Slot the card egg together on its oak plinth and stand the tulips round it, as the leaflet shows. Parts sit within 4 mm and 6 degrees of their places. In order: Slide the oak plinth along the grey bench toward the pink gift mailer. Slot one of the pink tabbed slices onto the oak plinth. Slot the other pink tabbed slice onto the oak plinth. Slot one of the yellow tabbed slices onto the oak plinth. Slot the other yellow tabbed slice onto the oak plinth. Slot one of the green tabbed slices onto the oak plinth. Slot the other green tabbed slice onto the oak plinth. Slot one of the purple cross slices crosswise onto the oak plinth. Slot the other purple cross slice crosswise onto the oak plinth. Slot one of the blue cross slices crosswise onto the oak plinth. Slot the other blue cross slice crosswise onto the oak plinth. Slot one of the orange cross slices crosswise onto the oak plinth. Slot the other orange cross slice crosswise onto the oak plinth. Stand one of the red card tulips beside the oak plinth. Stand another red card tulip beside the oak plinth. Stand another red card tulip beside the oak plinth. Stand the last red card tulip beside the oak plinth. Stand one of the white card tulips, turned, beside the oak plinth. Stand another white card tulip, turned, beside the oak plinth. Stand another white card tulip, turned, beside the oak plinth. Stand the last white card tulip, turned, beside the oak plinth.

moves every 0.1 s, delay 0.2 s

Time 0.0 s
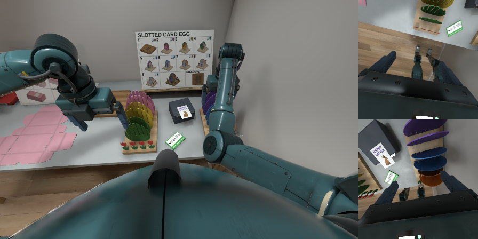C552 R541615364500600500600500509110e529587295 L446590313501600501600499509110e380546278 E496552

hold
R501496500503500500500 L496498498500499500500
R503490499508500501500e503510492 L489494496500497500500
R505485498513500501500e506516487 L480488492500494500500
R506482497516500501500e508518485 L470482488500492500500
R507480497517500501500e509518485 L463477485500490500500
R507479497518500501500e511518485 L460474483500488500500
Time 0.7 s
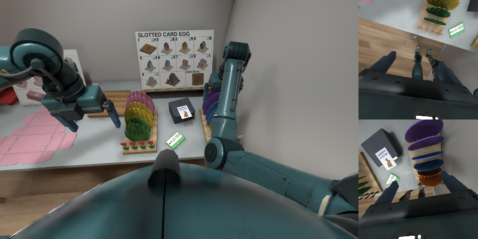C552 R543609363499598517600500508110e531593291 L437585310501600502599499517110e375543270 E496552

R506480498518500501500e513516485 L458474483500487500500
R506480498518500502500e514515485 L456475483499487500500
R506480497517500502500e511513486 L455476483499488501500
R506480497517500501500e510513485 L455476483500488501500
R506480497516500501500e514512487 L458476483500488500500
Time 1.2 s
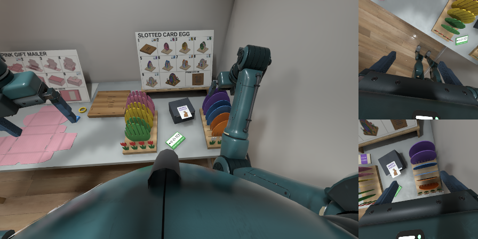C552 R547598362496587549600500508110e537602282 L414572301500600502592499539110e367537247 E496552

R505483498513499501500e512510489 L464479483499489500500
R503489499509499501500e506505493 L472483487499491501500
R501495500 L480488491500494501500
L488494495500497500500
L495498498500499500500
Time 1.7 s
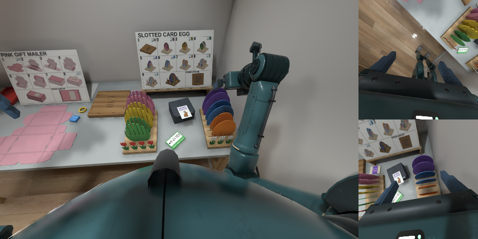C552 R549590361494576565600499509110e542605278 L398562294500600501584499554110e366536233 E496552

L499500500
hold
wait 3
B500501500
B501504500
B502507500
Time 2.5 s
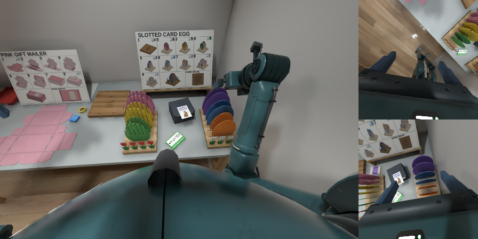C552 R549590361494576565600500509110e541605278 L396561293500600502583499555110e366536231 E496552

B503509500
B503511500
B504514500
B505516500
B505518500
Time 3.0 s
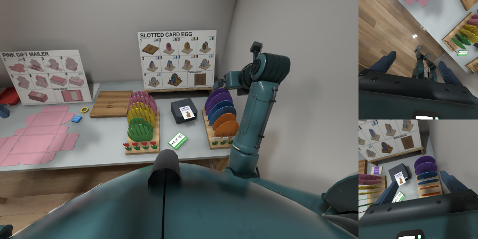C552 R549590361494576565600500509110e541605278 L396561293500600502583499555110e365536231 E496552

B506521500
B507523500
B507525500
B507527500
B508529500
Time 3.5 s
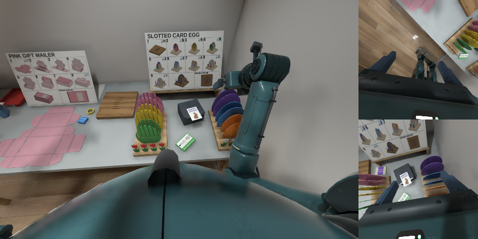C552 R549590361494576565600500509110e540605278 L396561293500600502583499555110e364536231 E496552

B509530500
B509531500
B510533500
B510535500
B510536500
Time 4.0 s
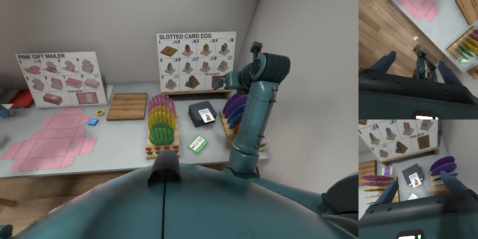C552 R549590361494576565600500509110e540605278 L396561293500600502583499555110e364536231 E496552

B511537500
B511538500
B511539500
B511540500
B512540500
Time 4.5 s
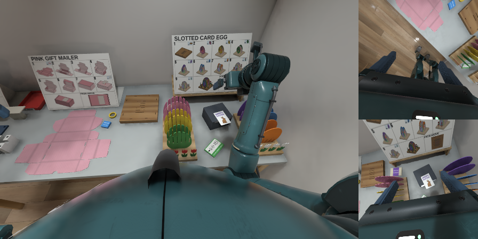C552 R549590361494576565600500509110e539605278 L396561293500600502583499555110e363536231 E496552

B512540500
B512540500
B511540500
B511540500
B511540500
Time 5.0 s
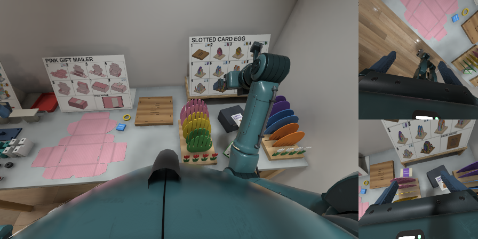C552 R549590361494576565600500509110e542605278 L396561293500600502583499555110e366536231 E496552

B511540500
B511539500
B511538500
B511537500
B511536500
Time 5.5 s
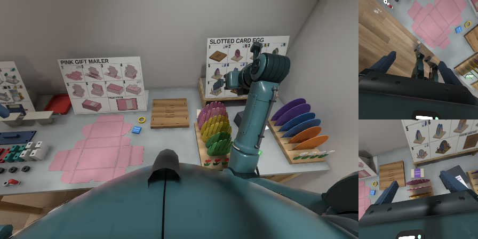C552 R549590361494576565600499509110e542605278 L396561293500600502583499555110e366536231 E496552

B510534500
B510533500
B509532500
B509531500
B508529500
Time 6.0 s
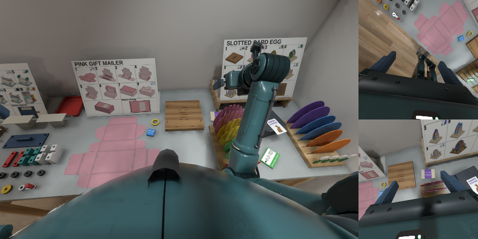C552 R549590361494576565600500509110e540605278 L396561293500600502583499555110e364536231 E496552

B507526500
B507524500
B507523500
B506521500
B505518500
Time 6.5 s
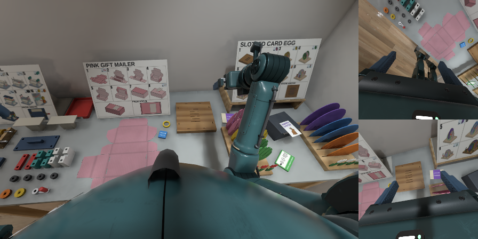C552 R549590361494576565600500509110e540605278 L396561293500600502583499555110e364536231 E496552

B504515500
B504513500
B503511500
B503509500
B502507500
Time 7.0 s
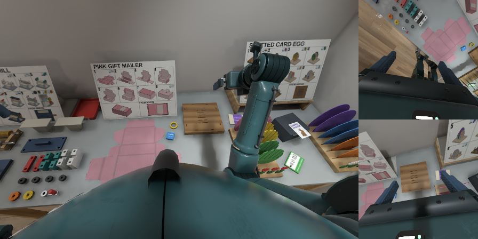C552 R549590361494576565600500509110e541605278 L396561293500600502583499555110e365536231 E496552

hold
hold
hold
hold
R501499500500500499500
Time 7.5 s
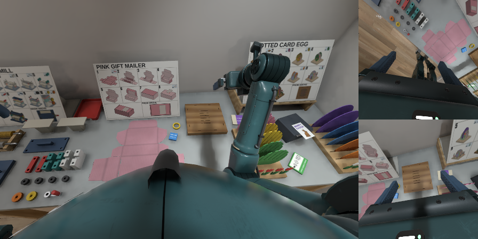C552 R549590361495576565600499509110e542605278 L396561293500600502583499555110e366536231 E496552

R504497500501499497500
R507494501503499495500
R511491501504499492500e505500501
R514488500504498489500e506500502
R517484500505497487500e509500503
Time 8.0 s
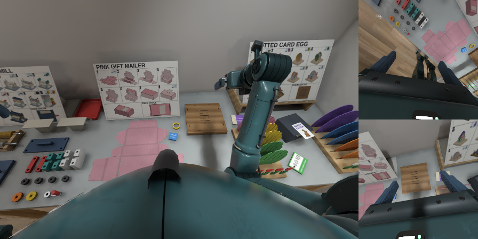C552 R550588361497574567599495510110e543606278 L396561293500600502583499555110e366536231 E496552

R521480499506497484500e512500504
R523477499507497481500e515500504
R525472498507497478500e518500504
R527467497508498475500e520499504
R528460496510498471500e523499504
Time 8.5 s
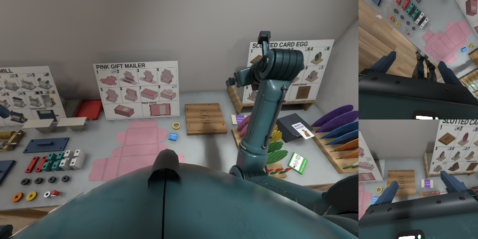C552 R562578361515564575592464513110e551606280 L396561293500600502583499555110e366536231 E496552

R528451498514498468500e527499503
R521448503517498469500e528499501
R510453508518498476500
R499462513518496484500
R491468516519494490500
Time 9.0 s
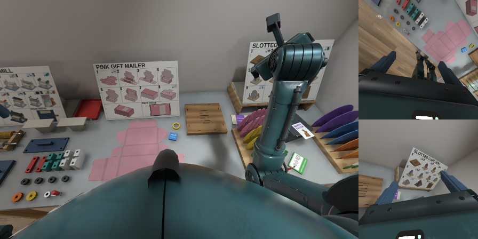C552 R574556360537534586563423503110e562605281 L396561293500600502583499555110e366536231 E496552

R486472516519492493500e517500494
R482473514519490494500e519500494
R478475513519488494500e517500494
R474477510519486494500e516500493
R471478507519484495500e517499493
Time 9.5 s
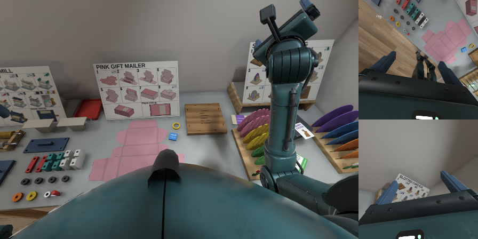C552 R569536369528491596547414478110e573605279 L396561293500600502583499555110e366536231 E496552

R468481503518483495500e518498493
R465485499517481495500e518498493
R463488495516479495500e519498493
R461492490516477495500e519497493
R462496486515476496500e519496493
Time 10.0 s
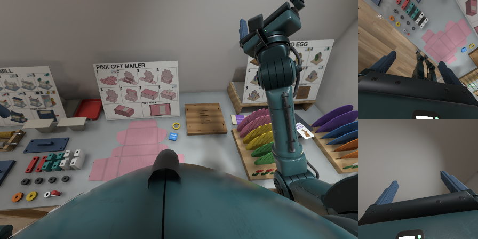C552 R553527371500461592547419466110e580604277 L396561293500600502583499555110e366536231 E496552

R462501481513474496500
R463505477511473495500
R464509472511473493500
R466511467513474491500
R466513462516476486500
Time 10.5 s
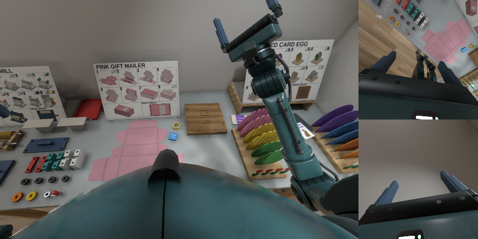C552 R533525363458441570556423469110e589602273 L396561293500600502583499555110e366536231 E496552

R465515456523480479500
R465520452533485473500
R466529450543488468500
R469541450553489465500e519472518
R474554455560490464500e517469521
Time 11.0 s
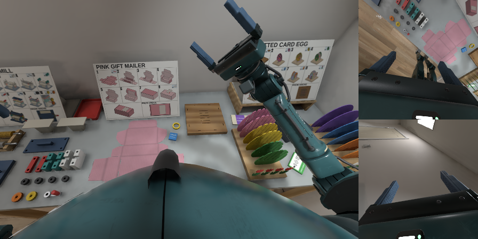C552 R512535338416448517540420455110e602593275 L396561293500600502583499555110e366536231 E496552

R481559467561491467500e512473520
R487557481557491471500e506478519
R493552493553491474500
R499547502549491476500
R505543509546490477500
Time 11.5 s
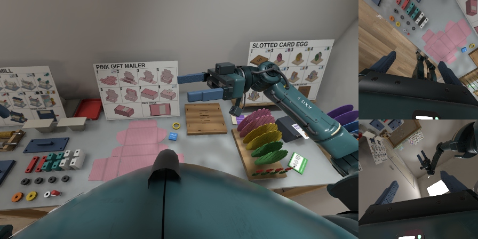C552 R501564320403513478520486403110e607580285 L396561293500600502583499555110e366536231 E496552

R511539515544488477500
R516534521541488477500
R519529525538488477500e502481512
R522523527535487476500
R524517529533487477500
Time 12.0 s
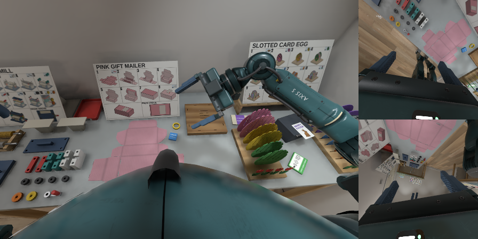C552 R505584326421561490544544422110e607574290 L396561293500600502583499555110e366536231 E496552

R525511530530488477500
R525506529527489478500
R525501529525490478500
R525497527523491479500
R524494526520492480500
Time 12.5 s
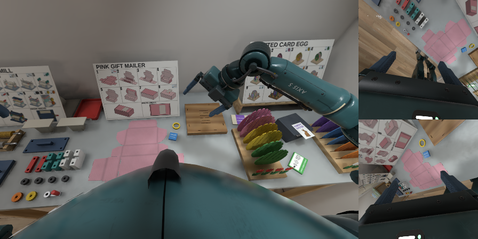C552 R519593343456587524582550471110e607564296 L396560293500600502583499555110e366536231 E496552

R522492524518493481500
R520490521516494482500
R518489518514495484500
R515489516512496486500
R513490513510497488500
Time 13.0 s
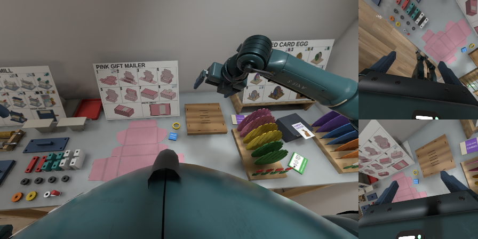C552 R531589356482585550597522498110e608558298 L396560293500600502583499555110e366536231 E496552

R511490511508497490500
R509492508506498492500
R507493506505499494500
R504495504504499495500
R502498502
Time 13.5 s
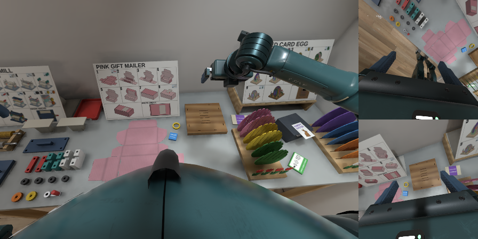C552 R537583363495578562600503505110e608555299 L396560293500600502583499555110e366536231 E496552

hold
hold
R500501500 L500501500
R500505500e499507500 L500505500e500504500
R500511500e499514500 L500511500e500511500
R500518500e500519500 L500518500e500518500
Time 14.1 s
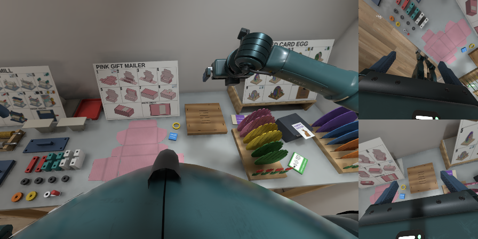C552 R538583363497577564600499506110e608555299 L396561293500600502583499555110e366536231 E496552

R500523501e500522500 L500523500e500521499
R500526501e500523499 L500526500e500522498
R500525500e500523499 L500525500e500521498
R500522500e500521499 L500522500e500520499
R500519500e500519500 L500519500e500519500
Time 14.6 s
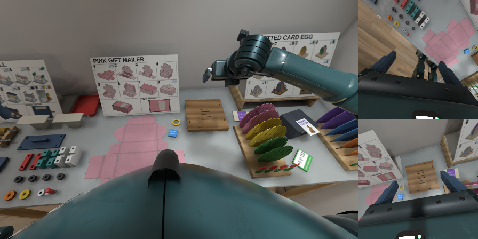C552 R538584364497577564600499506110e608557298 L396562293500600502583499556110e366537230 E496552

R500519500e500518500 L500518500e500519501
R500519500e500519500 L500519500e500519501
R500519500e500519500 L500519500e500519500
R500518500e500518500 L500518500e500519501
R500517500e500518500 L500517500e500519501
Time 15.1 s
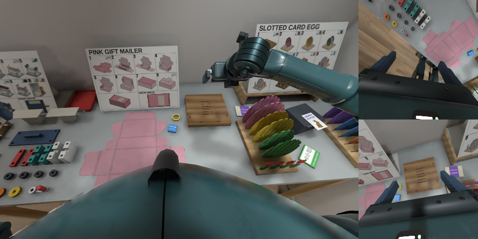C552 R538585364497577564600499506110e608557298 L396563293500600502583499555110e366537230 E496552

R500518500e500519500 L500518500e500519501
R500517500e500518500 L500517500e500519501
R500513500e500517501 L500513500e500518503
L500506500e500511503
hold
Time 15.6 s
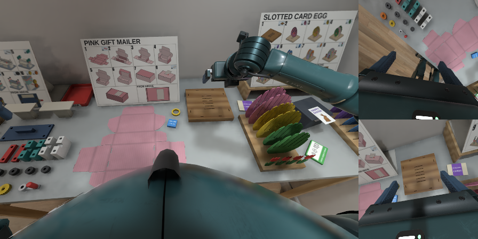C552 R538584364497577564600499506110e608556298 L396562293500600502583499555110e366536230 E496552

L500500500
hold
hold
E499500
E484497
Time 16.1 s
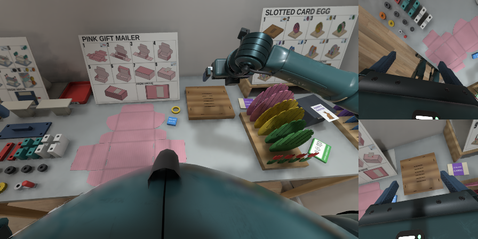C552 R538583364497577564600499506110e608555299 L396561293500600502583499555110e366536231 E496552

E457493
E429488
E416486
E426487
hold
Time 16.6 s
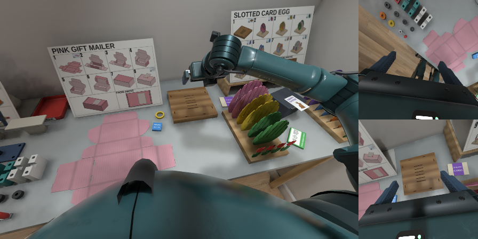C549 R506583368482577562596499529110e589556322 L384561266500600502568499574110e370537199 E482549

hold
hold
hold
hold
hold
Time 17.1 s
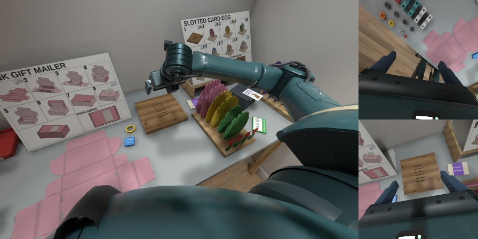C548 R484584367472577558590499544110e574557334 L381562246499600502555499583110e377537178 E473548

hold
R498504505
R495507511
R490512519
R487516526
R483521532
R481523537
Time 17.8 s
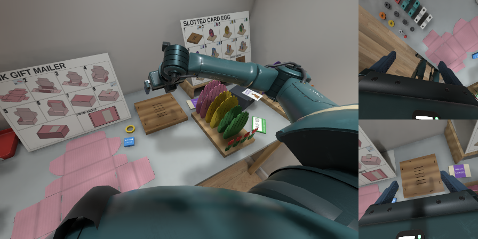C548 R482587372472577558590499544110e571558335 L381562246499600502555499583110e377537178 E473548

R481525538
R481527537
R482530535
R482531533
R484531529
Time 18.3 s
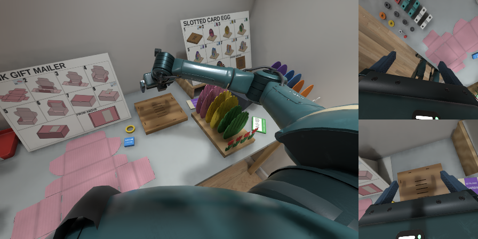C548 R471601393472577558590499544110e556563336 L381562246499600502555499583110e377537178 E473548

R486529525
R489525520
R491520515
R494516511
R496511507
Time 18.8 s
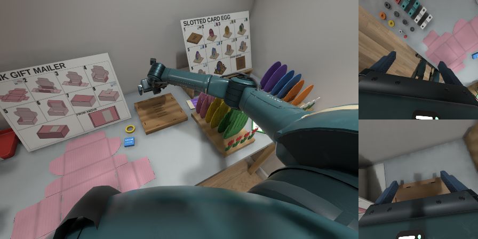C548 R464616407472577558590499544110e542566335 L381562246499600502555499583110e377537178 E473548

R498506503
hold
hold
R500500500
hold
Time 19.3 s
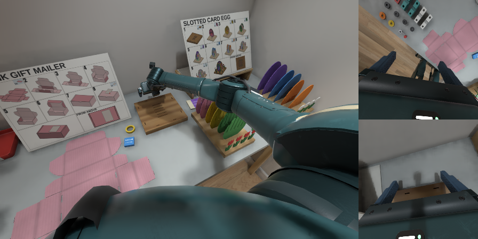C548 R463620409472577558590499544110e539567335 L381562246499600502555499583110e377537178 E473548

Re500495502
Re499489505
R500499501e500486505
Re499484505
Re498483505
Re497484505
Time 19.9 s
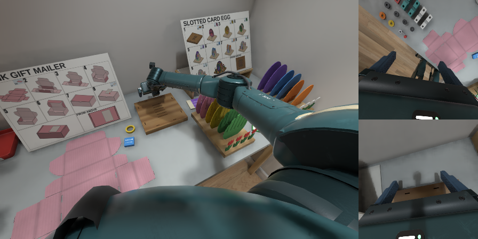C548 R463620409472577558590499544110e539563336 L381562246499600502555499583110e377537178 E473548

hold
hold
hold
R499507502
R499513503
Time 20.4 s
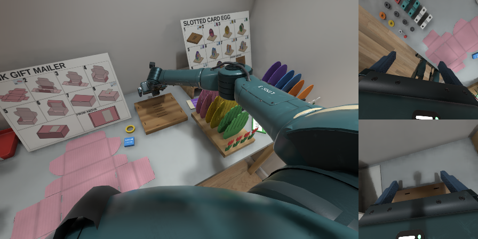C548 R463620409472577558590499544110e539557337 L381562246499600502555499583110e377537178 E473548

R498516502
R498513502
R499509500
R501505497
R503502494
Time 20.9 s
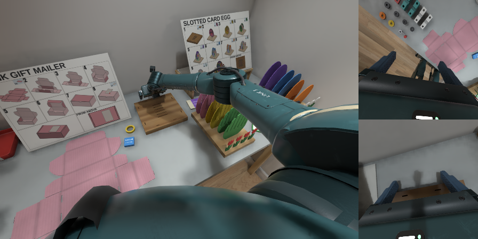C548 R462626410472577558590499544110e535561336 L381562246499600502555499583110e377537178 E473548

R505501491
R509500484
R514502476e528494504
R516503470
R517505468
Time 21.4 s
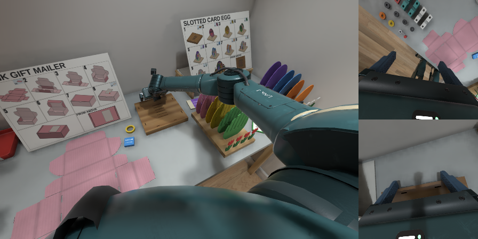C548 R464626406471576559590499544110e543559337 L381562246499600502555499583110e377537178 E473548

R517507465
R518510464
R517510465
R518510467
R518510468
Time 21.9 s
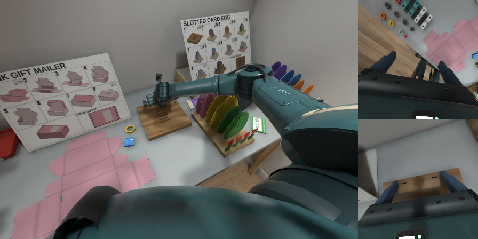C548 R472625392471575560590499544110e557558338 L381562246499600502555499583110e377537178 E473548

R519510467
R519510467
R517510468
R513510476
R509511483
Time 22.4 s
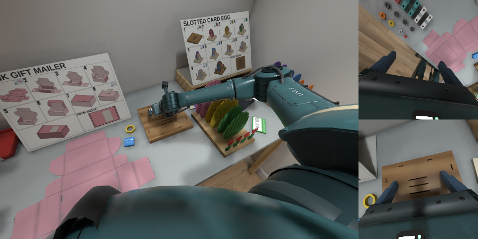C548 R479625378471575560590499544110e565559336 L381562246499600502555499584110e377537178 E473548

R506511488
hold
hold
hold
R503504496
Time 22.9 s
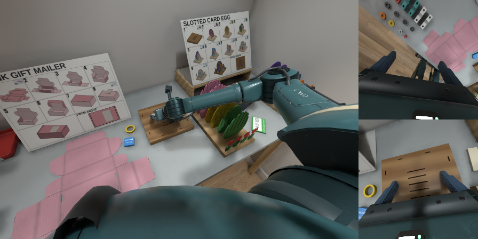C548 R482625373471574561590499544110e569559335 L381562246499600502555499583110e377537178 E473548

R502497498496500498500
R498491506495500497500
R493486516493500497500
R488487526489500495500
R485490532485500493500
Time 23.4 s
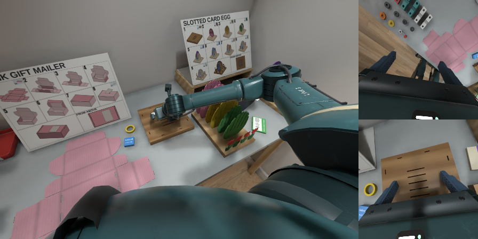C548 R481622373473579556590499544110e567556337 L381562246499600502555499583110e377537178 E473548

R483492533484500492500
R483495530485501493500
R485498525488501494500
R488501521491500496500
R492503515494500498500
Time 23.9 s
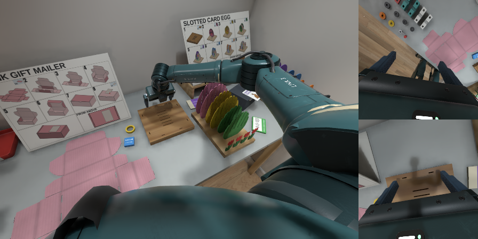C548 R474618388483592536590499544110e551551339 L381562246499600502555499583110e377537178 E473548

R495504510
hold
R500501502
hold
hold
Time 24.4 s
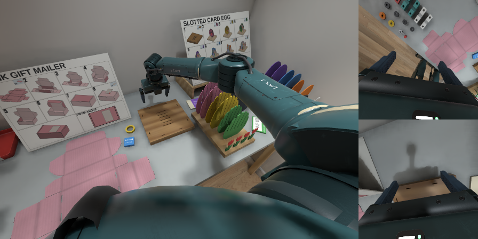C548 R470619395487596526590500544110e538552338 L381562246499600502555499583110e377537178 E473548

R500510501
R501520502500500499500
R501523501
R500519500500500500500
R500513499
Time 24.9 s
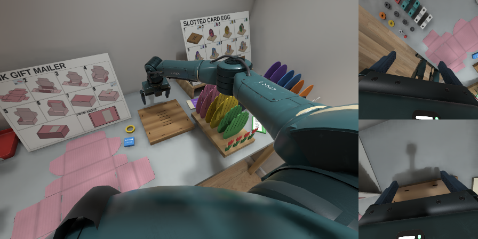C548 R470625396488596526590499544110e536555337 L381562246499600502555499583110e377537178 E473548

R501508497
R503503495
R505501491
R508500485
R512501479
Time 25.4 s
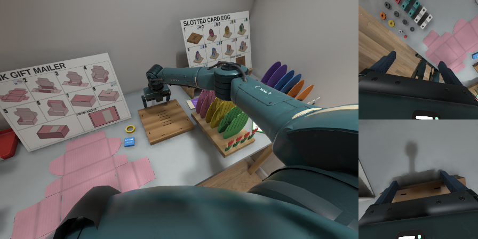C548 R471630395487595527590500544110e538557337 L381562246499600502555499583110e377537178 E473548

R514501476
R514501474
R513502473
R514503470
R515503469
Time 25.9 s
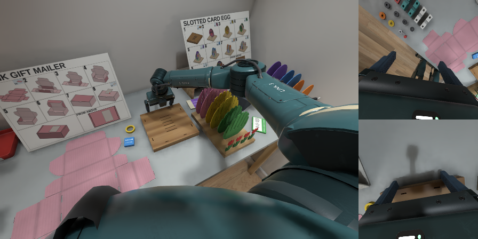C548 R476629385487595528590500543110e548555338 L381562246499600502555499583110e377537177 E473548

R515504470
R512505474
R509506481
R506506487
hold
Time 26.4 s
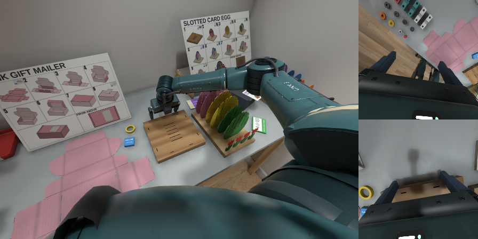C548 R482629373487595528590500543110e559554338 L381562246499600502555499583110e377537178 E473548

hold
hold
R501498497499500499460
R501490499498500499460
R500480501498504500460
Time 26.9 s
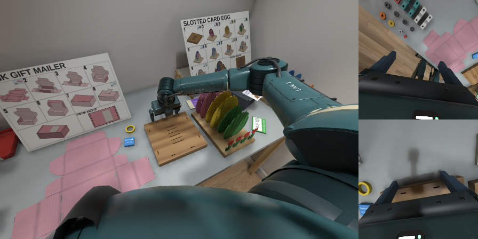C548 R483629371487595527590500543110e560554338 L381562246499600502555499583110e377537178 E473548

R499473501498509501500
R499475499498513501500
R499478496497515501460
R499480494496516501460
R499481493496516501460
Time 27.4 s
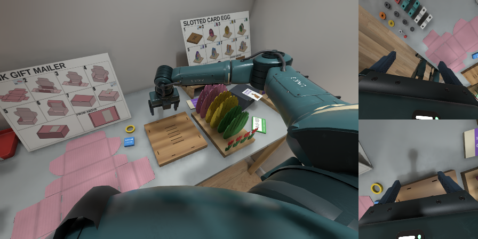C548 R483617370491596525596503527088e560549339 L381562246499600502555499583110e377537178 E473548

R499484494497513500460
R499488495499508500460
R499493497499504500460
hold
R500500500500500500500
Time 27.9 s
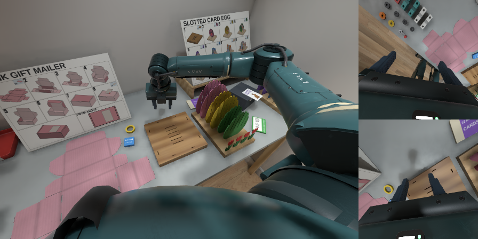C548 R482609367494597523600504507047e559547339 L381562246499600502555499583110e377537178 E473548

hold
hold
R500498500 L500498500
R500493500e500490500 L500493500e500493500
R500485500e500482500 L500485500e500484500
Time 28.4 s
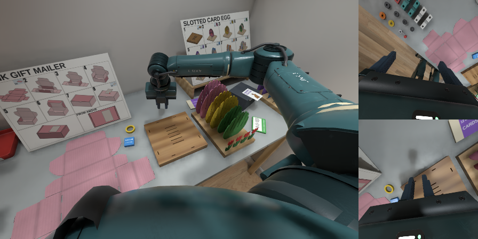C548 R482609367494597522600504507021e558547339 L381562246499600502555499583110e377537178 E473548

R500479500e500478500 L500479500e500479500
R500475500e500477500 L500475500e499478502
R500475500e500477500 L500475500e499479502
R500478500e500479500 L500478500e500480501
R500480500e500481500 L500480500e500480500
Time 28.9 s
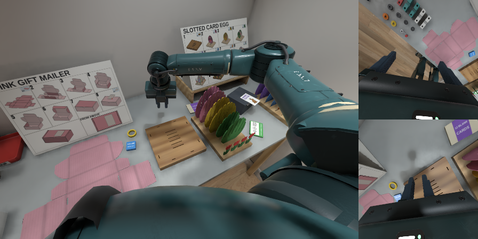C548 R482607367494597522600504507021e558545340 L381560246499600502555499584110e377537178 E473548

R500480500e500480500 L500480500e500479500
R500479500e500479500 L500479500e500479500
R500480500e500480500 L501480500e500479500
R500479500e500479500 L500480500e500479500
R500480500e500479500 L500480500e500479500
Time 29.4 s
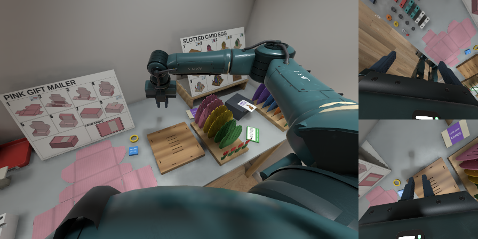C548 R482607367494597522600504507021e558546340 L381560246499600502555499584110e377538178 E473548

R500481500e500480500 L500481500e500480500
R500484500e500482500 L500484500e501480498
R500490500e499487500 L500490500e501485497
L500497500
hold
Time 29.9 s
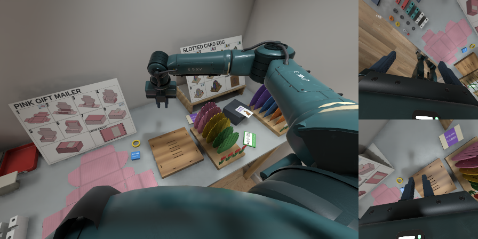C548 R482609367494597522600504507021e558546340 L381562246499600502555499583110e377537178 E473548

hold
R500499500
hold
hold
B500496500
B500491500
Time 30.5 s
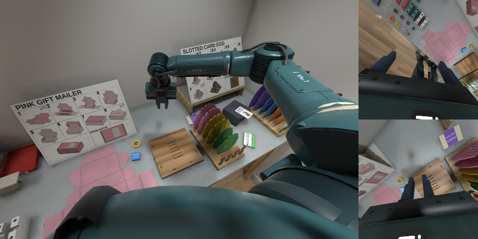C548 R482609367494597522600504507021e558546340 L381562246499600502555499583110e377537178 E473548

B499486500
B498482500
B498478500
B498474500
B498470500
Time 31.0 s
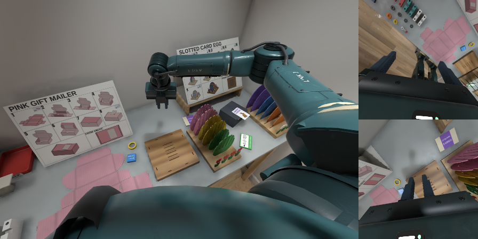C548 R482609367495597522600504507021e559546340 L381562246499600502555499583110e377537178 E473548

B498467500
B498465500
B498464499
B498463499
B497463500
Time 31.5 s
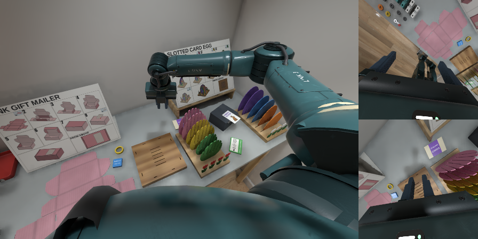C548 R482609367494597522600504507021e558546340 L381562246499600502555499583110e377537178 E473548

B497463500
B497464500
B498466500
B498468500
B498470500
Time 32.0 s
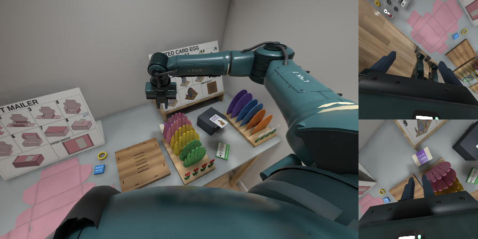C548 R482609367494597522600504507021e558546339 L381562246499600502555499583110e377537178 E473548

B498474500
B499478500
B499482500
B499486500
B499491500
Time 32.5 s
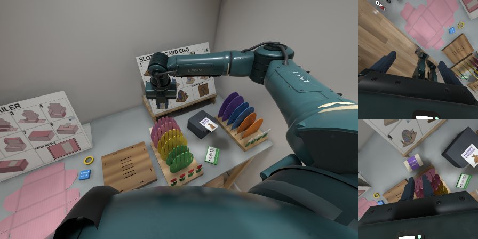C548 R482609367494597522600504507021e557546339 L381562246499600502555499584110e376537177 E473548

hold
hold
hold
hold
hold
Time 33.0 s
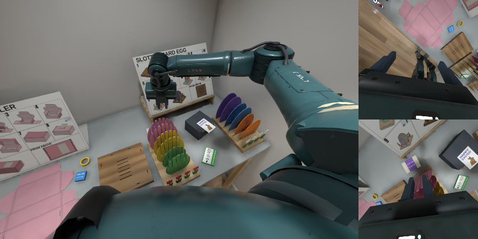C548 R482609367494597522600504507021e559546340 L381562246499600502555499583110e377537178 E473548

hold
hold
R499501497499507500500
R499502494497514501500
R499502494496517501500
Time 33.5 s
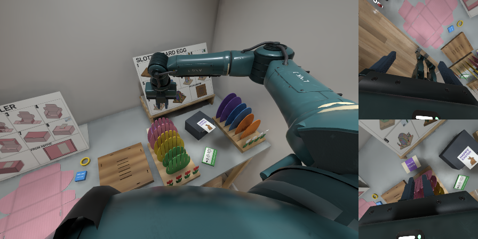C548 R482609367495597522600504503021e558546340 L381562246499600502555499583110e377537178 E473548

R499501495496518501500
R499502495497518501500
R498502495497517502500
R498502495496517502500
R499501495496518501500
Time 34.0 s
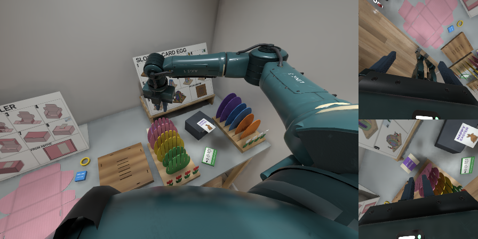C548 R482610364499599517596506473021e556547340 L381562246499600502555499583110e377537178 E473548

R499501495496518501500
R498502495497517501500
R498502495497517501500
R497501496496517501500
R497501496496517502500
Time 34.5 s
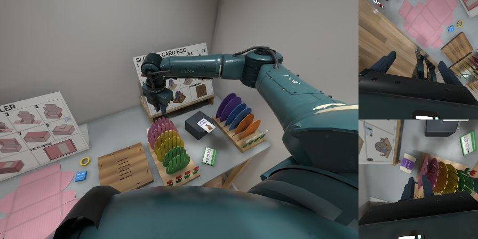C548 R481611361501600510580505440021e553549340 L381562246499600502555499583110e377537178 E473548

R498502495497517502500
R498503494497517501500
R498502494496517501500
R497502495497515501500
R498503495498512501500
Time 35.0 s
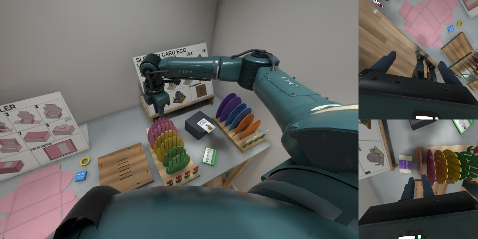C548 R479612359501600503560502420021e552551339 L381562246499600502555499583110e377537178 E473548

R499502496498507501500
hold
R500500500500500500500
hold
R500503500
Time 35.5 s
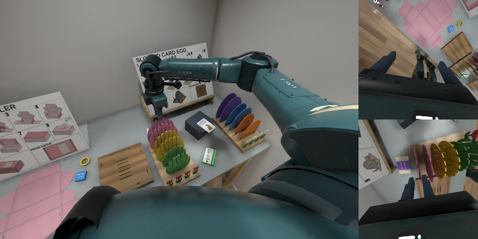C548 R479613357500600500547500412021e552552339 L381562246499600502555499583110e377537178 E473548

R500518501
R500533502
R500535501
R500528500501500500495
R500517499
R499507500500500500500
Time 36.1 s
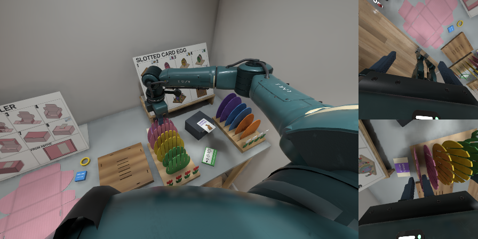C548 R479625357500600500547500412020e550558338 L381562246499600502555499583110e377537178 E473548

hold
R500500500
hold
R500500500500500500484
R500500500
hold
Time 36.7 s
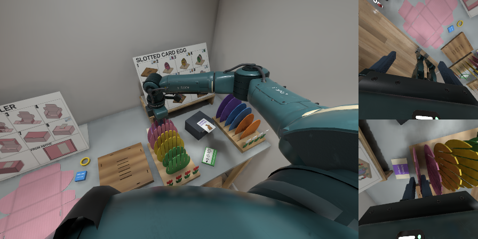C548 R479628357500600500547500412015e550559338 L381562246499600502555499583110e377537178 E473548

hold
hold
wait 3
R500492500
R498484499
R488484494
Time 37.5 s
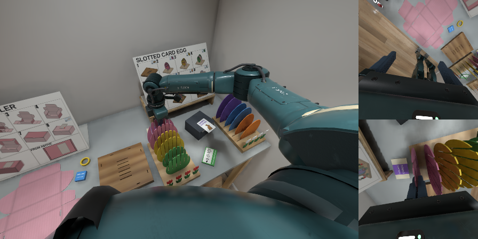C548 R479628357500600500547500412002e550559338 L381562246499600502555499583110e377537178 E473548

R476488488
R464490481501501499500
R455491475
R453492471503502500500
R455494467504502500500
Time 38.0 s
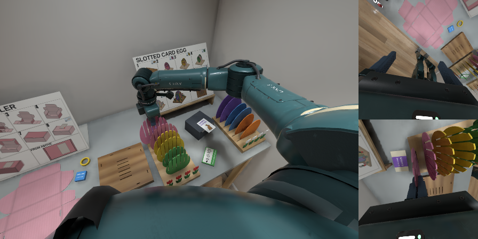C548 R467621351501600501546500411002e537556337 L381562246499600502555499583110e377537178 E473548

R459496462503502500500
R464499459502502500500
R471501458
R477502458
R484503465500500500500
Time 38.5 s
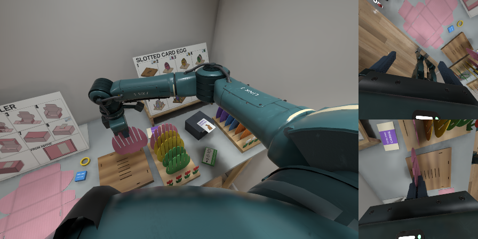C548 R445619332501600505543504410002e517557331 L381562246499600502555499583110e377537178 E473548

R489505472
R495507484
R498508493
hold
R500502500
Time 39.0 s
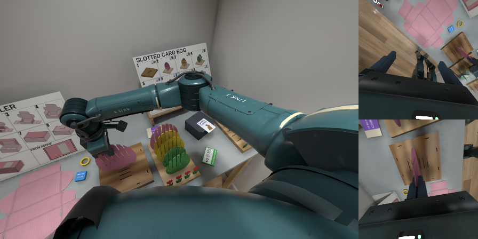C548 R438621317501600506543505410002e511558328 L381562246499600502555499583110e377537178 E473548

hold
hold
R500503501
R501506501499500499500
R501505500498500499500
R501503498498500499500
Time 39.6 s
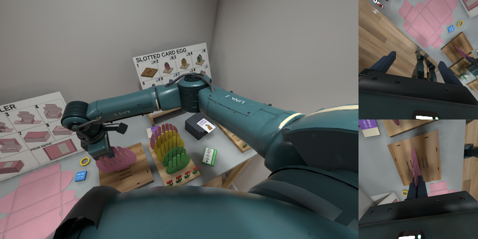C548 R438623317501600505543504410002e511560327 L381562246499600502555499583110e377537178 E473548

R502503496
R503503495
R504503494498499499500
R503503495497499498500
R502503499498500498500
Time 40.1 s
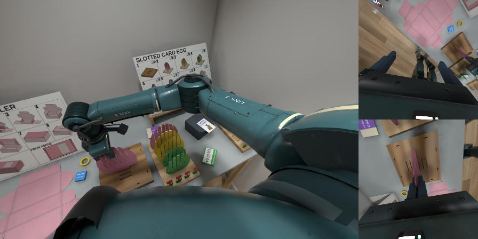C548 R438623316501600505543504410002e511560327 L381562246499600502555499583110e377537178 E473548

R500502502
R501504504497500501500
R502504505497500503500
R502503504
R501500502
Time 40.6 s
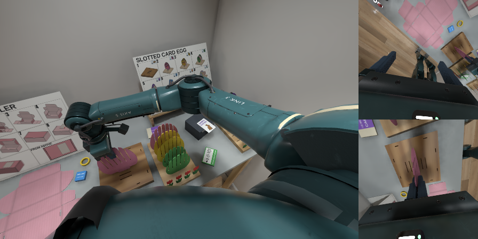C548 R439625317501600502543501410002e513561328 L381562246499600502555499583110e377537178 E473548

hold
hold
R500504501
R500507501501500500514
R500506501501500500506
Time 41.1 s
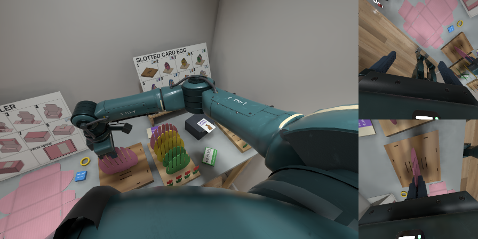C548 R439626318499600500543500410002e514562328 L381562246499600502555499583110e377537178 E473548

hold
hold
hold
R500500500
hold
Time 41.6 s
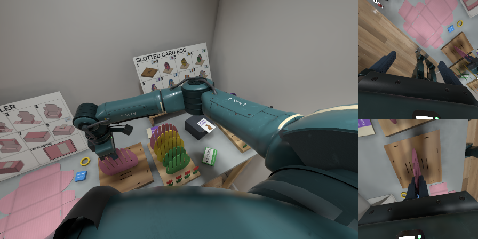C548 R439627318499600501543501410006e514562328 L381562246499600502555499583110e377537178 E473548

hold
R500493500
R500484500
R499473500
R501468501
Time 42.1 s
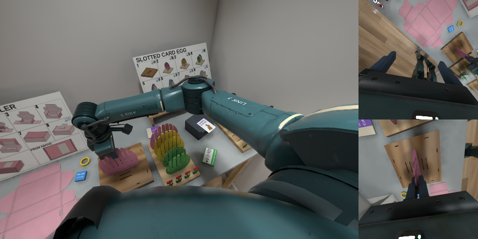C548 R439624318499600501543501410006e514561328 L381562246499600502555499583110e377537178 E473548

R509472507
R518481513500499499515
R529488520499499499500
R536491526499499500500
R539494530500499500500
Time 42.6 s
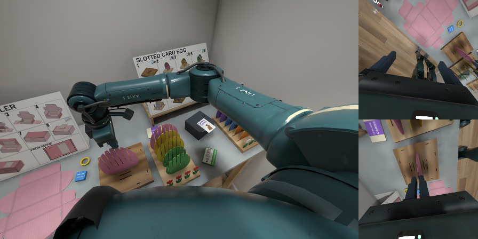C548 R445612322500600501544501410012e518555332 L381562246499600502555499583110e377537178 E473548

R539497530500498500500
R540500530
R539502530499499499500
R536503527499499499500
R533504523
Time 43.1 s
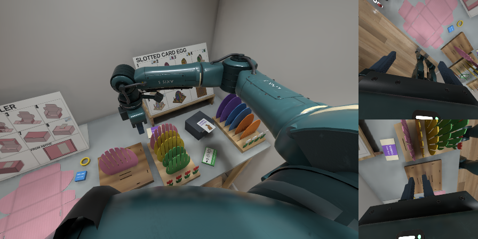C548 R468610339500600500546500411021e543553339 L381562246499600502555499583110e377537178 E473548

R528503518
R522503514
R514503510
R509503507
R505501503
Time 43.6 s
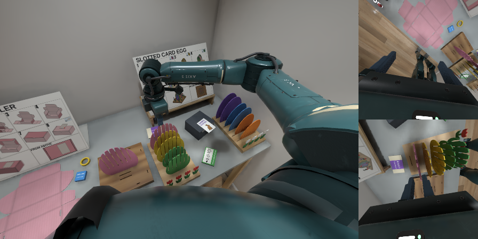C548 R481612348500600500547500412021e555552339 L381562246499600502555499583110e377537178 E473548

hold
R500500500
hold
R500503500
R499518499
R499534499
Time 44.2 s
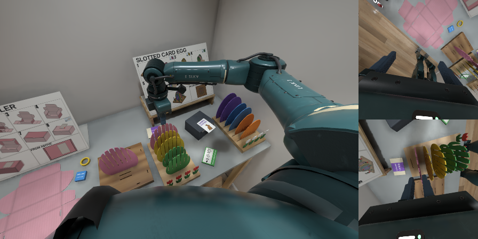C548 R483612350500600500547500412021e557552339 L381562246499600502555499583110e377537178 E473548

R499538499
R500530500501500500495
R501517500
R501507500
hold
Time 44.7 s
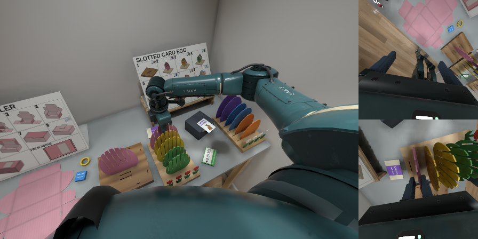C548 R483628349501600500547500412016e555559337 L381562246499600502555499583110e377537178 E473548

hold
R500500500500500501484
hold
hold
hold
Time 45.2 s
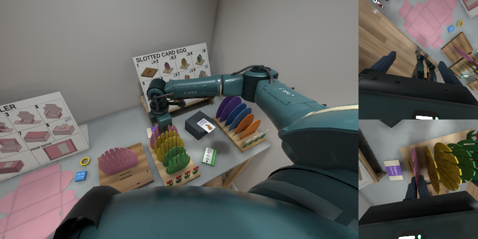C548 R483629349500600500547501412002e556560337 L381562246499600502555499583110e377537178 E473548

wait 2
R500493500
R499486500
R492484496
R482485491500500499500
R468488484499500498500
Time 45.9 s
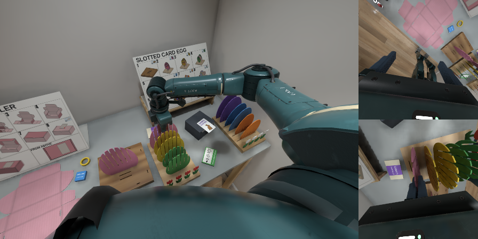C548 R483626349500600500547501412002e556559338 L381562246499600502555499583110e377537178 E473548

R457491479499501498500
R454493476499502497500
R455495474499503497500
R455497473
R456499474
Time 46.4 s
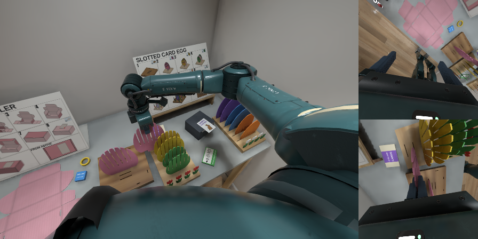C548 R463619339504600499545497411002e533557336 L381562246499600502555499583110e377537178 E473548

R460501475500500500500
R465502476
R472503479
R478504484
R486506491
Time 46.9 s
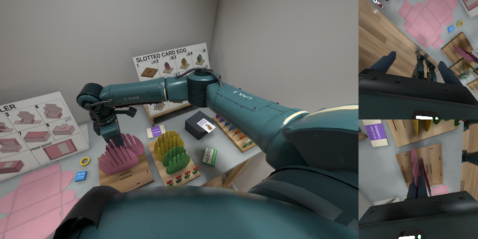C548 R443619326505600498544496410002e515558330 L381562246499600502555499583110e377537178 E473548

R494507497
R499505500
hold
hold
R499504499
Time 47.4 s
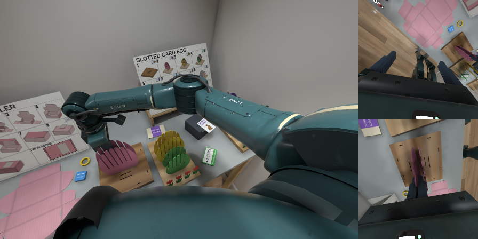C548 R436622322505600498544496410002e508559326 L381562246499600502555499583110e377537178 E473548

R499507498501500501500
R499506499
R499504501502500501500
R498503503
R497503505
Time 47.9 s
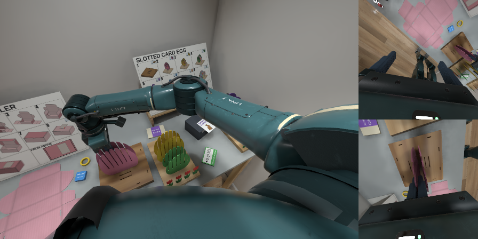C548 R436624322504600499544497410002e508560326 L381562246499600502555499583110e377537178 E473548

R497503507
R498503506502501501500
R499502503
R500502499503500502500
R503503498502500503500
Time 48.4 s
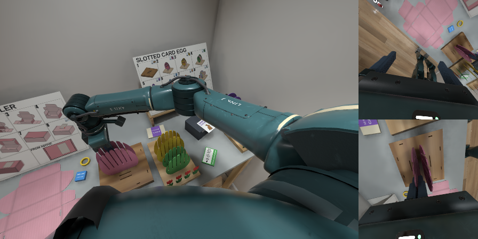C548 R435624323505600499543497410002e507560325 L381562246499600502555499583110e377537178 E473548

R505504499500500504500
R504503499499500503500
hold
hold
hold
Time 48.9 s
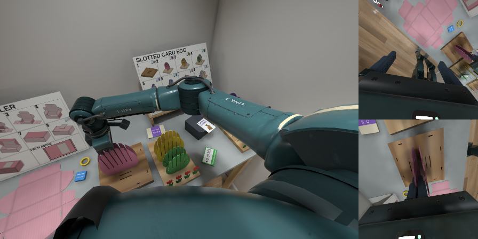C548 R437626322500600500543500410002e511561327 L381562246499600502555499583110e377537178 E473548

hold
R500504500
R500508499500500500515
R500506499500500500506
hold
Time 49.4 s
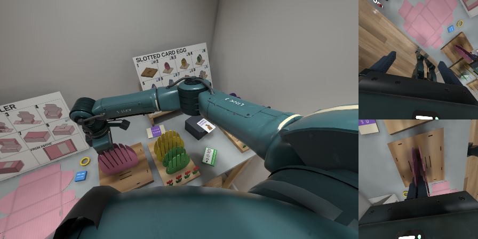C548 R437627322500600500543500410002e511561327 L381562246499600502555499583110e377537178 E473548

hold
hold
hold
hold
hold
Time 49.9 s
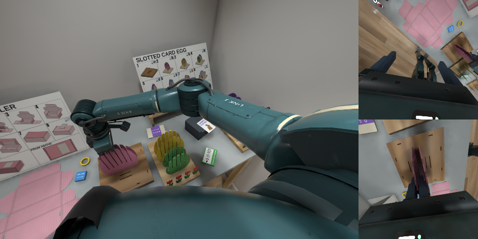C548 R437628321500600500543499410006e511562326 L381562246499600502555499583110e377537178 E473548

R500493501
R500484501
R501473500
R503468500
R510473504
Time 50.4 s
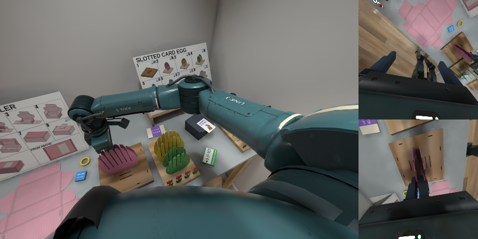C548 R437621321500600500543500410006e511559328 L381562246499600502555499583110e377537178 E473548

R520483508500499500515
R532492513
R540496517500499500500
R545499517500499500500
R547500516500498500500
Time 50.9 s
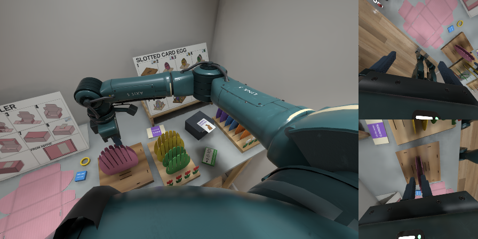C548 R450613327500600500544500410021e525555335 L381562246499600502555499583110e377537178 E473548

R547503516
R546504517500499499500
R542504516
R537503515
R530503513
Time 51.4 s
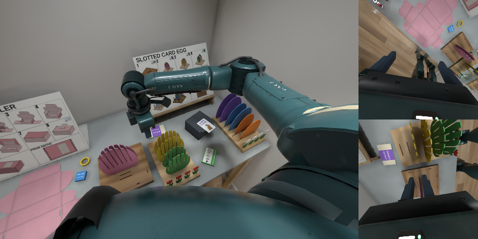C548 R474614336500600501547501411021e549554339 L381562246499600502555499583110e377537178 E473548

R524502511
R517502509
R511502506
R505501503500499500500
hold
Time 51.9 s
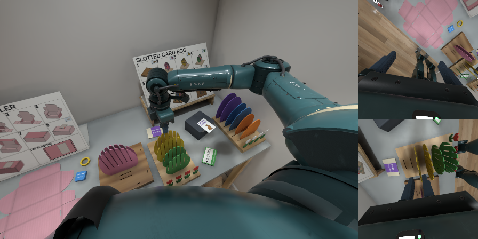C548 R486615341500600500547500411021e561554338 L381562246499600502555499584110e377537178 E473548

hold
hold
R500517499
R501533499
R502535499
R501528500500500500495
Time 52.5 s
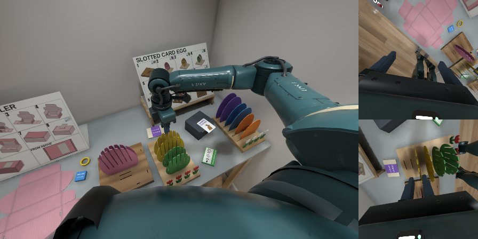C548 R487620341500600500547500412021e561557337 L381562246499600502555499583110e377537178 E473548

R500516500
R500507500
hold
hold
R500500500500500500484
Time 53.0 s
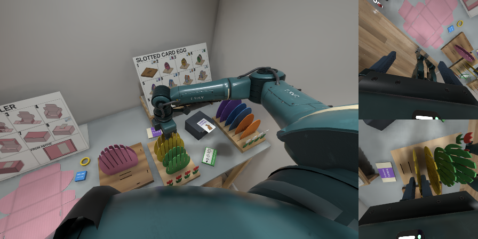C548 R487630341500600500547500412016e561561337 L381562246499600502555499583110e377537178 E473548

hold
hold
hold
hold
hold
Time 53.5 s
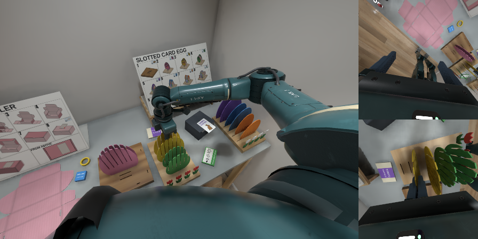C548 R487630341500600500547500412002e561561337 L381562246499600502555499583110e377537178 E473548

R500492499
R498485500
R489485501499501500500
R477489503499501499500
R462491504499502497500
R451492502499503496500
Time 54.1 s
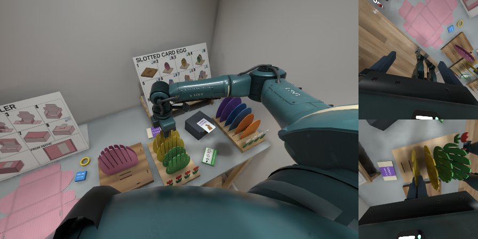C548 R484625341500600499546499411002e556559338 L381562246499600502555499583110e377537178 E473548

R446494497499502497500
R447496491500501499500
R448496484
R450497479
R455499475
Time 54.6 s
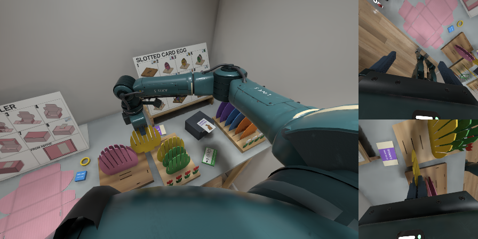C548 R458621340505600497543495410002e526558334 L381562246499600502555499583110e377537178 E473548

R461501475500500500500
R469502479
R477503483
R487506490
R495508496
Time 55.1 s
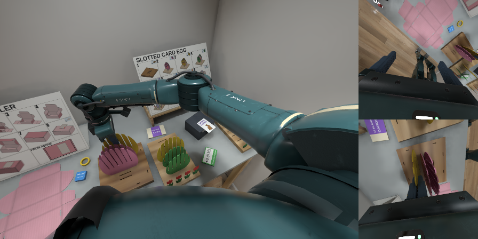C548 R438621328506600497543495410002e509558326 L381562246499600502555499583110e377537178 E473548

R499505500
hold
hold
hold
R500504500501500500500
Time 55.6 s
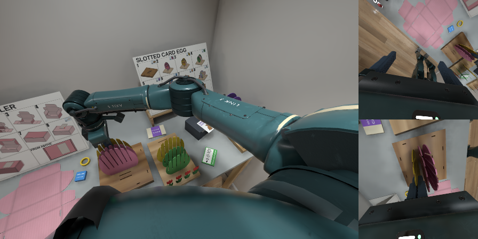C548 R434624326505600498543495410002e506559324 L381562246499600502555499583110e377537178 E473548

R501507500502500501500
R500505500
R500504502502500501500
R498504504
R498504506
R498504507502501501500
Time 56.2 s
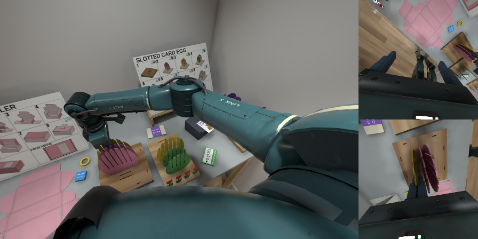C548 R434625326505600499544497410002e506560324 L381562246499600502555499583110e377537178 E473548

R498504507
R499503504
R501502500
R504503499502500503500
R505504500501500504500
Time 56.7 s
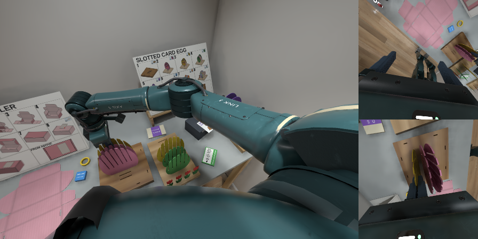C548 R434626327505600499543497410002e506560324 L381562246499600502555499584110e377537178 E473548

R504503501500500503500
hold
hold
hold
R500504500
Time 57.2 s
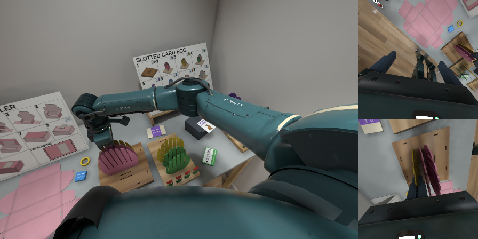C548 R435627326500600499543499410002e510561326 L381562246499600502555499583110e377537178 E473548

R501508500501500500515
R501506500501500500506
hold
hold
hold
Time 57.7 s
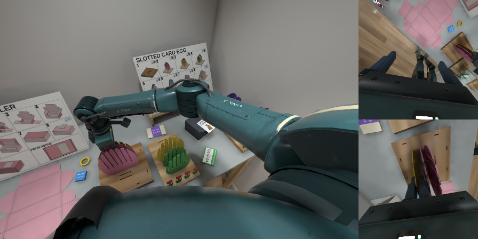C548 R436629326500600499543499410006e510562325 L381562246499600502555499583110e377537178 E473548

hold
R500493500
R500483500
R500472500
R502466501
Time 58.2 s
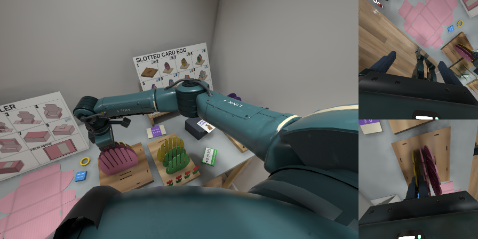C548 R436627326500600500543500410005e510561326 L381562246499600502555499583110e377537178 E473548

R512470505
R524479508500499500516
R537486511
R545491510500499500500
R549497507500499500500
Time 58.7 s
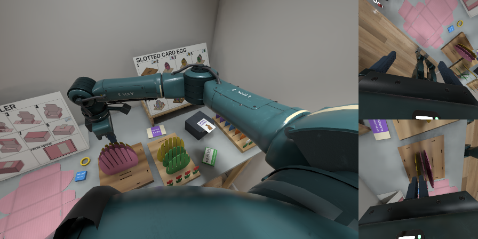C548 R441614328500600500543500410006e516555331 L381562246499600502555499583110e377537178 E473548

R550502504500498500500
R552505502
R552506501499498499500
R549505501
R544505501
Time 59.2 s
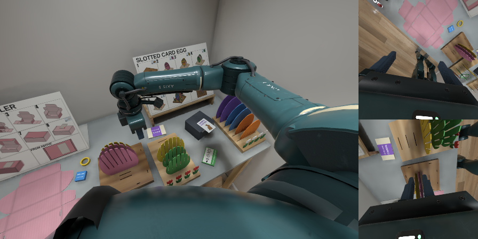C548 R470612332499600501546501411021e547554339 L381562246499600502555499583110e377537178 E473548

R535504502
R527503503
R519502503
R512502501
R505502500
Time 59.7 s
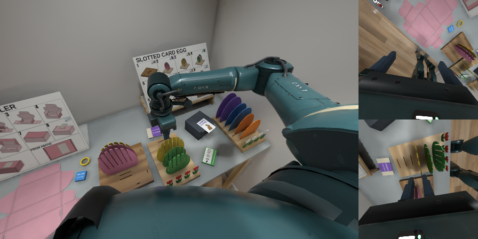C548 R488614333499600500547500412021e563554338 L381562246499600502555499584110e377537178 E473548

hold
hold
R500500500
R500503500
R500518500
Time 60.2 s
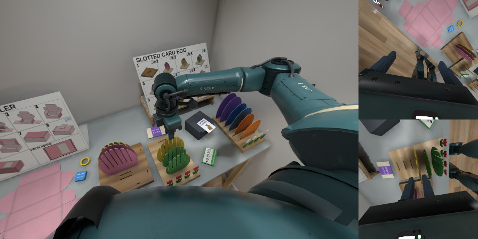C548 R491614333500600500547500412021e566554337 L381562246499600502555499583110e377537178 E473548

R500534500
R500536500
R500529500501500500495
R499516500
R499507500
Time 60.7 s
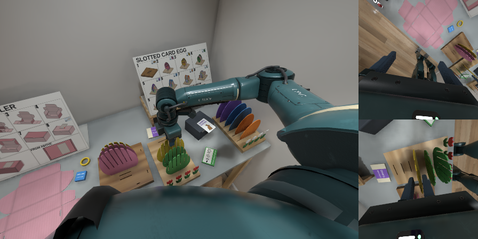C548 R491627333500600500547500412021e565559336 L381562246499600502555499583110e377537178 E473548

R499501500500500501500
R500500500
hold
R500500500500500500484
hold
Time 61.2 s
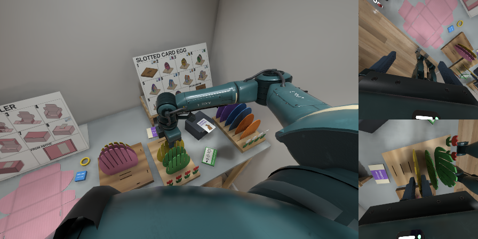C548 R491630333500600500547500412016e565561335 L381562246499600502555499583110e377537178 E473548

hold
hold
hold
hold
R500493500
R498486499
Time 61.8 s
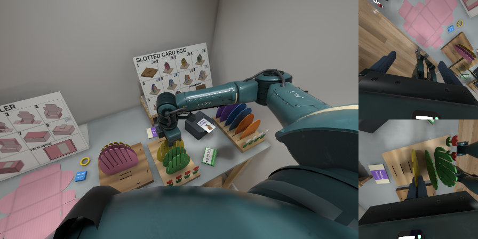C548 R491630333500600500547500411002e565561335 L381562246499600502555499583110e377537178 E473548

R491484495
R481487489
R469489483
R459491479
R454492477502501500500
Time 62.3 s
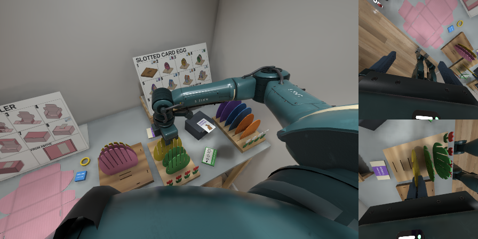C548 R487624331500600500547500412002e561560337 L381562246499600502555499583110e377537178 E473548

R454493477503502499500
R453495479503502500500
R451497481503502500500
R454500484
R458502487501501500500
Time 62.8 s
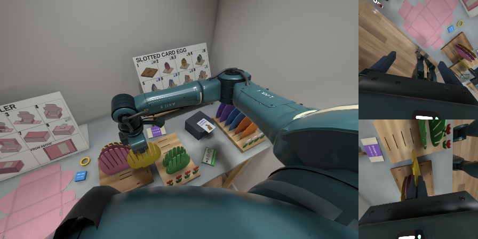C548 R461620318501600504544503410002e530561335 L381562246499600502555499583110e377537178 E473548

R465504490
R473505493
R485507496
R495508499
R499505500
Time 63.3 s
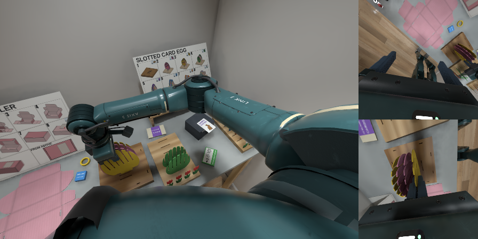C548 R442622312501600505543504410002e513562328 L381562246499600502555499583110e377537178 E473548

R500502500
hold
hold
R499504501
R498507503499500500500
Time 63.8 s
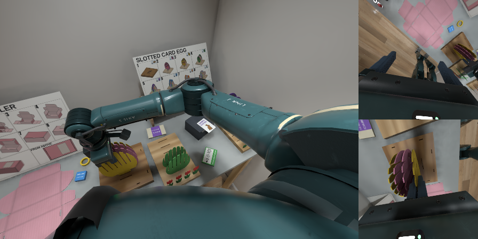C548 R441624312501600505543504410002e513563327 L381562246499600502555499583110e377537178 E473548

R498506501498500499500
R500503499498500499500
R501503497
R502503495
R502503494498500499500
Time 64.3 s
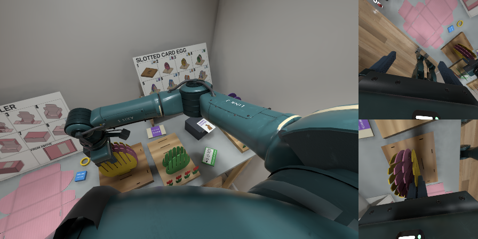C548 R440625313502600504543503410002e512563327 L381562246499600502555499583110e377537178 E473548

R502503495
R501502498
R499503501
R500504504497500501500
R501504505497500503500
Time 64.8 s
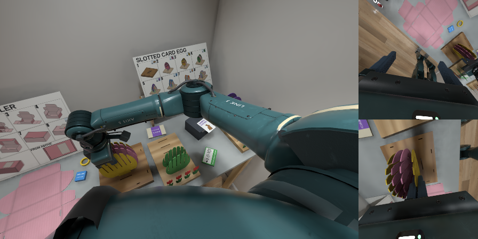C548 R440626312502600504543502410002e512564326 L381562246499600502555499584110e377537178 E473548

hold
R500500501
hold
hold
R500504501500500501500
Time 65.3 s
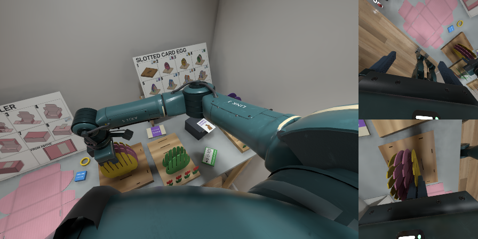C548 R441628313500600501543501410002e514565327 L381562246499600502555499583110e377537178 E473548

R500508501500500501514
R500507500500500500506
R500503500
hold
R500500500
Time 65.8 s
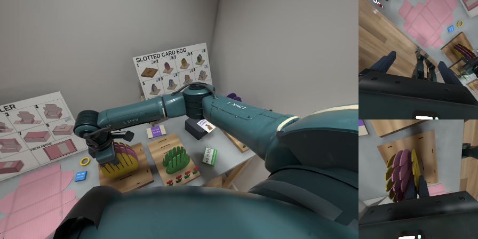C548 R441630313500600501543501410006e514566327 L381562246499600502555499583110e377537178 E473548

hold
hold
hold
hold
hold
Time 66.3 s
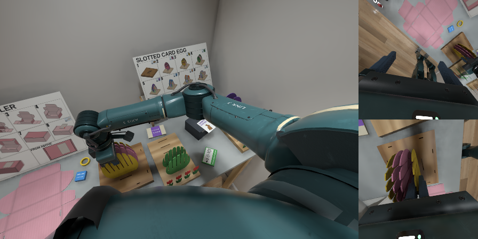C548 R441630313500600501543501410006e514566327 L381562246499600502555499583110e377537178 E473548

R500492500
R500483501
R500472501
R502466500
R511472502
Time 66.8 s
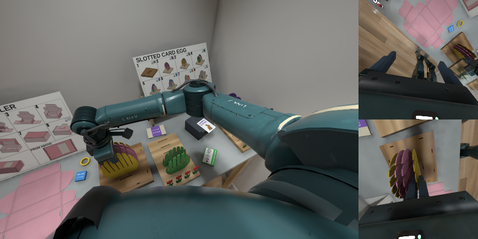C548 R441623314500600501543501410006e515563328 L381562246499600502555499583110e377537178 E473548

R523483505499499500515
R537492509499497500500
R547497511500497500500
R551501512500498499500
R551505511
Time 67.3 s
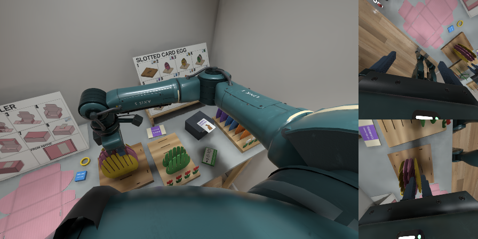C548 R453614316499600500545501411020e524559333 L381562246499600502555499583110e377537178 E473548

R550507511
R549508510
R545507508
R540506507
R533504506
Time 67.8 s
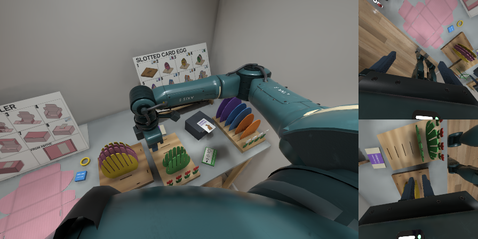C548 R482617322500600500546501411021e555559338 L381562246499600502555499583110e377537178 E473548

R526504506
R518503504
R511503503
R505502501
hold
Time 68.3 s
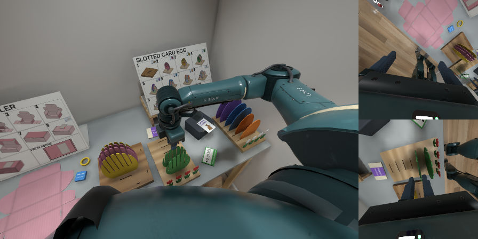C548 R494619325500600500546500411021e568558336 L381562246499600502555499584110e377537178 E473548

R500500500
hold
R500502501
R500517501
R501532500
R501535500500499500500
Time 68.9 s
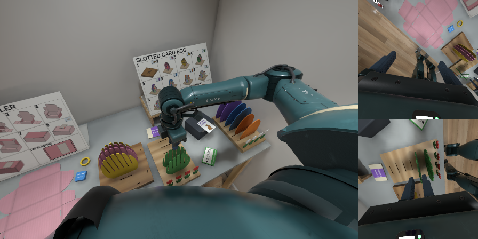C548 R495620325500600500546500411021e569558335 L381562246499600502555499583110e377537178 E473548

R500528500500499501495
R500517500
R500507500
hold
hold
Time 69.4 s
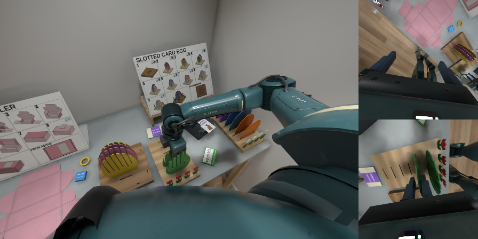C548 R495634325499600500547500412016e569565334 L381562246499600502555499583110e377537178 E473548

R500500500500500500484
hold
hold
hold
hold
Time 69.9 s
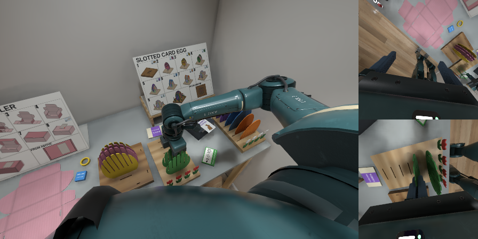C548 R495635325499600500547500412002e569565334 L381562246499600502555499583110e377537178 E473548

hold
R500493500
R499486500
R492483502
R483484507
R472485515
R463485523e465492508
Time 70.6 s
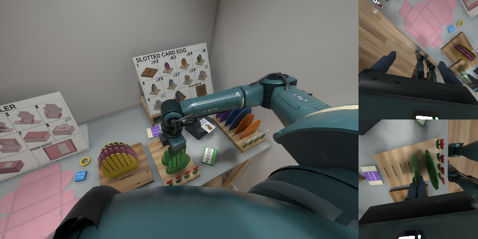C548 R494630326499600500547500412002e568563334 L381562246499600502555499583110e377537178 E473548

R459488528
R459493531500500500500
R459498527500501499500
R457501520499503498500
R454503508499503497500
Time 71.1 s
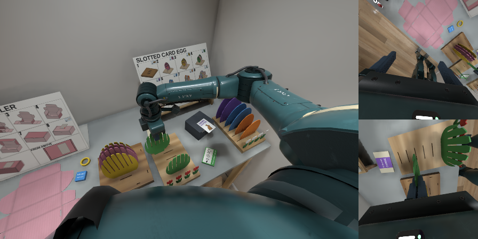C548 R475624338500600499547499412002e550560338 L381562246499600502555499583110e377537178 E473548

R453505497499502497500
R453506487
R455506481500501500500
R460504479
R465503481
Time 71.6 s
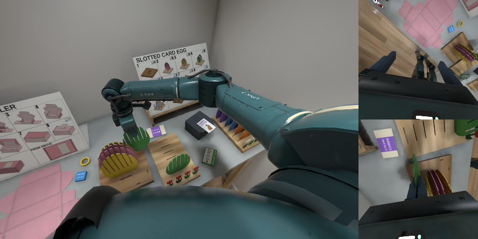C548 R451625340505600497544495410002e522561332 L381562246499600502555499583110e377537178 E473548

R472502484
R479502486
R488505492
R496507497
R500505500
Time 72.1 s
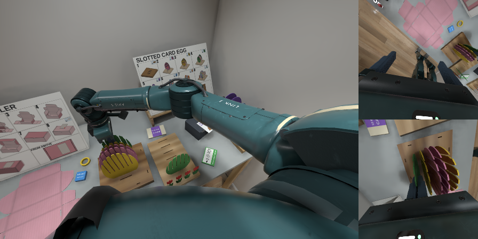C548 R433627330505600497543495410002e503561321 L381562246499600502555499583110e377537178 E473548

hold
hold
R500503499501500500500
R501506498
R501505499502500501500
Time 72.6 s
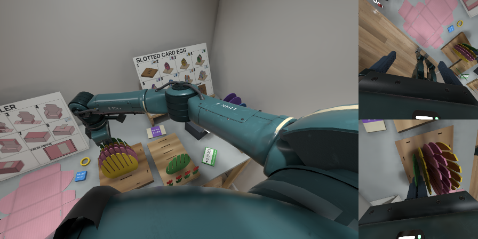C548 R432629330505600497543496410002e503562321 L381562246499600502555499583110e377537178 E473548

R500502501
R499502504501500501500
R498502505
R498502506502500500500
R498501506
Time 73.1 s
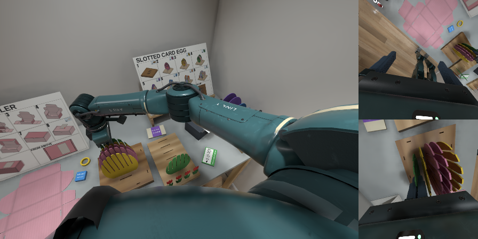C548 R432630330503600499543498410002e504562322 L381562246499600502555499583110e377537178 E473548

R500501503
R502502500503500502500
R503504499502500503500
R504504499500500504500
R503502499
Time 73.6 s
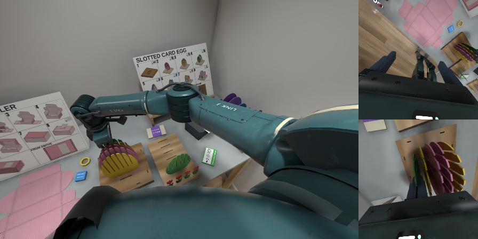C548 R433631330503600500543499410002e504562321 L381562246499600502555499583110e377537178 E473548

hold
hold
hold
R500504500
R500508500500500500515
R500507500500500500506
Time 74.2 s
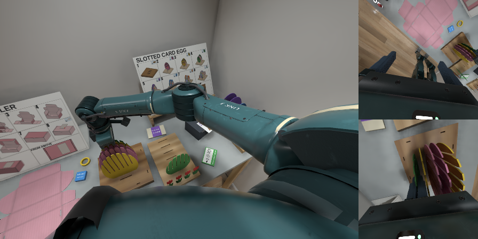C548 R434632330500600500543500410002e507564323 L381562246499600502555499583110e377537178 E473548

hold
hold
hold
hold
hold
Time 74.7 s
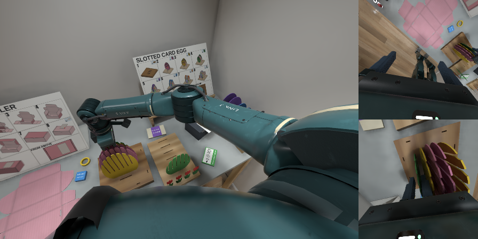C548 R433634330500600499543500410012e507565323 L381562246499600502555499583110e377537178 E473548

hold
R500498500
R500491500
R500483500
R500472499
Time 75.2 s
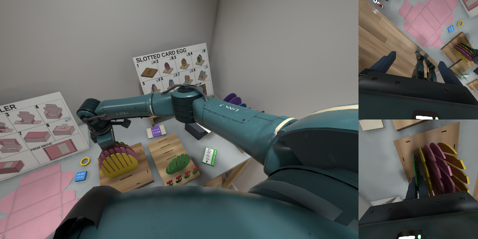C548 R434634330500600499543500410006e507564323 L381562246499600502555499583110e377537178 E473548

R502466500
R512473508
R524484515500499500515
R537490512500498500500
R545491504500498500500
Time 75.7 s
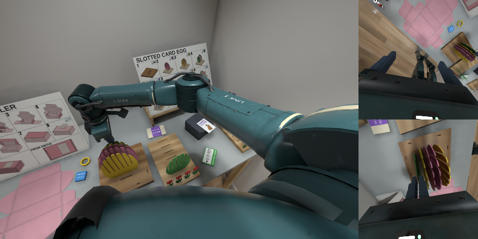C548 R437620332500600500543500410006e514558329 L381562246499600502555499583110e377537178 E473548

R549492493500498500500
R550495485500498499500
R551498482
R551500482
R550503482
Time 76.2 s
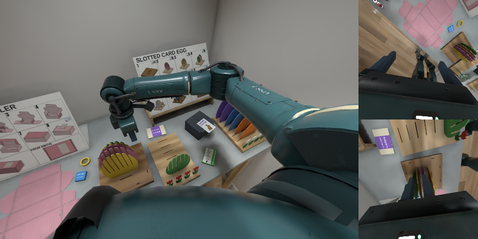C548 R459616331499600501547501411021e534557337 L381562246499600502555499583110e377537178 E473548

R548506481
R546506482
R542506484
R536506487
R528505490
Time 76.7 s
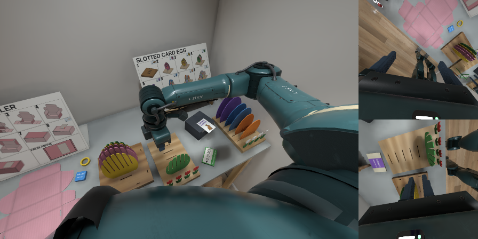C548 R485617322500600501547501412021e559557338 L381562246499600502555499583110e377537178 E473548

R519504494
R511503497
R505502499
hold
hold
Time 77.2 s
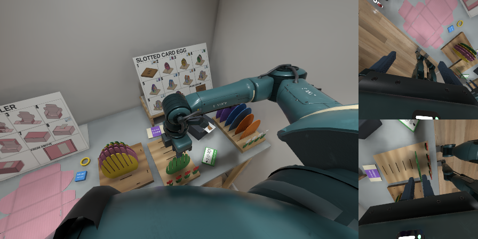C548 R499619317500600500547500412021e572558335 L381562246499600502555499584110e377537178 E473548

R500500500
R500503500
R499518500
R499533500
R500536501
R501529501500500501495
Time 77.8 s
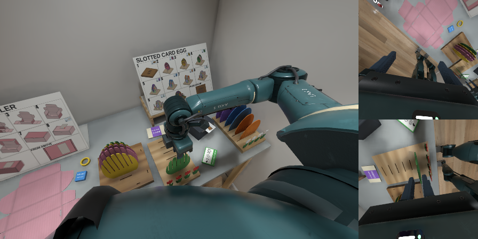C548 R499625317500600500547500412021e571561334 L381562246499600502555499583110e377537178 E473548

R500516500
R500507500
hold
hold
R500499500500500500484
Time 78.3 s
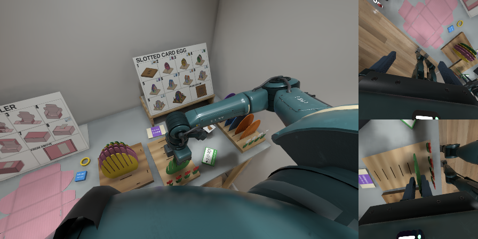C548 R499635317499600500547500412016e571565333 L381562246499600502555499583110e377537178 E473548

hold
hold
hold
hold
hold
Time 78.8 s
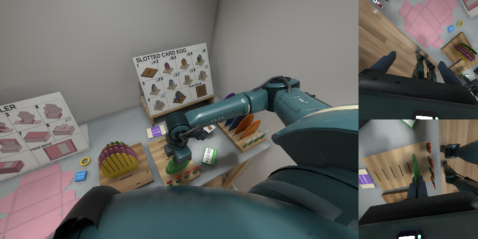C548 R499635317500600500547500412002e572565333 L381562246499600502555499583110e377537178 E473548

R500492500
R498484500
R488483499
R476487497
R461490495501501499500
R451492493502501499500
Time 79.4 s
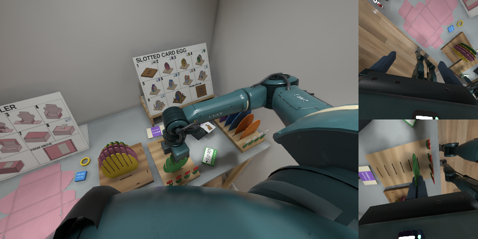C548 R494629317499600500547500412002e567563335 L381562246499600502555499583110e377537178 E473548

R447494492503501500500
R446496491503502501500
R447498491503502501500
R447500491503501500500
R450500491502501500500
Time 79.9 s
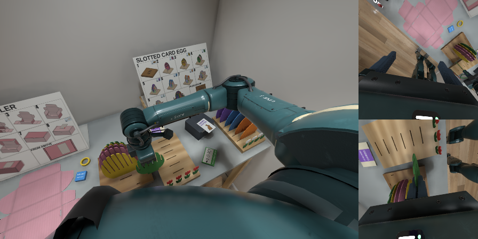C548 R469626313501600504544503410002e543566335 L381562246499600502555499583110e377537178 E473548

R455500492
R463501494
R471502496
R484505498
R495507499
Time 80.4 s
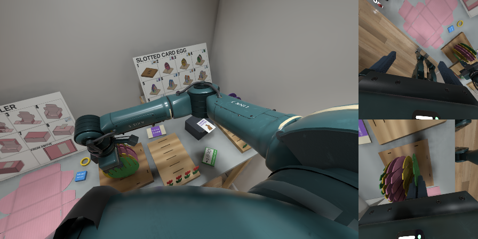C548 R445626308501600506543505410002e518566328 L381562246499600502555499583110e377537178 E473548

R500505500
hold
hold
R500500500
R500501500
R499505502499500500500
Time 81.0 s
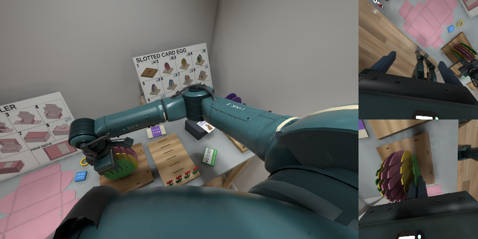C548 R443628308501600506543505410002e514567326 L381562246499600502555499583110e377537178 E473548

R499508503498500499500
R499506501
R500503498498500499500
R501503496
R502503495
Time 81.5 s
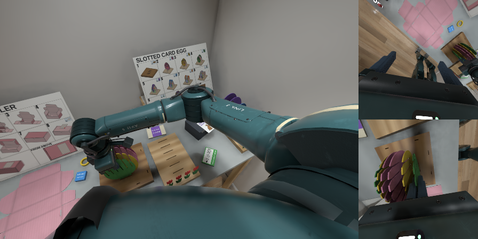C548 R442630309502600504543503410002e513567326 L381562246499600502555499583110e377537178 E473548

R503504494
R502502494498500499500
R501501496
R500502499
R500504502496500501500
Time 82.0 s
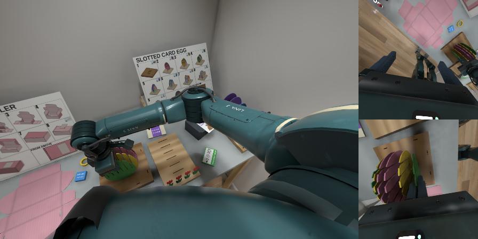C548 R443631308501600505543504410002e514568326 L381562246499600502555499584110e377537177 E473548

R501505504497500502500
R502503503498500502500
R501501502
hold
hold
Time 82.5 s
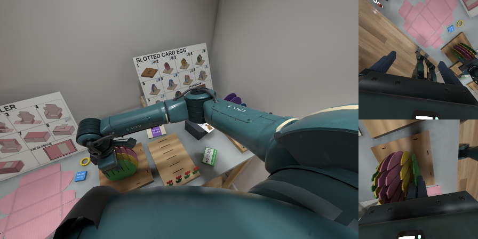C548 R443632309499600501543501410002e516569326 L381562246499600502555499583110e377537178 E473548

R499504500
R500508501500500500515
R500506501500500500506
hold
hold
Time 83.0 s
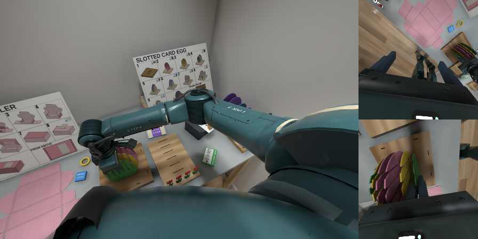C548 R443635309499600501543501410006e516570326 L381562246499600502555499583110e377537178 E473548

hold
hold
hold
hold
R501491500
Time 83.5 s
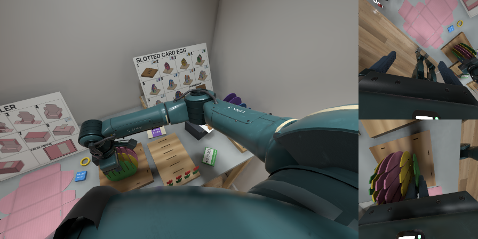C548 R443635309499600501543501410006e516570326 L381562246499600502555499583110e377537178 E473548

R501481501
R500470501
R501465501
R514472505
R529482510500500500515
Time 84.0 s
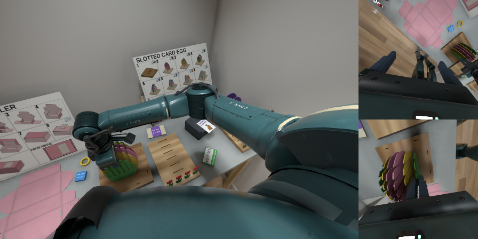C548 R443623310499600501543501410006e516565328 L381562246499600502555499583110e377537178 E473548

R541490516
R547493521
R548496526499499499500
R547497530
R546497533
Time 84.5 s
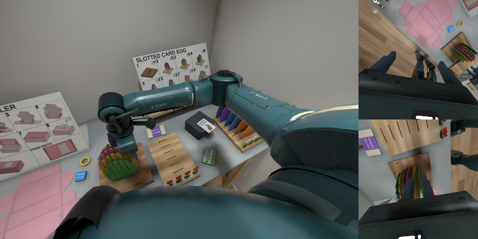C548 R464617319499600501543501410021e538561336 L381562246499600502555499583110e377537178 E473548

R546497534500499500500
R544497535500498499500
R543498535500498499500
R542500536500498499500
R542501537
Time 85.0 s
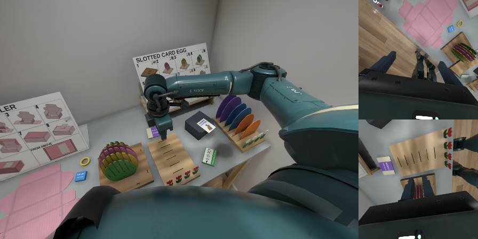C548 R489615337499600500546501411021e564557337 L381562246499600502555499583110e377537178 E473548

R543501537
R543501536
R542501536
R541501536500500500500
R541501535
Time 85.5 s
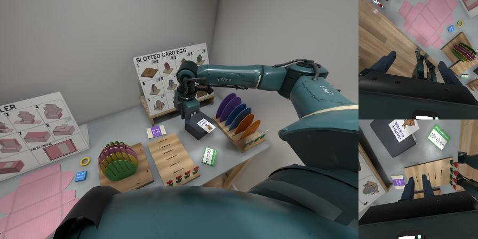C548 R509616355500600500547500412021e579554333 L381562246499600502555499583110e377537178 E473548

R541501535
R542502536
R542502537
R541501537
R542500536
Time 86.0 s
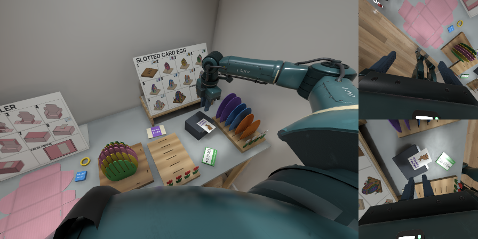C548 R534616377500600500547500412021e590551328 L381562246499600502555499583110e377537178 E473548

R542499535
R542498534
R540498532
R537499528
R531500522
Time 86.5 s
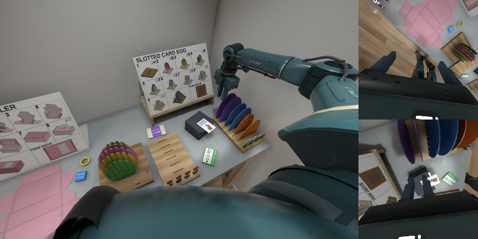C548 R557616395499600500547500412021e589551328 L381562246499600502555499583110e377537178 E473548

R525501518
R517501512
R511502507
R506501504
hold
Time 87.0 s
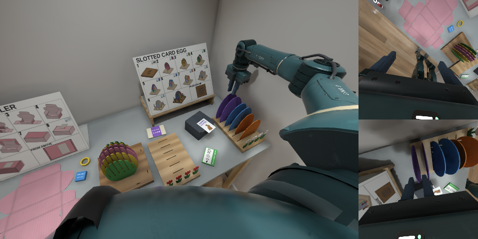C548 R569616404499600500547500412021e585551331 L381562246499600502555499583110e377537178 E473548

hold
hold
R500507500
R501513500
R500513500
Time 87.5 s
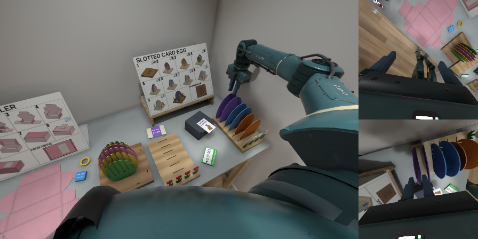C548 R570617404500600500547500412021e584552331 L381562246499600502555499583110e377537178 E473548

R500509500500500500495
R500506500
R501504500
hold
hold
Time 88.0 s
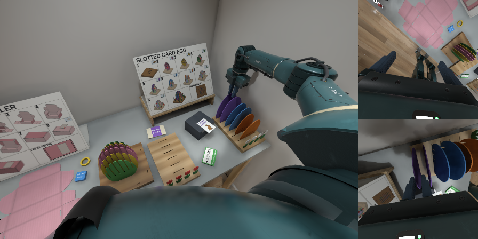C548 R570622404500600500547500412016e583554331 L381562246499600502555499583110e377537178 E473548

R500499500500500500484
hold
R500500500
hold
hold
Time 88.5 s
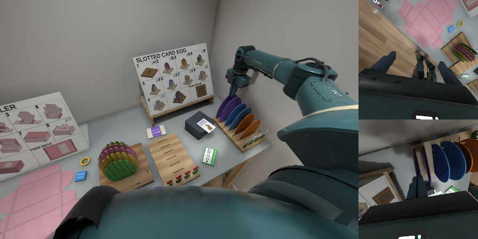C548 R570622404500600500547500412002e583554331 L381562246499600502555499583110e377537178 E473548

hold
R499492500
R498482500
R493472497500497500500
R487465492500493500500
R476463485500491500500
R467466480500489500500
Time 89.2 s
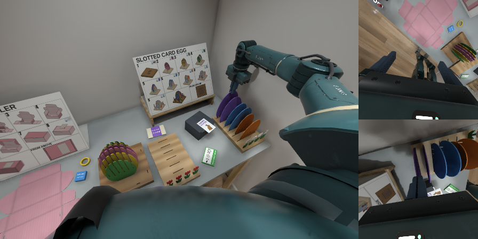C548 R568613403500600500550500413002e586549330 L381562246499600502555499583110e377537178 E473548

R462470476499487500500e508488496
R459473473499486500500
R458476472499486500500
R456477471499485501500
R455478471499484501500
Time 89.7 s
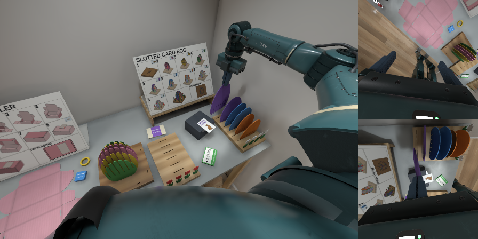C548 R549596391500600501568500427002e590544328 L381562246499600502555499583110e377537178 E473548

R456480471500484500500
R456483471500484500500
R455485470499483500500
R455487469499483500500
R456487468500483500500e479494510
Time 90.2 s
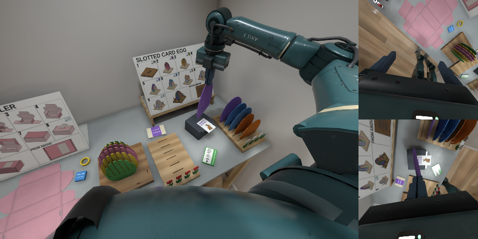C548 R525585375500600500587500450002e584542332 L381562246499600502555499583110e377537178 E473548

R456487468500482500500e476493510
R455488468499482501500e472495511
R454489469499483501500e467495510
R454489470500483500500
R454489470500483500500e461489508
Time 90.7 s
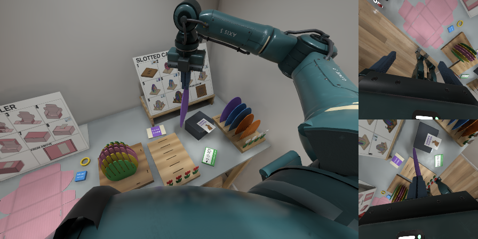C548 R501579358500600500598500481002e570539338 L381562246499600501555499583110e377538178 E473548

R454490470500483500500e461484505 Le500499500
R454492470500484500500e458487503
R454494470500485500500e456492500
R452494470500485501500 Le500500500
R452494470499486501500
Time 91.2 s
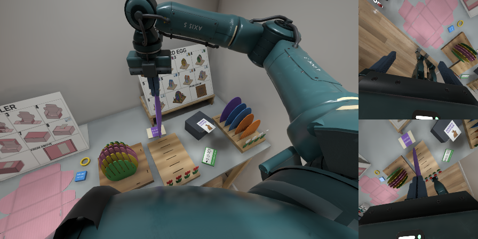C548 R479574343501600500600499509002e552534340 L381562246499600501555499583110e377537178 E473548

R452494471500487501500
R453495471500487500500
R455495473500489500500
R460497476500491501500
R467499480500494501500
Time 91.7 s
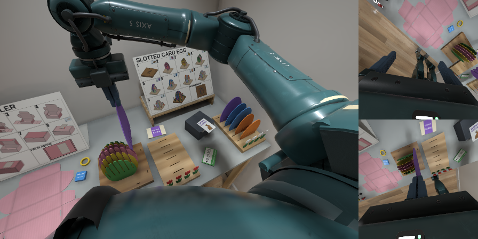C548 R453571327501600500594500534002e526530336 L381562246499600501555499583110e377537178 E473548

R474500485
R485504492
R495507497
R500506500
hold
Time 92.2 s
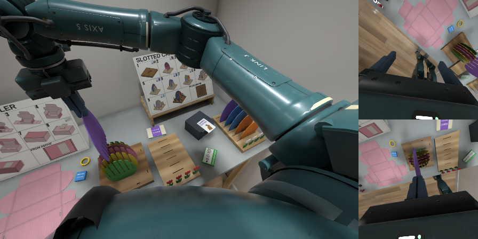C548 R437571318500600500590500543002e510529329 L381562246499600502555499583110e377537178 E473548

hold
hold
R500502500
R500505500
R500508501
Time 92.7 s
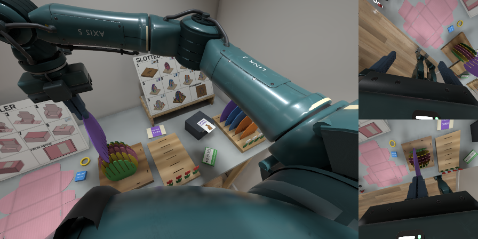C548 R437572318500600500590500543002e510530329 L381562246499600502555499583110e377537178 E473548

R499509501
R500506501
R500502500
hold
hold
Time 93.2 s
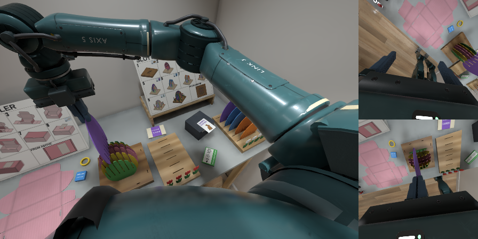C548 R437576318500600500590500543002e510531329 L381562246499600502555499583110e377537178 E473548

R500513500
R500525500
R500530500
R500529500
R499531502
R498531504
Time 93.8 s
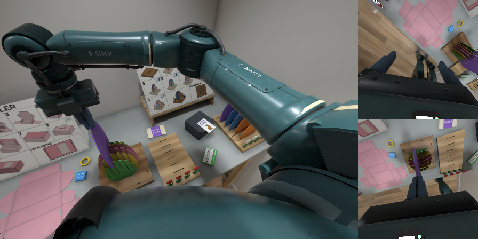C548 R437586318500600499590500543002e511537330 L381562246499600502555499583110e377537178 E473548

R499532503
R500531501
R501524500
R501515500
R500507500
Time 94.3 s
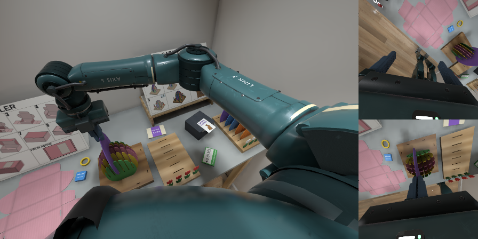C548 R436601319500600499590500543002e511544330 L381562246499600502555499583110e377537178 E473548

hold
R500500500
hold
R500502500
R500512500
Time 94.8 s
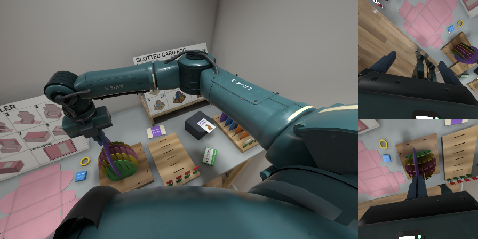C548 R436605319500600500590500543002e511547330 L381562246499600502555499583110e377537178 E473548

R500522500
R500521500
R500513500500500500514
R500506500500499500506
hold
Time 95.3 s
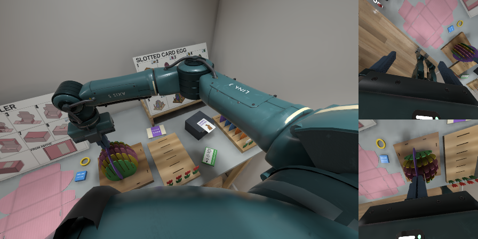C548 R436613319500600499590500543002e511551329 L381562246499600502555499583110e377537178 E473548

hold
hold
hold
R504496502500501500500
R510493506500503500500
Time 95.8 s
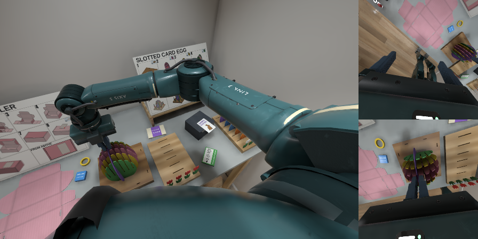C548 R436614319500600499590500544006e510551329 L381562246499600502555499583110e377537178 E473548

R521493513500506500500
R531494518500508500515
R540495523500510500500
R544497526500512500500
R546499528500514500500
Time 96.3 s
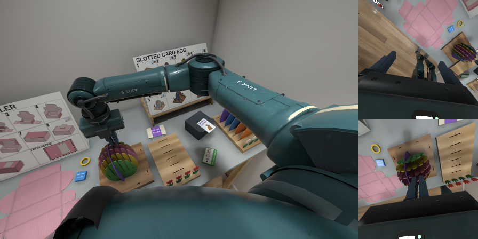C548 R447611325500600500594500535012e524549335 L381562246499600502555499583110e377537178 E473548

R546499529500515500500
R547499528500516499500
R547498527500516499500
R547499528500516500500
R548500529500517500500
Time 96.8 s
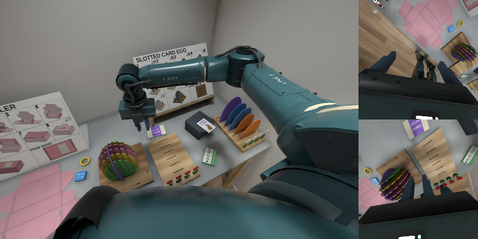C548 R469610339499600500599501511021e544548340 L381562246499600502555499583110e377537178 E473548

R547502527500518499500
R546503525500518499500
R545504526500518500500
R545504526500518500500
R546504527500518500500
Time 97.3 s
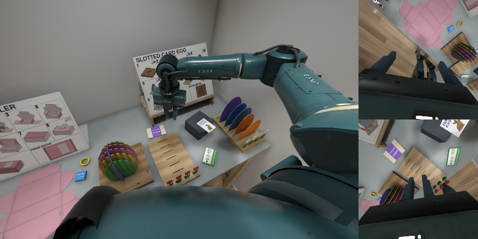C548 R497611355500600500597500475021e572547336 L381562246499600502555499583110e377537178 E473548

R546503528500518500500
R546503526500517499500
R547503526500517499500
R548503525500517500500
R547503524500517500500
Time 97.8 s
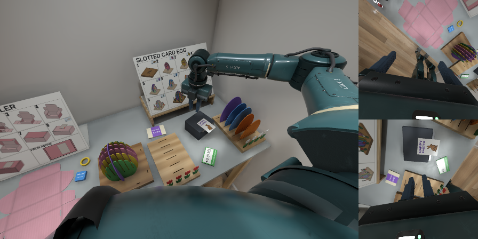C548 R522613369500600500584500445021e587547330 L381562246499600502555499583110e377537178 E473548

R547504524500516500500
R547504526500515500500
R548504526500515500500
R549503524500514500500
R547503522501512499500
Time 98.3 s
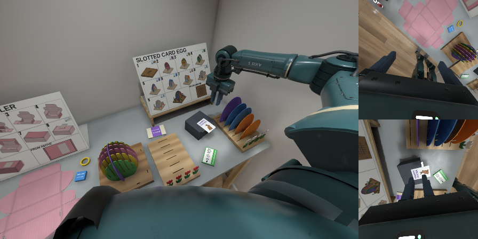C548 R548614383499600500563500422021e595547325 L381562246499600502555499583110e377537178 E473548

R542504521501509499500
R534503517500507500500e498498502
R525502513500504500500
R518501510
R512502506
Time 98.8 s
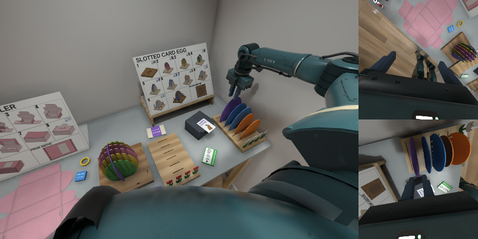C548 R570616394499600500548500412021e595547325 L381562246499600502555499583110e377537178 E473548

R505501503
hold
hold
R500500500
R500501500500501500500
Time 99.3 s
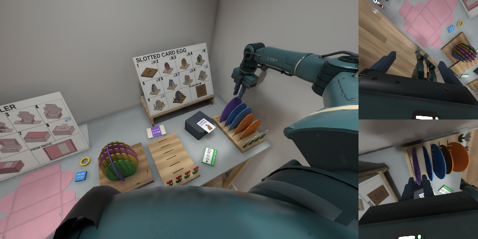C548 R574617396500600500548500412021e595547325 L381562246499600502555499583110e377537178 E473548

R500506501
R499511501
R499512501
R500509500500500500495
R500506500
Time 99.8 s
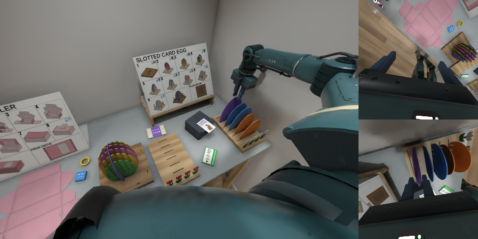C548 R574619396500600500547500412021e594548326 L381562246499600502555499583110e377537178 E473548

R500503500
hold
hold
R500500500500500500484
hold
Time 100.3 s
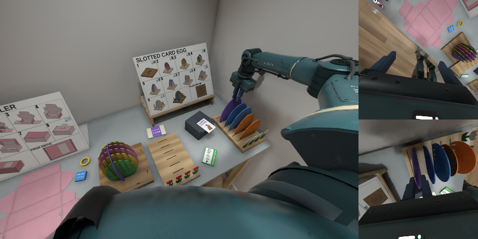C548 R574622396500600500547500412016e593549326 L381562246499600502555499583110e377537178 E473548

hold
hold
hold
hold
R499493500
R499484499
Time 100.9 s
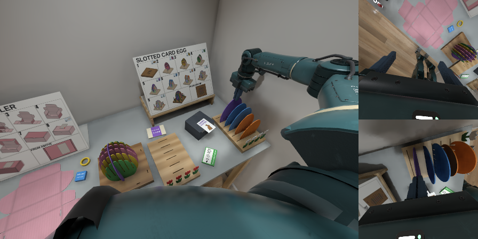C548 R574622396500600500547500412002e593549326 L381562246499600502555499583110e377537178 E473548

R495473498500497500500
R488465495500494500500
R476463489500491500500
R466465483500489500500
R460470479500487500500
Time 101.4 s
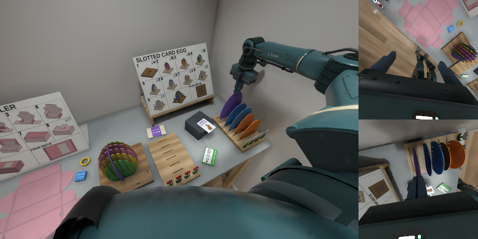C548 R570609395500600500552500415002e595546325 L381562246499600502555499583110e377537178 E473548

R457475478500486500500
R455480476499485500500
R454483475499485500500
R455485474499485500500e491493508
R455486474500484501500
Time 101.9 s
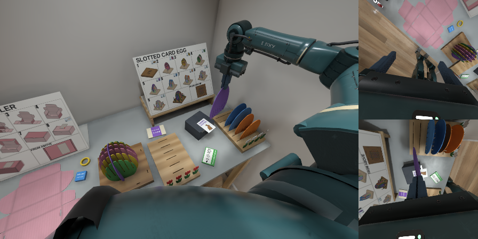C548 R545595382500600500574500433002e595542325 L381562246499600502555499583110e377537178 E473548

R455488473500483501500
R455489473499483500500
R454490472499483500500
R454491471500482500500
R454491472500482500500
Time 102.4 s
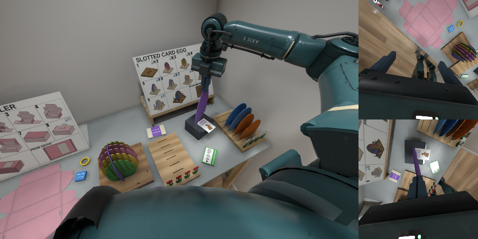C548 R521588367500600500591500459002e586539331 L381562246499600502555499583110e377537178 E473548

R453490473499483500500
R453490472499483500500e464494513
R454490471500483501500e464493511
R454490471500483501500e463494509
R454491471500483501500e460493507
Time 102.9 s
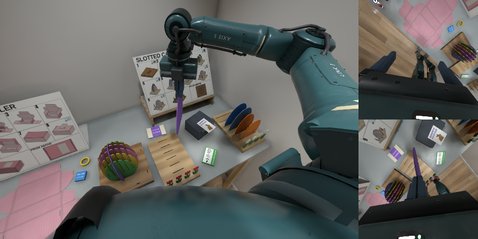C548 R496583351500600500600500490002e569537338 L381562246499600501555499583110e377537177 E473548

R453492472500484500500
R453490473500485500500
R454489473500485500500
R455488473500485501500
R455489474500487501500
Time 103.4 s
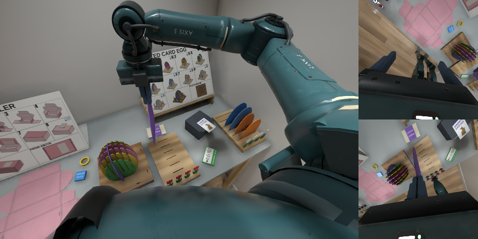C548 R470577336501600500598499520002e544532340 L381561246499600502555499584110e377537178 E473548

R454489474500488500500
R457490476500489500500
R462491478500491501500
R470492482500494501500
R477494487
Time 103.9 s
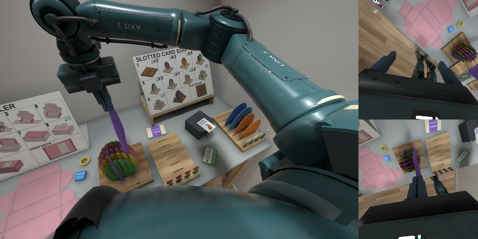C548 R447571323501600499591500541002e520529334 L381561246499600502555499583110e377537178 E473548

R487500492
R495506497
hold
R500502500
hold
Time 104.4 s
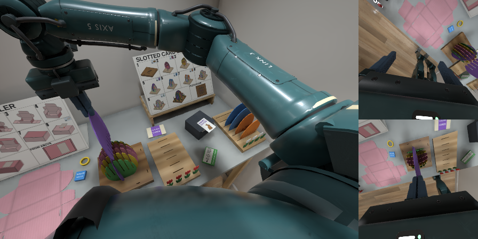C548 R441571319500600500590500543002e514528331 L381561246499600502555499583110e377537178 E473548

hold
R501503501
R502506502
R502509502
R501510500
R500507499
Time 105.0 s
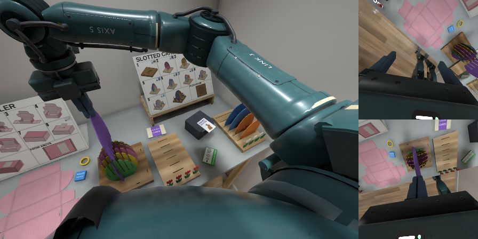C548 R441573319500600500590500543002e515530331 L381561246499600502555499583110e377537178 E473548

R500502500
hold
hold
R500512500
R500525500
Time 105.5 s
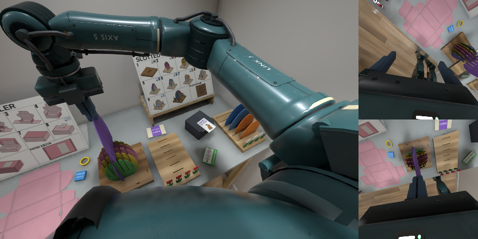C548 R441575319500600500590500543002e515530332 L381561246499600502555499583110e377537178 E473548

R500531500
R500529501
R499530502
R497531503
R497532503
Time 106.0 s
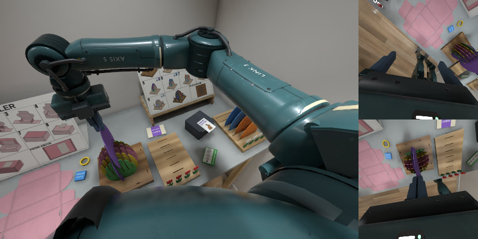C548 R441589319500600500590500543002e515536332 L381561246499600502555499583110e377537178 E473548

R499531501
R500524500
R500515500
R500507500
hold
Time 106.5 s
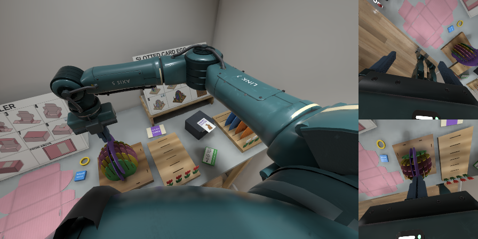C548 R440604320500600500590500543002e515545332 L381561246499600502555499583110e377537178 E473548

hold
hold
R500512501
R499523501
R500522501
R500513500500500500514
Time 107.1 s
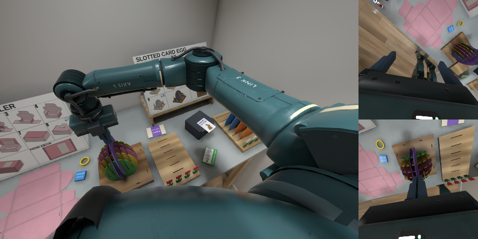C548 R440608320500600499590500543002e514548332 L381561246499600502555499583110e377537178 E473548

R500506500500500500506
hold
hold
hold
hold
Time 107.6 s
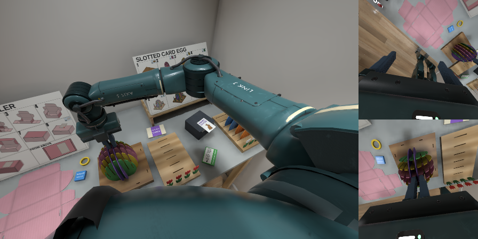C548 R440613321500600499590500543006e514550331 L381561246499600502555499583110e377537178 E473548

hold
R505498502500501500500
R511496506500503500500
R523497512500506500500
R534499517500508500515
R543500521500511500500
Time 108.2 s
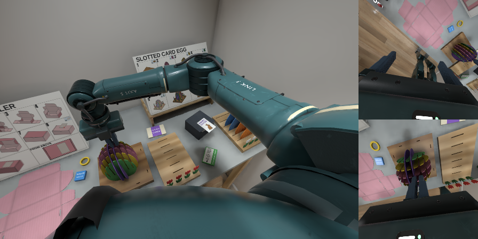C548 R446612323500600500592500539006e520549334 L381561246499600502555499583110e377537178 E473548

R549501523500514500500
R551502524500515500500
R551503525500516500500
R551502525499517499500
R551501525499518499500
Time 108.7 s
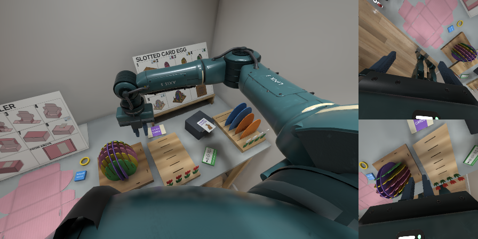C548 R468613334499600500598501518021e540549339 L381561246499600502555499583110e377537178 E473548

R551500524500518500500
R552500524500519500500
R551501524500519499500e545494489
R551501524500519499500e542492487
R551502525500519499500
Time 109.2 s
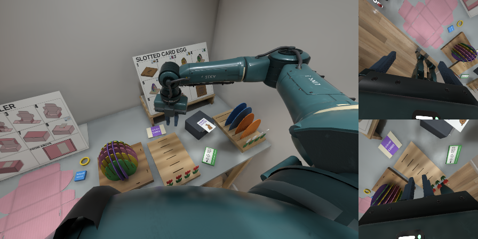C548 R499614349499600500598500480021e572548336 L381562246499600502555499583110e377537178 E473548

R551502525500519500500
R551501525500519500500
R551501524500519500500
R550502524500519499500
R549504524500518499500
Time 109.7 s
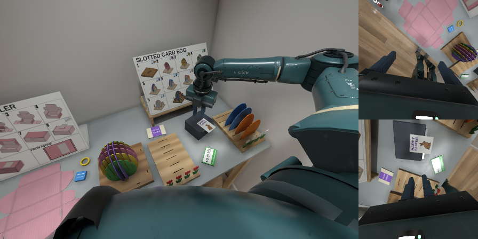C548 R526615362499600500585500447021e592546327 L381562246499600502555499583110e377537178 E473548

R549504524500518500500
R549504525500517500500
R550503526501516500500
R549502525501515500500
R546502524500513499500
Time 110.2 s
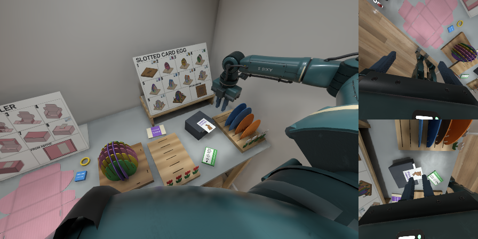C548 R553617376499600500563500422021e601545320 L381562246499600502555499583110e377537178 E473548

R542503522500511499500
R536504518500508500500
R530504514501505500500e500497501
R521503510e499498501
R512501507
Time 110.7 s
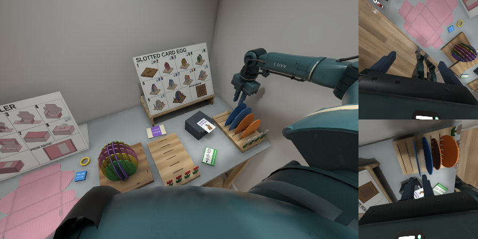C548 R575618386499600500547500412021e603545319 L381562246499600502555499583110e377537178 E473548

R506502503
hold
hold
hold
R500504500
R500509500
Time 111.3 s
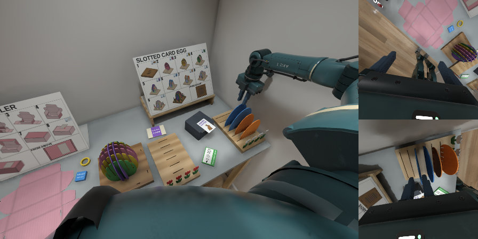C548 R578619388500600500547501412021e602546319 L381562246499600502555499583110e377537177 E473548

R500511500
R500509500500500500495
R500505500
R500503500
hold
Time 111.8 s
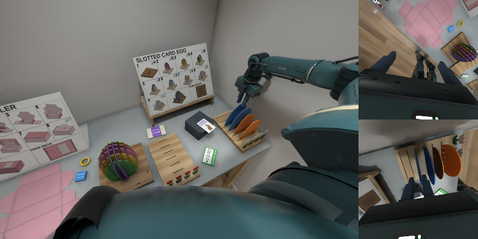C548 R578624388500600500547501412016e602547320 L381562246499600502555499583110e377537177 E473548

hold
R500500500500500500484
hold
hold
hold
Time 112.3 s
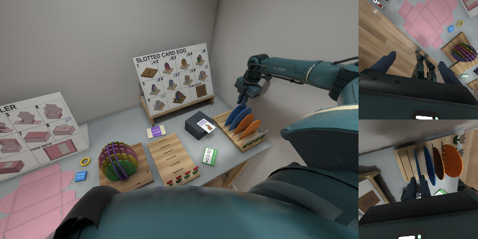C548 R578624388500600500547501412003e601547320 L381562246499600502555499583110e377537178 E473548

hold
hold
R500492500
R500484500
R496474498500497500500
R489468495500494500500
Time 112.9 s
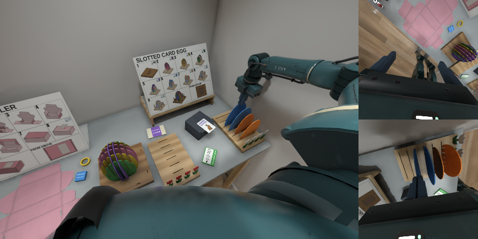C548 R578621388500600500547501412002e602546319 L381562246499600502555499583110e377537177 E473548

R477465490500490500500
R466467484499487500500
R460473481499485500500
R457479480500484500500
R454485479500482500500
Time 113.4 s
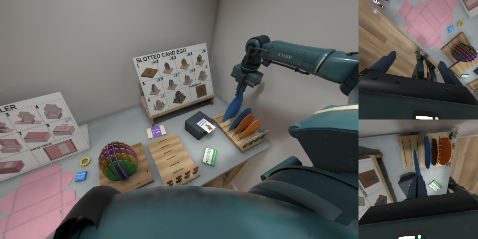C548 R565604382500600500564500423002e604542318 L381562246499600502555499583110e377537178 E473548

R452490478499482500500e490495511
R452494477499482500500
R452496476500482500500
R453500475500483500500
R453504476499484501500
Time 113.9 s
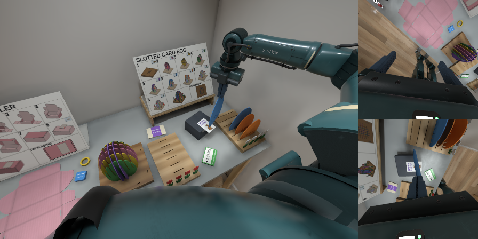C548 R539598370500600500586500448002e598541323 L381562246499600502555499583110e377537178 E473548

R454506477499485501500
R455507477500486500500
R459509479500489500500
R464510483500493500500
R474508487
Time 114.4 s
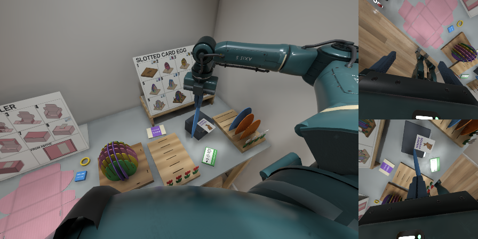C548 R515602357500600500596500473002e585543331 L381562246499600502555499583110e377537178 E473548

R483505491e487499506
R492502495500500501500
hold
hold
hold
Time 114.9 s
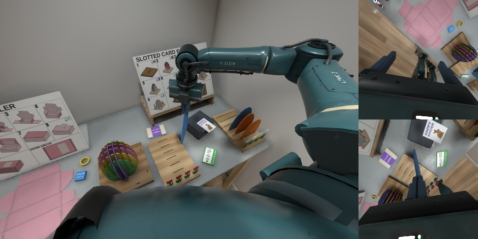C548 R507603353500600500597500475002e579543334 L381561246499600502555499584110e377537178 E473548

hold
B499505495
B498513487
B497521478
B496527473
B496529471
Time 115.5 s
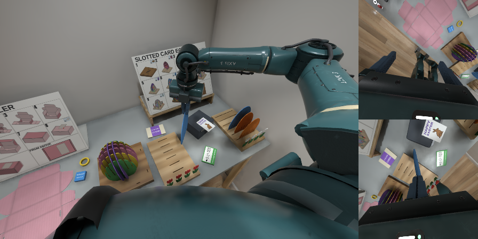C548 R506604353499600500597501475002e579543332 L381561246499600501555499583110e375537178 E473548

B496529471
B497524475
B498517482
B499508491
hold
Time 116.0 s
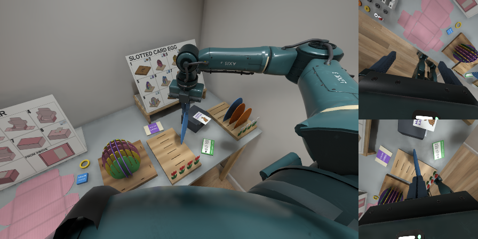C548 R507603353500600500597500475002e580543334 L381562246499600502555499583110e377537178 E473548

R501500501
hold
hold
hold
hold
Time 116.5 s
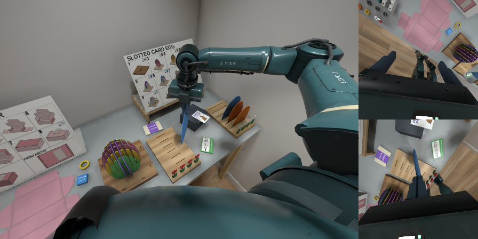C548 R507603353500600500597500475002e579543334 L381561246499600502555499583110e377537178 E473548

R494497497500499500500
R486493494500497500500
R477487489500494500500
R470482484500491500500
R464478480500488500500
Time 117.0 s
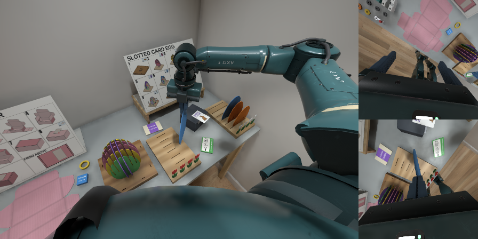C548 R504602352500600500597500477002e577543335 L381561246499600502555499583110e377537178 E473548

R459474477500485500500
R458473477500484500500
R458474478500483500500
R458475478500483500500
R458475478500482500500
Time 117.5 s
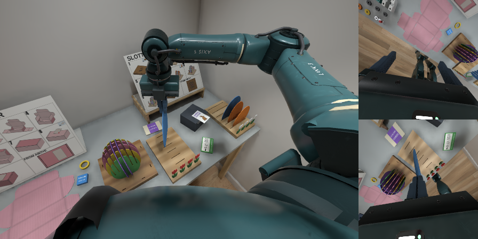C548 R484590341500600500600500501002e559538340 L381561246499600502555499583110e377537178 E473548

R458475478500482501500e456484496
R457476477500483501500e456484493
R456479477500484500500e453485489
R456482478500485500500
R457488480500486501500
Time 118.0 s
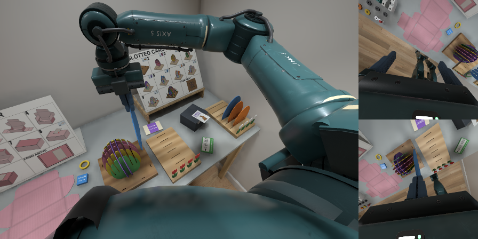C548 R461576329500600500594500533002e535530339 L381561246499600502555499583110e377537178 E473548

R460494482500489501500
R468502485500492500500
R476507489500495500500
R487510495
R495510499
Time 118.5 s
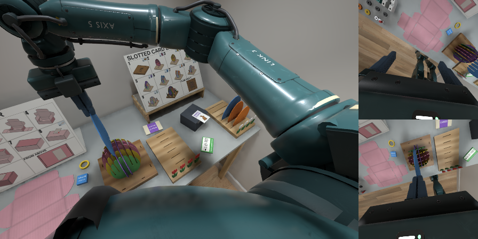C548 R440571318500600500584500554002e513527330 L381561246499600502555499584110e377537178 E473548

hold
R500502500
hold
hold
R500503501
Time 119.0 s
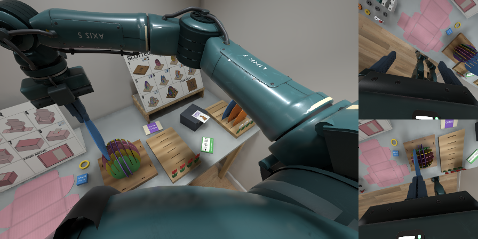C548 R436575317500600500583500555002e510528329 L381561246499600502555499583110e377537178 E473548

R500506501
R500510501
R500512500
R500508500
hold
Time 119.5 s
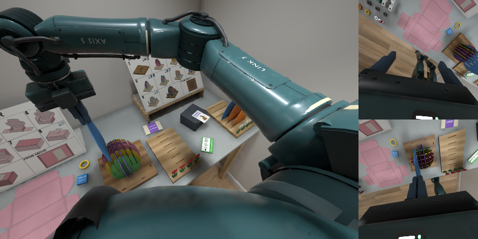C548 R436578317500600500583500555002e510530329 L381561246499600502555499583110e377537178 E473548

hold
R500511500
R501523500
R501529500
R500528500
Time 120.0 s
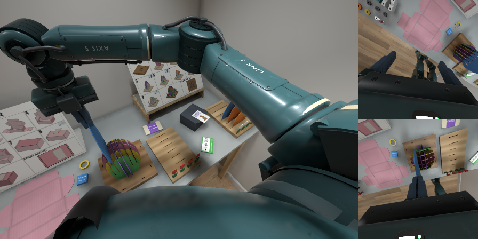C548 R436584317500600499583500555002e510533330 L381561246499600502555499583110e377537178 E473548

R499529502
R498530504
R498529505
R499525504
R500519502
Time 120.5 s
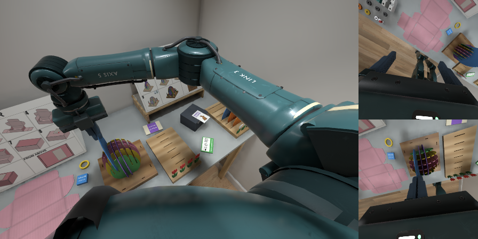C548 R436600319500600499583500555002e510541330 L381561246499600502555499583110e377537178 E473548

R500513500501500500500
R500507499
hold
R500500500
hold
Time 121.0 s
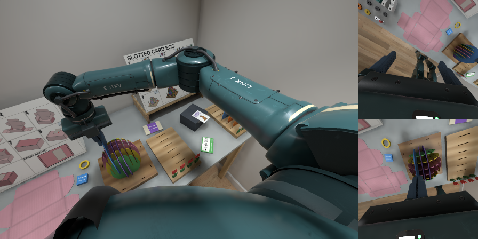C548 R436606319500600500583500555002e510544329 L381561246499600502555499583110e377537178 E473548

R500501500
R500509500
R500518500
R500518500
R500512500500500500515
R500506499500500500506
hold
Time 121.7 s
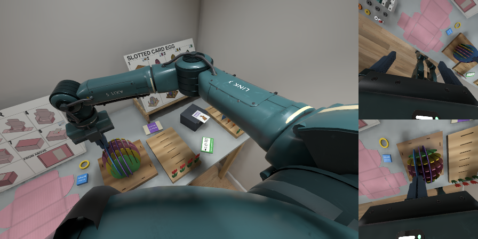C548 R436612319500600500584500555002e510548329 L381561246499600502555499583110e377537178 E473548

hold
hold
hold
R503495503500501500500
R509491507500503500500
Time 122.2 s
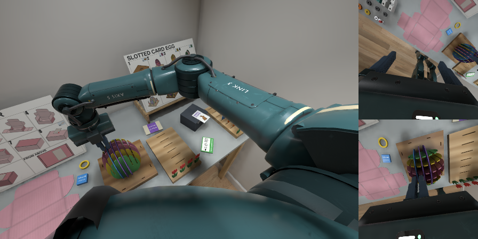C548 R436613319500600500584500555006e509548329 L381561246499600502555499583110e377537178 E473548

R521490514500505500500
R533491521500508500515
R541494525500511500500
R545497527500513500500
R548499528499514500500
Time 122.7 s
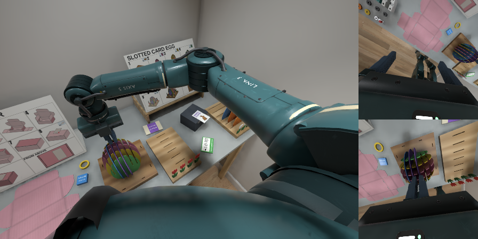C548 R446609326500600500588500547011e523545336 L381561246499600502555499583110e377537178 E473548

R548500527499514500500
R547501528500515499500
R547502529500516499500
R547503529500517500500
R548505528500517500500
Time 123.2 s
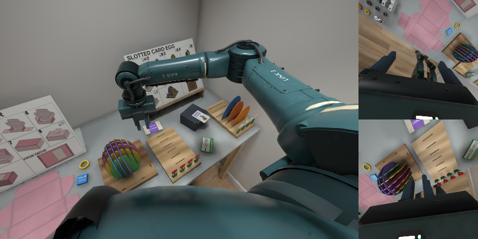C548 R472609341500600500598500521021e549545340 L381561246499600502555499583110e377537178 E473548

R548505528500517499500
R548504528500518499500
R548503527500518500500
R549504526500518500500
R548504526500518500500e533496488
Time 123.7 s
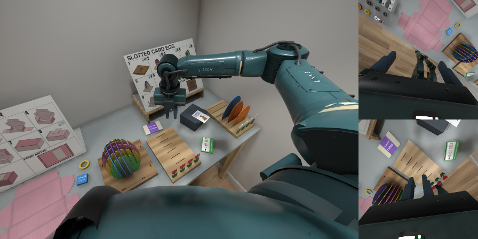C548 R495611355500600500600500492021e568545338 L381561246499600502555499583110e377537178 E473548

R547504527500518500500
R547505528500518499500
R548506528500517499500
R549505528500516500500
R550504527500516500500
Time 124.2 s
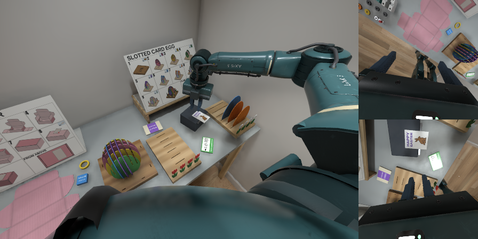C548 R521613369500600500591500459021e585544332 L381561246499600502555499583110e377537178 E473548

R549504527500516500500
R549505528500515500500
R548504529500514500500
R547503528500514499500
R544503526501512499500e497499503
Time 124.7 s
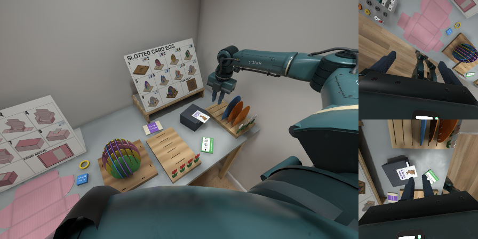C548 R548616384499600500575500434021e593545326 L381561246499600502555499583110e377537178 E473548

R539503523501510500500
R532502520501507500500
R527503516500505499500
R519502512
R511501508
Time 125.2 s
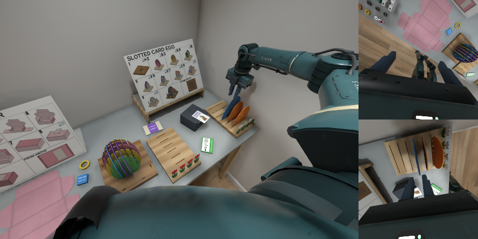C548 R570618398499600500560500420021e592546327 L381562246499600502555499583110e377537178 E473548

R505501504
hold
hold
hold
R499506501
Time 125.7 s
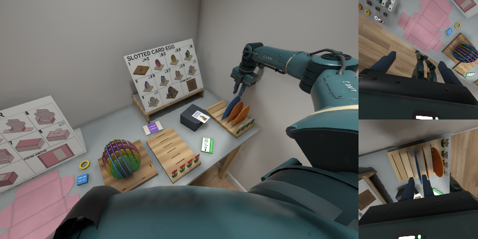C548 R576618401500600500558500419021e589547329 L381562246499600502555499583110e377537178 E473548

R497512501
R497512501
R499509501500500500495
R500506500
hold
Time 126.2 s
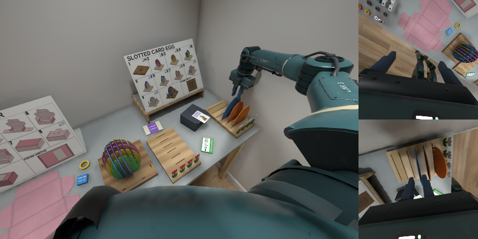C548 R575623402500600500558500419016e587549330 L381562246499600502555499583110e377537178 E473548

hold
R500500500500500500484
hold
hold
hold
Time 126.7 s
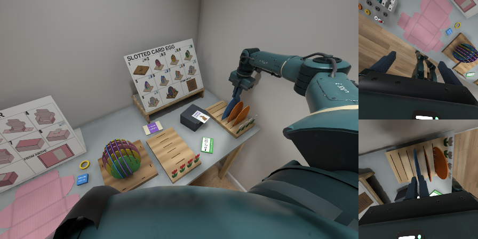C548 R575624402500600500558500419002e587550330 L381562246499600502555499583110e377537178 E473548

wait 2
R500492500
R499484499
R493478493500497500500
R484477484500494500500
R474476476500491501500
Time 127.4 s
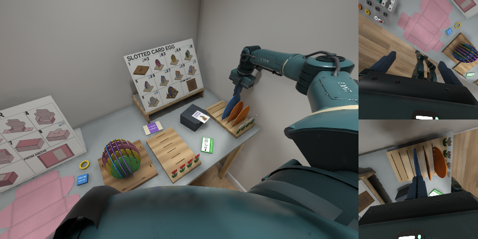C548 R574619401500600500559500419002e589547329 L381562246499600502555499583110e377537178 E473548

R467476469500488501500
R462477466500486500500
R459478465499485500500
R456478467499484500500
R456479469499483500500e498492503
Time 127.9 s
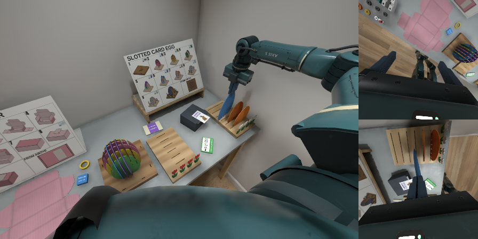C548 R560608388500600501572501431002e598543323 L381562246499600502555499583110e377537178 E473548

R455480470499483501500
R454482471499482501500
R453484472500481500500
R453485473500481500500
R453485472499482500500
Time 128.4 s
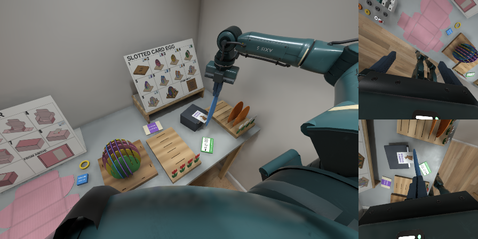C548 R534596370499600500592501460002e594539326 L381561246499600502555499583110e377537178 E473548

R453486472499482500500
R452486473500481500500e469492516
R452488475500481500500e465492516
R451489475500481500500e461492515
R450490475500482501500
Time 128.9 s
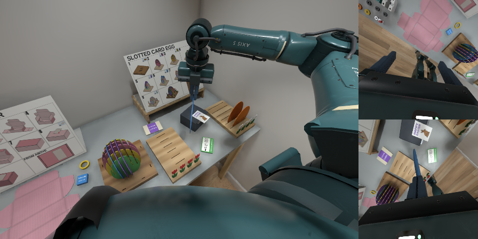C548 R511589356500600500600500490002e583537333 L381561246499600502555499583110e377537178 E473548

R449489475500482501500
R449488475500483500500
R450488476500484500500
R451489476500484501500
R452489476500485501500
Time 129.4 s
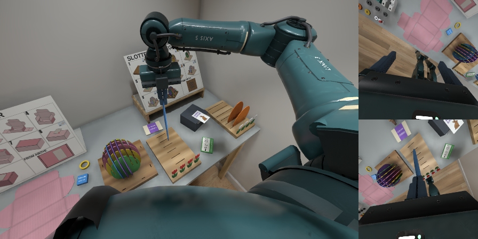C548 R482582341500600500596500527002e554533340 L381562246499600502555499583110e377537178 E473548

R452488477500486500500
R454488478500487500500
R458490480500490500500e458490489
R467491484500494501500
R476493487500497501500
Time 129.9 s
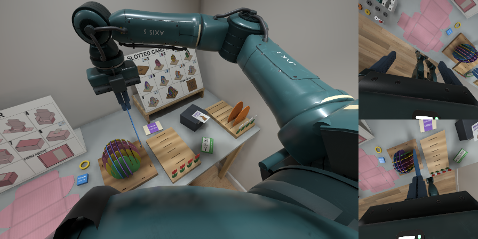C548 R456576329500600500586500552002e528529337 L381562246499600502555499583110e377537178 E473548

R487498492
R496504497
R500505500
hold
R500500500
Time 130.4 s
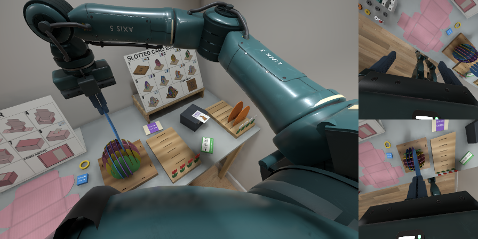C548 R447575324500600500584500555002e522528334 L381561246499600502555499583110e377537178 E473548

hold
R500500500
R501503500
R501507500
R501511500
R500512500
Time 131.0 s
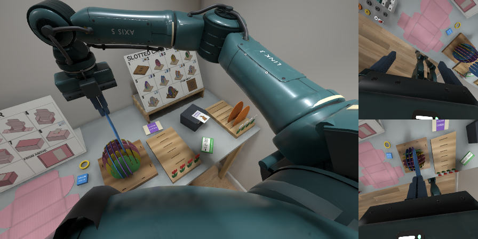C548 R447576324500600500584500555002e522528334 L381561246499600502555499583110e377537178 E473548

R500508500
hold
hold
R499511500
R499523500
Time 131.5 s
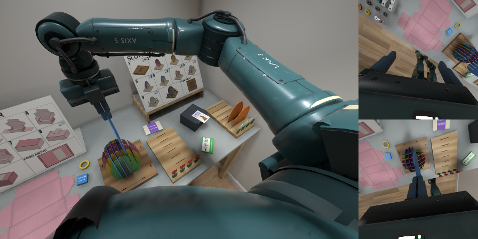C548 R448580324500600500584500555002e522530335 L381561246499600502555499583110e377537178 E473548

R499529500
R499529501
R499530502
R499531503
R499530503
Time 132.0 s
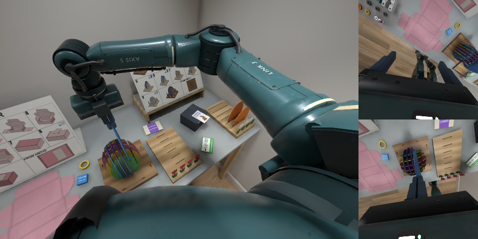C548 R447594325500600500584500555002e521538335 L381561246499600502555499583110e377537178 E473548

R499526502
R500519501
R500513500
R500506501
hold
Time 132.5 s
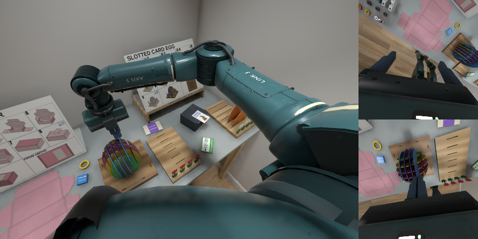C548 R447606326500600500584500555002e521544335 L381561246499600502555499583110e377537178 E473548

hold
hold
R501509500
R501517499
R501517499
R500512500500500500514
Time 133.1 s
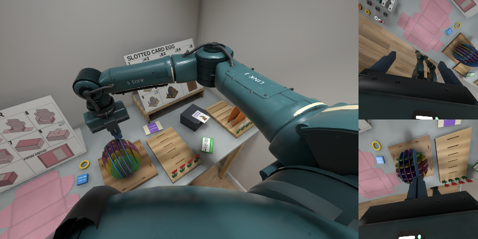C548 R447610326500600500584500555002e521546335 L381561246499600502555499583110e377537178 E473548

R500507500500500500506
hold
hold
hold
hold
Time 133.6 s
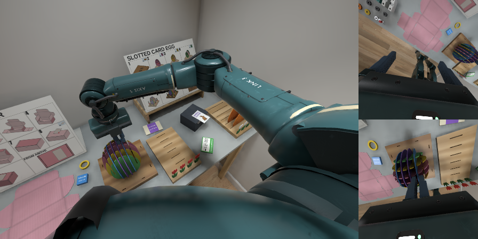C548 R447614326499600500584500555006e521548335 L381561246499600502555499583110e377537178 E473548

hold
R504498503500501500500
R510497506500502500500
R523498512500505500500
R534501518500508500515
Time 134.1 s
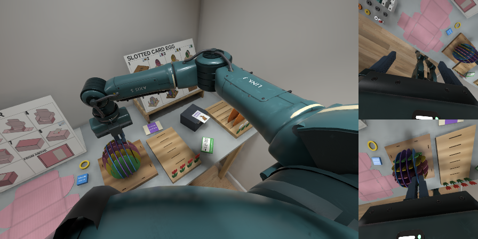C548 R448613326499600500584500554006e522548335 L381561246499600502555499583110e377537178 E473548

R544503523500512500500
R548504525499514500500
R550503526499515499500
R549503526500516499500
R548502526500517500500
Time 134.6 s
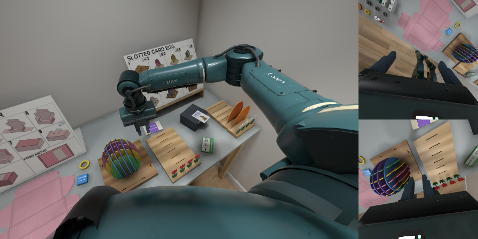C548 R472614339499600500594501534021e546547340 L381561246499600502555499583110e377537178 E473548

R548501525500518500500
R548502526500519499500
R548504526500519499500e540497491
R549503525500519500500e539495489
R549502524500519500500
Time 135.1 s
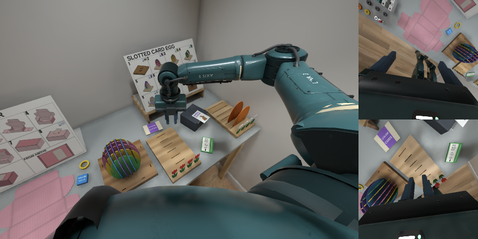C548 R495615352500600500600500504021e566547338 L381561246499600502555499583110e377537178 E473548

R549503524500519500500
R548505524500519500500
R548505524500519500500
R549504525500519499500
R548503525500518499500
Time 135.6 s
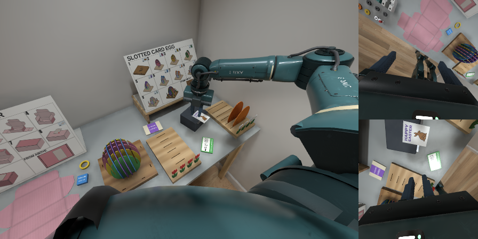C548 R524618366499600500594501465021e588546329 L381562246499600502555499583110e377537178 E473548

R548503525500518500500
R549504525500518500500
R550505525500517500500
R549505525500516500500
R549504524500515499500e505497496
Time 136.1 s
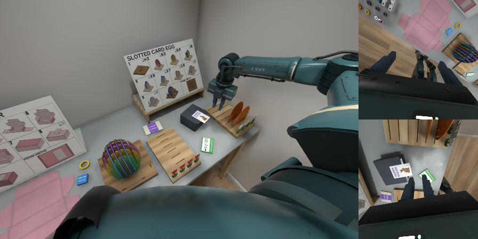C548 R551620380499600500577500436021e597546323 L381561246499600502555499583110e377537178 E473548

R546504522501513499500
R542503521501511500500
R536503517500508500500
R528503514500505500500
R519502510
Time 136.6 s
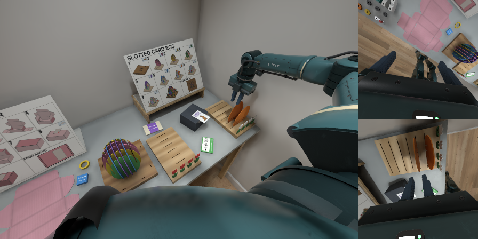C548 R574622391499600500560500420021e598546323 L381561246499600502555499583110e377537178 E473548

R513502506
R506501503
hold
hold
hold
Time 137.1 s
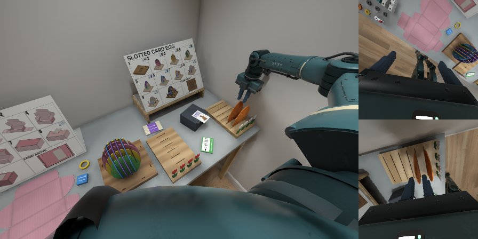C548 R581622394499600500559501419021e597547324 L381561246499600502555499583110e377537178 E473548

R499506500
R498512500
R498513500
R499509500500500499495
R500505500
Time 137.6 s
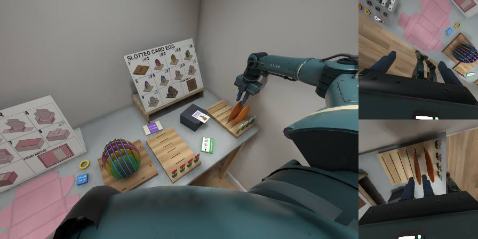C548 R580626394499600500559500419021e596548324 L381561246499600502555499583110e377537178 E473548

R500503500
hold
hold
R500500500500500500484
hold
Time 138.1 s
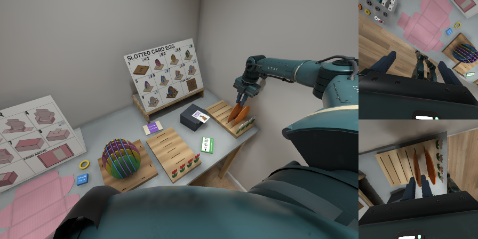C548 R580628394500600500559500419016e595549325 L381561246499600502555499583110e377537178 E473548

hold
hold
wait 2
R500492500
R499484499
R490480495500498501500
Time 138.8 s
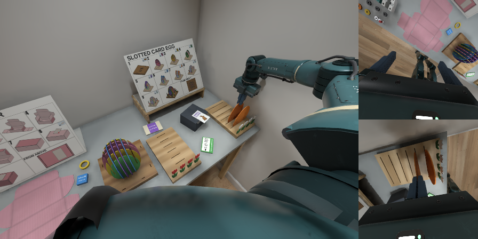C548 R580628394500600500559500419002e595548324 L381561246499600502555499583110e377537178 E473548

R480481489500496500500
R468481482500493500500
R459480476500490500500
R456479474500488500500
R457479474499488500500
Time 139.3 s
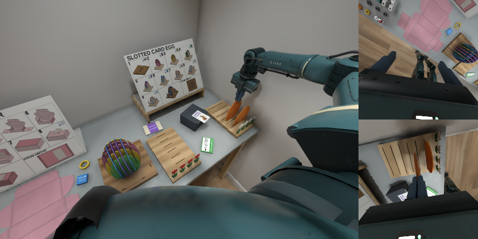C548 R569617388500600500565501424002e600544321 L381561246499600502555499583110e377537178 E473548

R456480474499487501500e498491503
R455481474499486501500e495493504
R455481474500486500500e492496507
R455481473500485500500e490495509
R456480473499485500500
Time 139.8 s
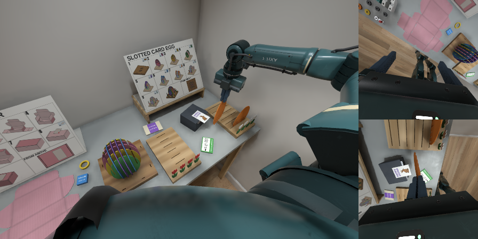C548 R546607374499600500581501442002e599541322 L381562246499600502555499583110e377537178 E473548

R456479473499484500500
R455480475500484500500
R455482476500484500500
R454482475499484500500
R453483474499484500500
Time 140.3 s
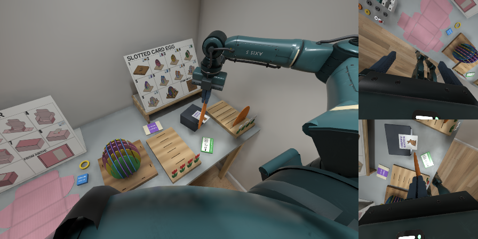C548 R524597361500600501594500465002e591539328 L381561246499600502555499583110e377537178 E473548

R453484475500484501500e466492515
R453485475500483501500e461490514
R455485475500484500500e460490512
R454485474500484500500
R453485474500484500500
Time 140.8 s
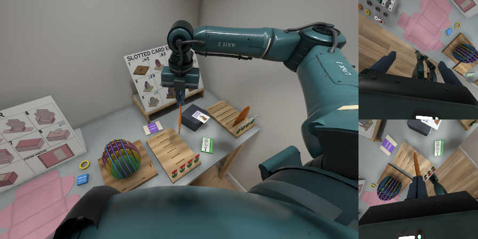C548 R499588348500600500600500495002e573535336 L381562246499600502555499583110e377537178 E473548

R452485474500485500500
R452486475500485501500
R453489476500486501500
R452490476500486500500
R451491476500487500500
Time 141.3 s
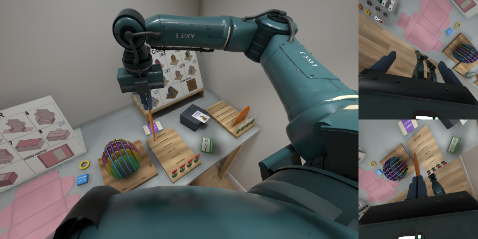C548 R474580334500600500597500524002e548531340 L381562246499600502555499583110e377537178 E473548

R451494476500487501500
R452497477500488501500
R455502479500490501500
R459506482500492501500
R469512487500494501500
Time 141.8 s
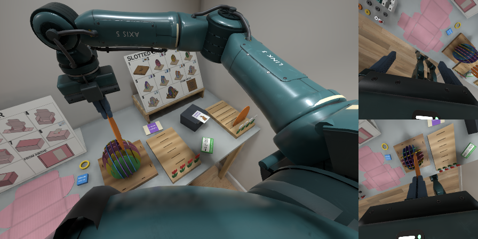C548 R445576320500600500587500549002e516529332 L381562246499600502555499583110e377537178 E473548

R479517492
R490517497
R497512499500500500500
R500507500
hold
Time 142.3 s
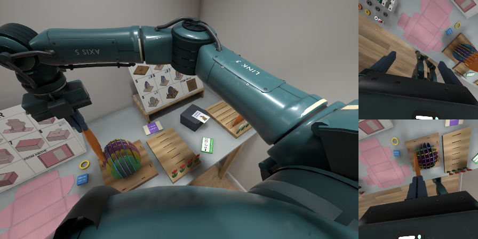C548 R433583314500600500584500555002e507532327 L381562246499600502555499583110e377537178 E473548

hold
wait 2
R500502501
R500505502
R500510501
R500514500
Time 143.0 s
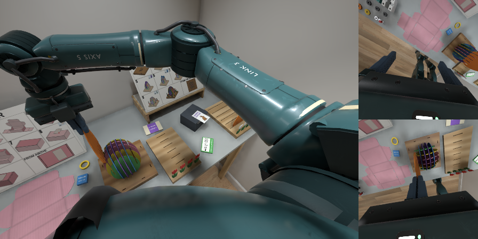C548 R433584314500600500583500555002e507533327 L381562246499600502555499583110e377537178 E473548

R500511499
hold
hold
hold
R499510499
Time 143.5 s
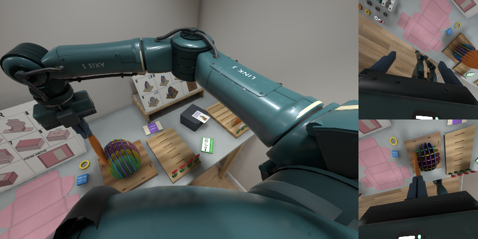C548 R433589315500600500584500555002e507535327 L381562246499600502555499583110e377537178 E473548

R499522499
R500527499
R500526500
R499526502
R497525504
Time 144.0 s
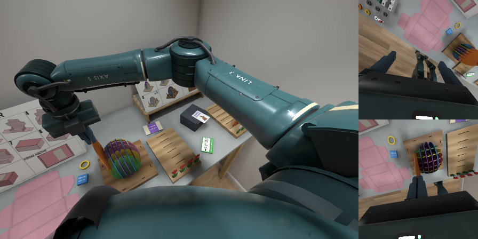C548 R432598314500600500584500555002e506539327 L381562246499600502555499583110e377537178 E473548

R497519505
R499514503
R500511501
R500511501
R499507500
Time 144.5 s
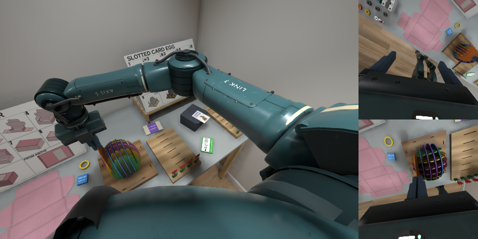C548 R432609316500600500584500555002e506545327 L381562246499600502555499583110e377537178 E473548

hold
hold
hold
R500505500
R500511501
R500513500
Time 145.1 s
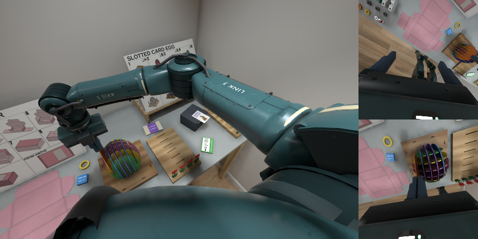C548 R431612316500600500584500555002e505547326 L381562246499600502555499583110e377537178 E473548

R499510500500500500514
R499505500500500500506
hold
hold
hold
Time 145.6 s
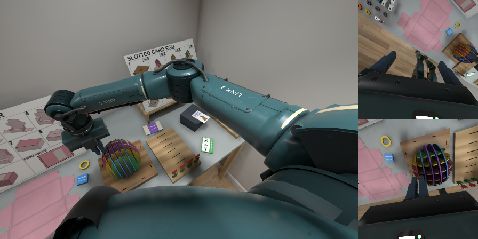C548 R431616316500600500583500555006e505549326 L381562246499600502555499583110e377537178 E473548

hold
R503494501500501500500
R508488503500503500500
R520485509500505500500
R533486514500507500515
R543490519500510500500e541489522
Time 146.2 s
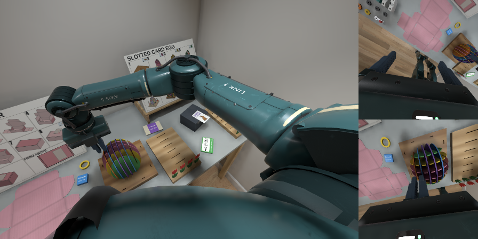C548 R435612318500600500586500552006e509547329 L381562246499600502555499583110e377537178 E473548

R548493520500512500500
R550495519500513500500
R551497518500514500500
R551500519500515499500
R550502520499515499500
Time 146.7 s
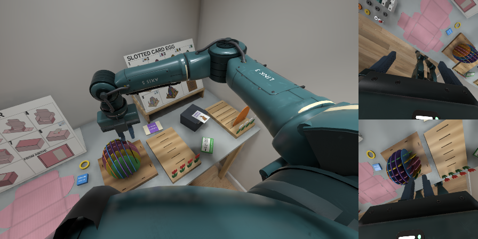C548 R461608328499600500595501531021e535543339 L381562246499600502555499583110e377537178 E473548

R551503521499515499500
R551504520500516499500
R550505520500516500500
R550505521500516500500
R550505523500517499500
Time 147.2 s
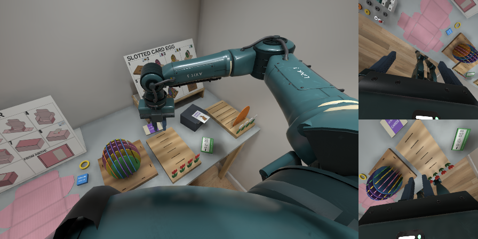C548 R488610339499600500600501503021e563543339 L381561246499600502555499583110e377537178 E473548

R550504524500517499500e543498486
R549504524500517500500e540497484
R549505524500517500500e539497482
R549506523500517500500
R548505523500517500500
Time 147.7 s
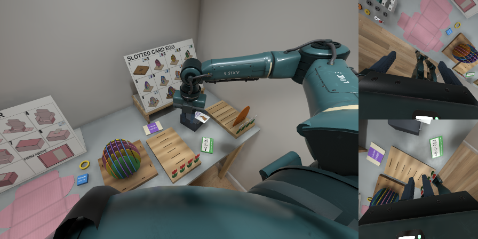C548 R515612352499600500596501471021e586542331 L381562246499600502555499583110e377537178 E473548

R548506523500516500500
R549507524500516499500
R550508525500516499500
R549508525500515500500
R548507524500514500500
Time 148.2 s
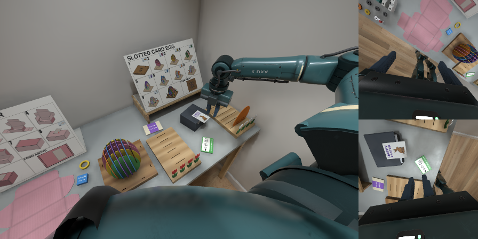C548 R539615363499600500584500446021e598542323 L381561246499600502555499583110e377537178 E473548

R548506522500514500500
R548506523500513499500
R547508524500512499500
R544508524501511500500e501498500
R540506523501509500500
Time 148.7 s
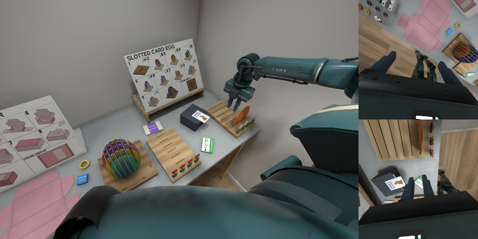C548 R565619376500600499567500426021e605543316 L381561246499600502555499583110e377537178 E473548

R534504519500505500500
R527505514500502500500
R518504509
R511502506
R505501503
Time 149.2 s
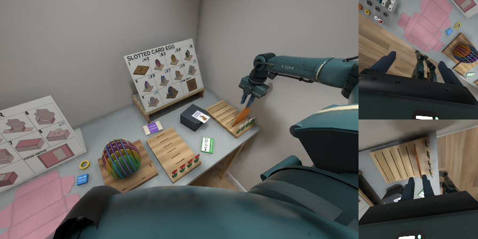C548 R584623386499600500558501419021e604544317 L381561246499600502555499583110e377537178 E473548

hold
hold
hold
R501506500
R501511499
R500512499
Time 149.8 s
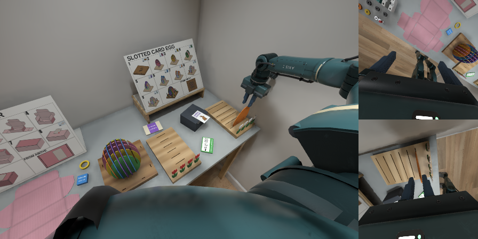C548 R585623387499600500559501419021e604544318 L381561246499600502555499583110e377537178 E473548

R500509500500500499495
R500506500
R500503500
hold
R500500500
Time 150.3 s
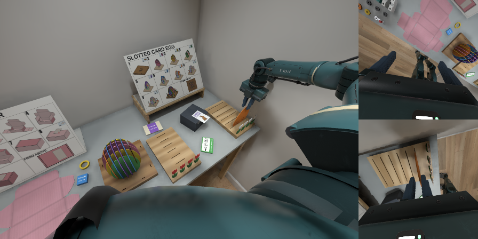C548 R586628387500600500559500419016e603545319 L381561246499600502555499583110e377537178 E473548

R500500500500500500484
hold
hold
hold
hold
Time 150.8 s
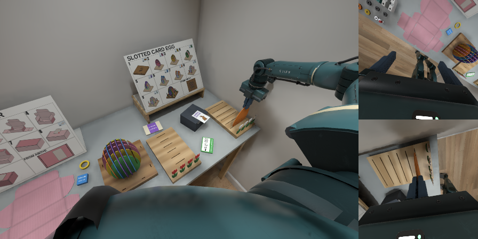C548 R586628387500600500559500419002e603545319 L381561246499600502555499583110e377537178 E473548

hold
R500492500
R498484500
R490483496500498500500
R479485490500495501500
R467486483500491500500
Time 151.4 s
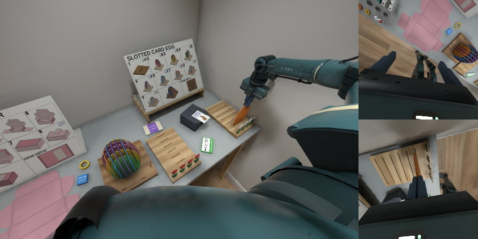C548 R584623386500600500559500420002e604544318 L381561246499600502555499583110e377537178 E473548

R457486478500488500500
R452486477500486500500
R451486478499485500500
R451485479499484500500
R451485478500484501500e492495509
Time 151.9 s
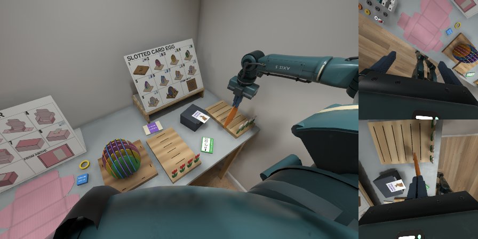C548 R562615375500600500576500435002e605542317 L381561246499600502555499583110e377537178 E473548

R451485477500483501500e488494512
R451486478499482500500
R451486479499481500500
R452484480500481500500
R453484479500481500500
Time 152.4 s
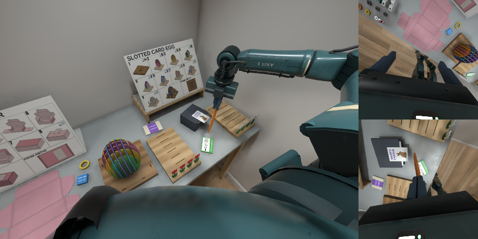C548 R538608365500600500591500460002e600541322 L381561246499600502555499583110e377537178 E473548

R453484477500481500500
R452484477500481501500
R451484478500481501500e465491518 Le500500500
R451485478499482500500
R452485479499482500500
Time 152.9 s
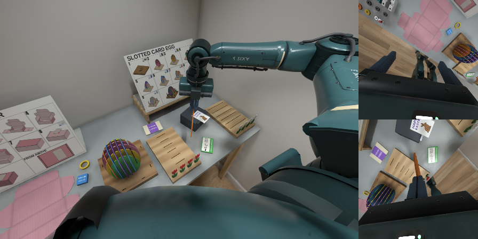C548 R509599352500600501600501498002e582538333 L381561246499600502555499583110e377537178 E473548

R452485480500482500500
R453485480500483500500
R452484479500483500500
R451484479500484501500
R451485479500485501500e452490501
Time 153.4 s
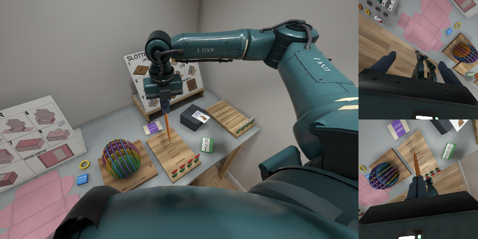C548 R483590340500600500595500531002e558534340 L381561246499600502555499583110e377537178 E473548

R451487479500486500500e451488497
R454488479500488500500e454493495
R460489481500490501500e459495493
R467492485500494501500
R475495490500497500500
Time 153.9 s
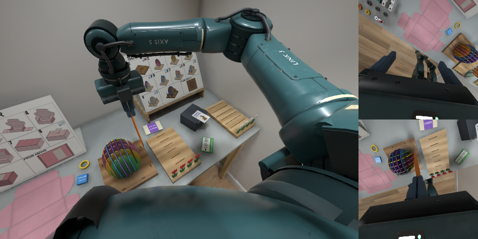C548 R458583329500600500585500553002e533530338 L381561246499600502555499583110e377537178 E473548

R485500495
R494505499
hold
hold
hold
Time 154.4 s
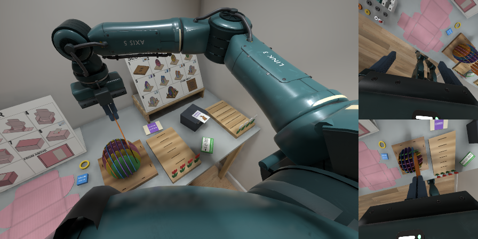C548 R451583326500600500584500555002e525529336 L381561246499600502555499583110e377537178 E473548

hold
R500504501
R500508502
R500513502
R500515502
R501511501
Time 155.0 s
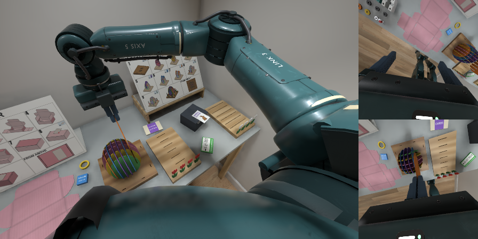C548 R451586327500600500584500555002e525530336 L381561246499600502555499583110e377537178 E473548

hold
hold
hold
R500511500
R500522500
R500526500
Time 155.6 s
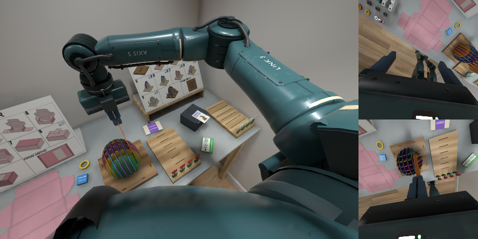C548 R451589327500600500584500555002e526533336 L381561246499600502555499583110e377537178 E473548

R500525501
R498525503
R497525504
R498520503
R499514501
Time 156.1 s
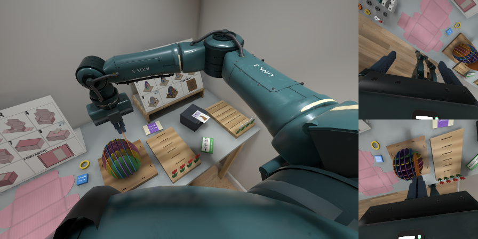C548 R451604328500600499584500555002e525541336 L381561246499600502555499583110e377537178 E473548

R499511501
R500511500
R500507500
hold
R500500500
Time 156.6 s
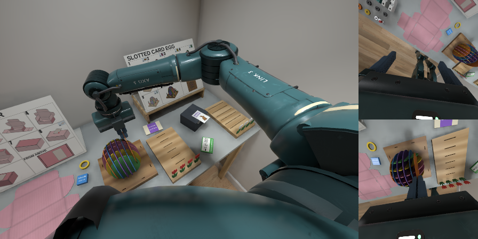C548 R450611328500600500584500555002e524544336 L381561246499600502555499583110e377537178 E473548

hold
R500501500
R500506500
R500511500
R500512500
R500510500500500501514
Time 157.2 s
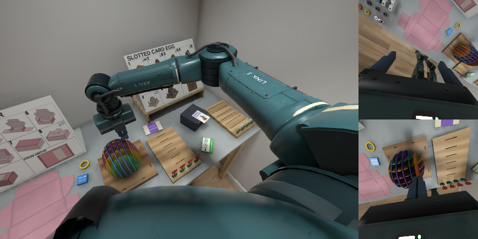C548 R450613328500600500584500555002e524545336 L381561246499600502555499583110e377537178 E473548

R500506500501500501506
hold
hold
hold
hold
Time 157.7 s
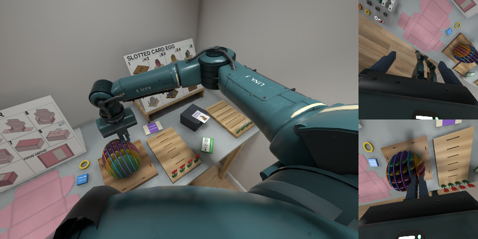C548 R450617328499600500584500555006e524547336 L381561246499600502555499583110e377537178 E473548

hold
R504499499500503499500
R509499496501506499500
R516502493503511500500
R520505491505515499510
R521506492506517499500
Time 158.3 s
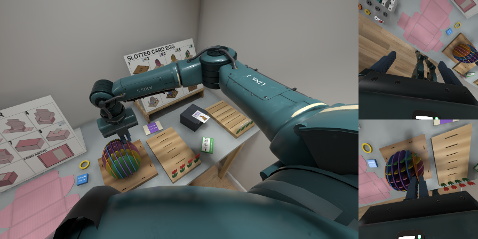C548 R452616328500600501586499551006e525546336 L381561246499600502555499583110e377537178 E473548

R520507492506518499500
R518507493505518499500
R517506493505517499500
R517506493505517498500
R517507493505518498500
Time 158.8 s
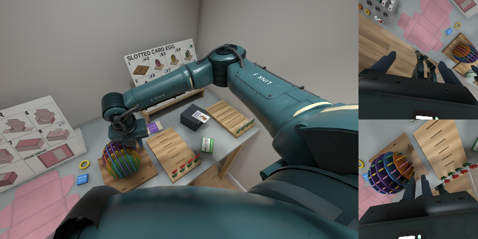C548 R463620323504599511598494519016e531546338 L381561246499600502555499583110e377537178 E473548

R517507493506518499500
R517507493506517499500
R516506493505517499500
R515505492505517499500
R516505492505518499500
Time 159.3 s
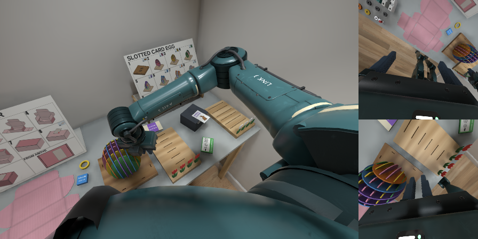C548 R472623320510598519599492489016e532548338 L381561246499600502555499583110e377537178 E473548

R516506492505518499500
R517506493506518498500
R517506493506517498500
R517507493505517499500
R518508493505517499500
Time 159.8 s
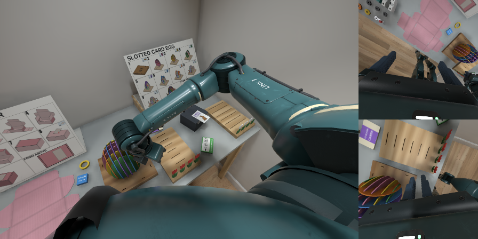C548 R481626315521595524588493453016e533552337 L381561246499600502555499583110e377537178 E473548

R518510492505517499500
R518511492506518499500
R517514493505517499500
R515516494505515499500
R510515497503510499500
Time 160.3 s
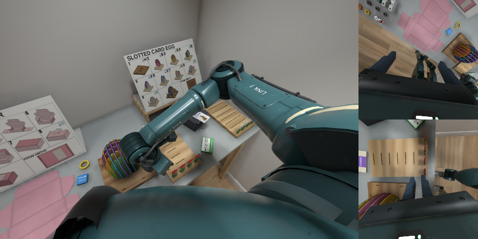C548 R490631312529592525571497429016e534556337 L381561246499600502555499583110e377537178 E473548

R505511499501505499500
R502506499
hold
hold
R500500500
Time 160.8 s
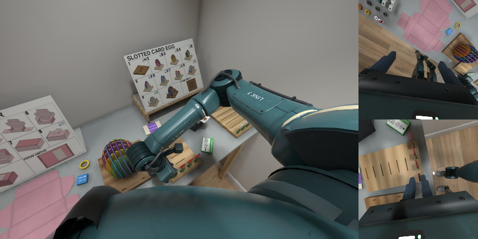C548 R495637310535591524558500419016e535561336 L381561246499600502555499583110e377537178 E473548

R500502500
R500510500
R500517499
R500519499
R500515500500500501495
R500510500
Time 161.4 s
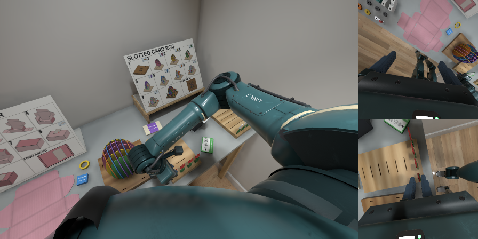C548 R495642310535591524558499419016e534565335 L381561246499600502555499583110e377537178 E473548

hold
R500501499
R500500500500500500489
hold
hold
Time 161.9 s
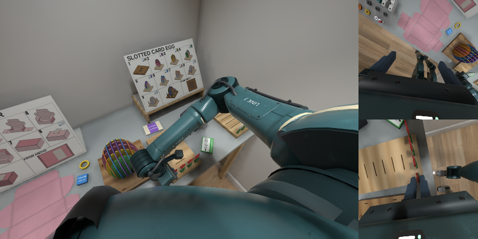C548 R495646310534591524558500419006e534566334 L381561246499600502555499583110e377537178 E473548

hold
hold
hold
R500494500
R499488500
R494485500
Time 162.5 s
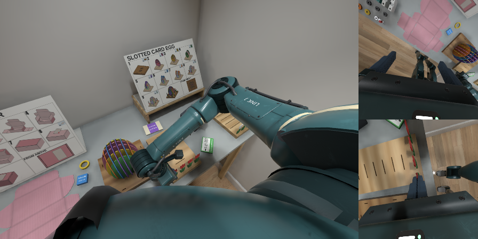C548 R495645310534591524558500419001e534565334 L381561246499600502555499583110e377537178 E473548

R487485501
R478486502501501500500
R474489502500502500500
R477493501
R484497500
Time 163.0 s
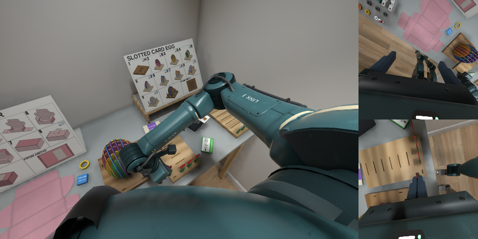C548 R487638310535591524557500418001e528562334 L381561246499600502555499584110e377537178 E473548

R492499500
R498500500
hold
hold
hold
hold
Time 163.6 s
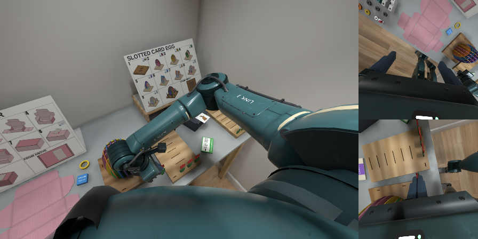C548 R483637310535591524557500418001e525562333 L381561246499600502555499583110e377537178 E473548

B500504500
B500510500
B500518500
B500524499
B499529499
B499532499
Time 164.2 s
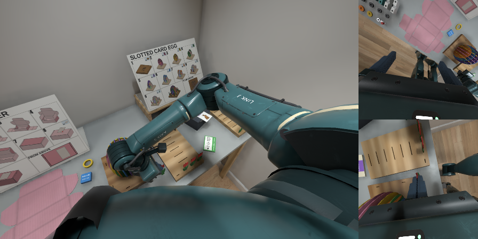C548 R483637310535591524557500418001e525562333 L381561246499600502555499584110e377537178 E473548

B499533499
B500532499
B500529499
B500524499
B499519500
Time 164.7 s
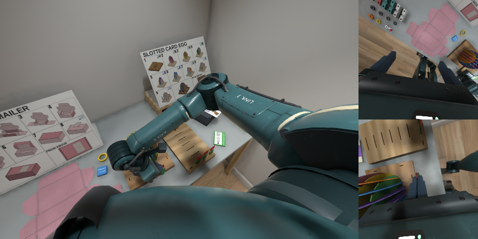C548 R483637310535591524557500418001e525562333 L381561246499600502555499583110e377537178 E473548

B500512500
hold
hold
hold
hold
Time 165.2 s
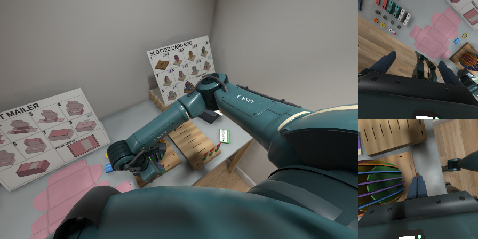C548 R483637310535591524557500418001e525562333 L381561246499600502555499583110e377537178 E473548

hold
hold
hold
R494500500
R487500500
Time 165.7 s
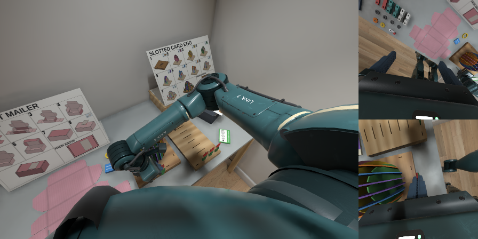C548 R483637310535591524557500418001e525562333 L381561246499600502555499583110e377537178 E473548

R479501501500501500500
R474502502
R475502501500501500500
R480502500
R488505500
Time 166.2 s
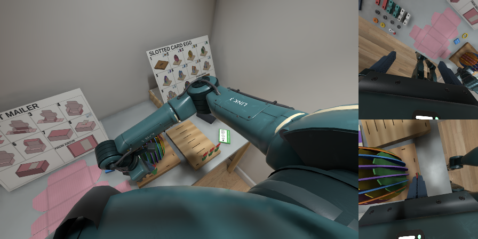C548 R473637311535591523556500417001e518563330 L381561246499600502555499583110e377537178 E473548

R496507501
hold
hold
hold
R499504499501500499500
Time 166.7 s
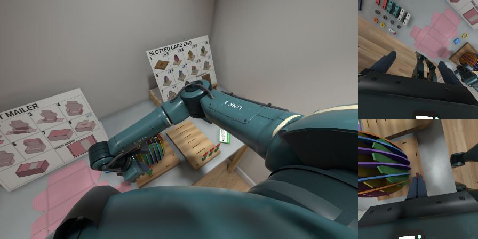C548 R469639311535591523556500417001e514564327 L381561246499600502555499583110e377537178 E473548

R499508498
R501506497501500499500
R502502497
R503503496
R503503495
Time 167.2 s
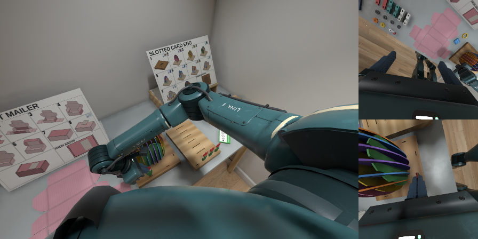C548 R469641311536590525556501417001e513565326 L381561246499600502555499583110e377537178 E473548

R504503495
R505503495
R503503498
R500503501
R499503502497501499500
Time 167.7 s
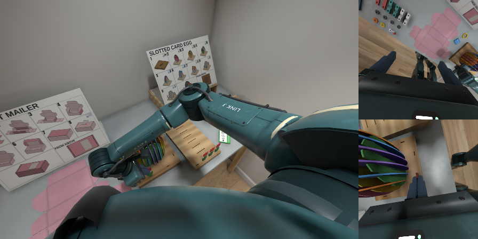C548 R470642309535590526556502417002e513565326 L381561246499600502555499583110e377537178 E473548

R500503502497500501500
R501503502
hold
hold
hold
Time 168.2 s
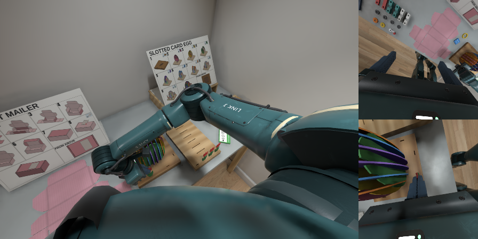C548 R469643310535591523556500417001e514566327 L381561246499600502555499583110e377537178 E473548

R500504500
R500507499500501500514
R500506499500500500508
R500503500500500500500
R500501500
hold
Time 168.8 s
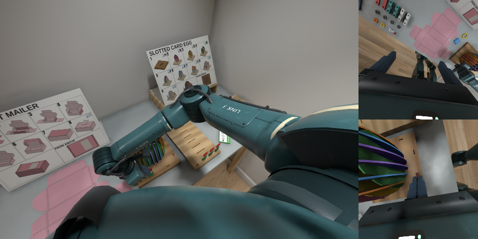C548 R469645310535591523555500417001e514567326 L381561246499600502555499583110e377537178 E473548

hold
hold
hold
hold
hold
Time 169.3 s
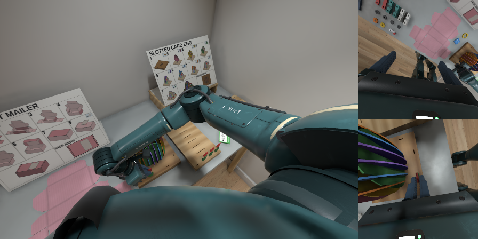C548 R469645310535591523555500417009e514567326 L381561246499600502555499583110e377537178 E473548

R499492499
R498483499
R504478502500500501500
R514478507498500502500
R528480513495500506500
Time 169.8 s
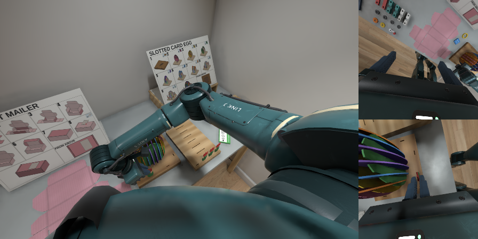C548 R469641310535591523555500417009e514565327 L381561246499600502555499583110e377537178 E473548

R540484517493499510507
R547491518491499512500
R548496517490499514500
R549501515490499515500
R550506514490499515500
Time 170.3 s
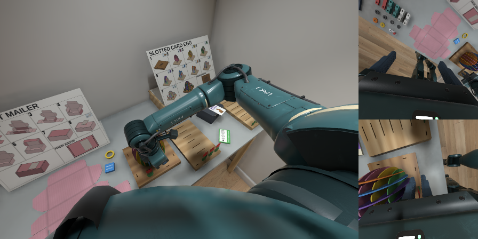C548 R490632318516598511557500418016e549557338 L381561246499600502555499583110e377537178 E473548

R550508514489499515500
R548508515489499515500
R545507515491500513500
R541506514493500511500
R535503511494499508500
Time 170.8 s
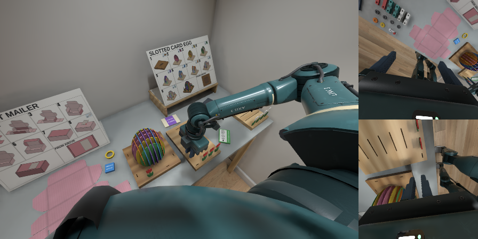C548 R516636326488599492558500419016e592552326 L381561246499600502555499583110e377537178 E473548

R529502509496499506500
R520502507498500503500
R513504505
R506503502
hold
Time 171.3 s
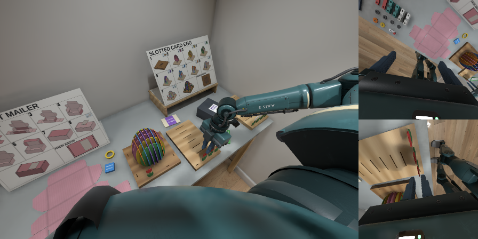C548 R529637330479597486558501419016e604549317 L381561246499600502555499584110e377537178 E473548

hold
R501510499
R503519499
R503519500
R501514500500500501495
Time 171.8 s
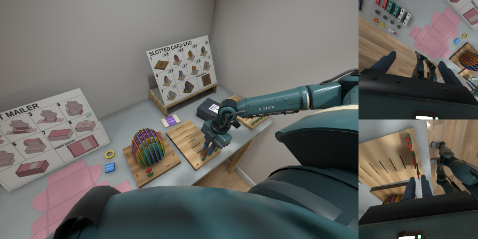C548 R531642330479597485558500419016e604550317 L381561246499600502555499583110e377537178 E473548

R500509500
hold
R501501500
R501500500500500499489
hold
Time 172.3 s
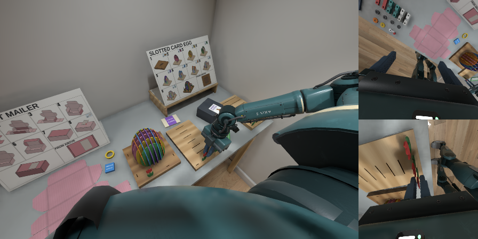C548 R531646330478596485558501419011e603552318 L381561246499600502555499583110e377537178 E473548

hold
hold
hold
R500501500499500500500
hold
hold
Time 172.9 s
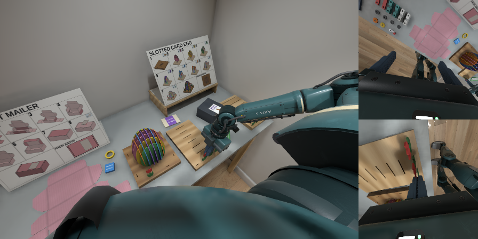C548 R531646331479597486558501419001e603552318 L381561246499600502555499583110e377537178 E473548

R500500499
R500499499
R500493499
R498486499
R491484498
R479487496e492498509
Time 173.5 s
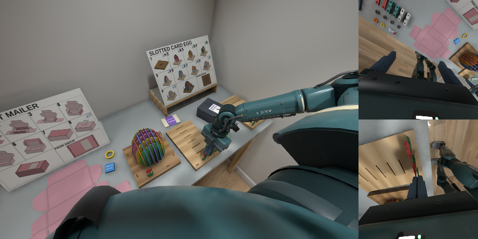C548 R531643330479597485558500419001e603551317 L381561246499600502555499583110e377537178 E473548

R464490494e478503519
R453491492
R447493491500501500500
R447494492500502500500
R452496493500503501500
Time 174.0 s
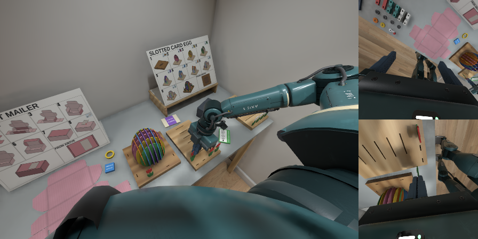C548 R514638327479597485558500419001e595552324 L381561246499600502555499583110e377537178 E473548

R458499493
R466502493
R474504495500501500500e475505508
R486506498e484502505
R495507500
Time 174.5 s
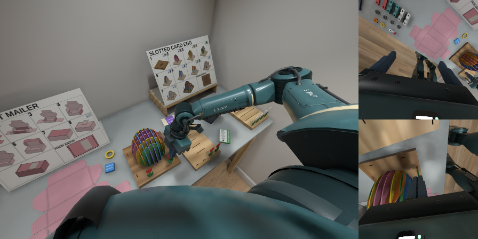C548 R491637323478596485556500417001e575558333 L381561246499600502555499583110e377537178 E473548

hold
hold
hold
R500501500
hold
R500504500501500499500
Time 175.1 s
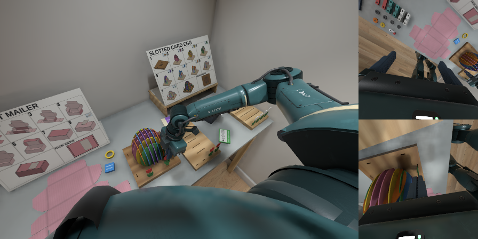C548 R489639323478596486555500417001e571559335 L381561246499600502555499583110e377537178 E473548

R499507500
R500505499501500499500
R502502498
R503502497
R504502496
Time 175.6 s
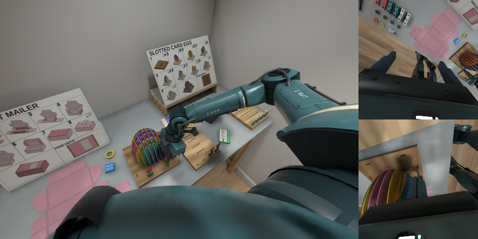C548 R488641323479597487555501417001e570560335 L381561246499600502555499583110e377537178 E473548

R505502495
R504502495
R502503497
R501504500
R500505502498500499500
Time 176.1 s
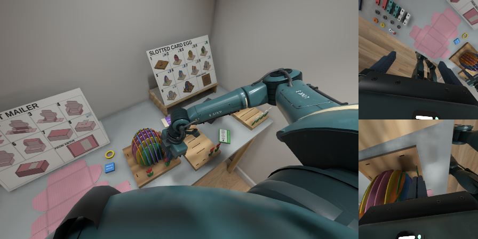C548 R489641322478597488555503417002e571560334 L381561246499600502555499583110e377537178 E473548

R500504503498500500500
hold
R501501501499500500500
R501501501
hold
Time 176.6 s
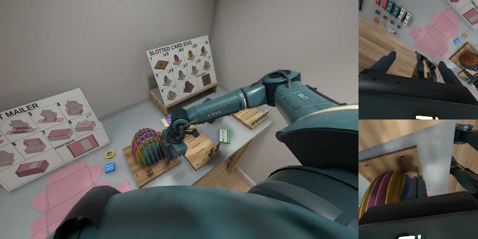C548 R489643323478596486555501417001e571561334 L381561246499600502555499583110e377537178 E473548

hold
R501504500
R501508500500500499514
R501507500500500499508
hold
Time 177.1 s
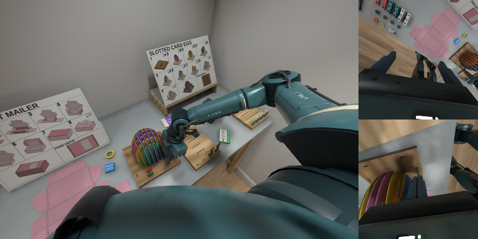C548 R489644323478596485555500417007e571561334 L381561246499600502555499583110e377537178 E473548

hold
hold
hold
R501493501
R502486502
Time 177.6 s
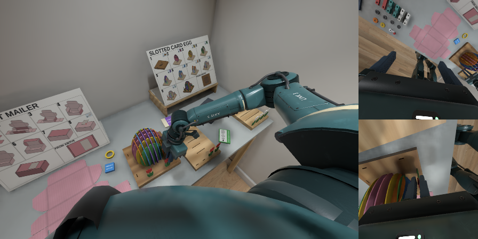C548 R489645323478597486555500417009e571562334 L381561246499600502555499583110e377537178 E473548

R507482504
R515483505
R528488508500499500500
R540493511500498500507
R546496511
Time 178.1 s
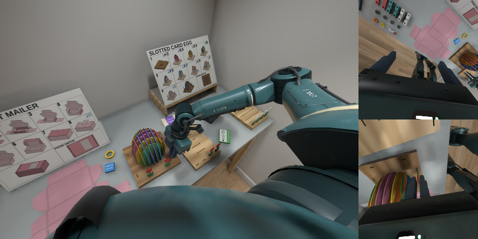C548 R494638325478597486555500417009e575558333 L381561246499600502555499583110e377537178 E473548

R548497510500499500500
R548499510500498500500
R547500511
R544502511
R539503510
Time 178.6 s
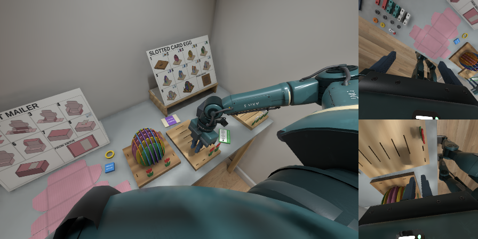C548 R522636331478596485558501419016e599551321 L381561246499600502555499583110e377537178 E473548

R532503508500499499500
R525502507
R517503505500500500500
R510503503
R505502501
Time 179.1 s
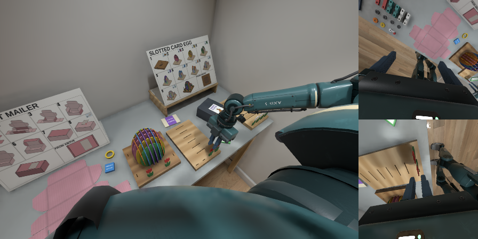C548 R537637335479597485559500419016e607548314 L381561246499600502555499584110e377537178 E473548

hold
R500501500
hold
R500501500
R500508500
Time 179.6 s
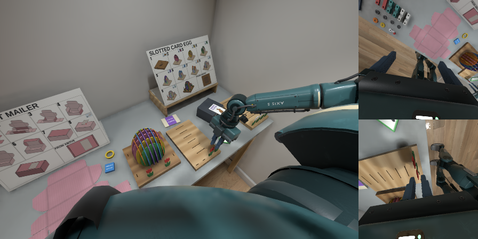C548 R539638336478597485559501419016e608547313 L381561246499600502555499583110e377537178 E473548

R499516501e494501507
R499517501e492503508
R499513501500500500495
R500508499
R500504500
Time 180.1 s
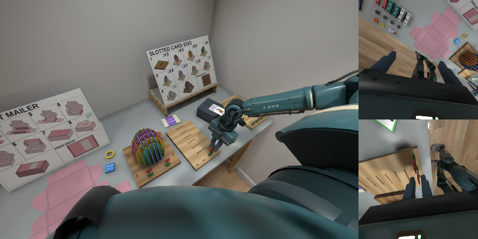C548 R539644336479596485559500419015e606549315 L381561246499600502555499583110e377537178 E473548

hold
hold
R500500500500500500489
hold
hold
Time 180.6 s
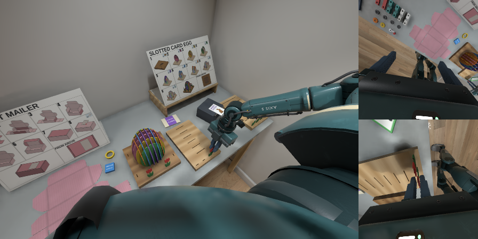C548 R538646336478596485559500419006e605550316 L381561246499600502555499583110e377537178 E473548

hold
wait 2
R500492500
R499485501
R490485503
R478488506
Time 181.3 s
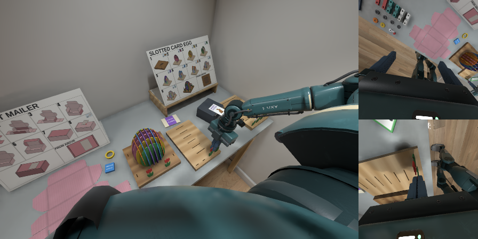C548 R538643336478596485559500419001e606549315 L381561246499600502555499583110e377537178 E473548

R463491511
R453493514500501500500
R449493517
R449493519500501500500
R450494520500502500500
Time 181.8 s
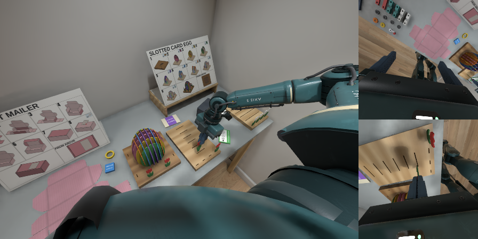C548 R519638342478596485558500418001e594552325 L381561246499600502555499583110e377537178 E473548

R451496521e457504521
R452497522e456503518
R452499523501501500500e453505515
R451501522
R450502520501501501500
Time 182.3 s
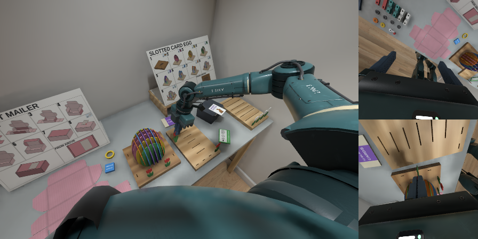C548 R492636354478597485556500417001e569555336 L381561246499600502555499583110e377537178 E473548

R453502515
R458501510
R465502505
R472504502
R483506501
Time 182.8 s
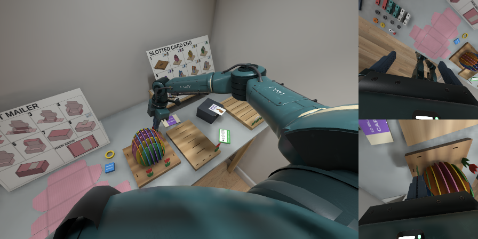C548 R470636361478596486555500417001e548558338 L381561246499600502555499583110e377537178 E473548

R494508500500500500500
hold
hold
hold
R499504500501500499500
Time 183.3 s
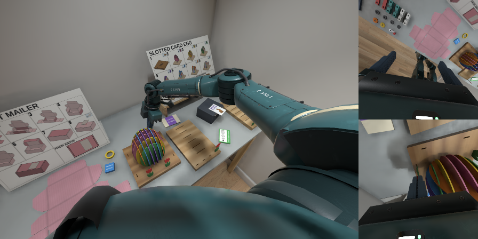C548 R464639361478596486555500417001e539561337 L381561246499600502555499583110e377537178 E473548

R499508499
R499506499501500499500
R498502502
R498503504
R498503505
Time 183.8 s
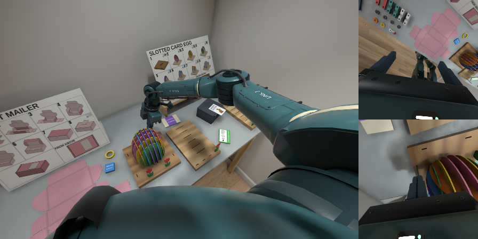C548 R463641361479597487555501417001e538562336 L381561246499600502555499583110e377537178 E473548

R497502505
R497500505
R499500502
R501501499
R502503498501500502500
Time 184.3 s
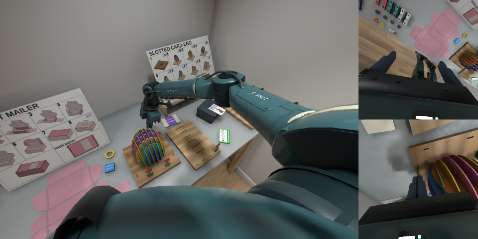C548 R463642362480597486556499417002e535562336 L381561246499600502555499584110e377537178 E473548

R502504498500500502500
R502503499
hold
hold
hold
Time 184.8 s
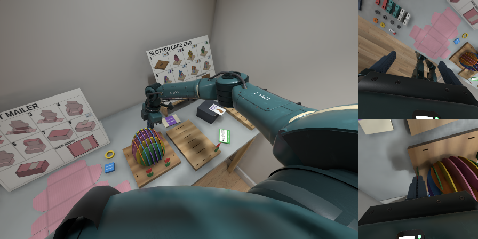C548 R464643361478597486555501417001e538563336 L381561246499600502555499583110e377537178 E473548

hold
hold
R501501500
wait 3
R501505500
R502508499500500500514
R501506499500500500508
hold
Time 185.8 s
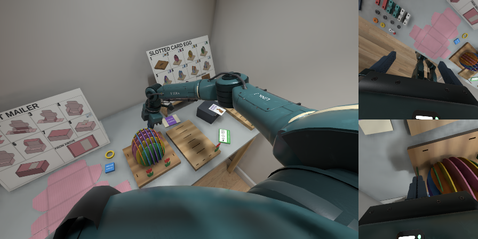C548 R464644361477596486555501417001e538563336 L381561246499600502555499583110e377537178 E473548

R499500500
hold
hold
hold
hold
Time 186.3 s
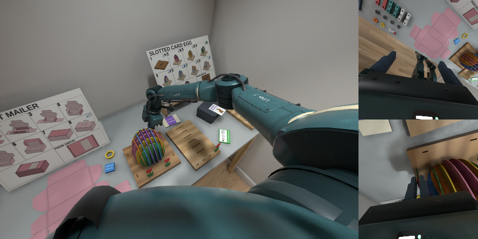C548 R464645361477596486555501417009e538564335 L381561246499600502555499583110e377537178 E473548

hold
R499499500
hold
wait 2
R501492502
R503484503500500499500
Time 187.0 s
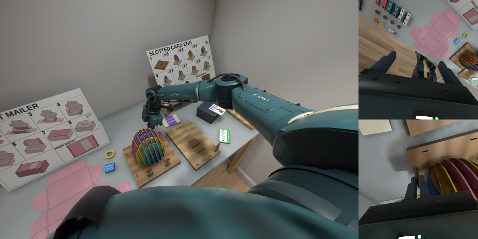C548 R464645361477596486555501417009e538564335 L381561246499600502555499583110e377537178 E473548

R510480501501500498500
R520482498502500497500
R535485496504499494500
R548489493505499491507
R554492490506500489500
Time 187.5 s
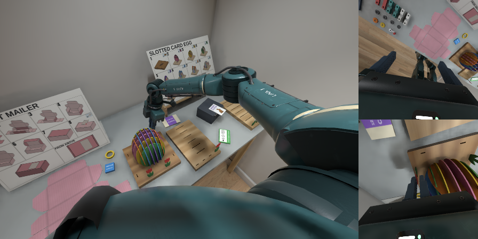C548 R470637361481598489555501417009e548557338 L381561246499600502555499583110e377537178 E473548

R556495486508499488500e537480500
R555499483508499487500
R554502482508499486500
R554504481509499486500
R554504481509499486500
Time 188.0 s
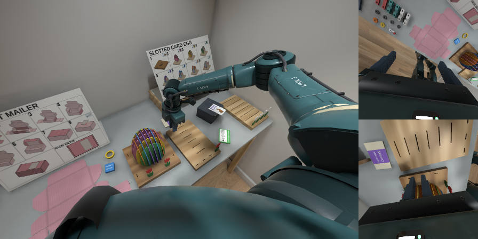C548 R499634354502600503557501418016e567548338 L381561246499600502555499584110e377537178 E473548

R554505483508499486500
R553505486508500487500
R549504487507500489500
R546503488506499490500
R538503490504499493500
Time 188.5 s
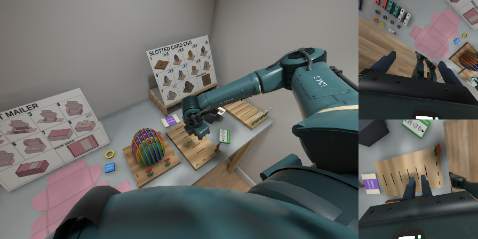C548 R528636345525595519558501419016e581547333 L381561246499600502555499583110e377537178 E473548

R530503492503500495500
R520502495
R512502497
R506501498500500499500
hold
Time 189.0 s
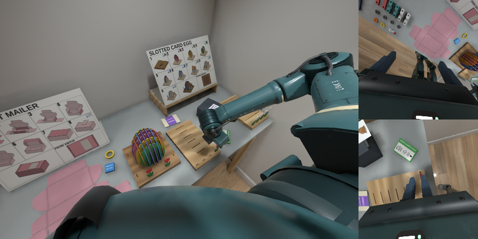C548 R544637341534591525559500419016e590547328 L381561246499600502555499583110e377537178 E473548

hold
R500509500e495501503
R499518500e491505505
R499519500
R500515500500500500495
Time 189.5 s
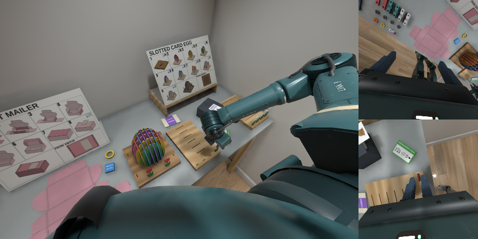C548 R545640341535590525559500419016e588548330 L381561246499600502555499583110e377537178 E473548

R500509500
R499504500
hold
hold
R500500500500500500489
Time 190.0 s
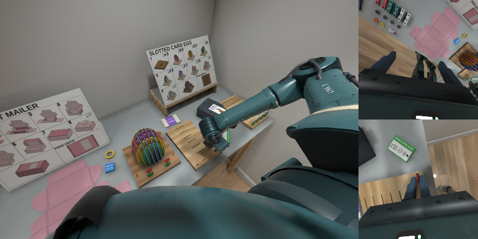C548 R545646341535590525559500419011e586550330 L381561246499600502555499583110e377537178 E473548

hold
hold
hold
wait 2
R500493500
R499486500
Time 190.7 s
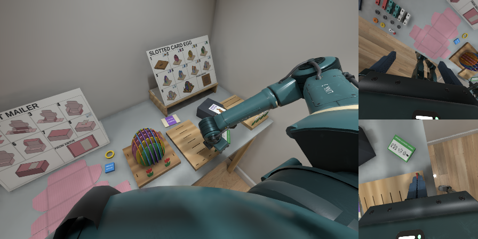C548 R545646341535590525559500419001e586550330 L381561246499600502555499583110e377537178 E473548

R493482501
R485482501500501500500
R472481500500503500500
R462480500500504500500
R456479500500504500500
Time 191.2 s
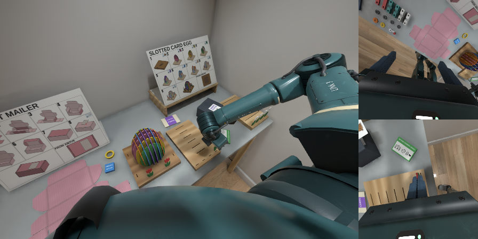C548 R540638341535590524558500418001e583548332 L381561246499600502555499583110e377537178 E473548

R453479501500505500500e458495515
R453481500500504500500e457493513
R454483499500502500500
R460485499500501500500
R466486500
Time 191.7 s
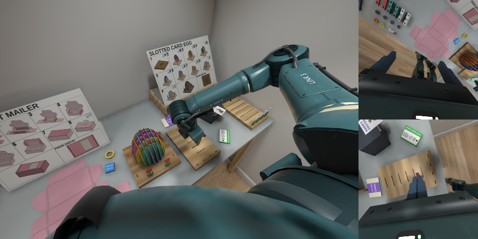C548 R519628341537590522552500414001e566546338 L381561246499600502555499583110e377537178 E473548

R476490500
R485495501
R493498501
hold
hold
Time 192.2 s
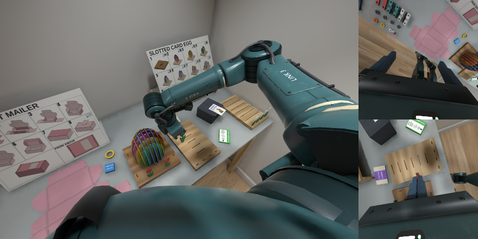C548 R502622341537590522551500414001e551545340 L381561246499600502555499583110e377537178 E473548

hold
hold
hold
R501501500
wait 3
B503498505
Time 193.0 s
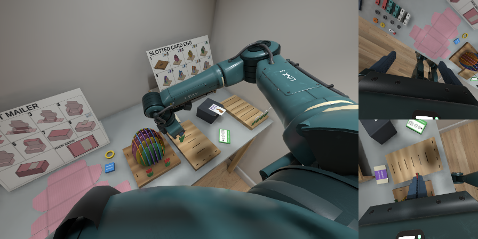C548 R503622341537590522551500414001e552545340 L381561246499600502555499583110e377537178 E473548

B512492519
B522486536
B529482546
B528483544
B519488531
hold
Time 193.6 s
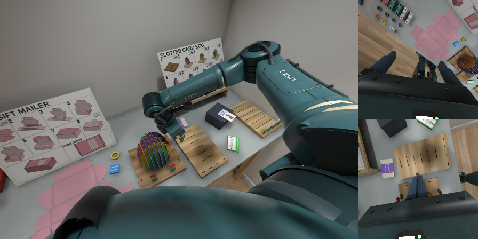C548 R503622341537590522551500414001e551545340 L381561246499600502555499584110e377537178 E473548

hold
hold
hold
hold
hold
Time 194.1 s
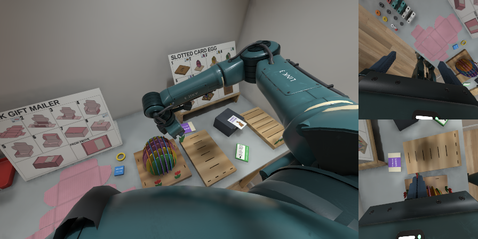C548 R503622341537590522551500414001e551545341 L381561246499600502555499583110e377537178 E473548

hold
R494497502
R485495506
R474491509
R464489511
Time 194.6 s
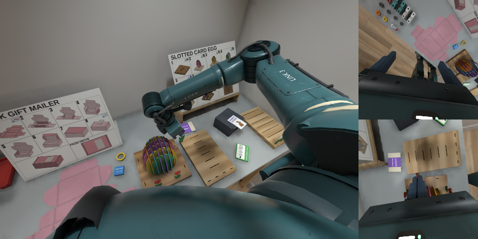C548 R501621342537590522551500414001e549545340 L381561246499600502555499583110e377537178 E473548

R454491510500501500500
R449499506500503500500
R449511497500504500500
R452521491501504500500
R460529489501503501500
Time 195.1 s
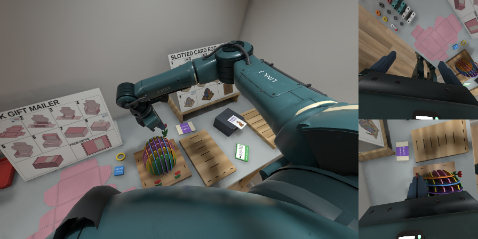C548 R481618346538590520549499413001e532545338 L381561246499600502555499583110e377537178 E473548

R470533489500503501500
R480532492
R488528495501501500500
R494521498
R498514499
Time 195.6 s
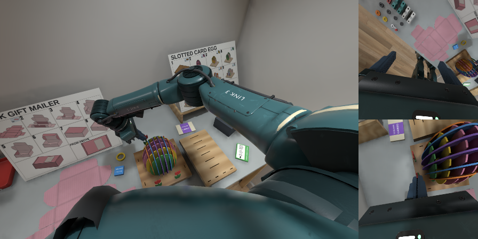C548 R461633341539590518543499410001e509558327 L381561246499600502555499583110e377537178 E473548

R499507500500500501500
R500503500
hold
hold
R499505501500500499500
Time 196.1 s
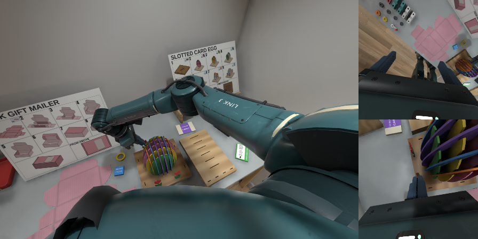C548 R460639340539590518543500410001e508560325 L381561246499600502555499583110e377537178 E473548

R497508501501500498500
R497507502
R497502503
R498502504
R498502505
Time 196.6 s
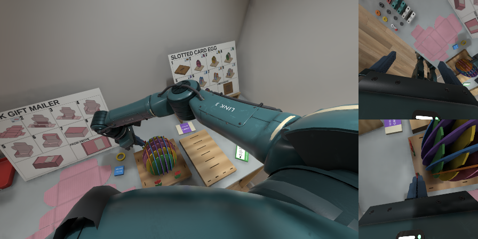C548 R459641341541589519543500410001e506562323 L381561246499600502555499584110e377537178 E473548

R497501506
R497500506
R499501503
R500502500
R501503499501500502500
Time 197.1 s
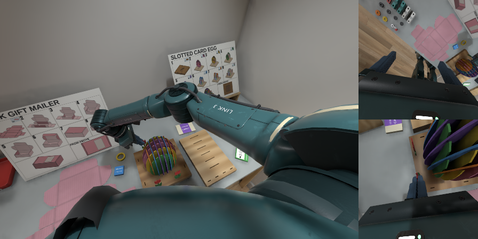C548 R459641342541589517543498410002e504562322 L381561246499600502555499583110e377537178 E473548

R502504499500500503500
R501503499
hold
hold
R500504500
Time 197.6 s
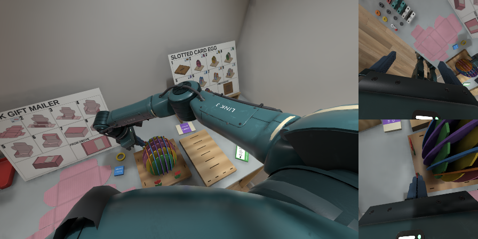C548 R460643341539590518543500410001e506562323 L381561246499600502555499583110e377537178 E473548

R500508500500500500514
R500506500500500500508
hold
hold
hold
hold
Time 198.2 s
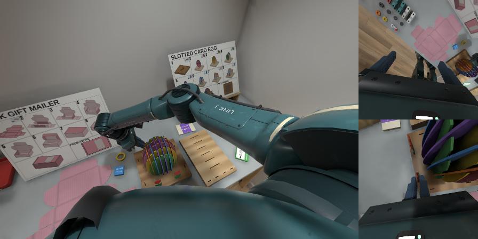C548 R460645341539590518543500410009e506563322 L381561246499600502555499583110e377537178 E473548

R498493500
R497485500
R501480502500500501500
R509480506499500501500
R524482515499500502500
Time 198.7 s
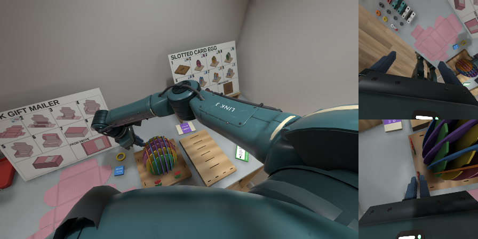C548 R459639342538591518543500410009e507560324 L381561246499600502555499583110e377537178 E473548

R538484521498500503507
R546487522498500504500
R548491518498500504500
R550494514497500504500
R551496511497499505500
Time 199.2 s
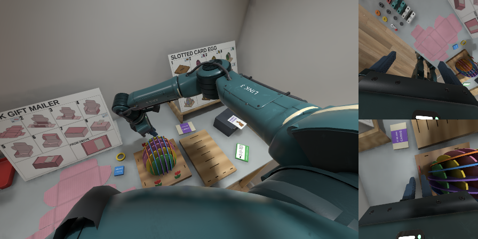C548 R476632350533593516543500410016e524554335 L381561246499600502555499583110e377537178 E473548

R552498509497499505500
R553500507497500505500
R552500505497500505500
R552500504497500505500
R552501502497500505500
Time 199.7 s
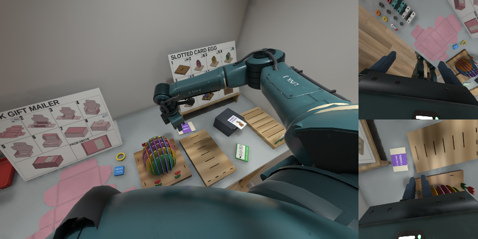C548 R504630355524596512544500410016e556549339 L381561246499600502555499583110e377537178 E473548

R553503500497499505500
R554504499497499505500
R554504499497500505500
R554504499498500505500
R553504498498499505500
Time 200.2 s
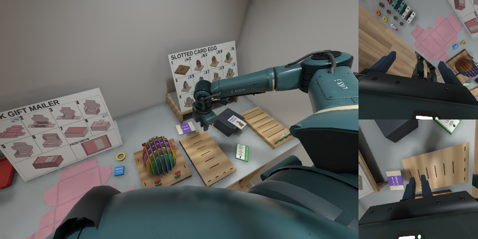C548 R532631356514599507545500411016e587547330 L381561246499600502555499583110e377537178 E473548

R553503497497499505500
R552503496497500505500
R553503496498500504500
R553503496498500504500
R552503497497500504500
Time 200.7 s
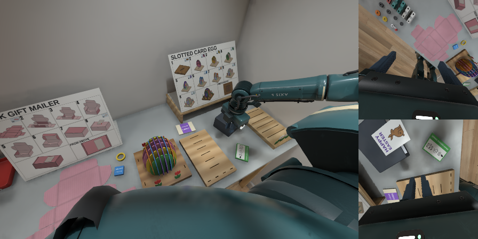C548 R561633354504600502546500411016e609544312 L381561246499600502555499583110e377537178 E473548

R551503498498500504500
R551503498498499503500
R552502497498499502500
R553503498e509499481 Le500500500
R553504498
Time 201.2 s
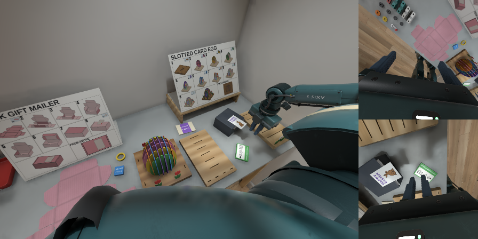C548 R592635353497600498547500412016e620540295 L381561246499600502555499583110e377537178 E473548

R550504499
R548504500500500500500
R539504501
R531503501
R521503501
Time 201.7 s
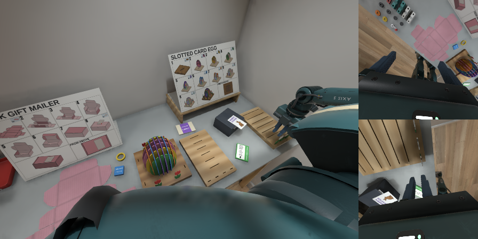C548 R618637352496600498547500412016e622540291 L381561246499600502555499583110e377537178 E473548

R513503501
R506502501
R502501500
hold
hold
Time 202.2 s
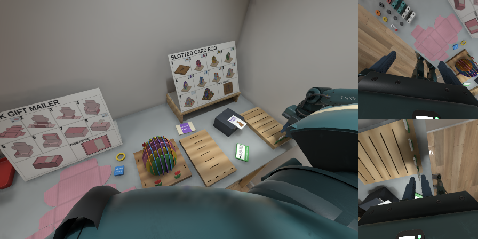C548 R625638353496600498547500412016e621540292 L381561246499600502555499583110e377537178 E473548

hold
hold
hold
R499500499
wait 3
R500507501
R501515501
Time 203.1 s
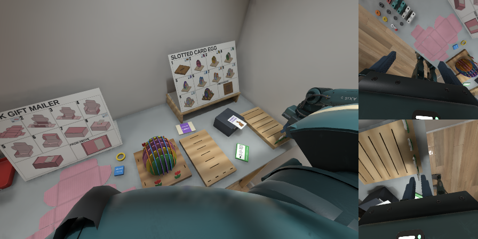C548 R624638352496600498547500412016e621540291 L381561246499600502555499583110e377537178 E473548

R501516501
R500512501500500500495
R500508500
hold
R500501500
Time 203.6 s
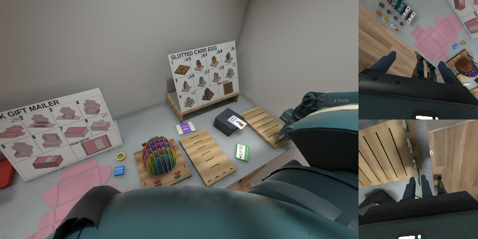C548 R625644353496600498547500412012e619542296 L381561246499600502555499583110e377537178 E473548

R500500500500500500489
hold
R500500500
hold
hold
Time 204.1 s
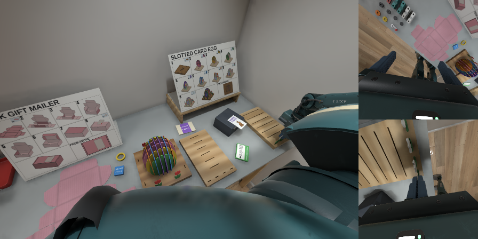C548 R625645353496600498547500412001e619542296 L381561246499600502555499583110e377537178 E473548

hold
R500492500
R498484500
R488483498500498500500
R475488496500496500500
R460490495500493500500
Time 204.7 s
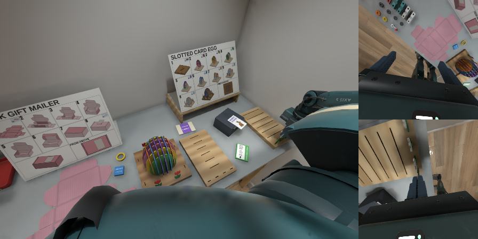C548 R624641353496600498547500412001e620541294 L381561246499600502555499583110e377537178 E473548

R450490495500491500500e503500494
R446489496500489500500e501501499
R445489496500489500500e497501504
R444490498500488501500e495501511
R443490499500487501500e493503516
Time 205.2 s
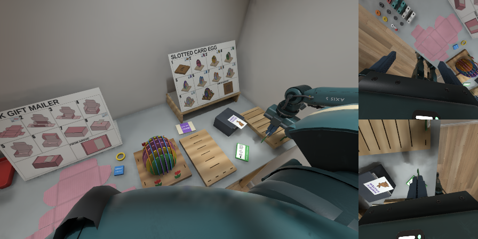C548 R597634350497600498562500421001e622540291 L381561246499600502555499584110e377537178 E473548

R444490499500487500500
R445490499500487500500
R444490500499486500500
R444490501499485500500
R444489502500485501500
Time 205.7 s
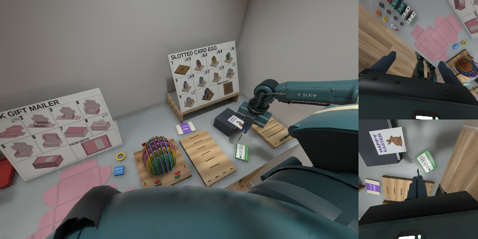C548 R566629350498600497579500439001e616542303 L381561246499600502555499583110e377537178 E473548

R445488502500485501500e474500534
R445488502500486500500
R444488502500485500500
R444489501499485501500
R445488502500485501500
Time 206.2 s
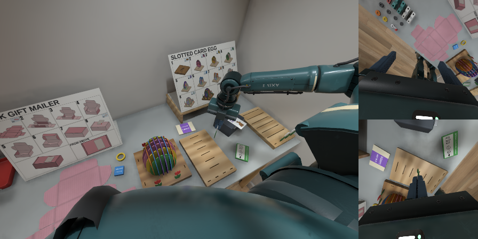C548 R539623350499600496592500461001e604542317 L381561246499600502555499583110e377537178 E473548

R445489501500485500500
R445489501500485500500
R444489500500485501500
R444490498500485501500e449496519
R445492496500485500500
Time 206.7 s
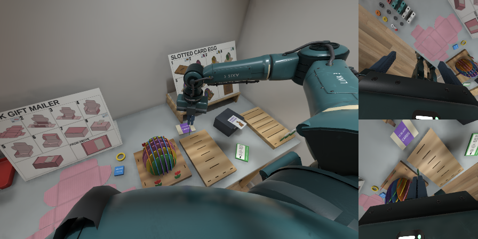C548 R506616351499600495600500491001e577543335 L381561246499600502555499583110e377537178 E473548

R446493495501486500500
R446495492500486500500
R446497488500487501500
R448502483500488501500
R450507479501488500500
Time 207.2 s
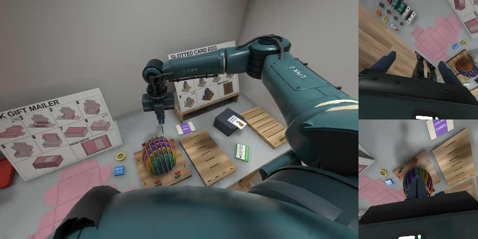C548 R477613347501600495598500518001e549542340 L381561246499600502555499584110e377537178 E473548

R455516475501488500500
R461526472500489501500
R474535473500491501500
R485538478500492501500
R494536486500494500500
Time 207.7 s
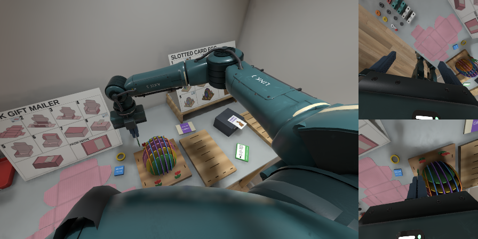C548 R455624333502600496593500538001e527550336 L381561246499600502555499583110e377537178 E473548

R497530493
R499522498
R500514499
R501507500
hold
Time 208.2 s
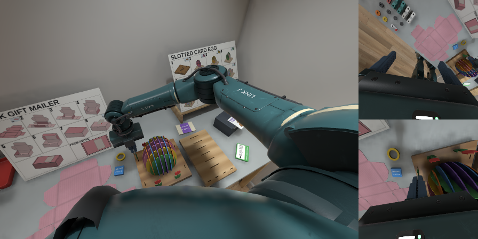C548 R453638329502600496590500543001e523557333 L381561246499600502555499583110e377537178 E473548

hold
R500500500
hold
R501504501501500501500
R501507501502500501500
R500505500
R497503499
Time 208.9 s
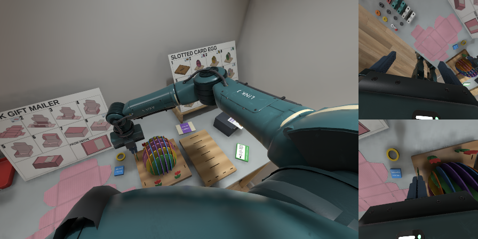C548 R453640330501600497591500543001e523558333 L381561246499600502555499583110e377537178 E473548

R495503498
R494503498
R494503498
R495503498
R498501499
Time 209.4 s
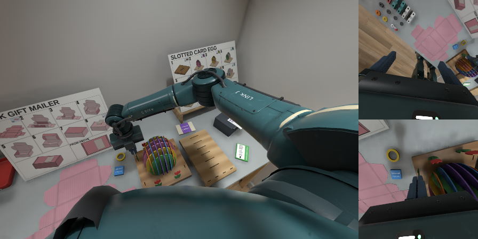C548 R452640329502600498591499542001e521559333 L381561246499600502555499583110e377537178 E473548

R501502501
R502503502
R502504503498500501500
hold
hold
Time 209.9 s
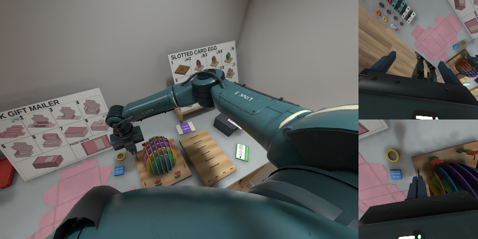C548 R452641330502600497590500543001e522559333 L381561246499600502555499583110e377537178 E473548

hold
R500505501
R500509500501500500514
R500507500501500499508
hold
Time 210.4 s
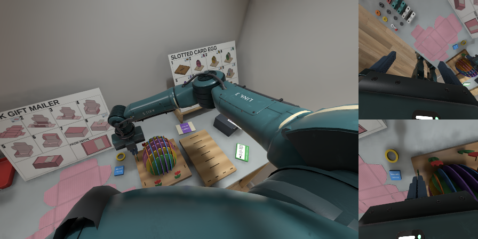C548 R452643330501600496590501543001e522560332 L381561246499600502555499583110e377537178 E473548

R500500500500500500500
hold
hold
hold
hold
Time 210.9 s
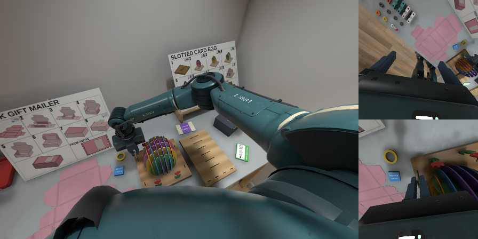C548 R453644330502600496590500543009e521561332 L381561246499600502555499583110e377537178 E473548

R500491500
R501483501
R505480508500502500500
R511481517500504500507
R522481527500506500500
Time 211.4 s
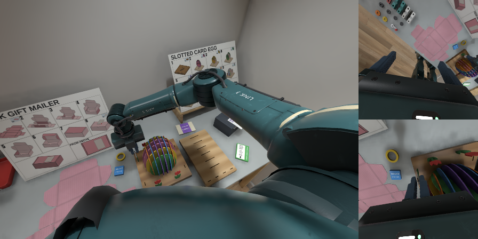C548 R453640330502600496591500542009e522559333 L381561246499600502555499583110e377537178 E473548

R533482533500509500500e534485512
R541485533500511500500e541486511
R546489530499511500500e542487509
R548492525499511500500e546492505
R550494522500512500500e547493502
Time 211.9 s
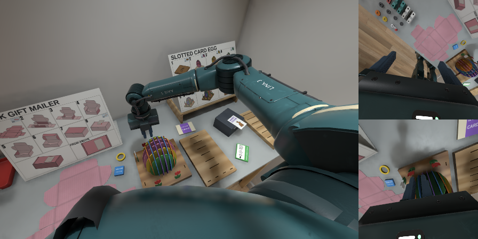C548 R469631346501600496596500528016e537552338 L381561246499600502555499583110e377537178 E473548

R551497518500513500500
R552498516500514500500
R554499513500514499500
R554500511500514499500
R555501509500515499500
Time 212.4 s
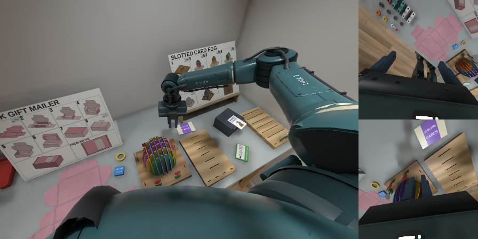C548 R499628357499600496600501502016e567548338 L381561246499600502555499583110e377537178 E473548

R555501507500515500500
R554502505500515500500
R553502503500515500500
R555503503499515500500
R556503503499515500500
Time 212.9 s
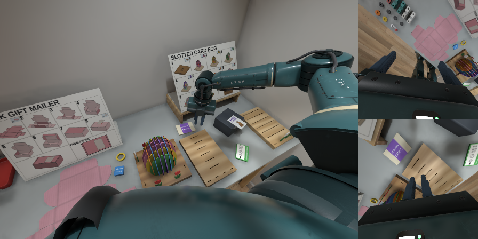C548 R529629360498600497596501474016e591546328 L381561246499600502555499583110e377537178 E473548

R555504502500515499500
R554504499500515499500
R554504498500515500500
R556504497500515500500
R556504496500514500500
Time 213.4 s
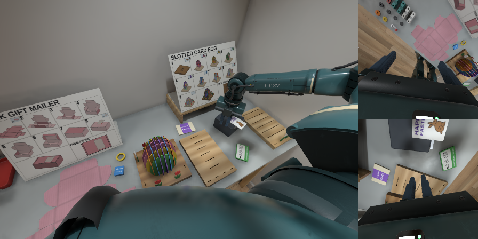C548 R559631361497600497585501448016e608544314 L381561246499600502555499583110e377537178 E473548

R555504496500514500500
R555505496500514499500
R555506497500513499500
R556505497500513500500
R556504498500513500500
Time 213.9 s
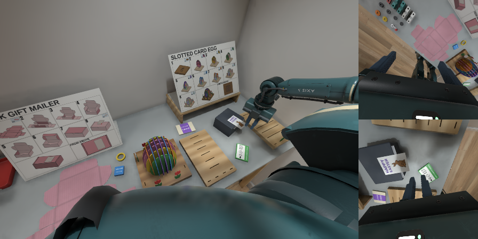C548 R589634359497600497569500427016e617541300 L381561246499600502555499583110e377537178 E473548

R555505497500512500500e506499488
R553505497500510500500e505502490 Le499502501
R551505496500509499500
R546504498500508500500
R540504498500506500500
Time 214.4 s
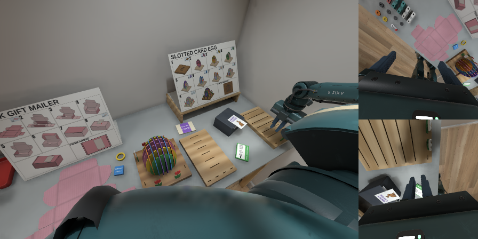C548 R618635357496600498552501414016e620540294 L381561246499600502555499584110e377537178 E473548

R531504500500503499500
R522504500500501499500
R513503501
R506502500
R502501500
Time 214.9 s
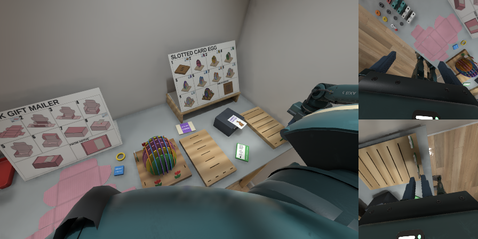C548 R633637357496600498547500412016e619541296 L381561246499600502555499583110e377537178 E473548

hold
hold
R500508500
R500516501
R500517502
R500512501500500500495
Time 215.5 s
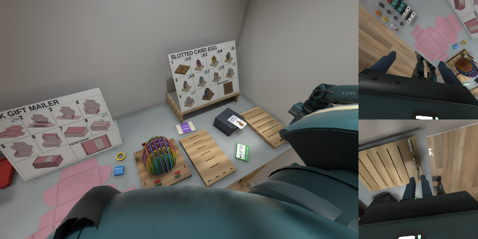C548 R634639357496600498547500412016e619542298 L381561246499600502555499583110e377537178 E473548

R500507500
R500504500
R500502500500501500505
hold
R500500500500500500500
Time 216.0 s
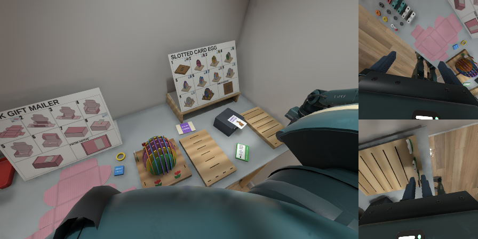C548 R634645357496600498547500412013e616544302 L381561246499600502555499583110e377537178 E473548

R500499500500499500489
hold
hold
hold
hold
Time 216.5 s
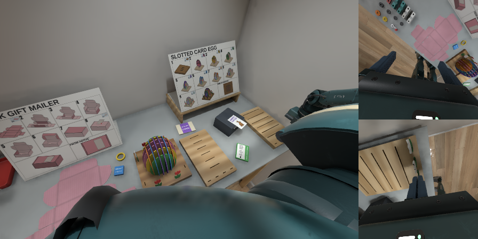C548 R634645357496600498547500412001e616544302 L381561246499600502555499583110e377537178 E473548

hold
R500492500
R499484500
R488485499500498500500
R475490497500494500500
R460492496500490500500
R450492495500487500500
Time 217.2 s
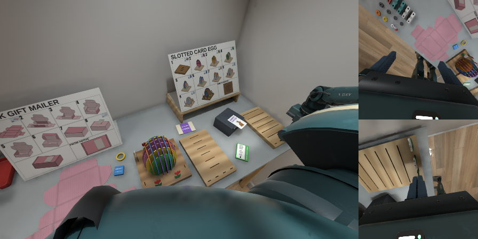C548 R632640357496600498548500412001e618542298 L381561246499600502555499583110e377537178 E473548

R445494494500484500500
R446495493500483500500
R446495494500482500500
R445495494499482500500
R444496495499481501500
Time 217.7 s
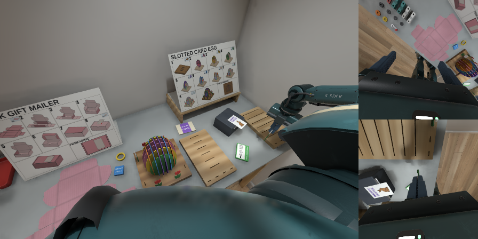C548 R603636354497600498571500429001e620539294 L381561246499600502555499583110e377537178 E473548

R445497495500481501500
R446498495500481500500
R448499495500480500500
R449499495500480501500e484504525 Le500499500
R448498495500481501500
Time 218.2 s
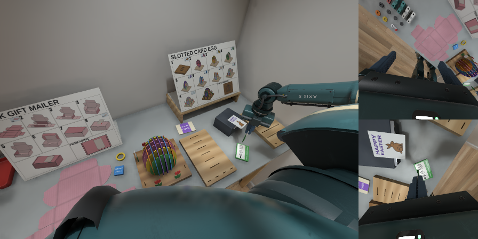C548 R576634351498600497589500455001e617542301 L381561246499600502555499583110e377537178 E473548

R447497497500481500500
R447500496499481500500
R446500498500481500500
R446501498500480500500
R445502499500481501500
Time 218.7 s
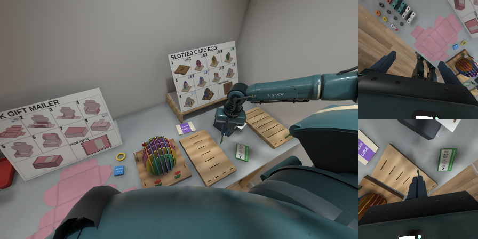C548 R548634349499600496600500490001e606544316 L381561246499600502555499583110e377537178 E473548

R445502500500482501500
R444503500500483500500
R444504500500484500500
R447504500500486500500e451504519
R451504500500488500500e455504514
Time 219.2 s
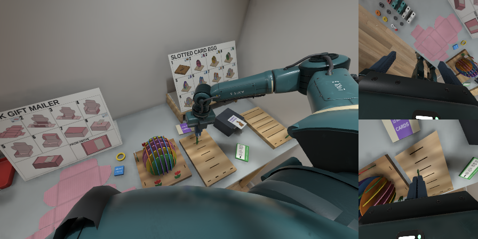C548 R515635348501600496596500528001e579550334 L381561246499600502555499583110e377537178 E473548

R460504501500492501500
R471505501500496501500
R484506501
R494507500
hold
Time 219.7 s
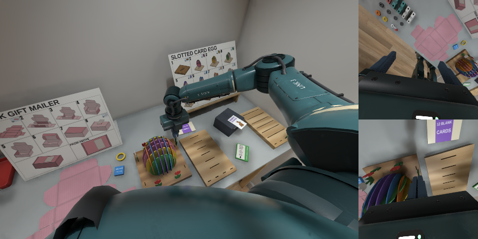C548 R495637349501600496591501542001e562552338 L381561246499600502555499583110e377537178 E473548

hold
hold
R500500500
R500501500
R501503499501500500500
R502506499502500500500
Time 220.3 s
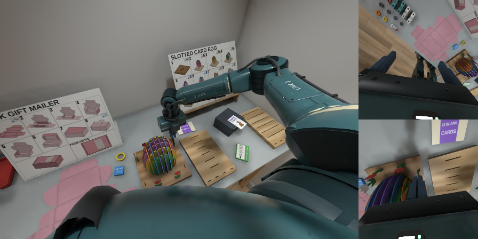C548 R493639349501600496591501542001e560553338 L381561246499600502555499583110e377537178 E473548

R503504500
R504502502
R505502503
R506502503501500500500
R506502502
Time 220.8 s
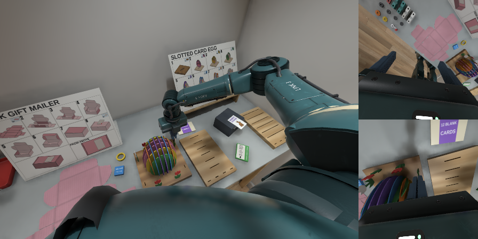C548 R494640349501600498591500542001e561554338 L381561246499600502555499583110e377537178 E473548

R506501502
R503502501
R500503500500500498500
R498504500499500497500
R498504501
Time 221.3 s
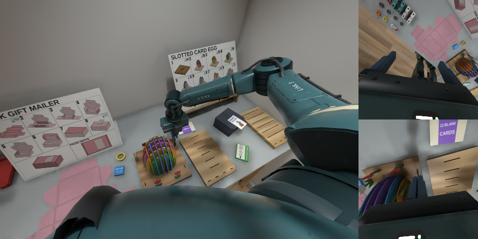C548 R495641349499600498590502543002e563554338 L381561246499600502555499583110e377537178 E473548

R499502500499500499500
hold
R500500500
R500500500500500499500
hold
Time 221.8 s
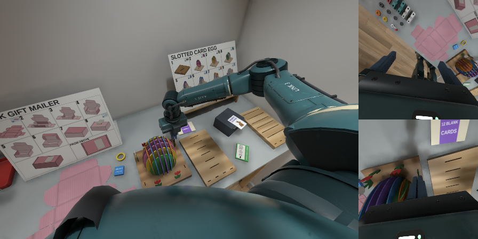C548 R494642349501600496590501543001e561555338 L381561246499600502555499583110e377537178 E473548

hold
R500504501
R500508501500500500515
R500507500500500500508
R500502500
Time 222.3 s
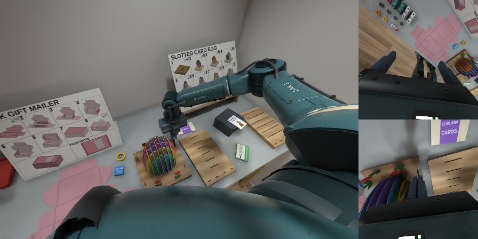C548 R494643349501600496590501543002e560555338 L381561246499600502555499583110e377537178 E473548

hold
hold
hold
R500499500
R500492500
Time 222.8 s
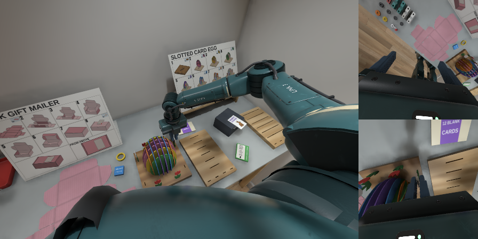C548 R494644349501600496590500543009e560556338 L381561246499600502555499583110e377537178 E473548

R501485501
R508481504501502500500
R517481507502506499507
R530483514504511499500
R541486519506515498500
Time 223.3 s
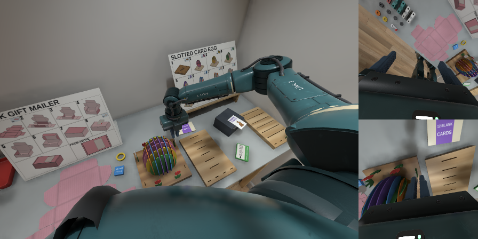C548 R497638350501600497591500540009e563553338 L381561246499600502555499583110e377537178 E473548

R545492520506517498500
R543497519506517498500
R541500518506517498500e526492490
R541501518507517498500
R542502518507518498500
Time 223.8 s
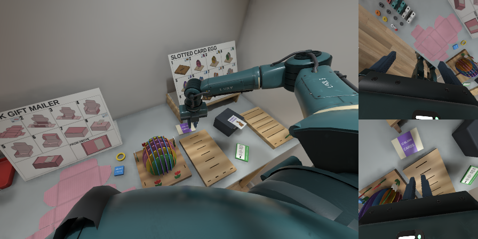C548 R518633360505600507599494512016e579548334 L381561246499600502555499583110e377537178 E473548

R544503517506517498500
R543502516505515498500
R540501515505513499500
R531501511503508499500
R520501507502504499500
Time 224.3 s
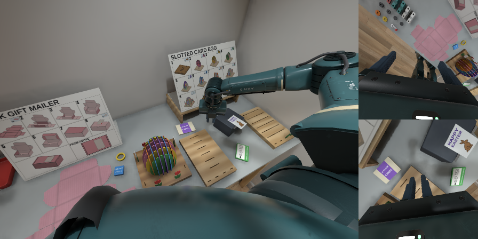C548 R543633370512598516597492479016e594546326 L381561246499600502555499584110e377537178 E473548

R509501504
R503500502500500500500
R500500500
hold
B499500499
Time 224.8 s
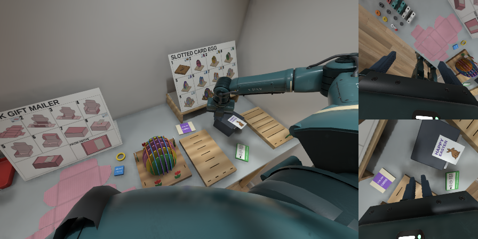C548 R549634372513598517596491475016e596546324 L381561246499600502555499583110e377537178 E473548

B490497491
B476493478
B462490466
B456488460
B459489462
B469492472
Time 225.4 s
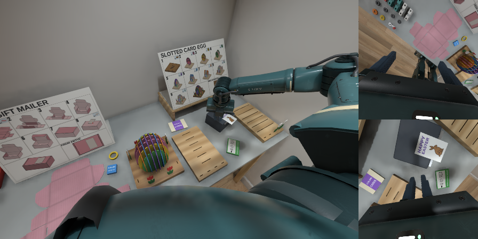C548 R549634372513598517596491475016e600546321 L381561246499600501555499583110e378537178 E473548

B486496487
hold
hold
hold
hold
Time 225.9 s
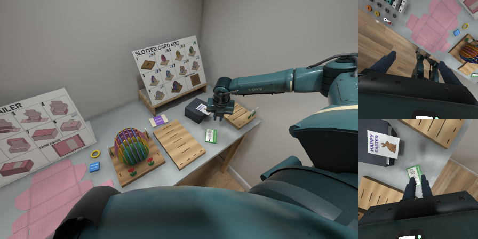C548 R549634372513598517597492475016e596546324 L381561246499600502555499583110e377537178 E473548

hold
hold
hold
hold
R507500502501502500500
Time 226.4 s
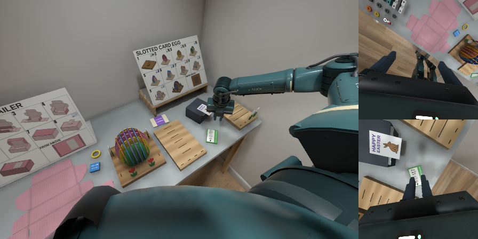C548 R549634372513598517597491475016e596546324 L381561246499600502555499583110e377537178 E473548

R515501506501504500500
R525503510503508499500
R533504514504511499500
R540503517505514499500
R543502519506516498500
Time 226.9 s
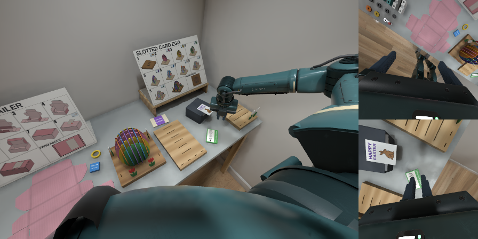C548 R554634375515597518595492469016e598546322 L381561246499600502555499583110e377537178 E473548

R543501518507517498500
R541501516507517498500
R541501515506518498500
R540501516506517498500
R541502516506516498500
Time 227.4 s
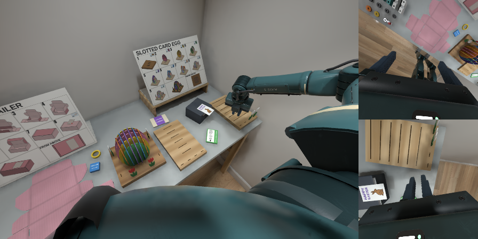C548 R579636385525594523579494439016e603546318 L381561246499600502555499583110e377537178 E473548

R540503515506514498500
R534503512505511499500
R526502509503508499500
R518501506e498499502
R510501504501502500500e498498502
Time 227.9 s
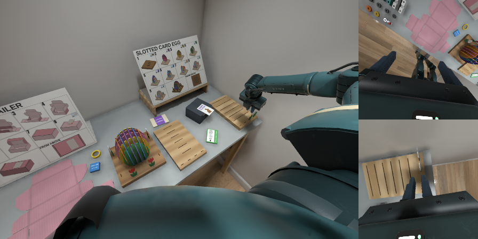C548 R599637392533591525561499421016e603548318 L381561246499600502555499583110e377537178 E473548

R505501502
R502501500
hold
hold
hold
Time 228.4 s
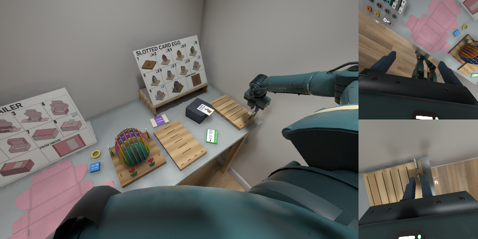C548 R603637394534591525558500419016e603548319 L381561246499600502555499583110e377537178 E473548

hold
R499500501
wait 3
R501509500
R501518500
R501520500
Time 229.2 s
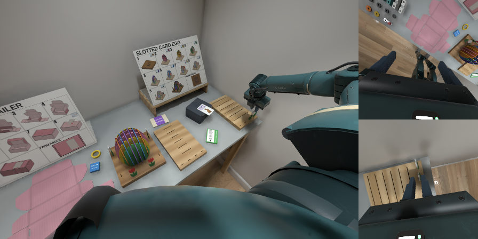C548 R603639394534591525558500419016e602548319 L381561246499600502555499583110e377537178 E473548

R500515500500500500495
R500508500
R500504500
hold
hold
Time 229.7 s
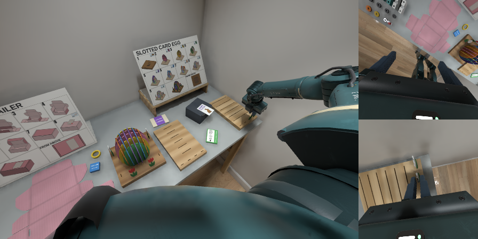C548 R604646394534591525558500419011e599551321 L381561246499600502555499583110e377537178 E473548

R500500500500499500489
hold
hold
hold
hold
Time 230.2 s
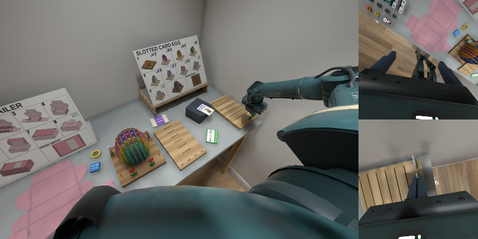C548 R604646394534591525559500419001e599551321 L381561246499600502555499583110e377537178 E473548

hold
R500492500
R498485499
R490484495500498500500
R479488489499494500500
R465492483500490500500
R456494478500487500500
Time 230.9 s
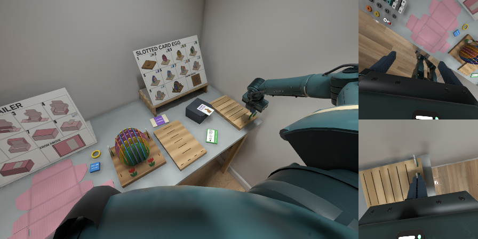C548 R601640392534591526561500421001e602549319 L381561246499600502555499583110e377537178 E473548

R451496476500484500500
R449497476500483500500
R448498476500482500500
R449498476499481500500e496497505
R450499477499481500500e493500507
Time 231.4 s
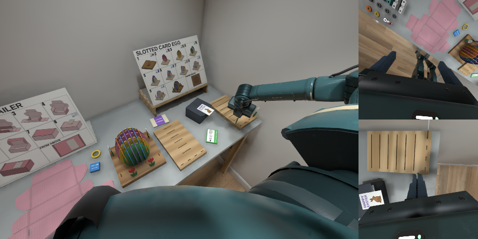C548 R573637379524590535582500443001e605547316 L381561246499600502555499583110e377537178 E473548

R452499480500481500500e492501508
R453500480500481500500
R453499481500481500500
R453500480499481500500
R454501481499481501500
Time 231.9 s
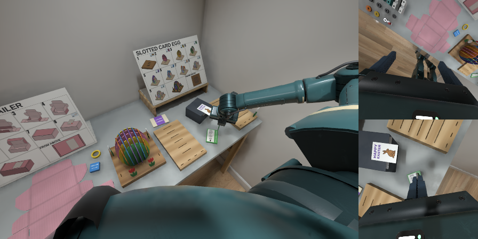C548 R547637368511590541597499476001e600547321 L381561246499600502555499583110e377537178 E473548

R453501480500481501500
R452501478500481500500
R451501478500481500500e472505517
R449501478500481500500
R448500477500481501500
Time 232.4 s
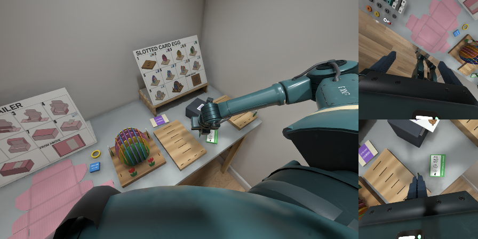C548 R521637356496591542599499511001e589551328 L381561246499600502555499583110e377537178 E473548

R448499475499481501500
R448499476500482500500
R449500478500483500500
R454501480500486500500
R460501481500489500500e463504507
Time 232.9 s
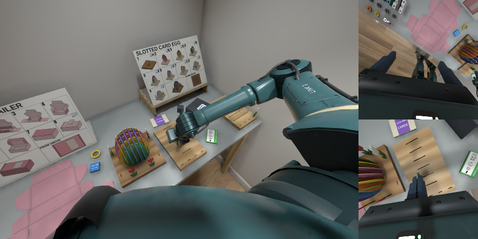C548 R493637344482591538590500544001e570555336 L381561246499600502555499583110e377537178 E473548

R466501482500492500500
R473500486500496501500
R484503491
R494506497
R499505500
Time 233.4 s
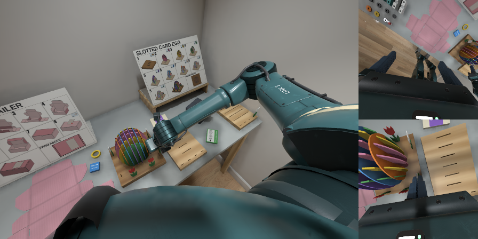C548 R477638335477591536584500555001e555557338 L381561246499600502555499584110e377537178 E473548

hold
hold
R501505498501499500500
R501509498
R502507499501500501500
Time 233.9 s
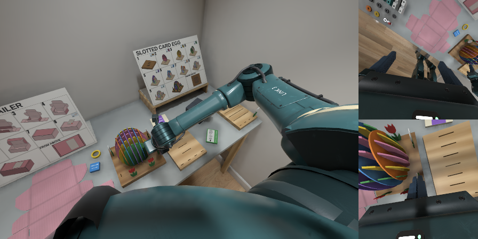C548 R476640335477590536583500555001e554559338 L381561246499600502555499583110e377537178 E473548

R503503502
R504504503
R505504504
R506504505
R506504504
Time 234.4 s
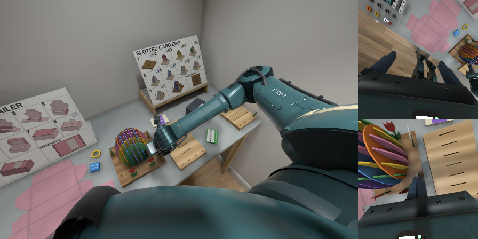C548 R477641335475590536583501555001e555560338 L381561246499600502555499583110e377537178 E473548

R502503502
R499503500
R498504500500501497500
R498504500499500497500
R498502500
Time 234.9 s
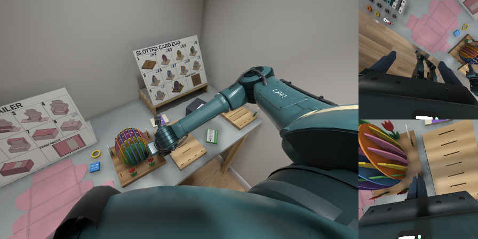C548 R477642335476590536584500555001e555560337 L381561246499600502555499584110e377537178 E473548

hold
R500500500
hold
R500501500
R500504500
R500507500500500500514
R500506500500500500508
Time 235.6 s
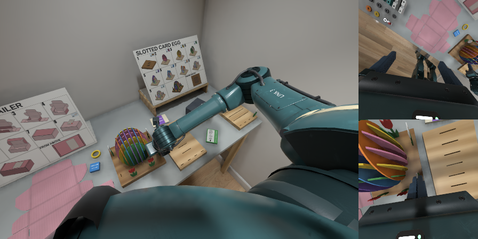C548 R477643335477591535583499555001e553561337 L381561246499600502555499583110e377537178 E473548

hold
hold
hold
hold
R501493499
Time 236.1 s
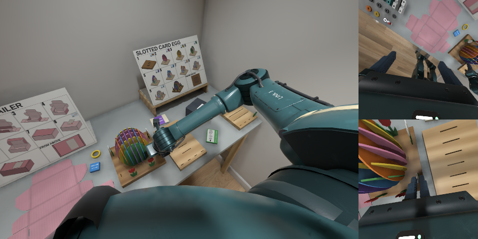C548 R477645335477591535583499555009e553561337 L381561246499600502555499583110e377537178 E473548

R503486498
R508481499500502500500
R515480501500504500500
R529482508500508500500
R543487515500511500507
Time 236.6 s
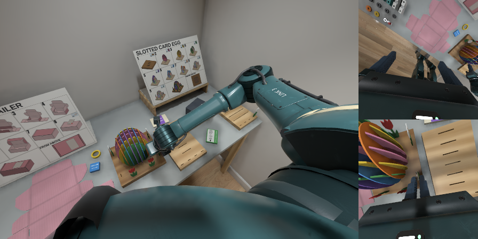C548 R479639335478591536584499554009e558557338 L381561246499600502555499583110e377537178 E473548

R551492520500514500500
R552496522500515500500
R551499522500516500500
R549500522500516500500e536491485
R549500523500517499500e532490485
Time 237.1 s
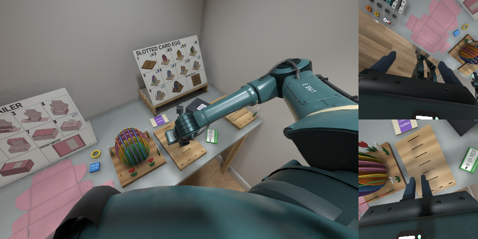C548 R500634343485591540593500536016e576553334 L381561246499600502555499583110e377537178 E473548

R549499525500518499500e530490484
R549500525500519500500
R548501524500519500500
R548502524500518500500
R547502524500518500500
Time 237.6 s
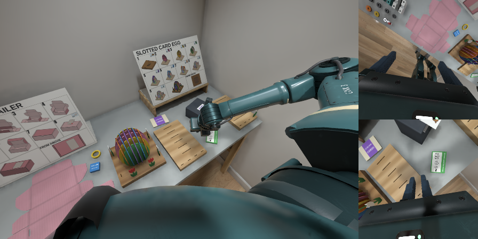C548 R530634357500591542600500500016e597548323 L381561246499600502555499583110e377537178 E473548

R547503525500518499500
R547503526500518499500
R547502525500518500500
R548501525500519500500
R547502525500518500500
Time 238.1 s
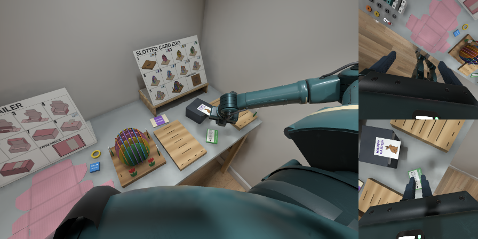C548 R553635369513591540595499470016e604547318 L381561246499600502555499583110e377537178 E473548

R547503526501518499500
R547502527501517499500
R547501526500517500500e496498505
R547500524500516500500
R545499523501514500500
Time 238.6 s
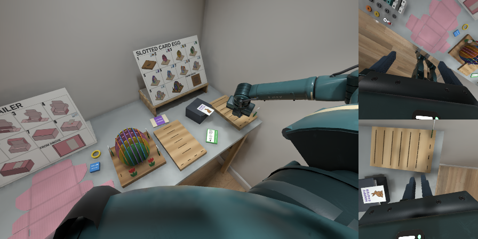C548 R581636384527591532578499437016e605546316 L381561246499600502555499583110e377537178 E473548

R542501520500512500500
R540500520500511500500
R534500517500508499500
R526501513500504499500
R518501509
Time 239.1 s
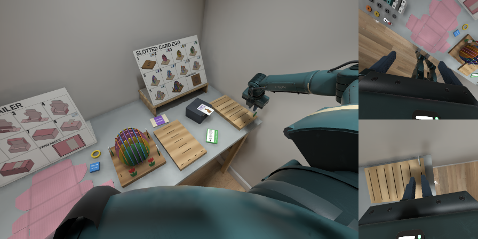C548 R605636396534591525560499420016e601548320 L381561246499600502555499583110e377537178 E473548

R512501505
R505500503501500500500
R501500501
hold
hold
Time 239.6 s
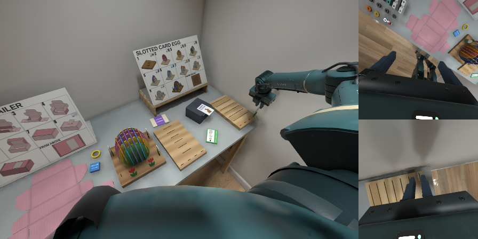C548 R612637400535591524559500419016e600549321 L381561246499600502555499583110e377537178 E473548

R500510500
R500520500
R499521500
R500516500500500500495
R500510500
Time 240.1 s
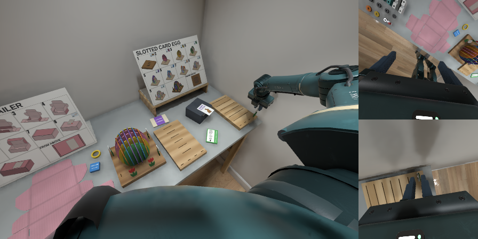C548 R612643400535591524559499419016e597552323 L381561246499600502555499583110e377537178 E473548

R500505500
hold
hold
R500500500500500500489
hold
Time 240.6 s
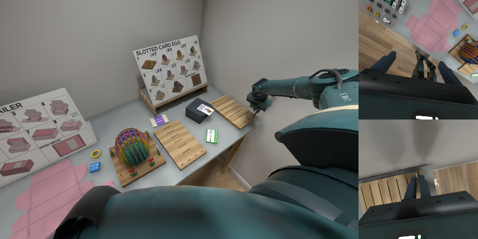C548 R612646400535591525559500419011e596554323 L381561246499600502555499583110e377537178 E473548

hold
hold
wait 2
R500492500
R498484500
R489483497500498500500
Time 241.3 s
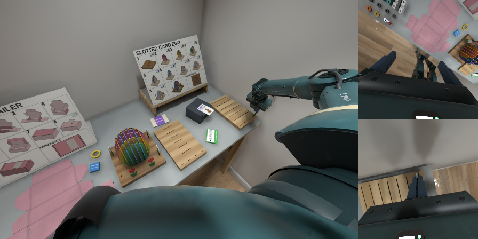C548 R612646400535591525559500419001e596554323 L381561246499600502555499583110e377537178 E473548

R476487491500496500500
R462490484500494500500
R453491480500492500500
R450492477500490500500
R451492475500489500500e506491496
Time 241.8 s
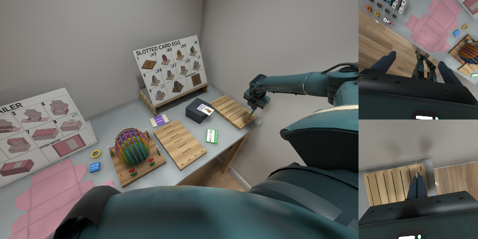C548 R602639396533591526563500422001e601549320 L381561246499600502555499583110e377537178 E473548

R452492474499489500500e503493498
R452492473499489500500
R451493472500488500500
R451493473500487501500
R451493472499487501500
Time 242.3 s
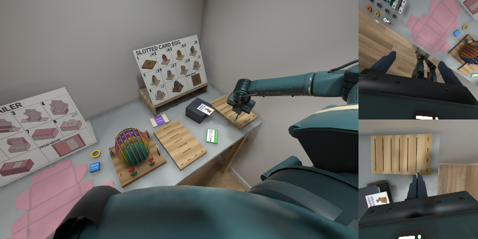C548 R575634382528590532577499436001e604545317 L381561246499600501555499584110e377537178 E473548

R451493471499487500500
R452493471500486500500
R453493471500486500500e485500513
R454493470499486500500
R454492469500486500500
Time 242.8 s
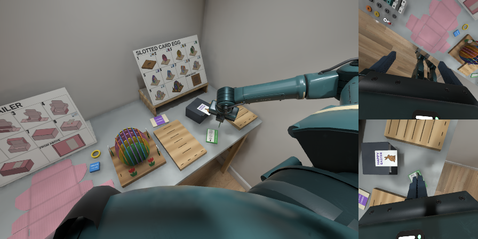C548 R546629365517590539592500460001e599546322 L381561246499600502555499583110e377537178 E473548

R455492468500486500500
R455491468500486500500
R455492469499486500500
R453492470499486500500e465502519
R452492470500485500500e457500519
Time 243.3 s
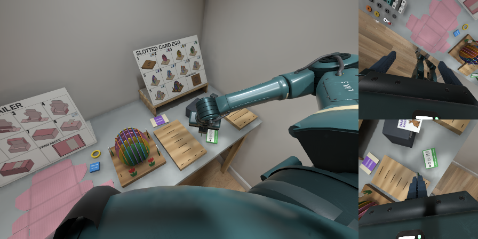C548 R522625348507590542599499486001e586548331 L381561246499600502555499583110e377537178 E473548

R451492470500485500500
R451491470500486500500
R450490470499487501500
R450492471499487501500
R449494472500487500500
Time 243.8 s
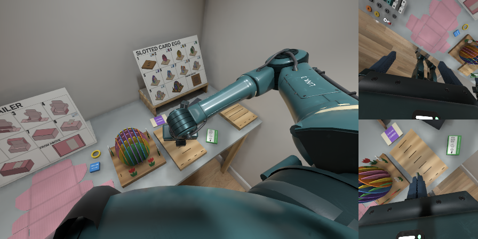C548 R495620332496591542599499512001e561549339 L381561246499600502555499583110e377537178 E473548

R448496474500487500500
R447497475500487500500
R448499478500488500500
R447502480500489501500
R447509485500489501500
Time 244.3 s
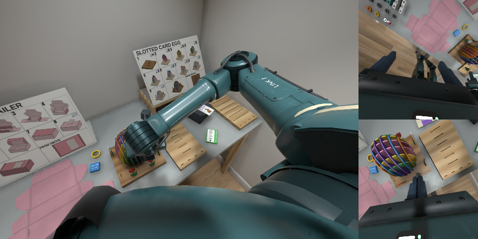C548 R470618319487591540594499533001e537551339 L381561246499600502555499583110e377537178 E473548

R449518489500489501500
R458528493500491500500
R469535497500492500500
R483535499499495501500
R493531501
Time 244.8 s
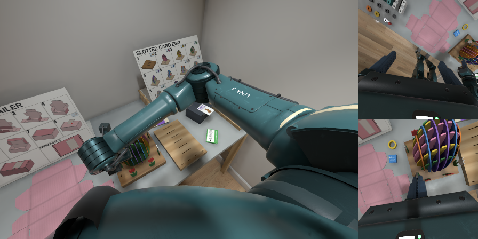C548 R443625311480591537586499551001e515555331 L381561246499600502555499583110e377537178 E473548

R499523501500499501500
R501515501
R501508500
hold
hold
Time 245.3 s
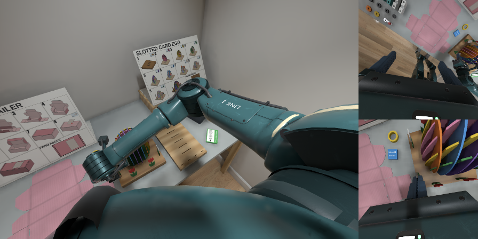C548 R438639311477591535583500555001e512563327 L381561246499600502555499583110e377537178 E473548

hold
R501503500501500501500
R501506499502500501500
R500505498
R497503498
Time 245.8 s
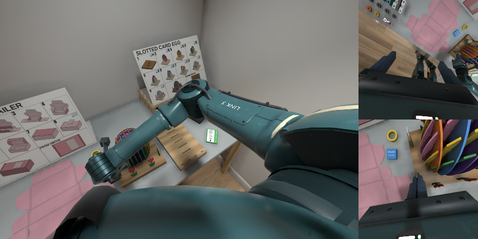C548 R439641310476590536583500555001e512563327 L381561246499600502555499583110e377537178 E473548

R496503498
R496503498
R495503498
R495501497
R498500498
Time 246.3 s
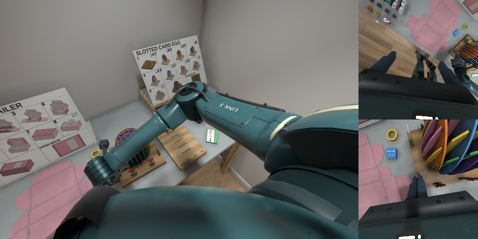C548 R438642310477590537584498555001e510564325 L381561246499600502555499583110e377537178 E473548

R501501500
R502503501498500501500
R501504502498500500500
R500502502498500500500
hold
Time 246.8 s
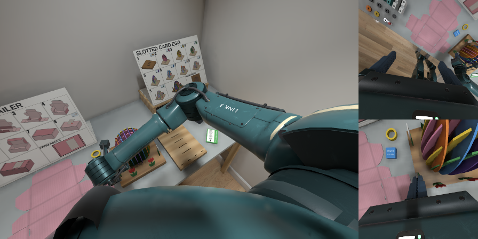C548 R438643310477590537584499555001e511565325 L381561246499600502555499583110e377537178 E473548

hold
hold
R500504500
R500507500500500500515
R500506500500500500508
hold
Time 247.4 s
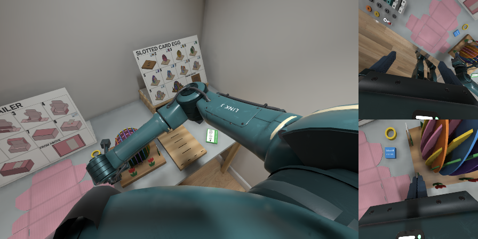C548 R438644311477591535584500555002e511566325 L381561246499600502555499583110e377537178 E473548

hold
hold
hold
R501494499
R502487498
R502479497
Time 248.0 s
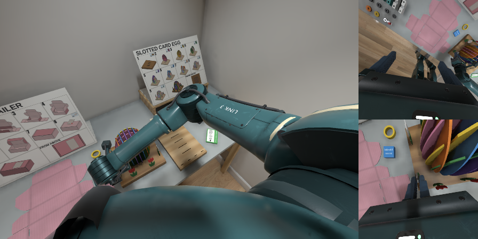C548 R438644310477591535584500555009e512565325 L381561246499600502555499583110e377537178 E473548

R499472495500500500531
R493464493
R487461491
R483464491
R484471493
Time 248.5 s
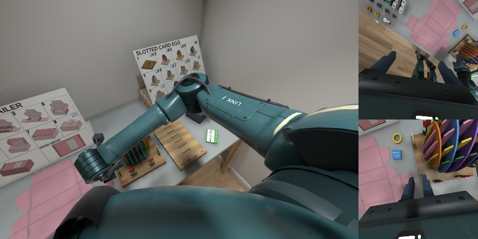C548 R436628307477591535584500555029e509557327 L381561246499600502555499583110e377537178 E473548

R487480496
R492488498
R496494499
hold
hold
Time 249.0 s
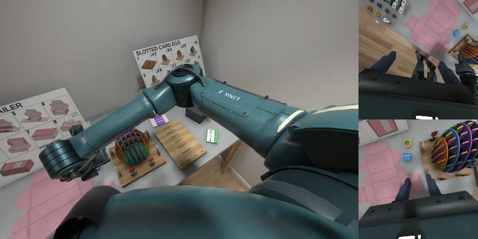C548 R430618305477591535584500555040e505552325 L381561246499600502555499583110e377537178 E473548

hold
hold
hold
hold
hold
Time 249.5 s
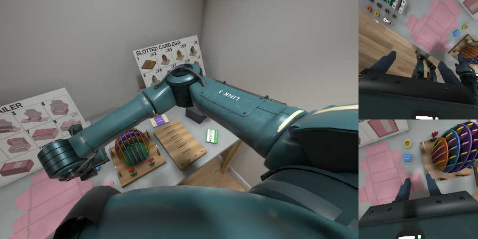C548 R430618305477591535584500555040e505552325 L381561246499600502555499583110e377537178 E473548

hold
hold
hold
hold
hold
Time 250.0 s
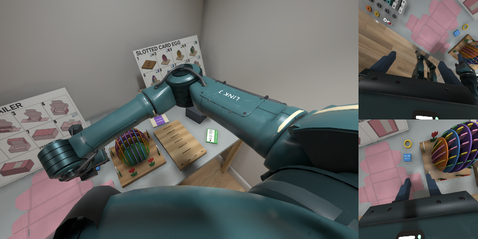C548 R430618305477591535584500555040e505552325 L381561246499600502555499583110e377537178 E473548

done
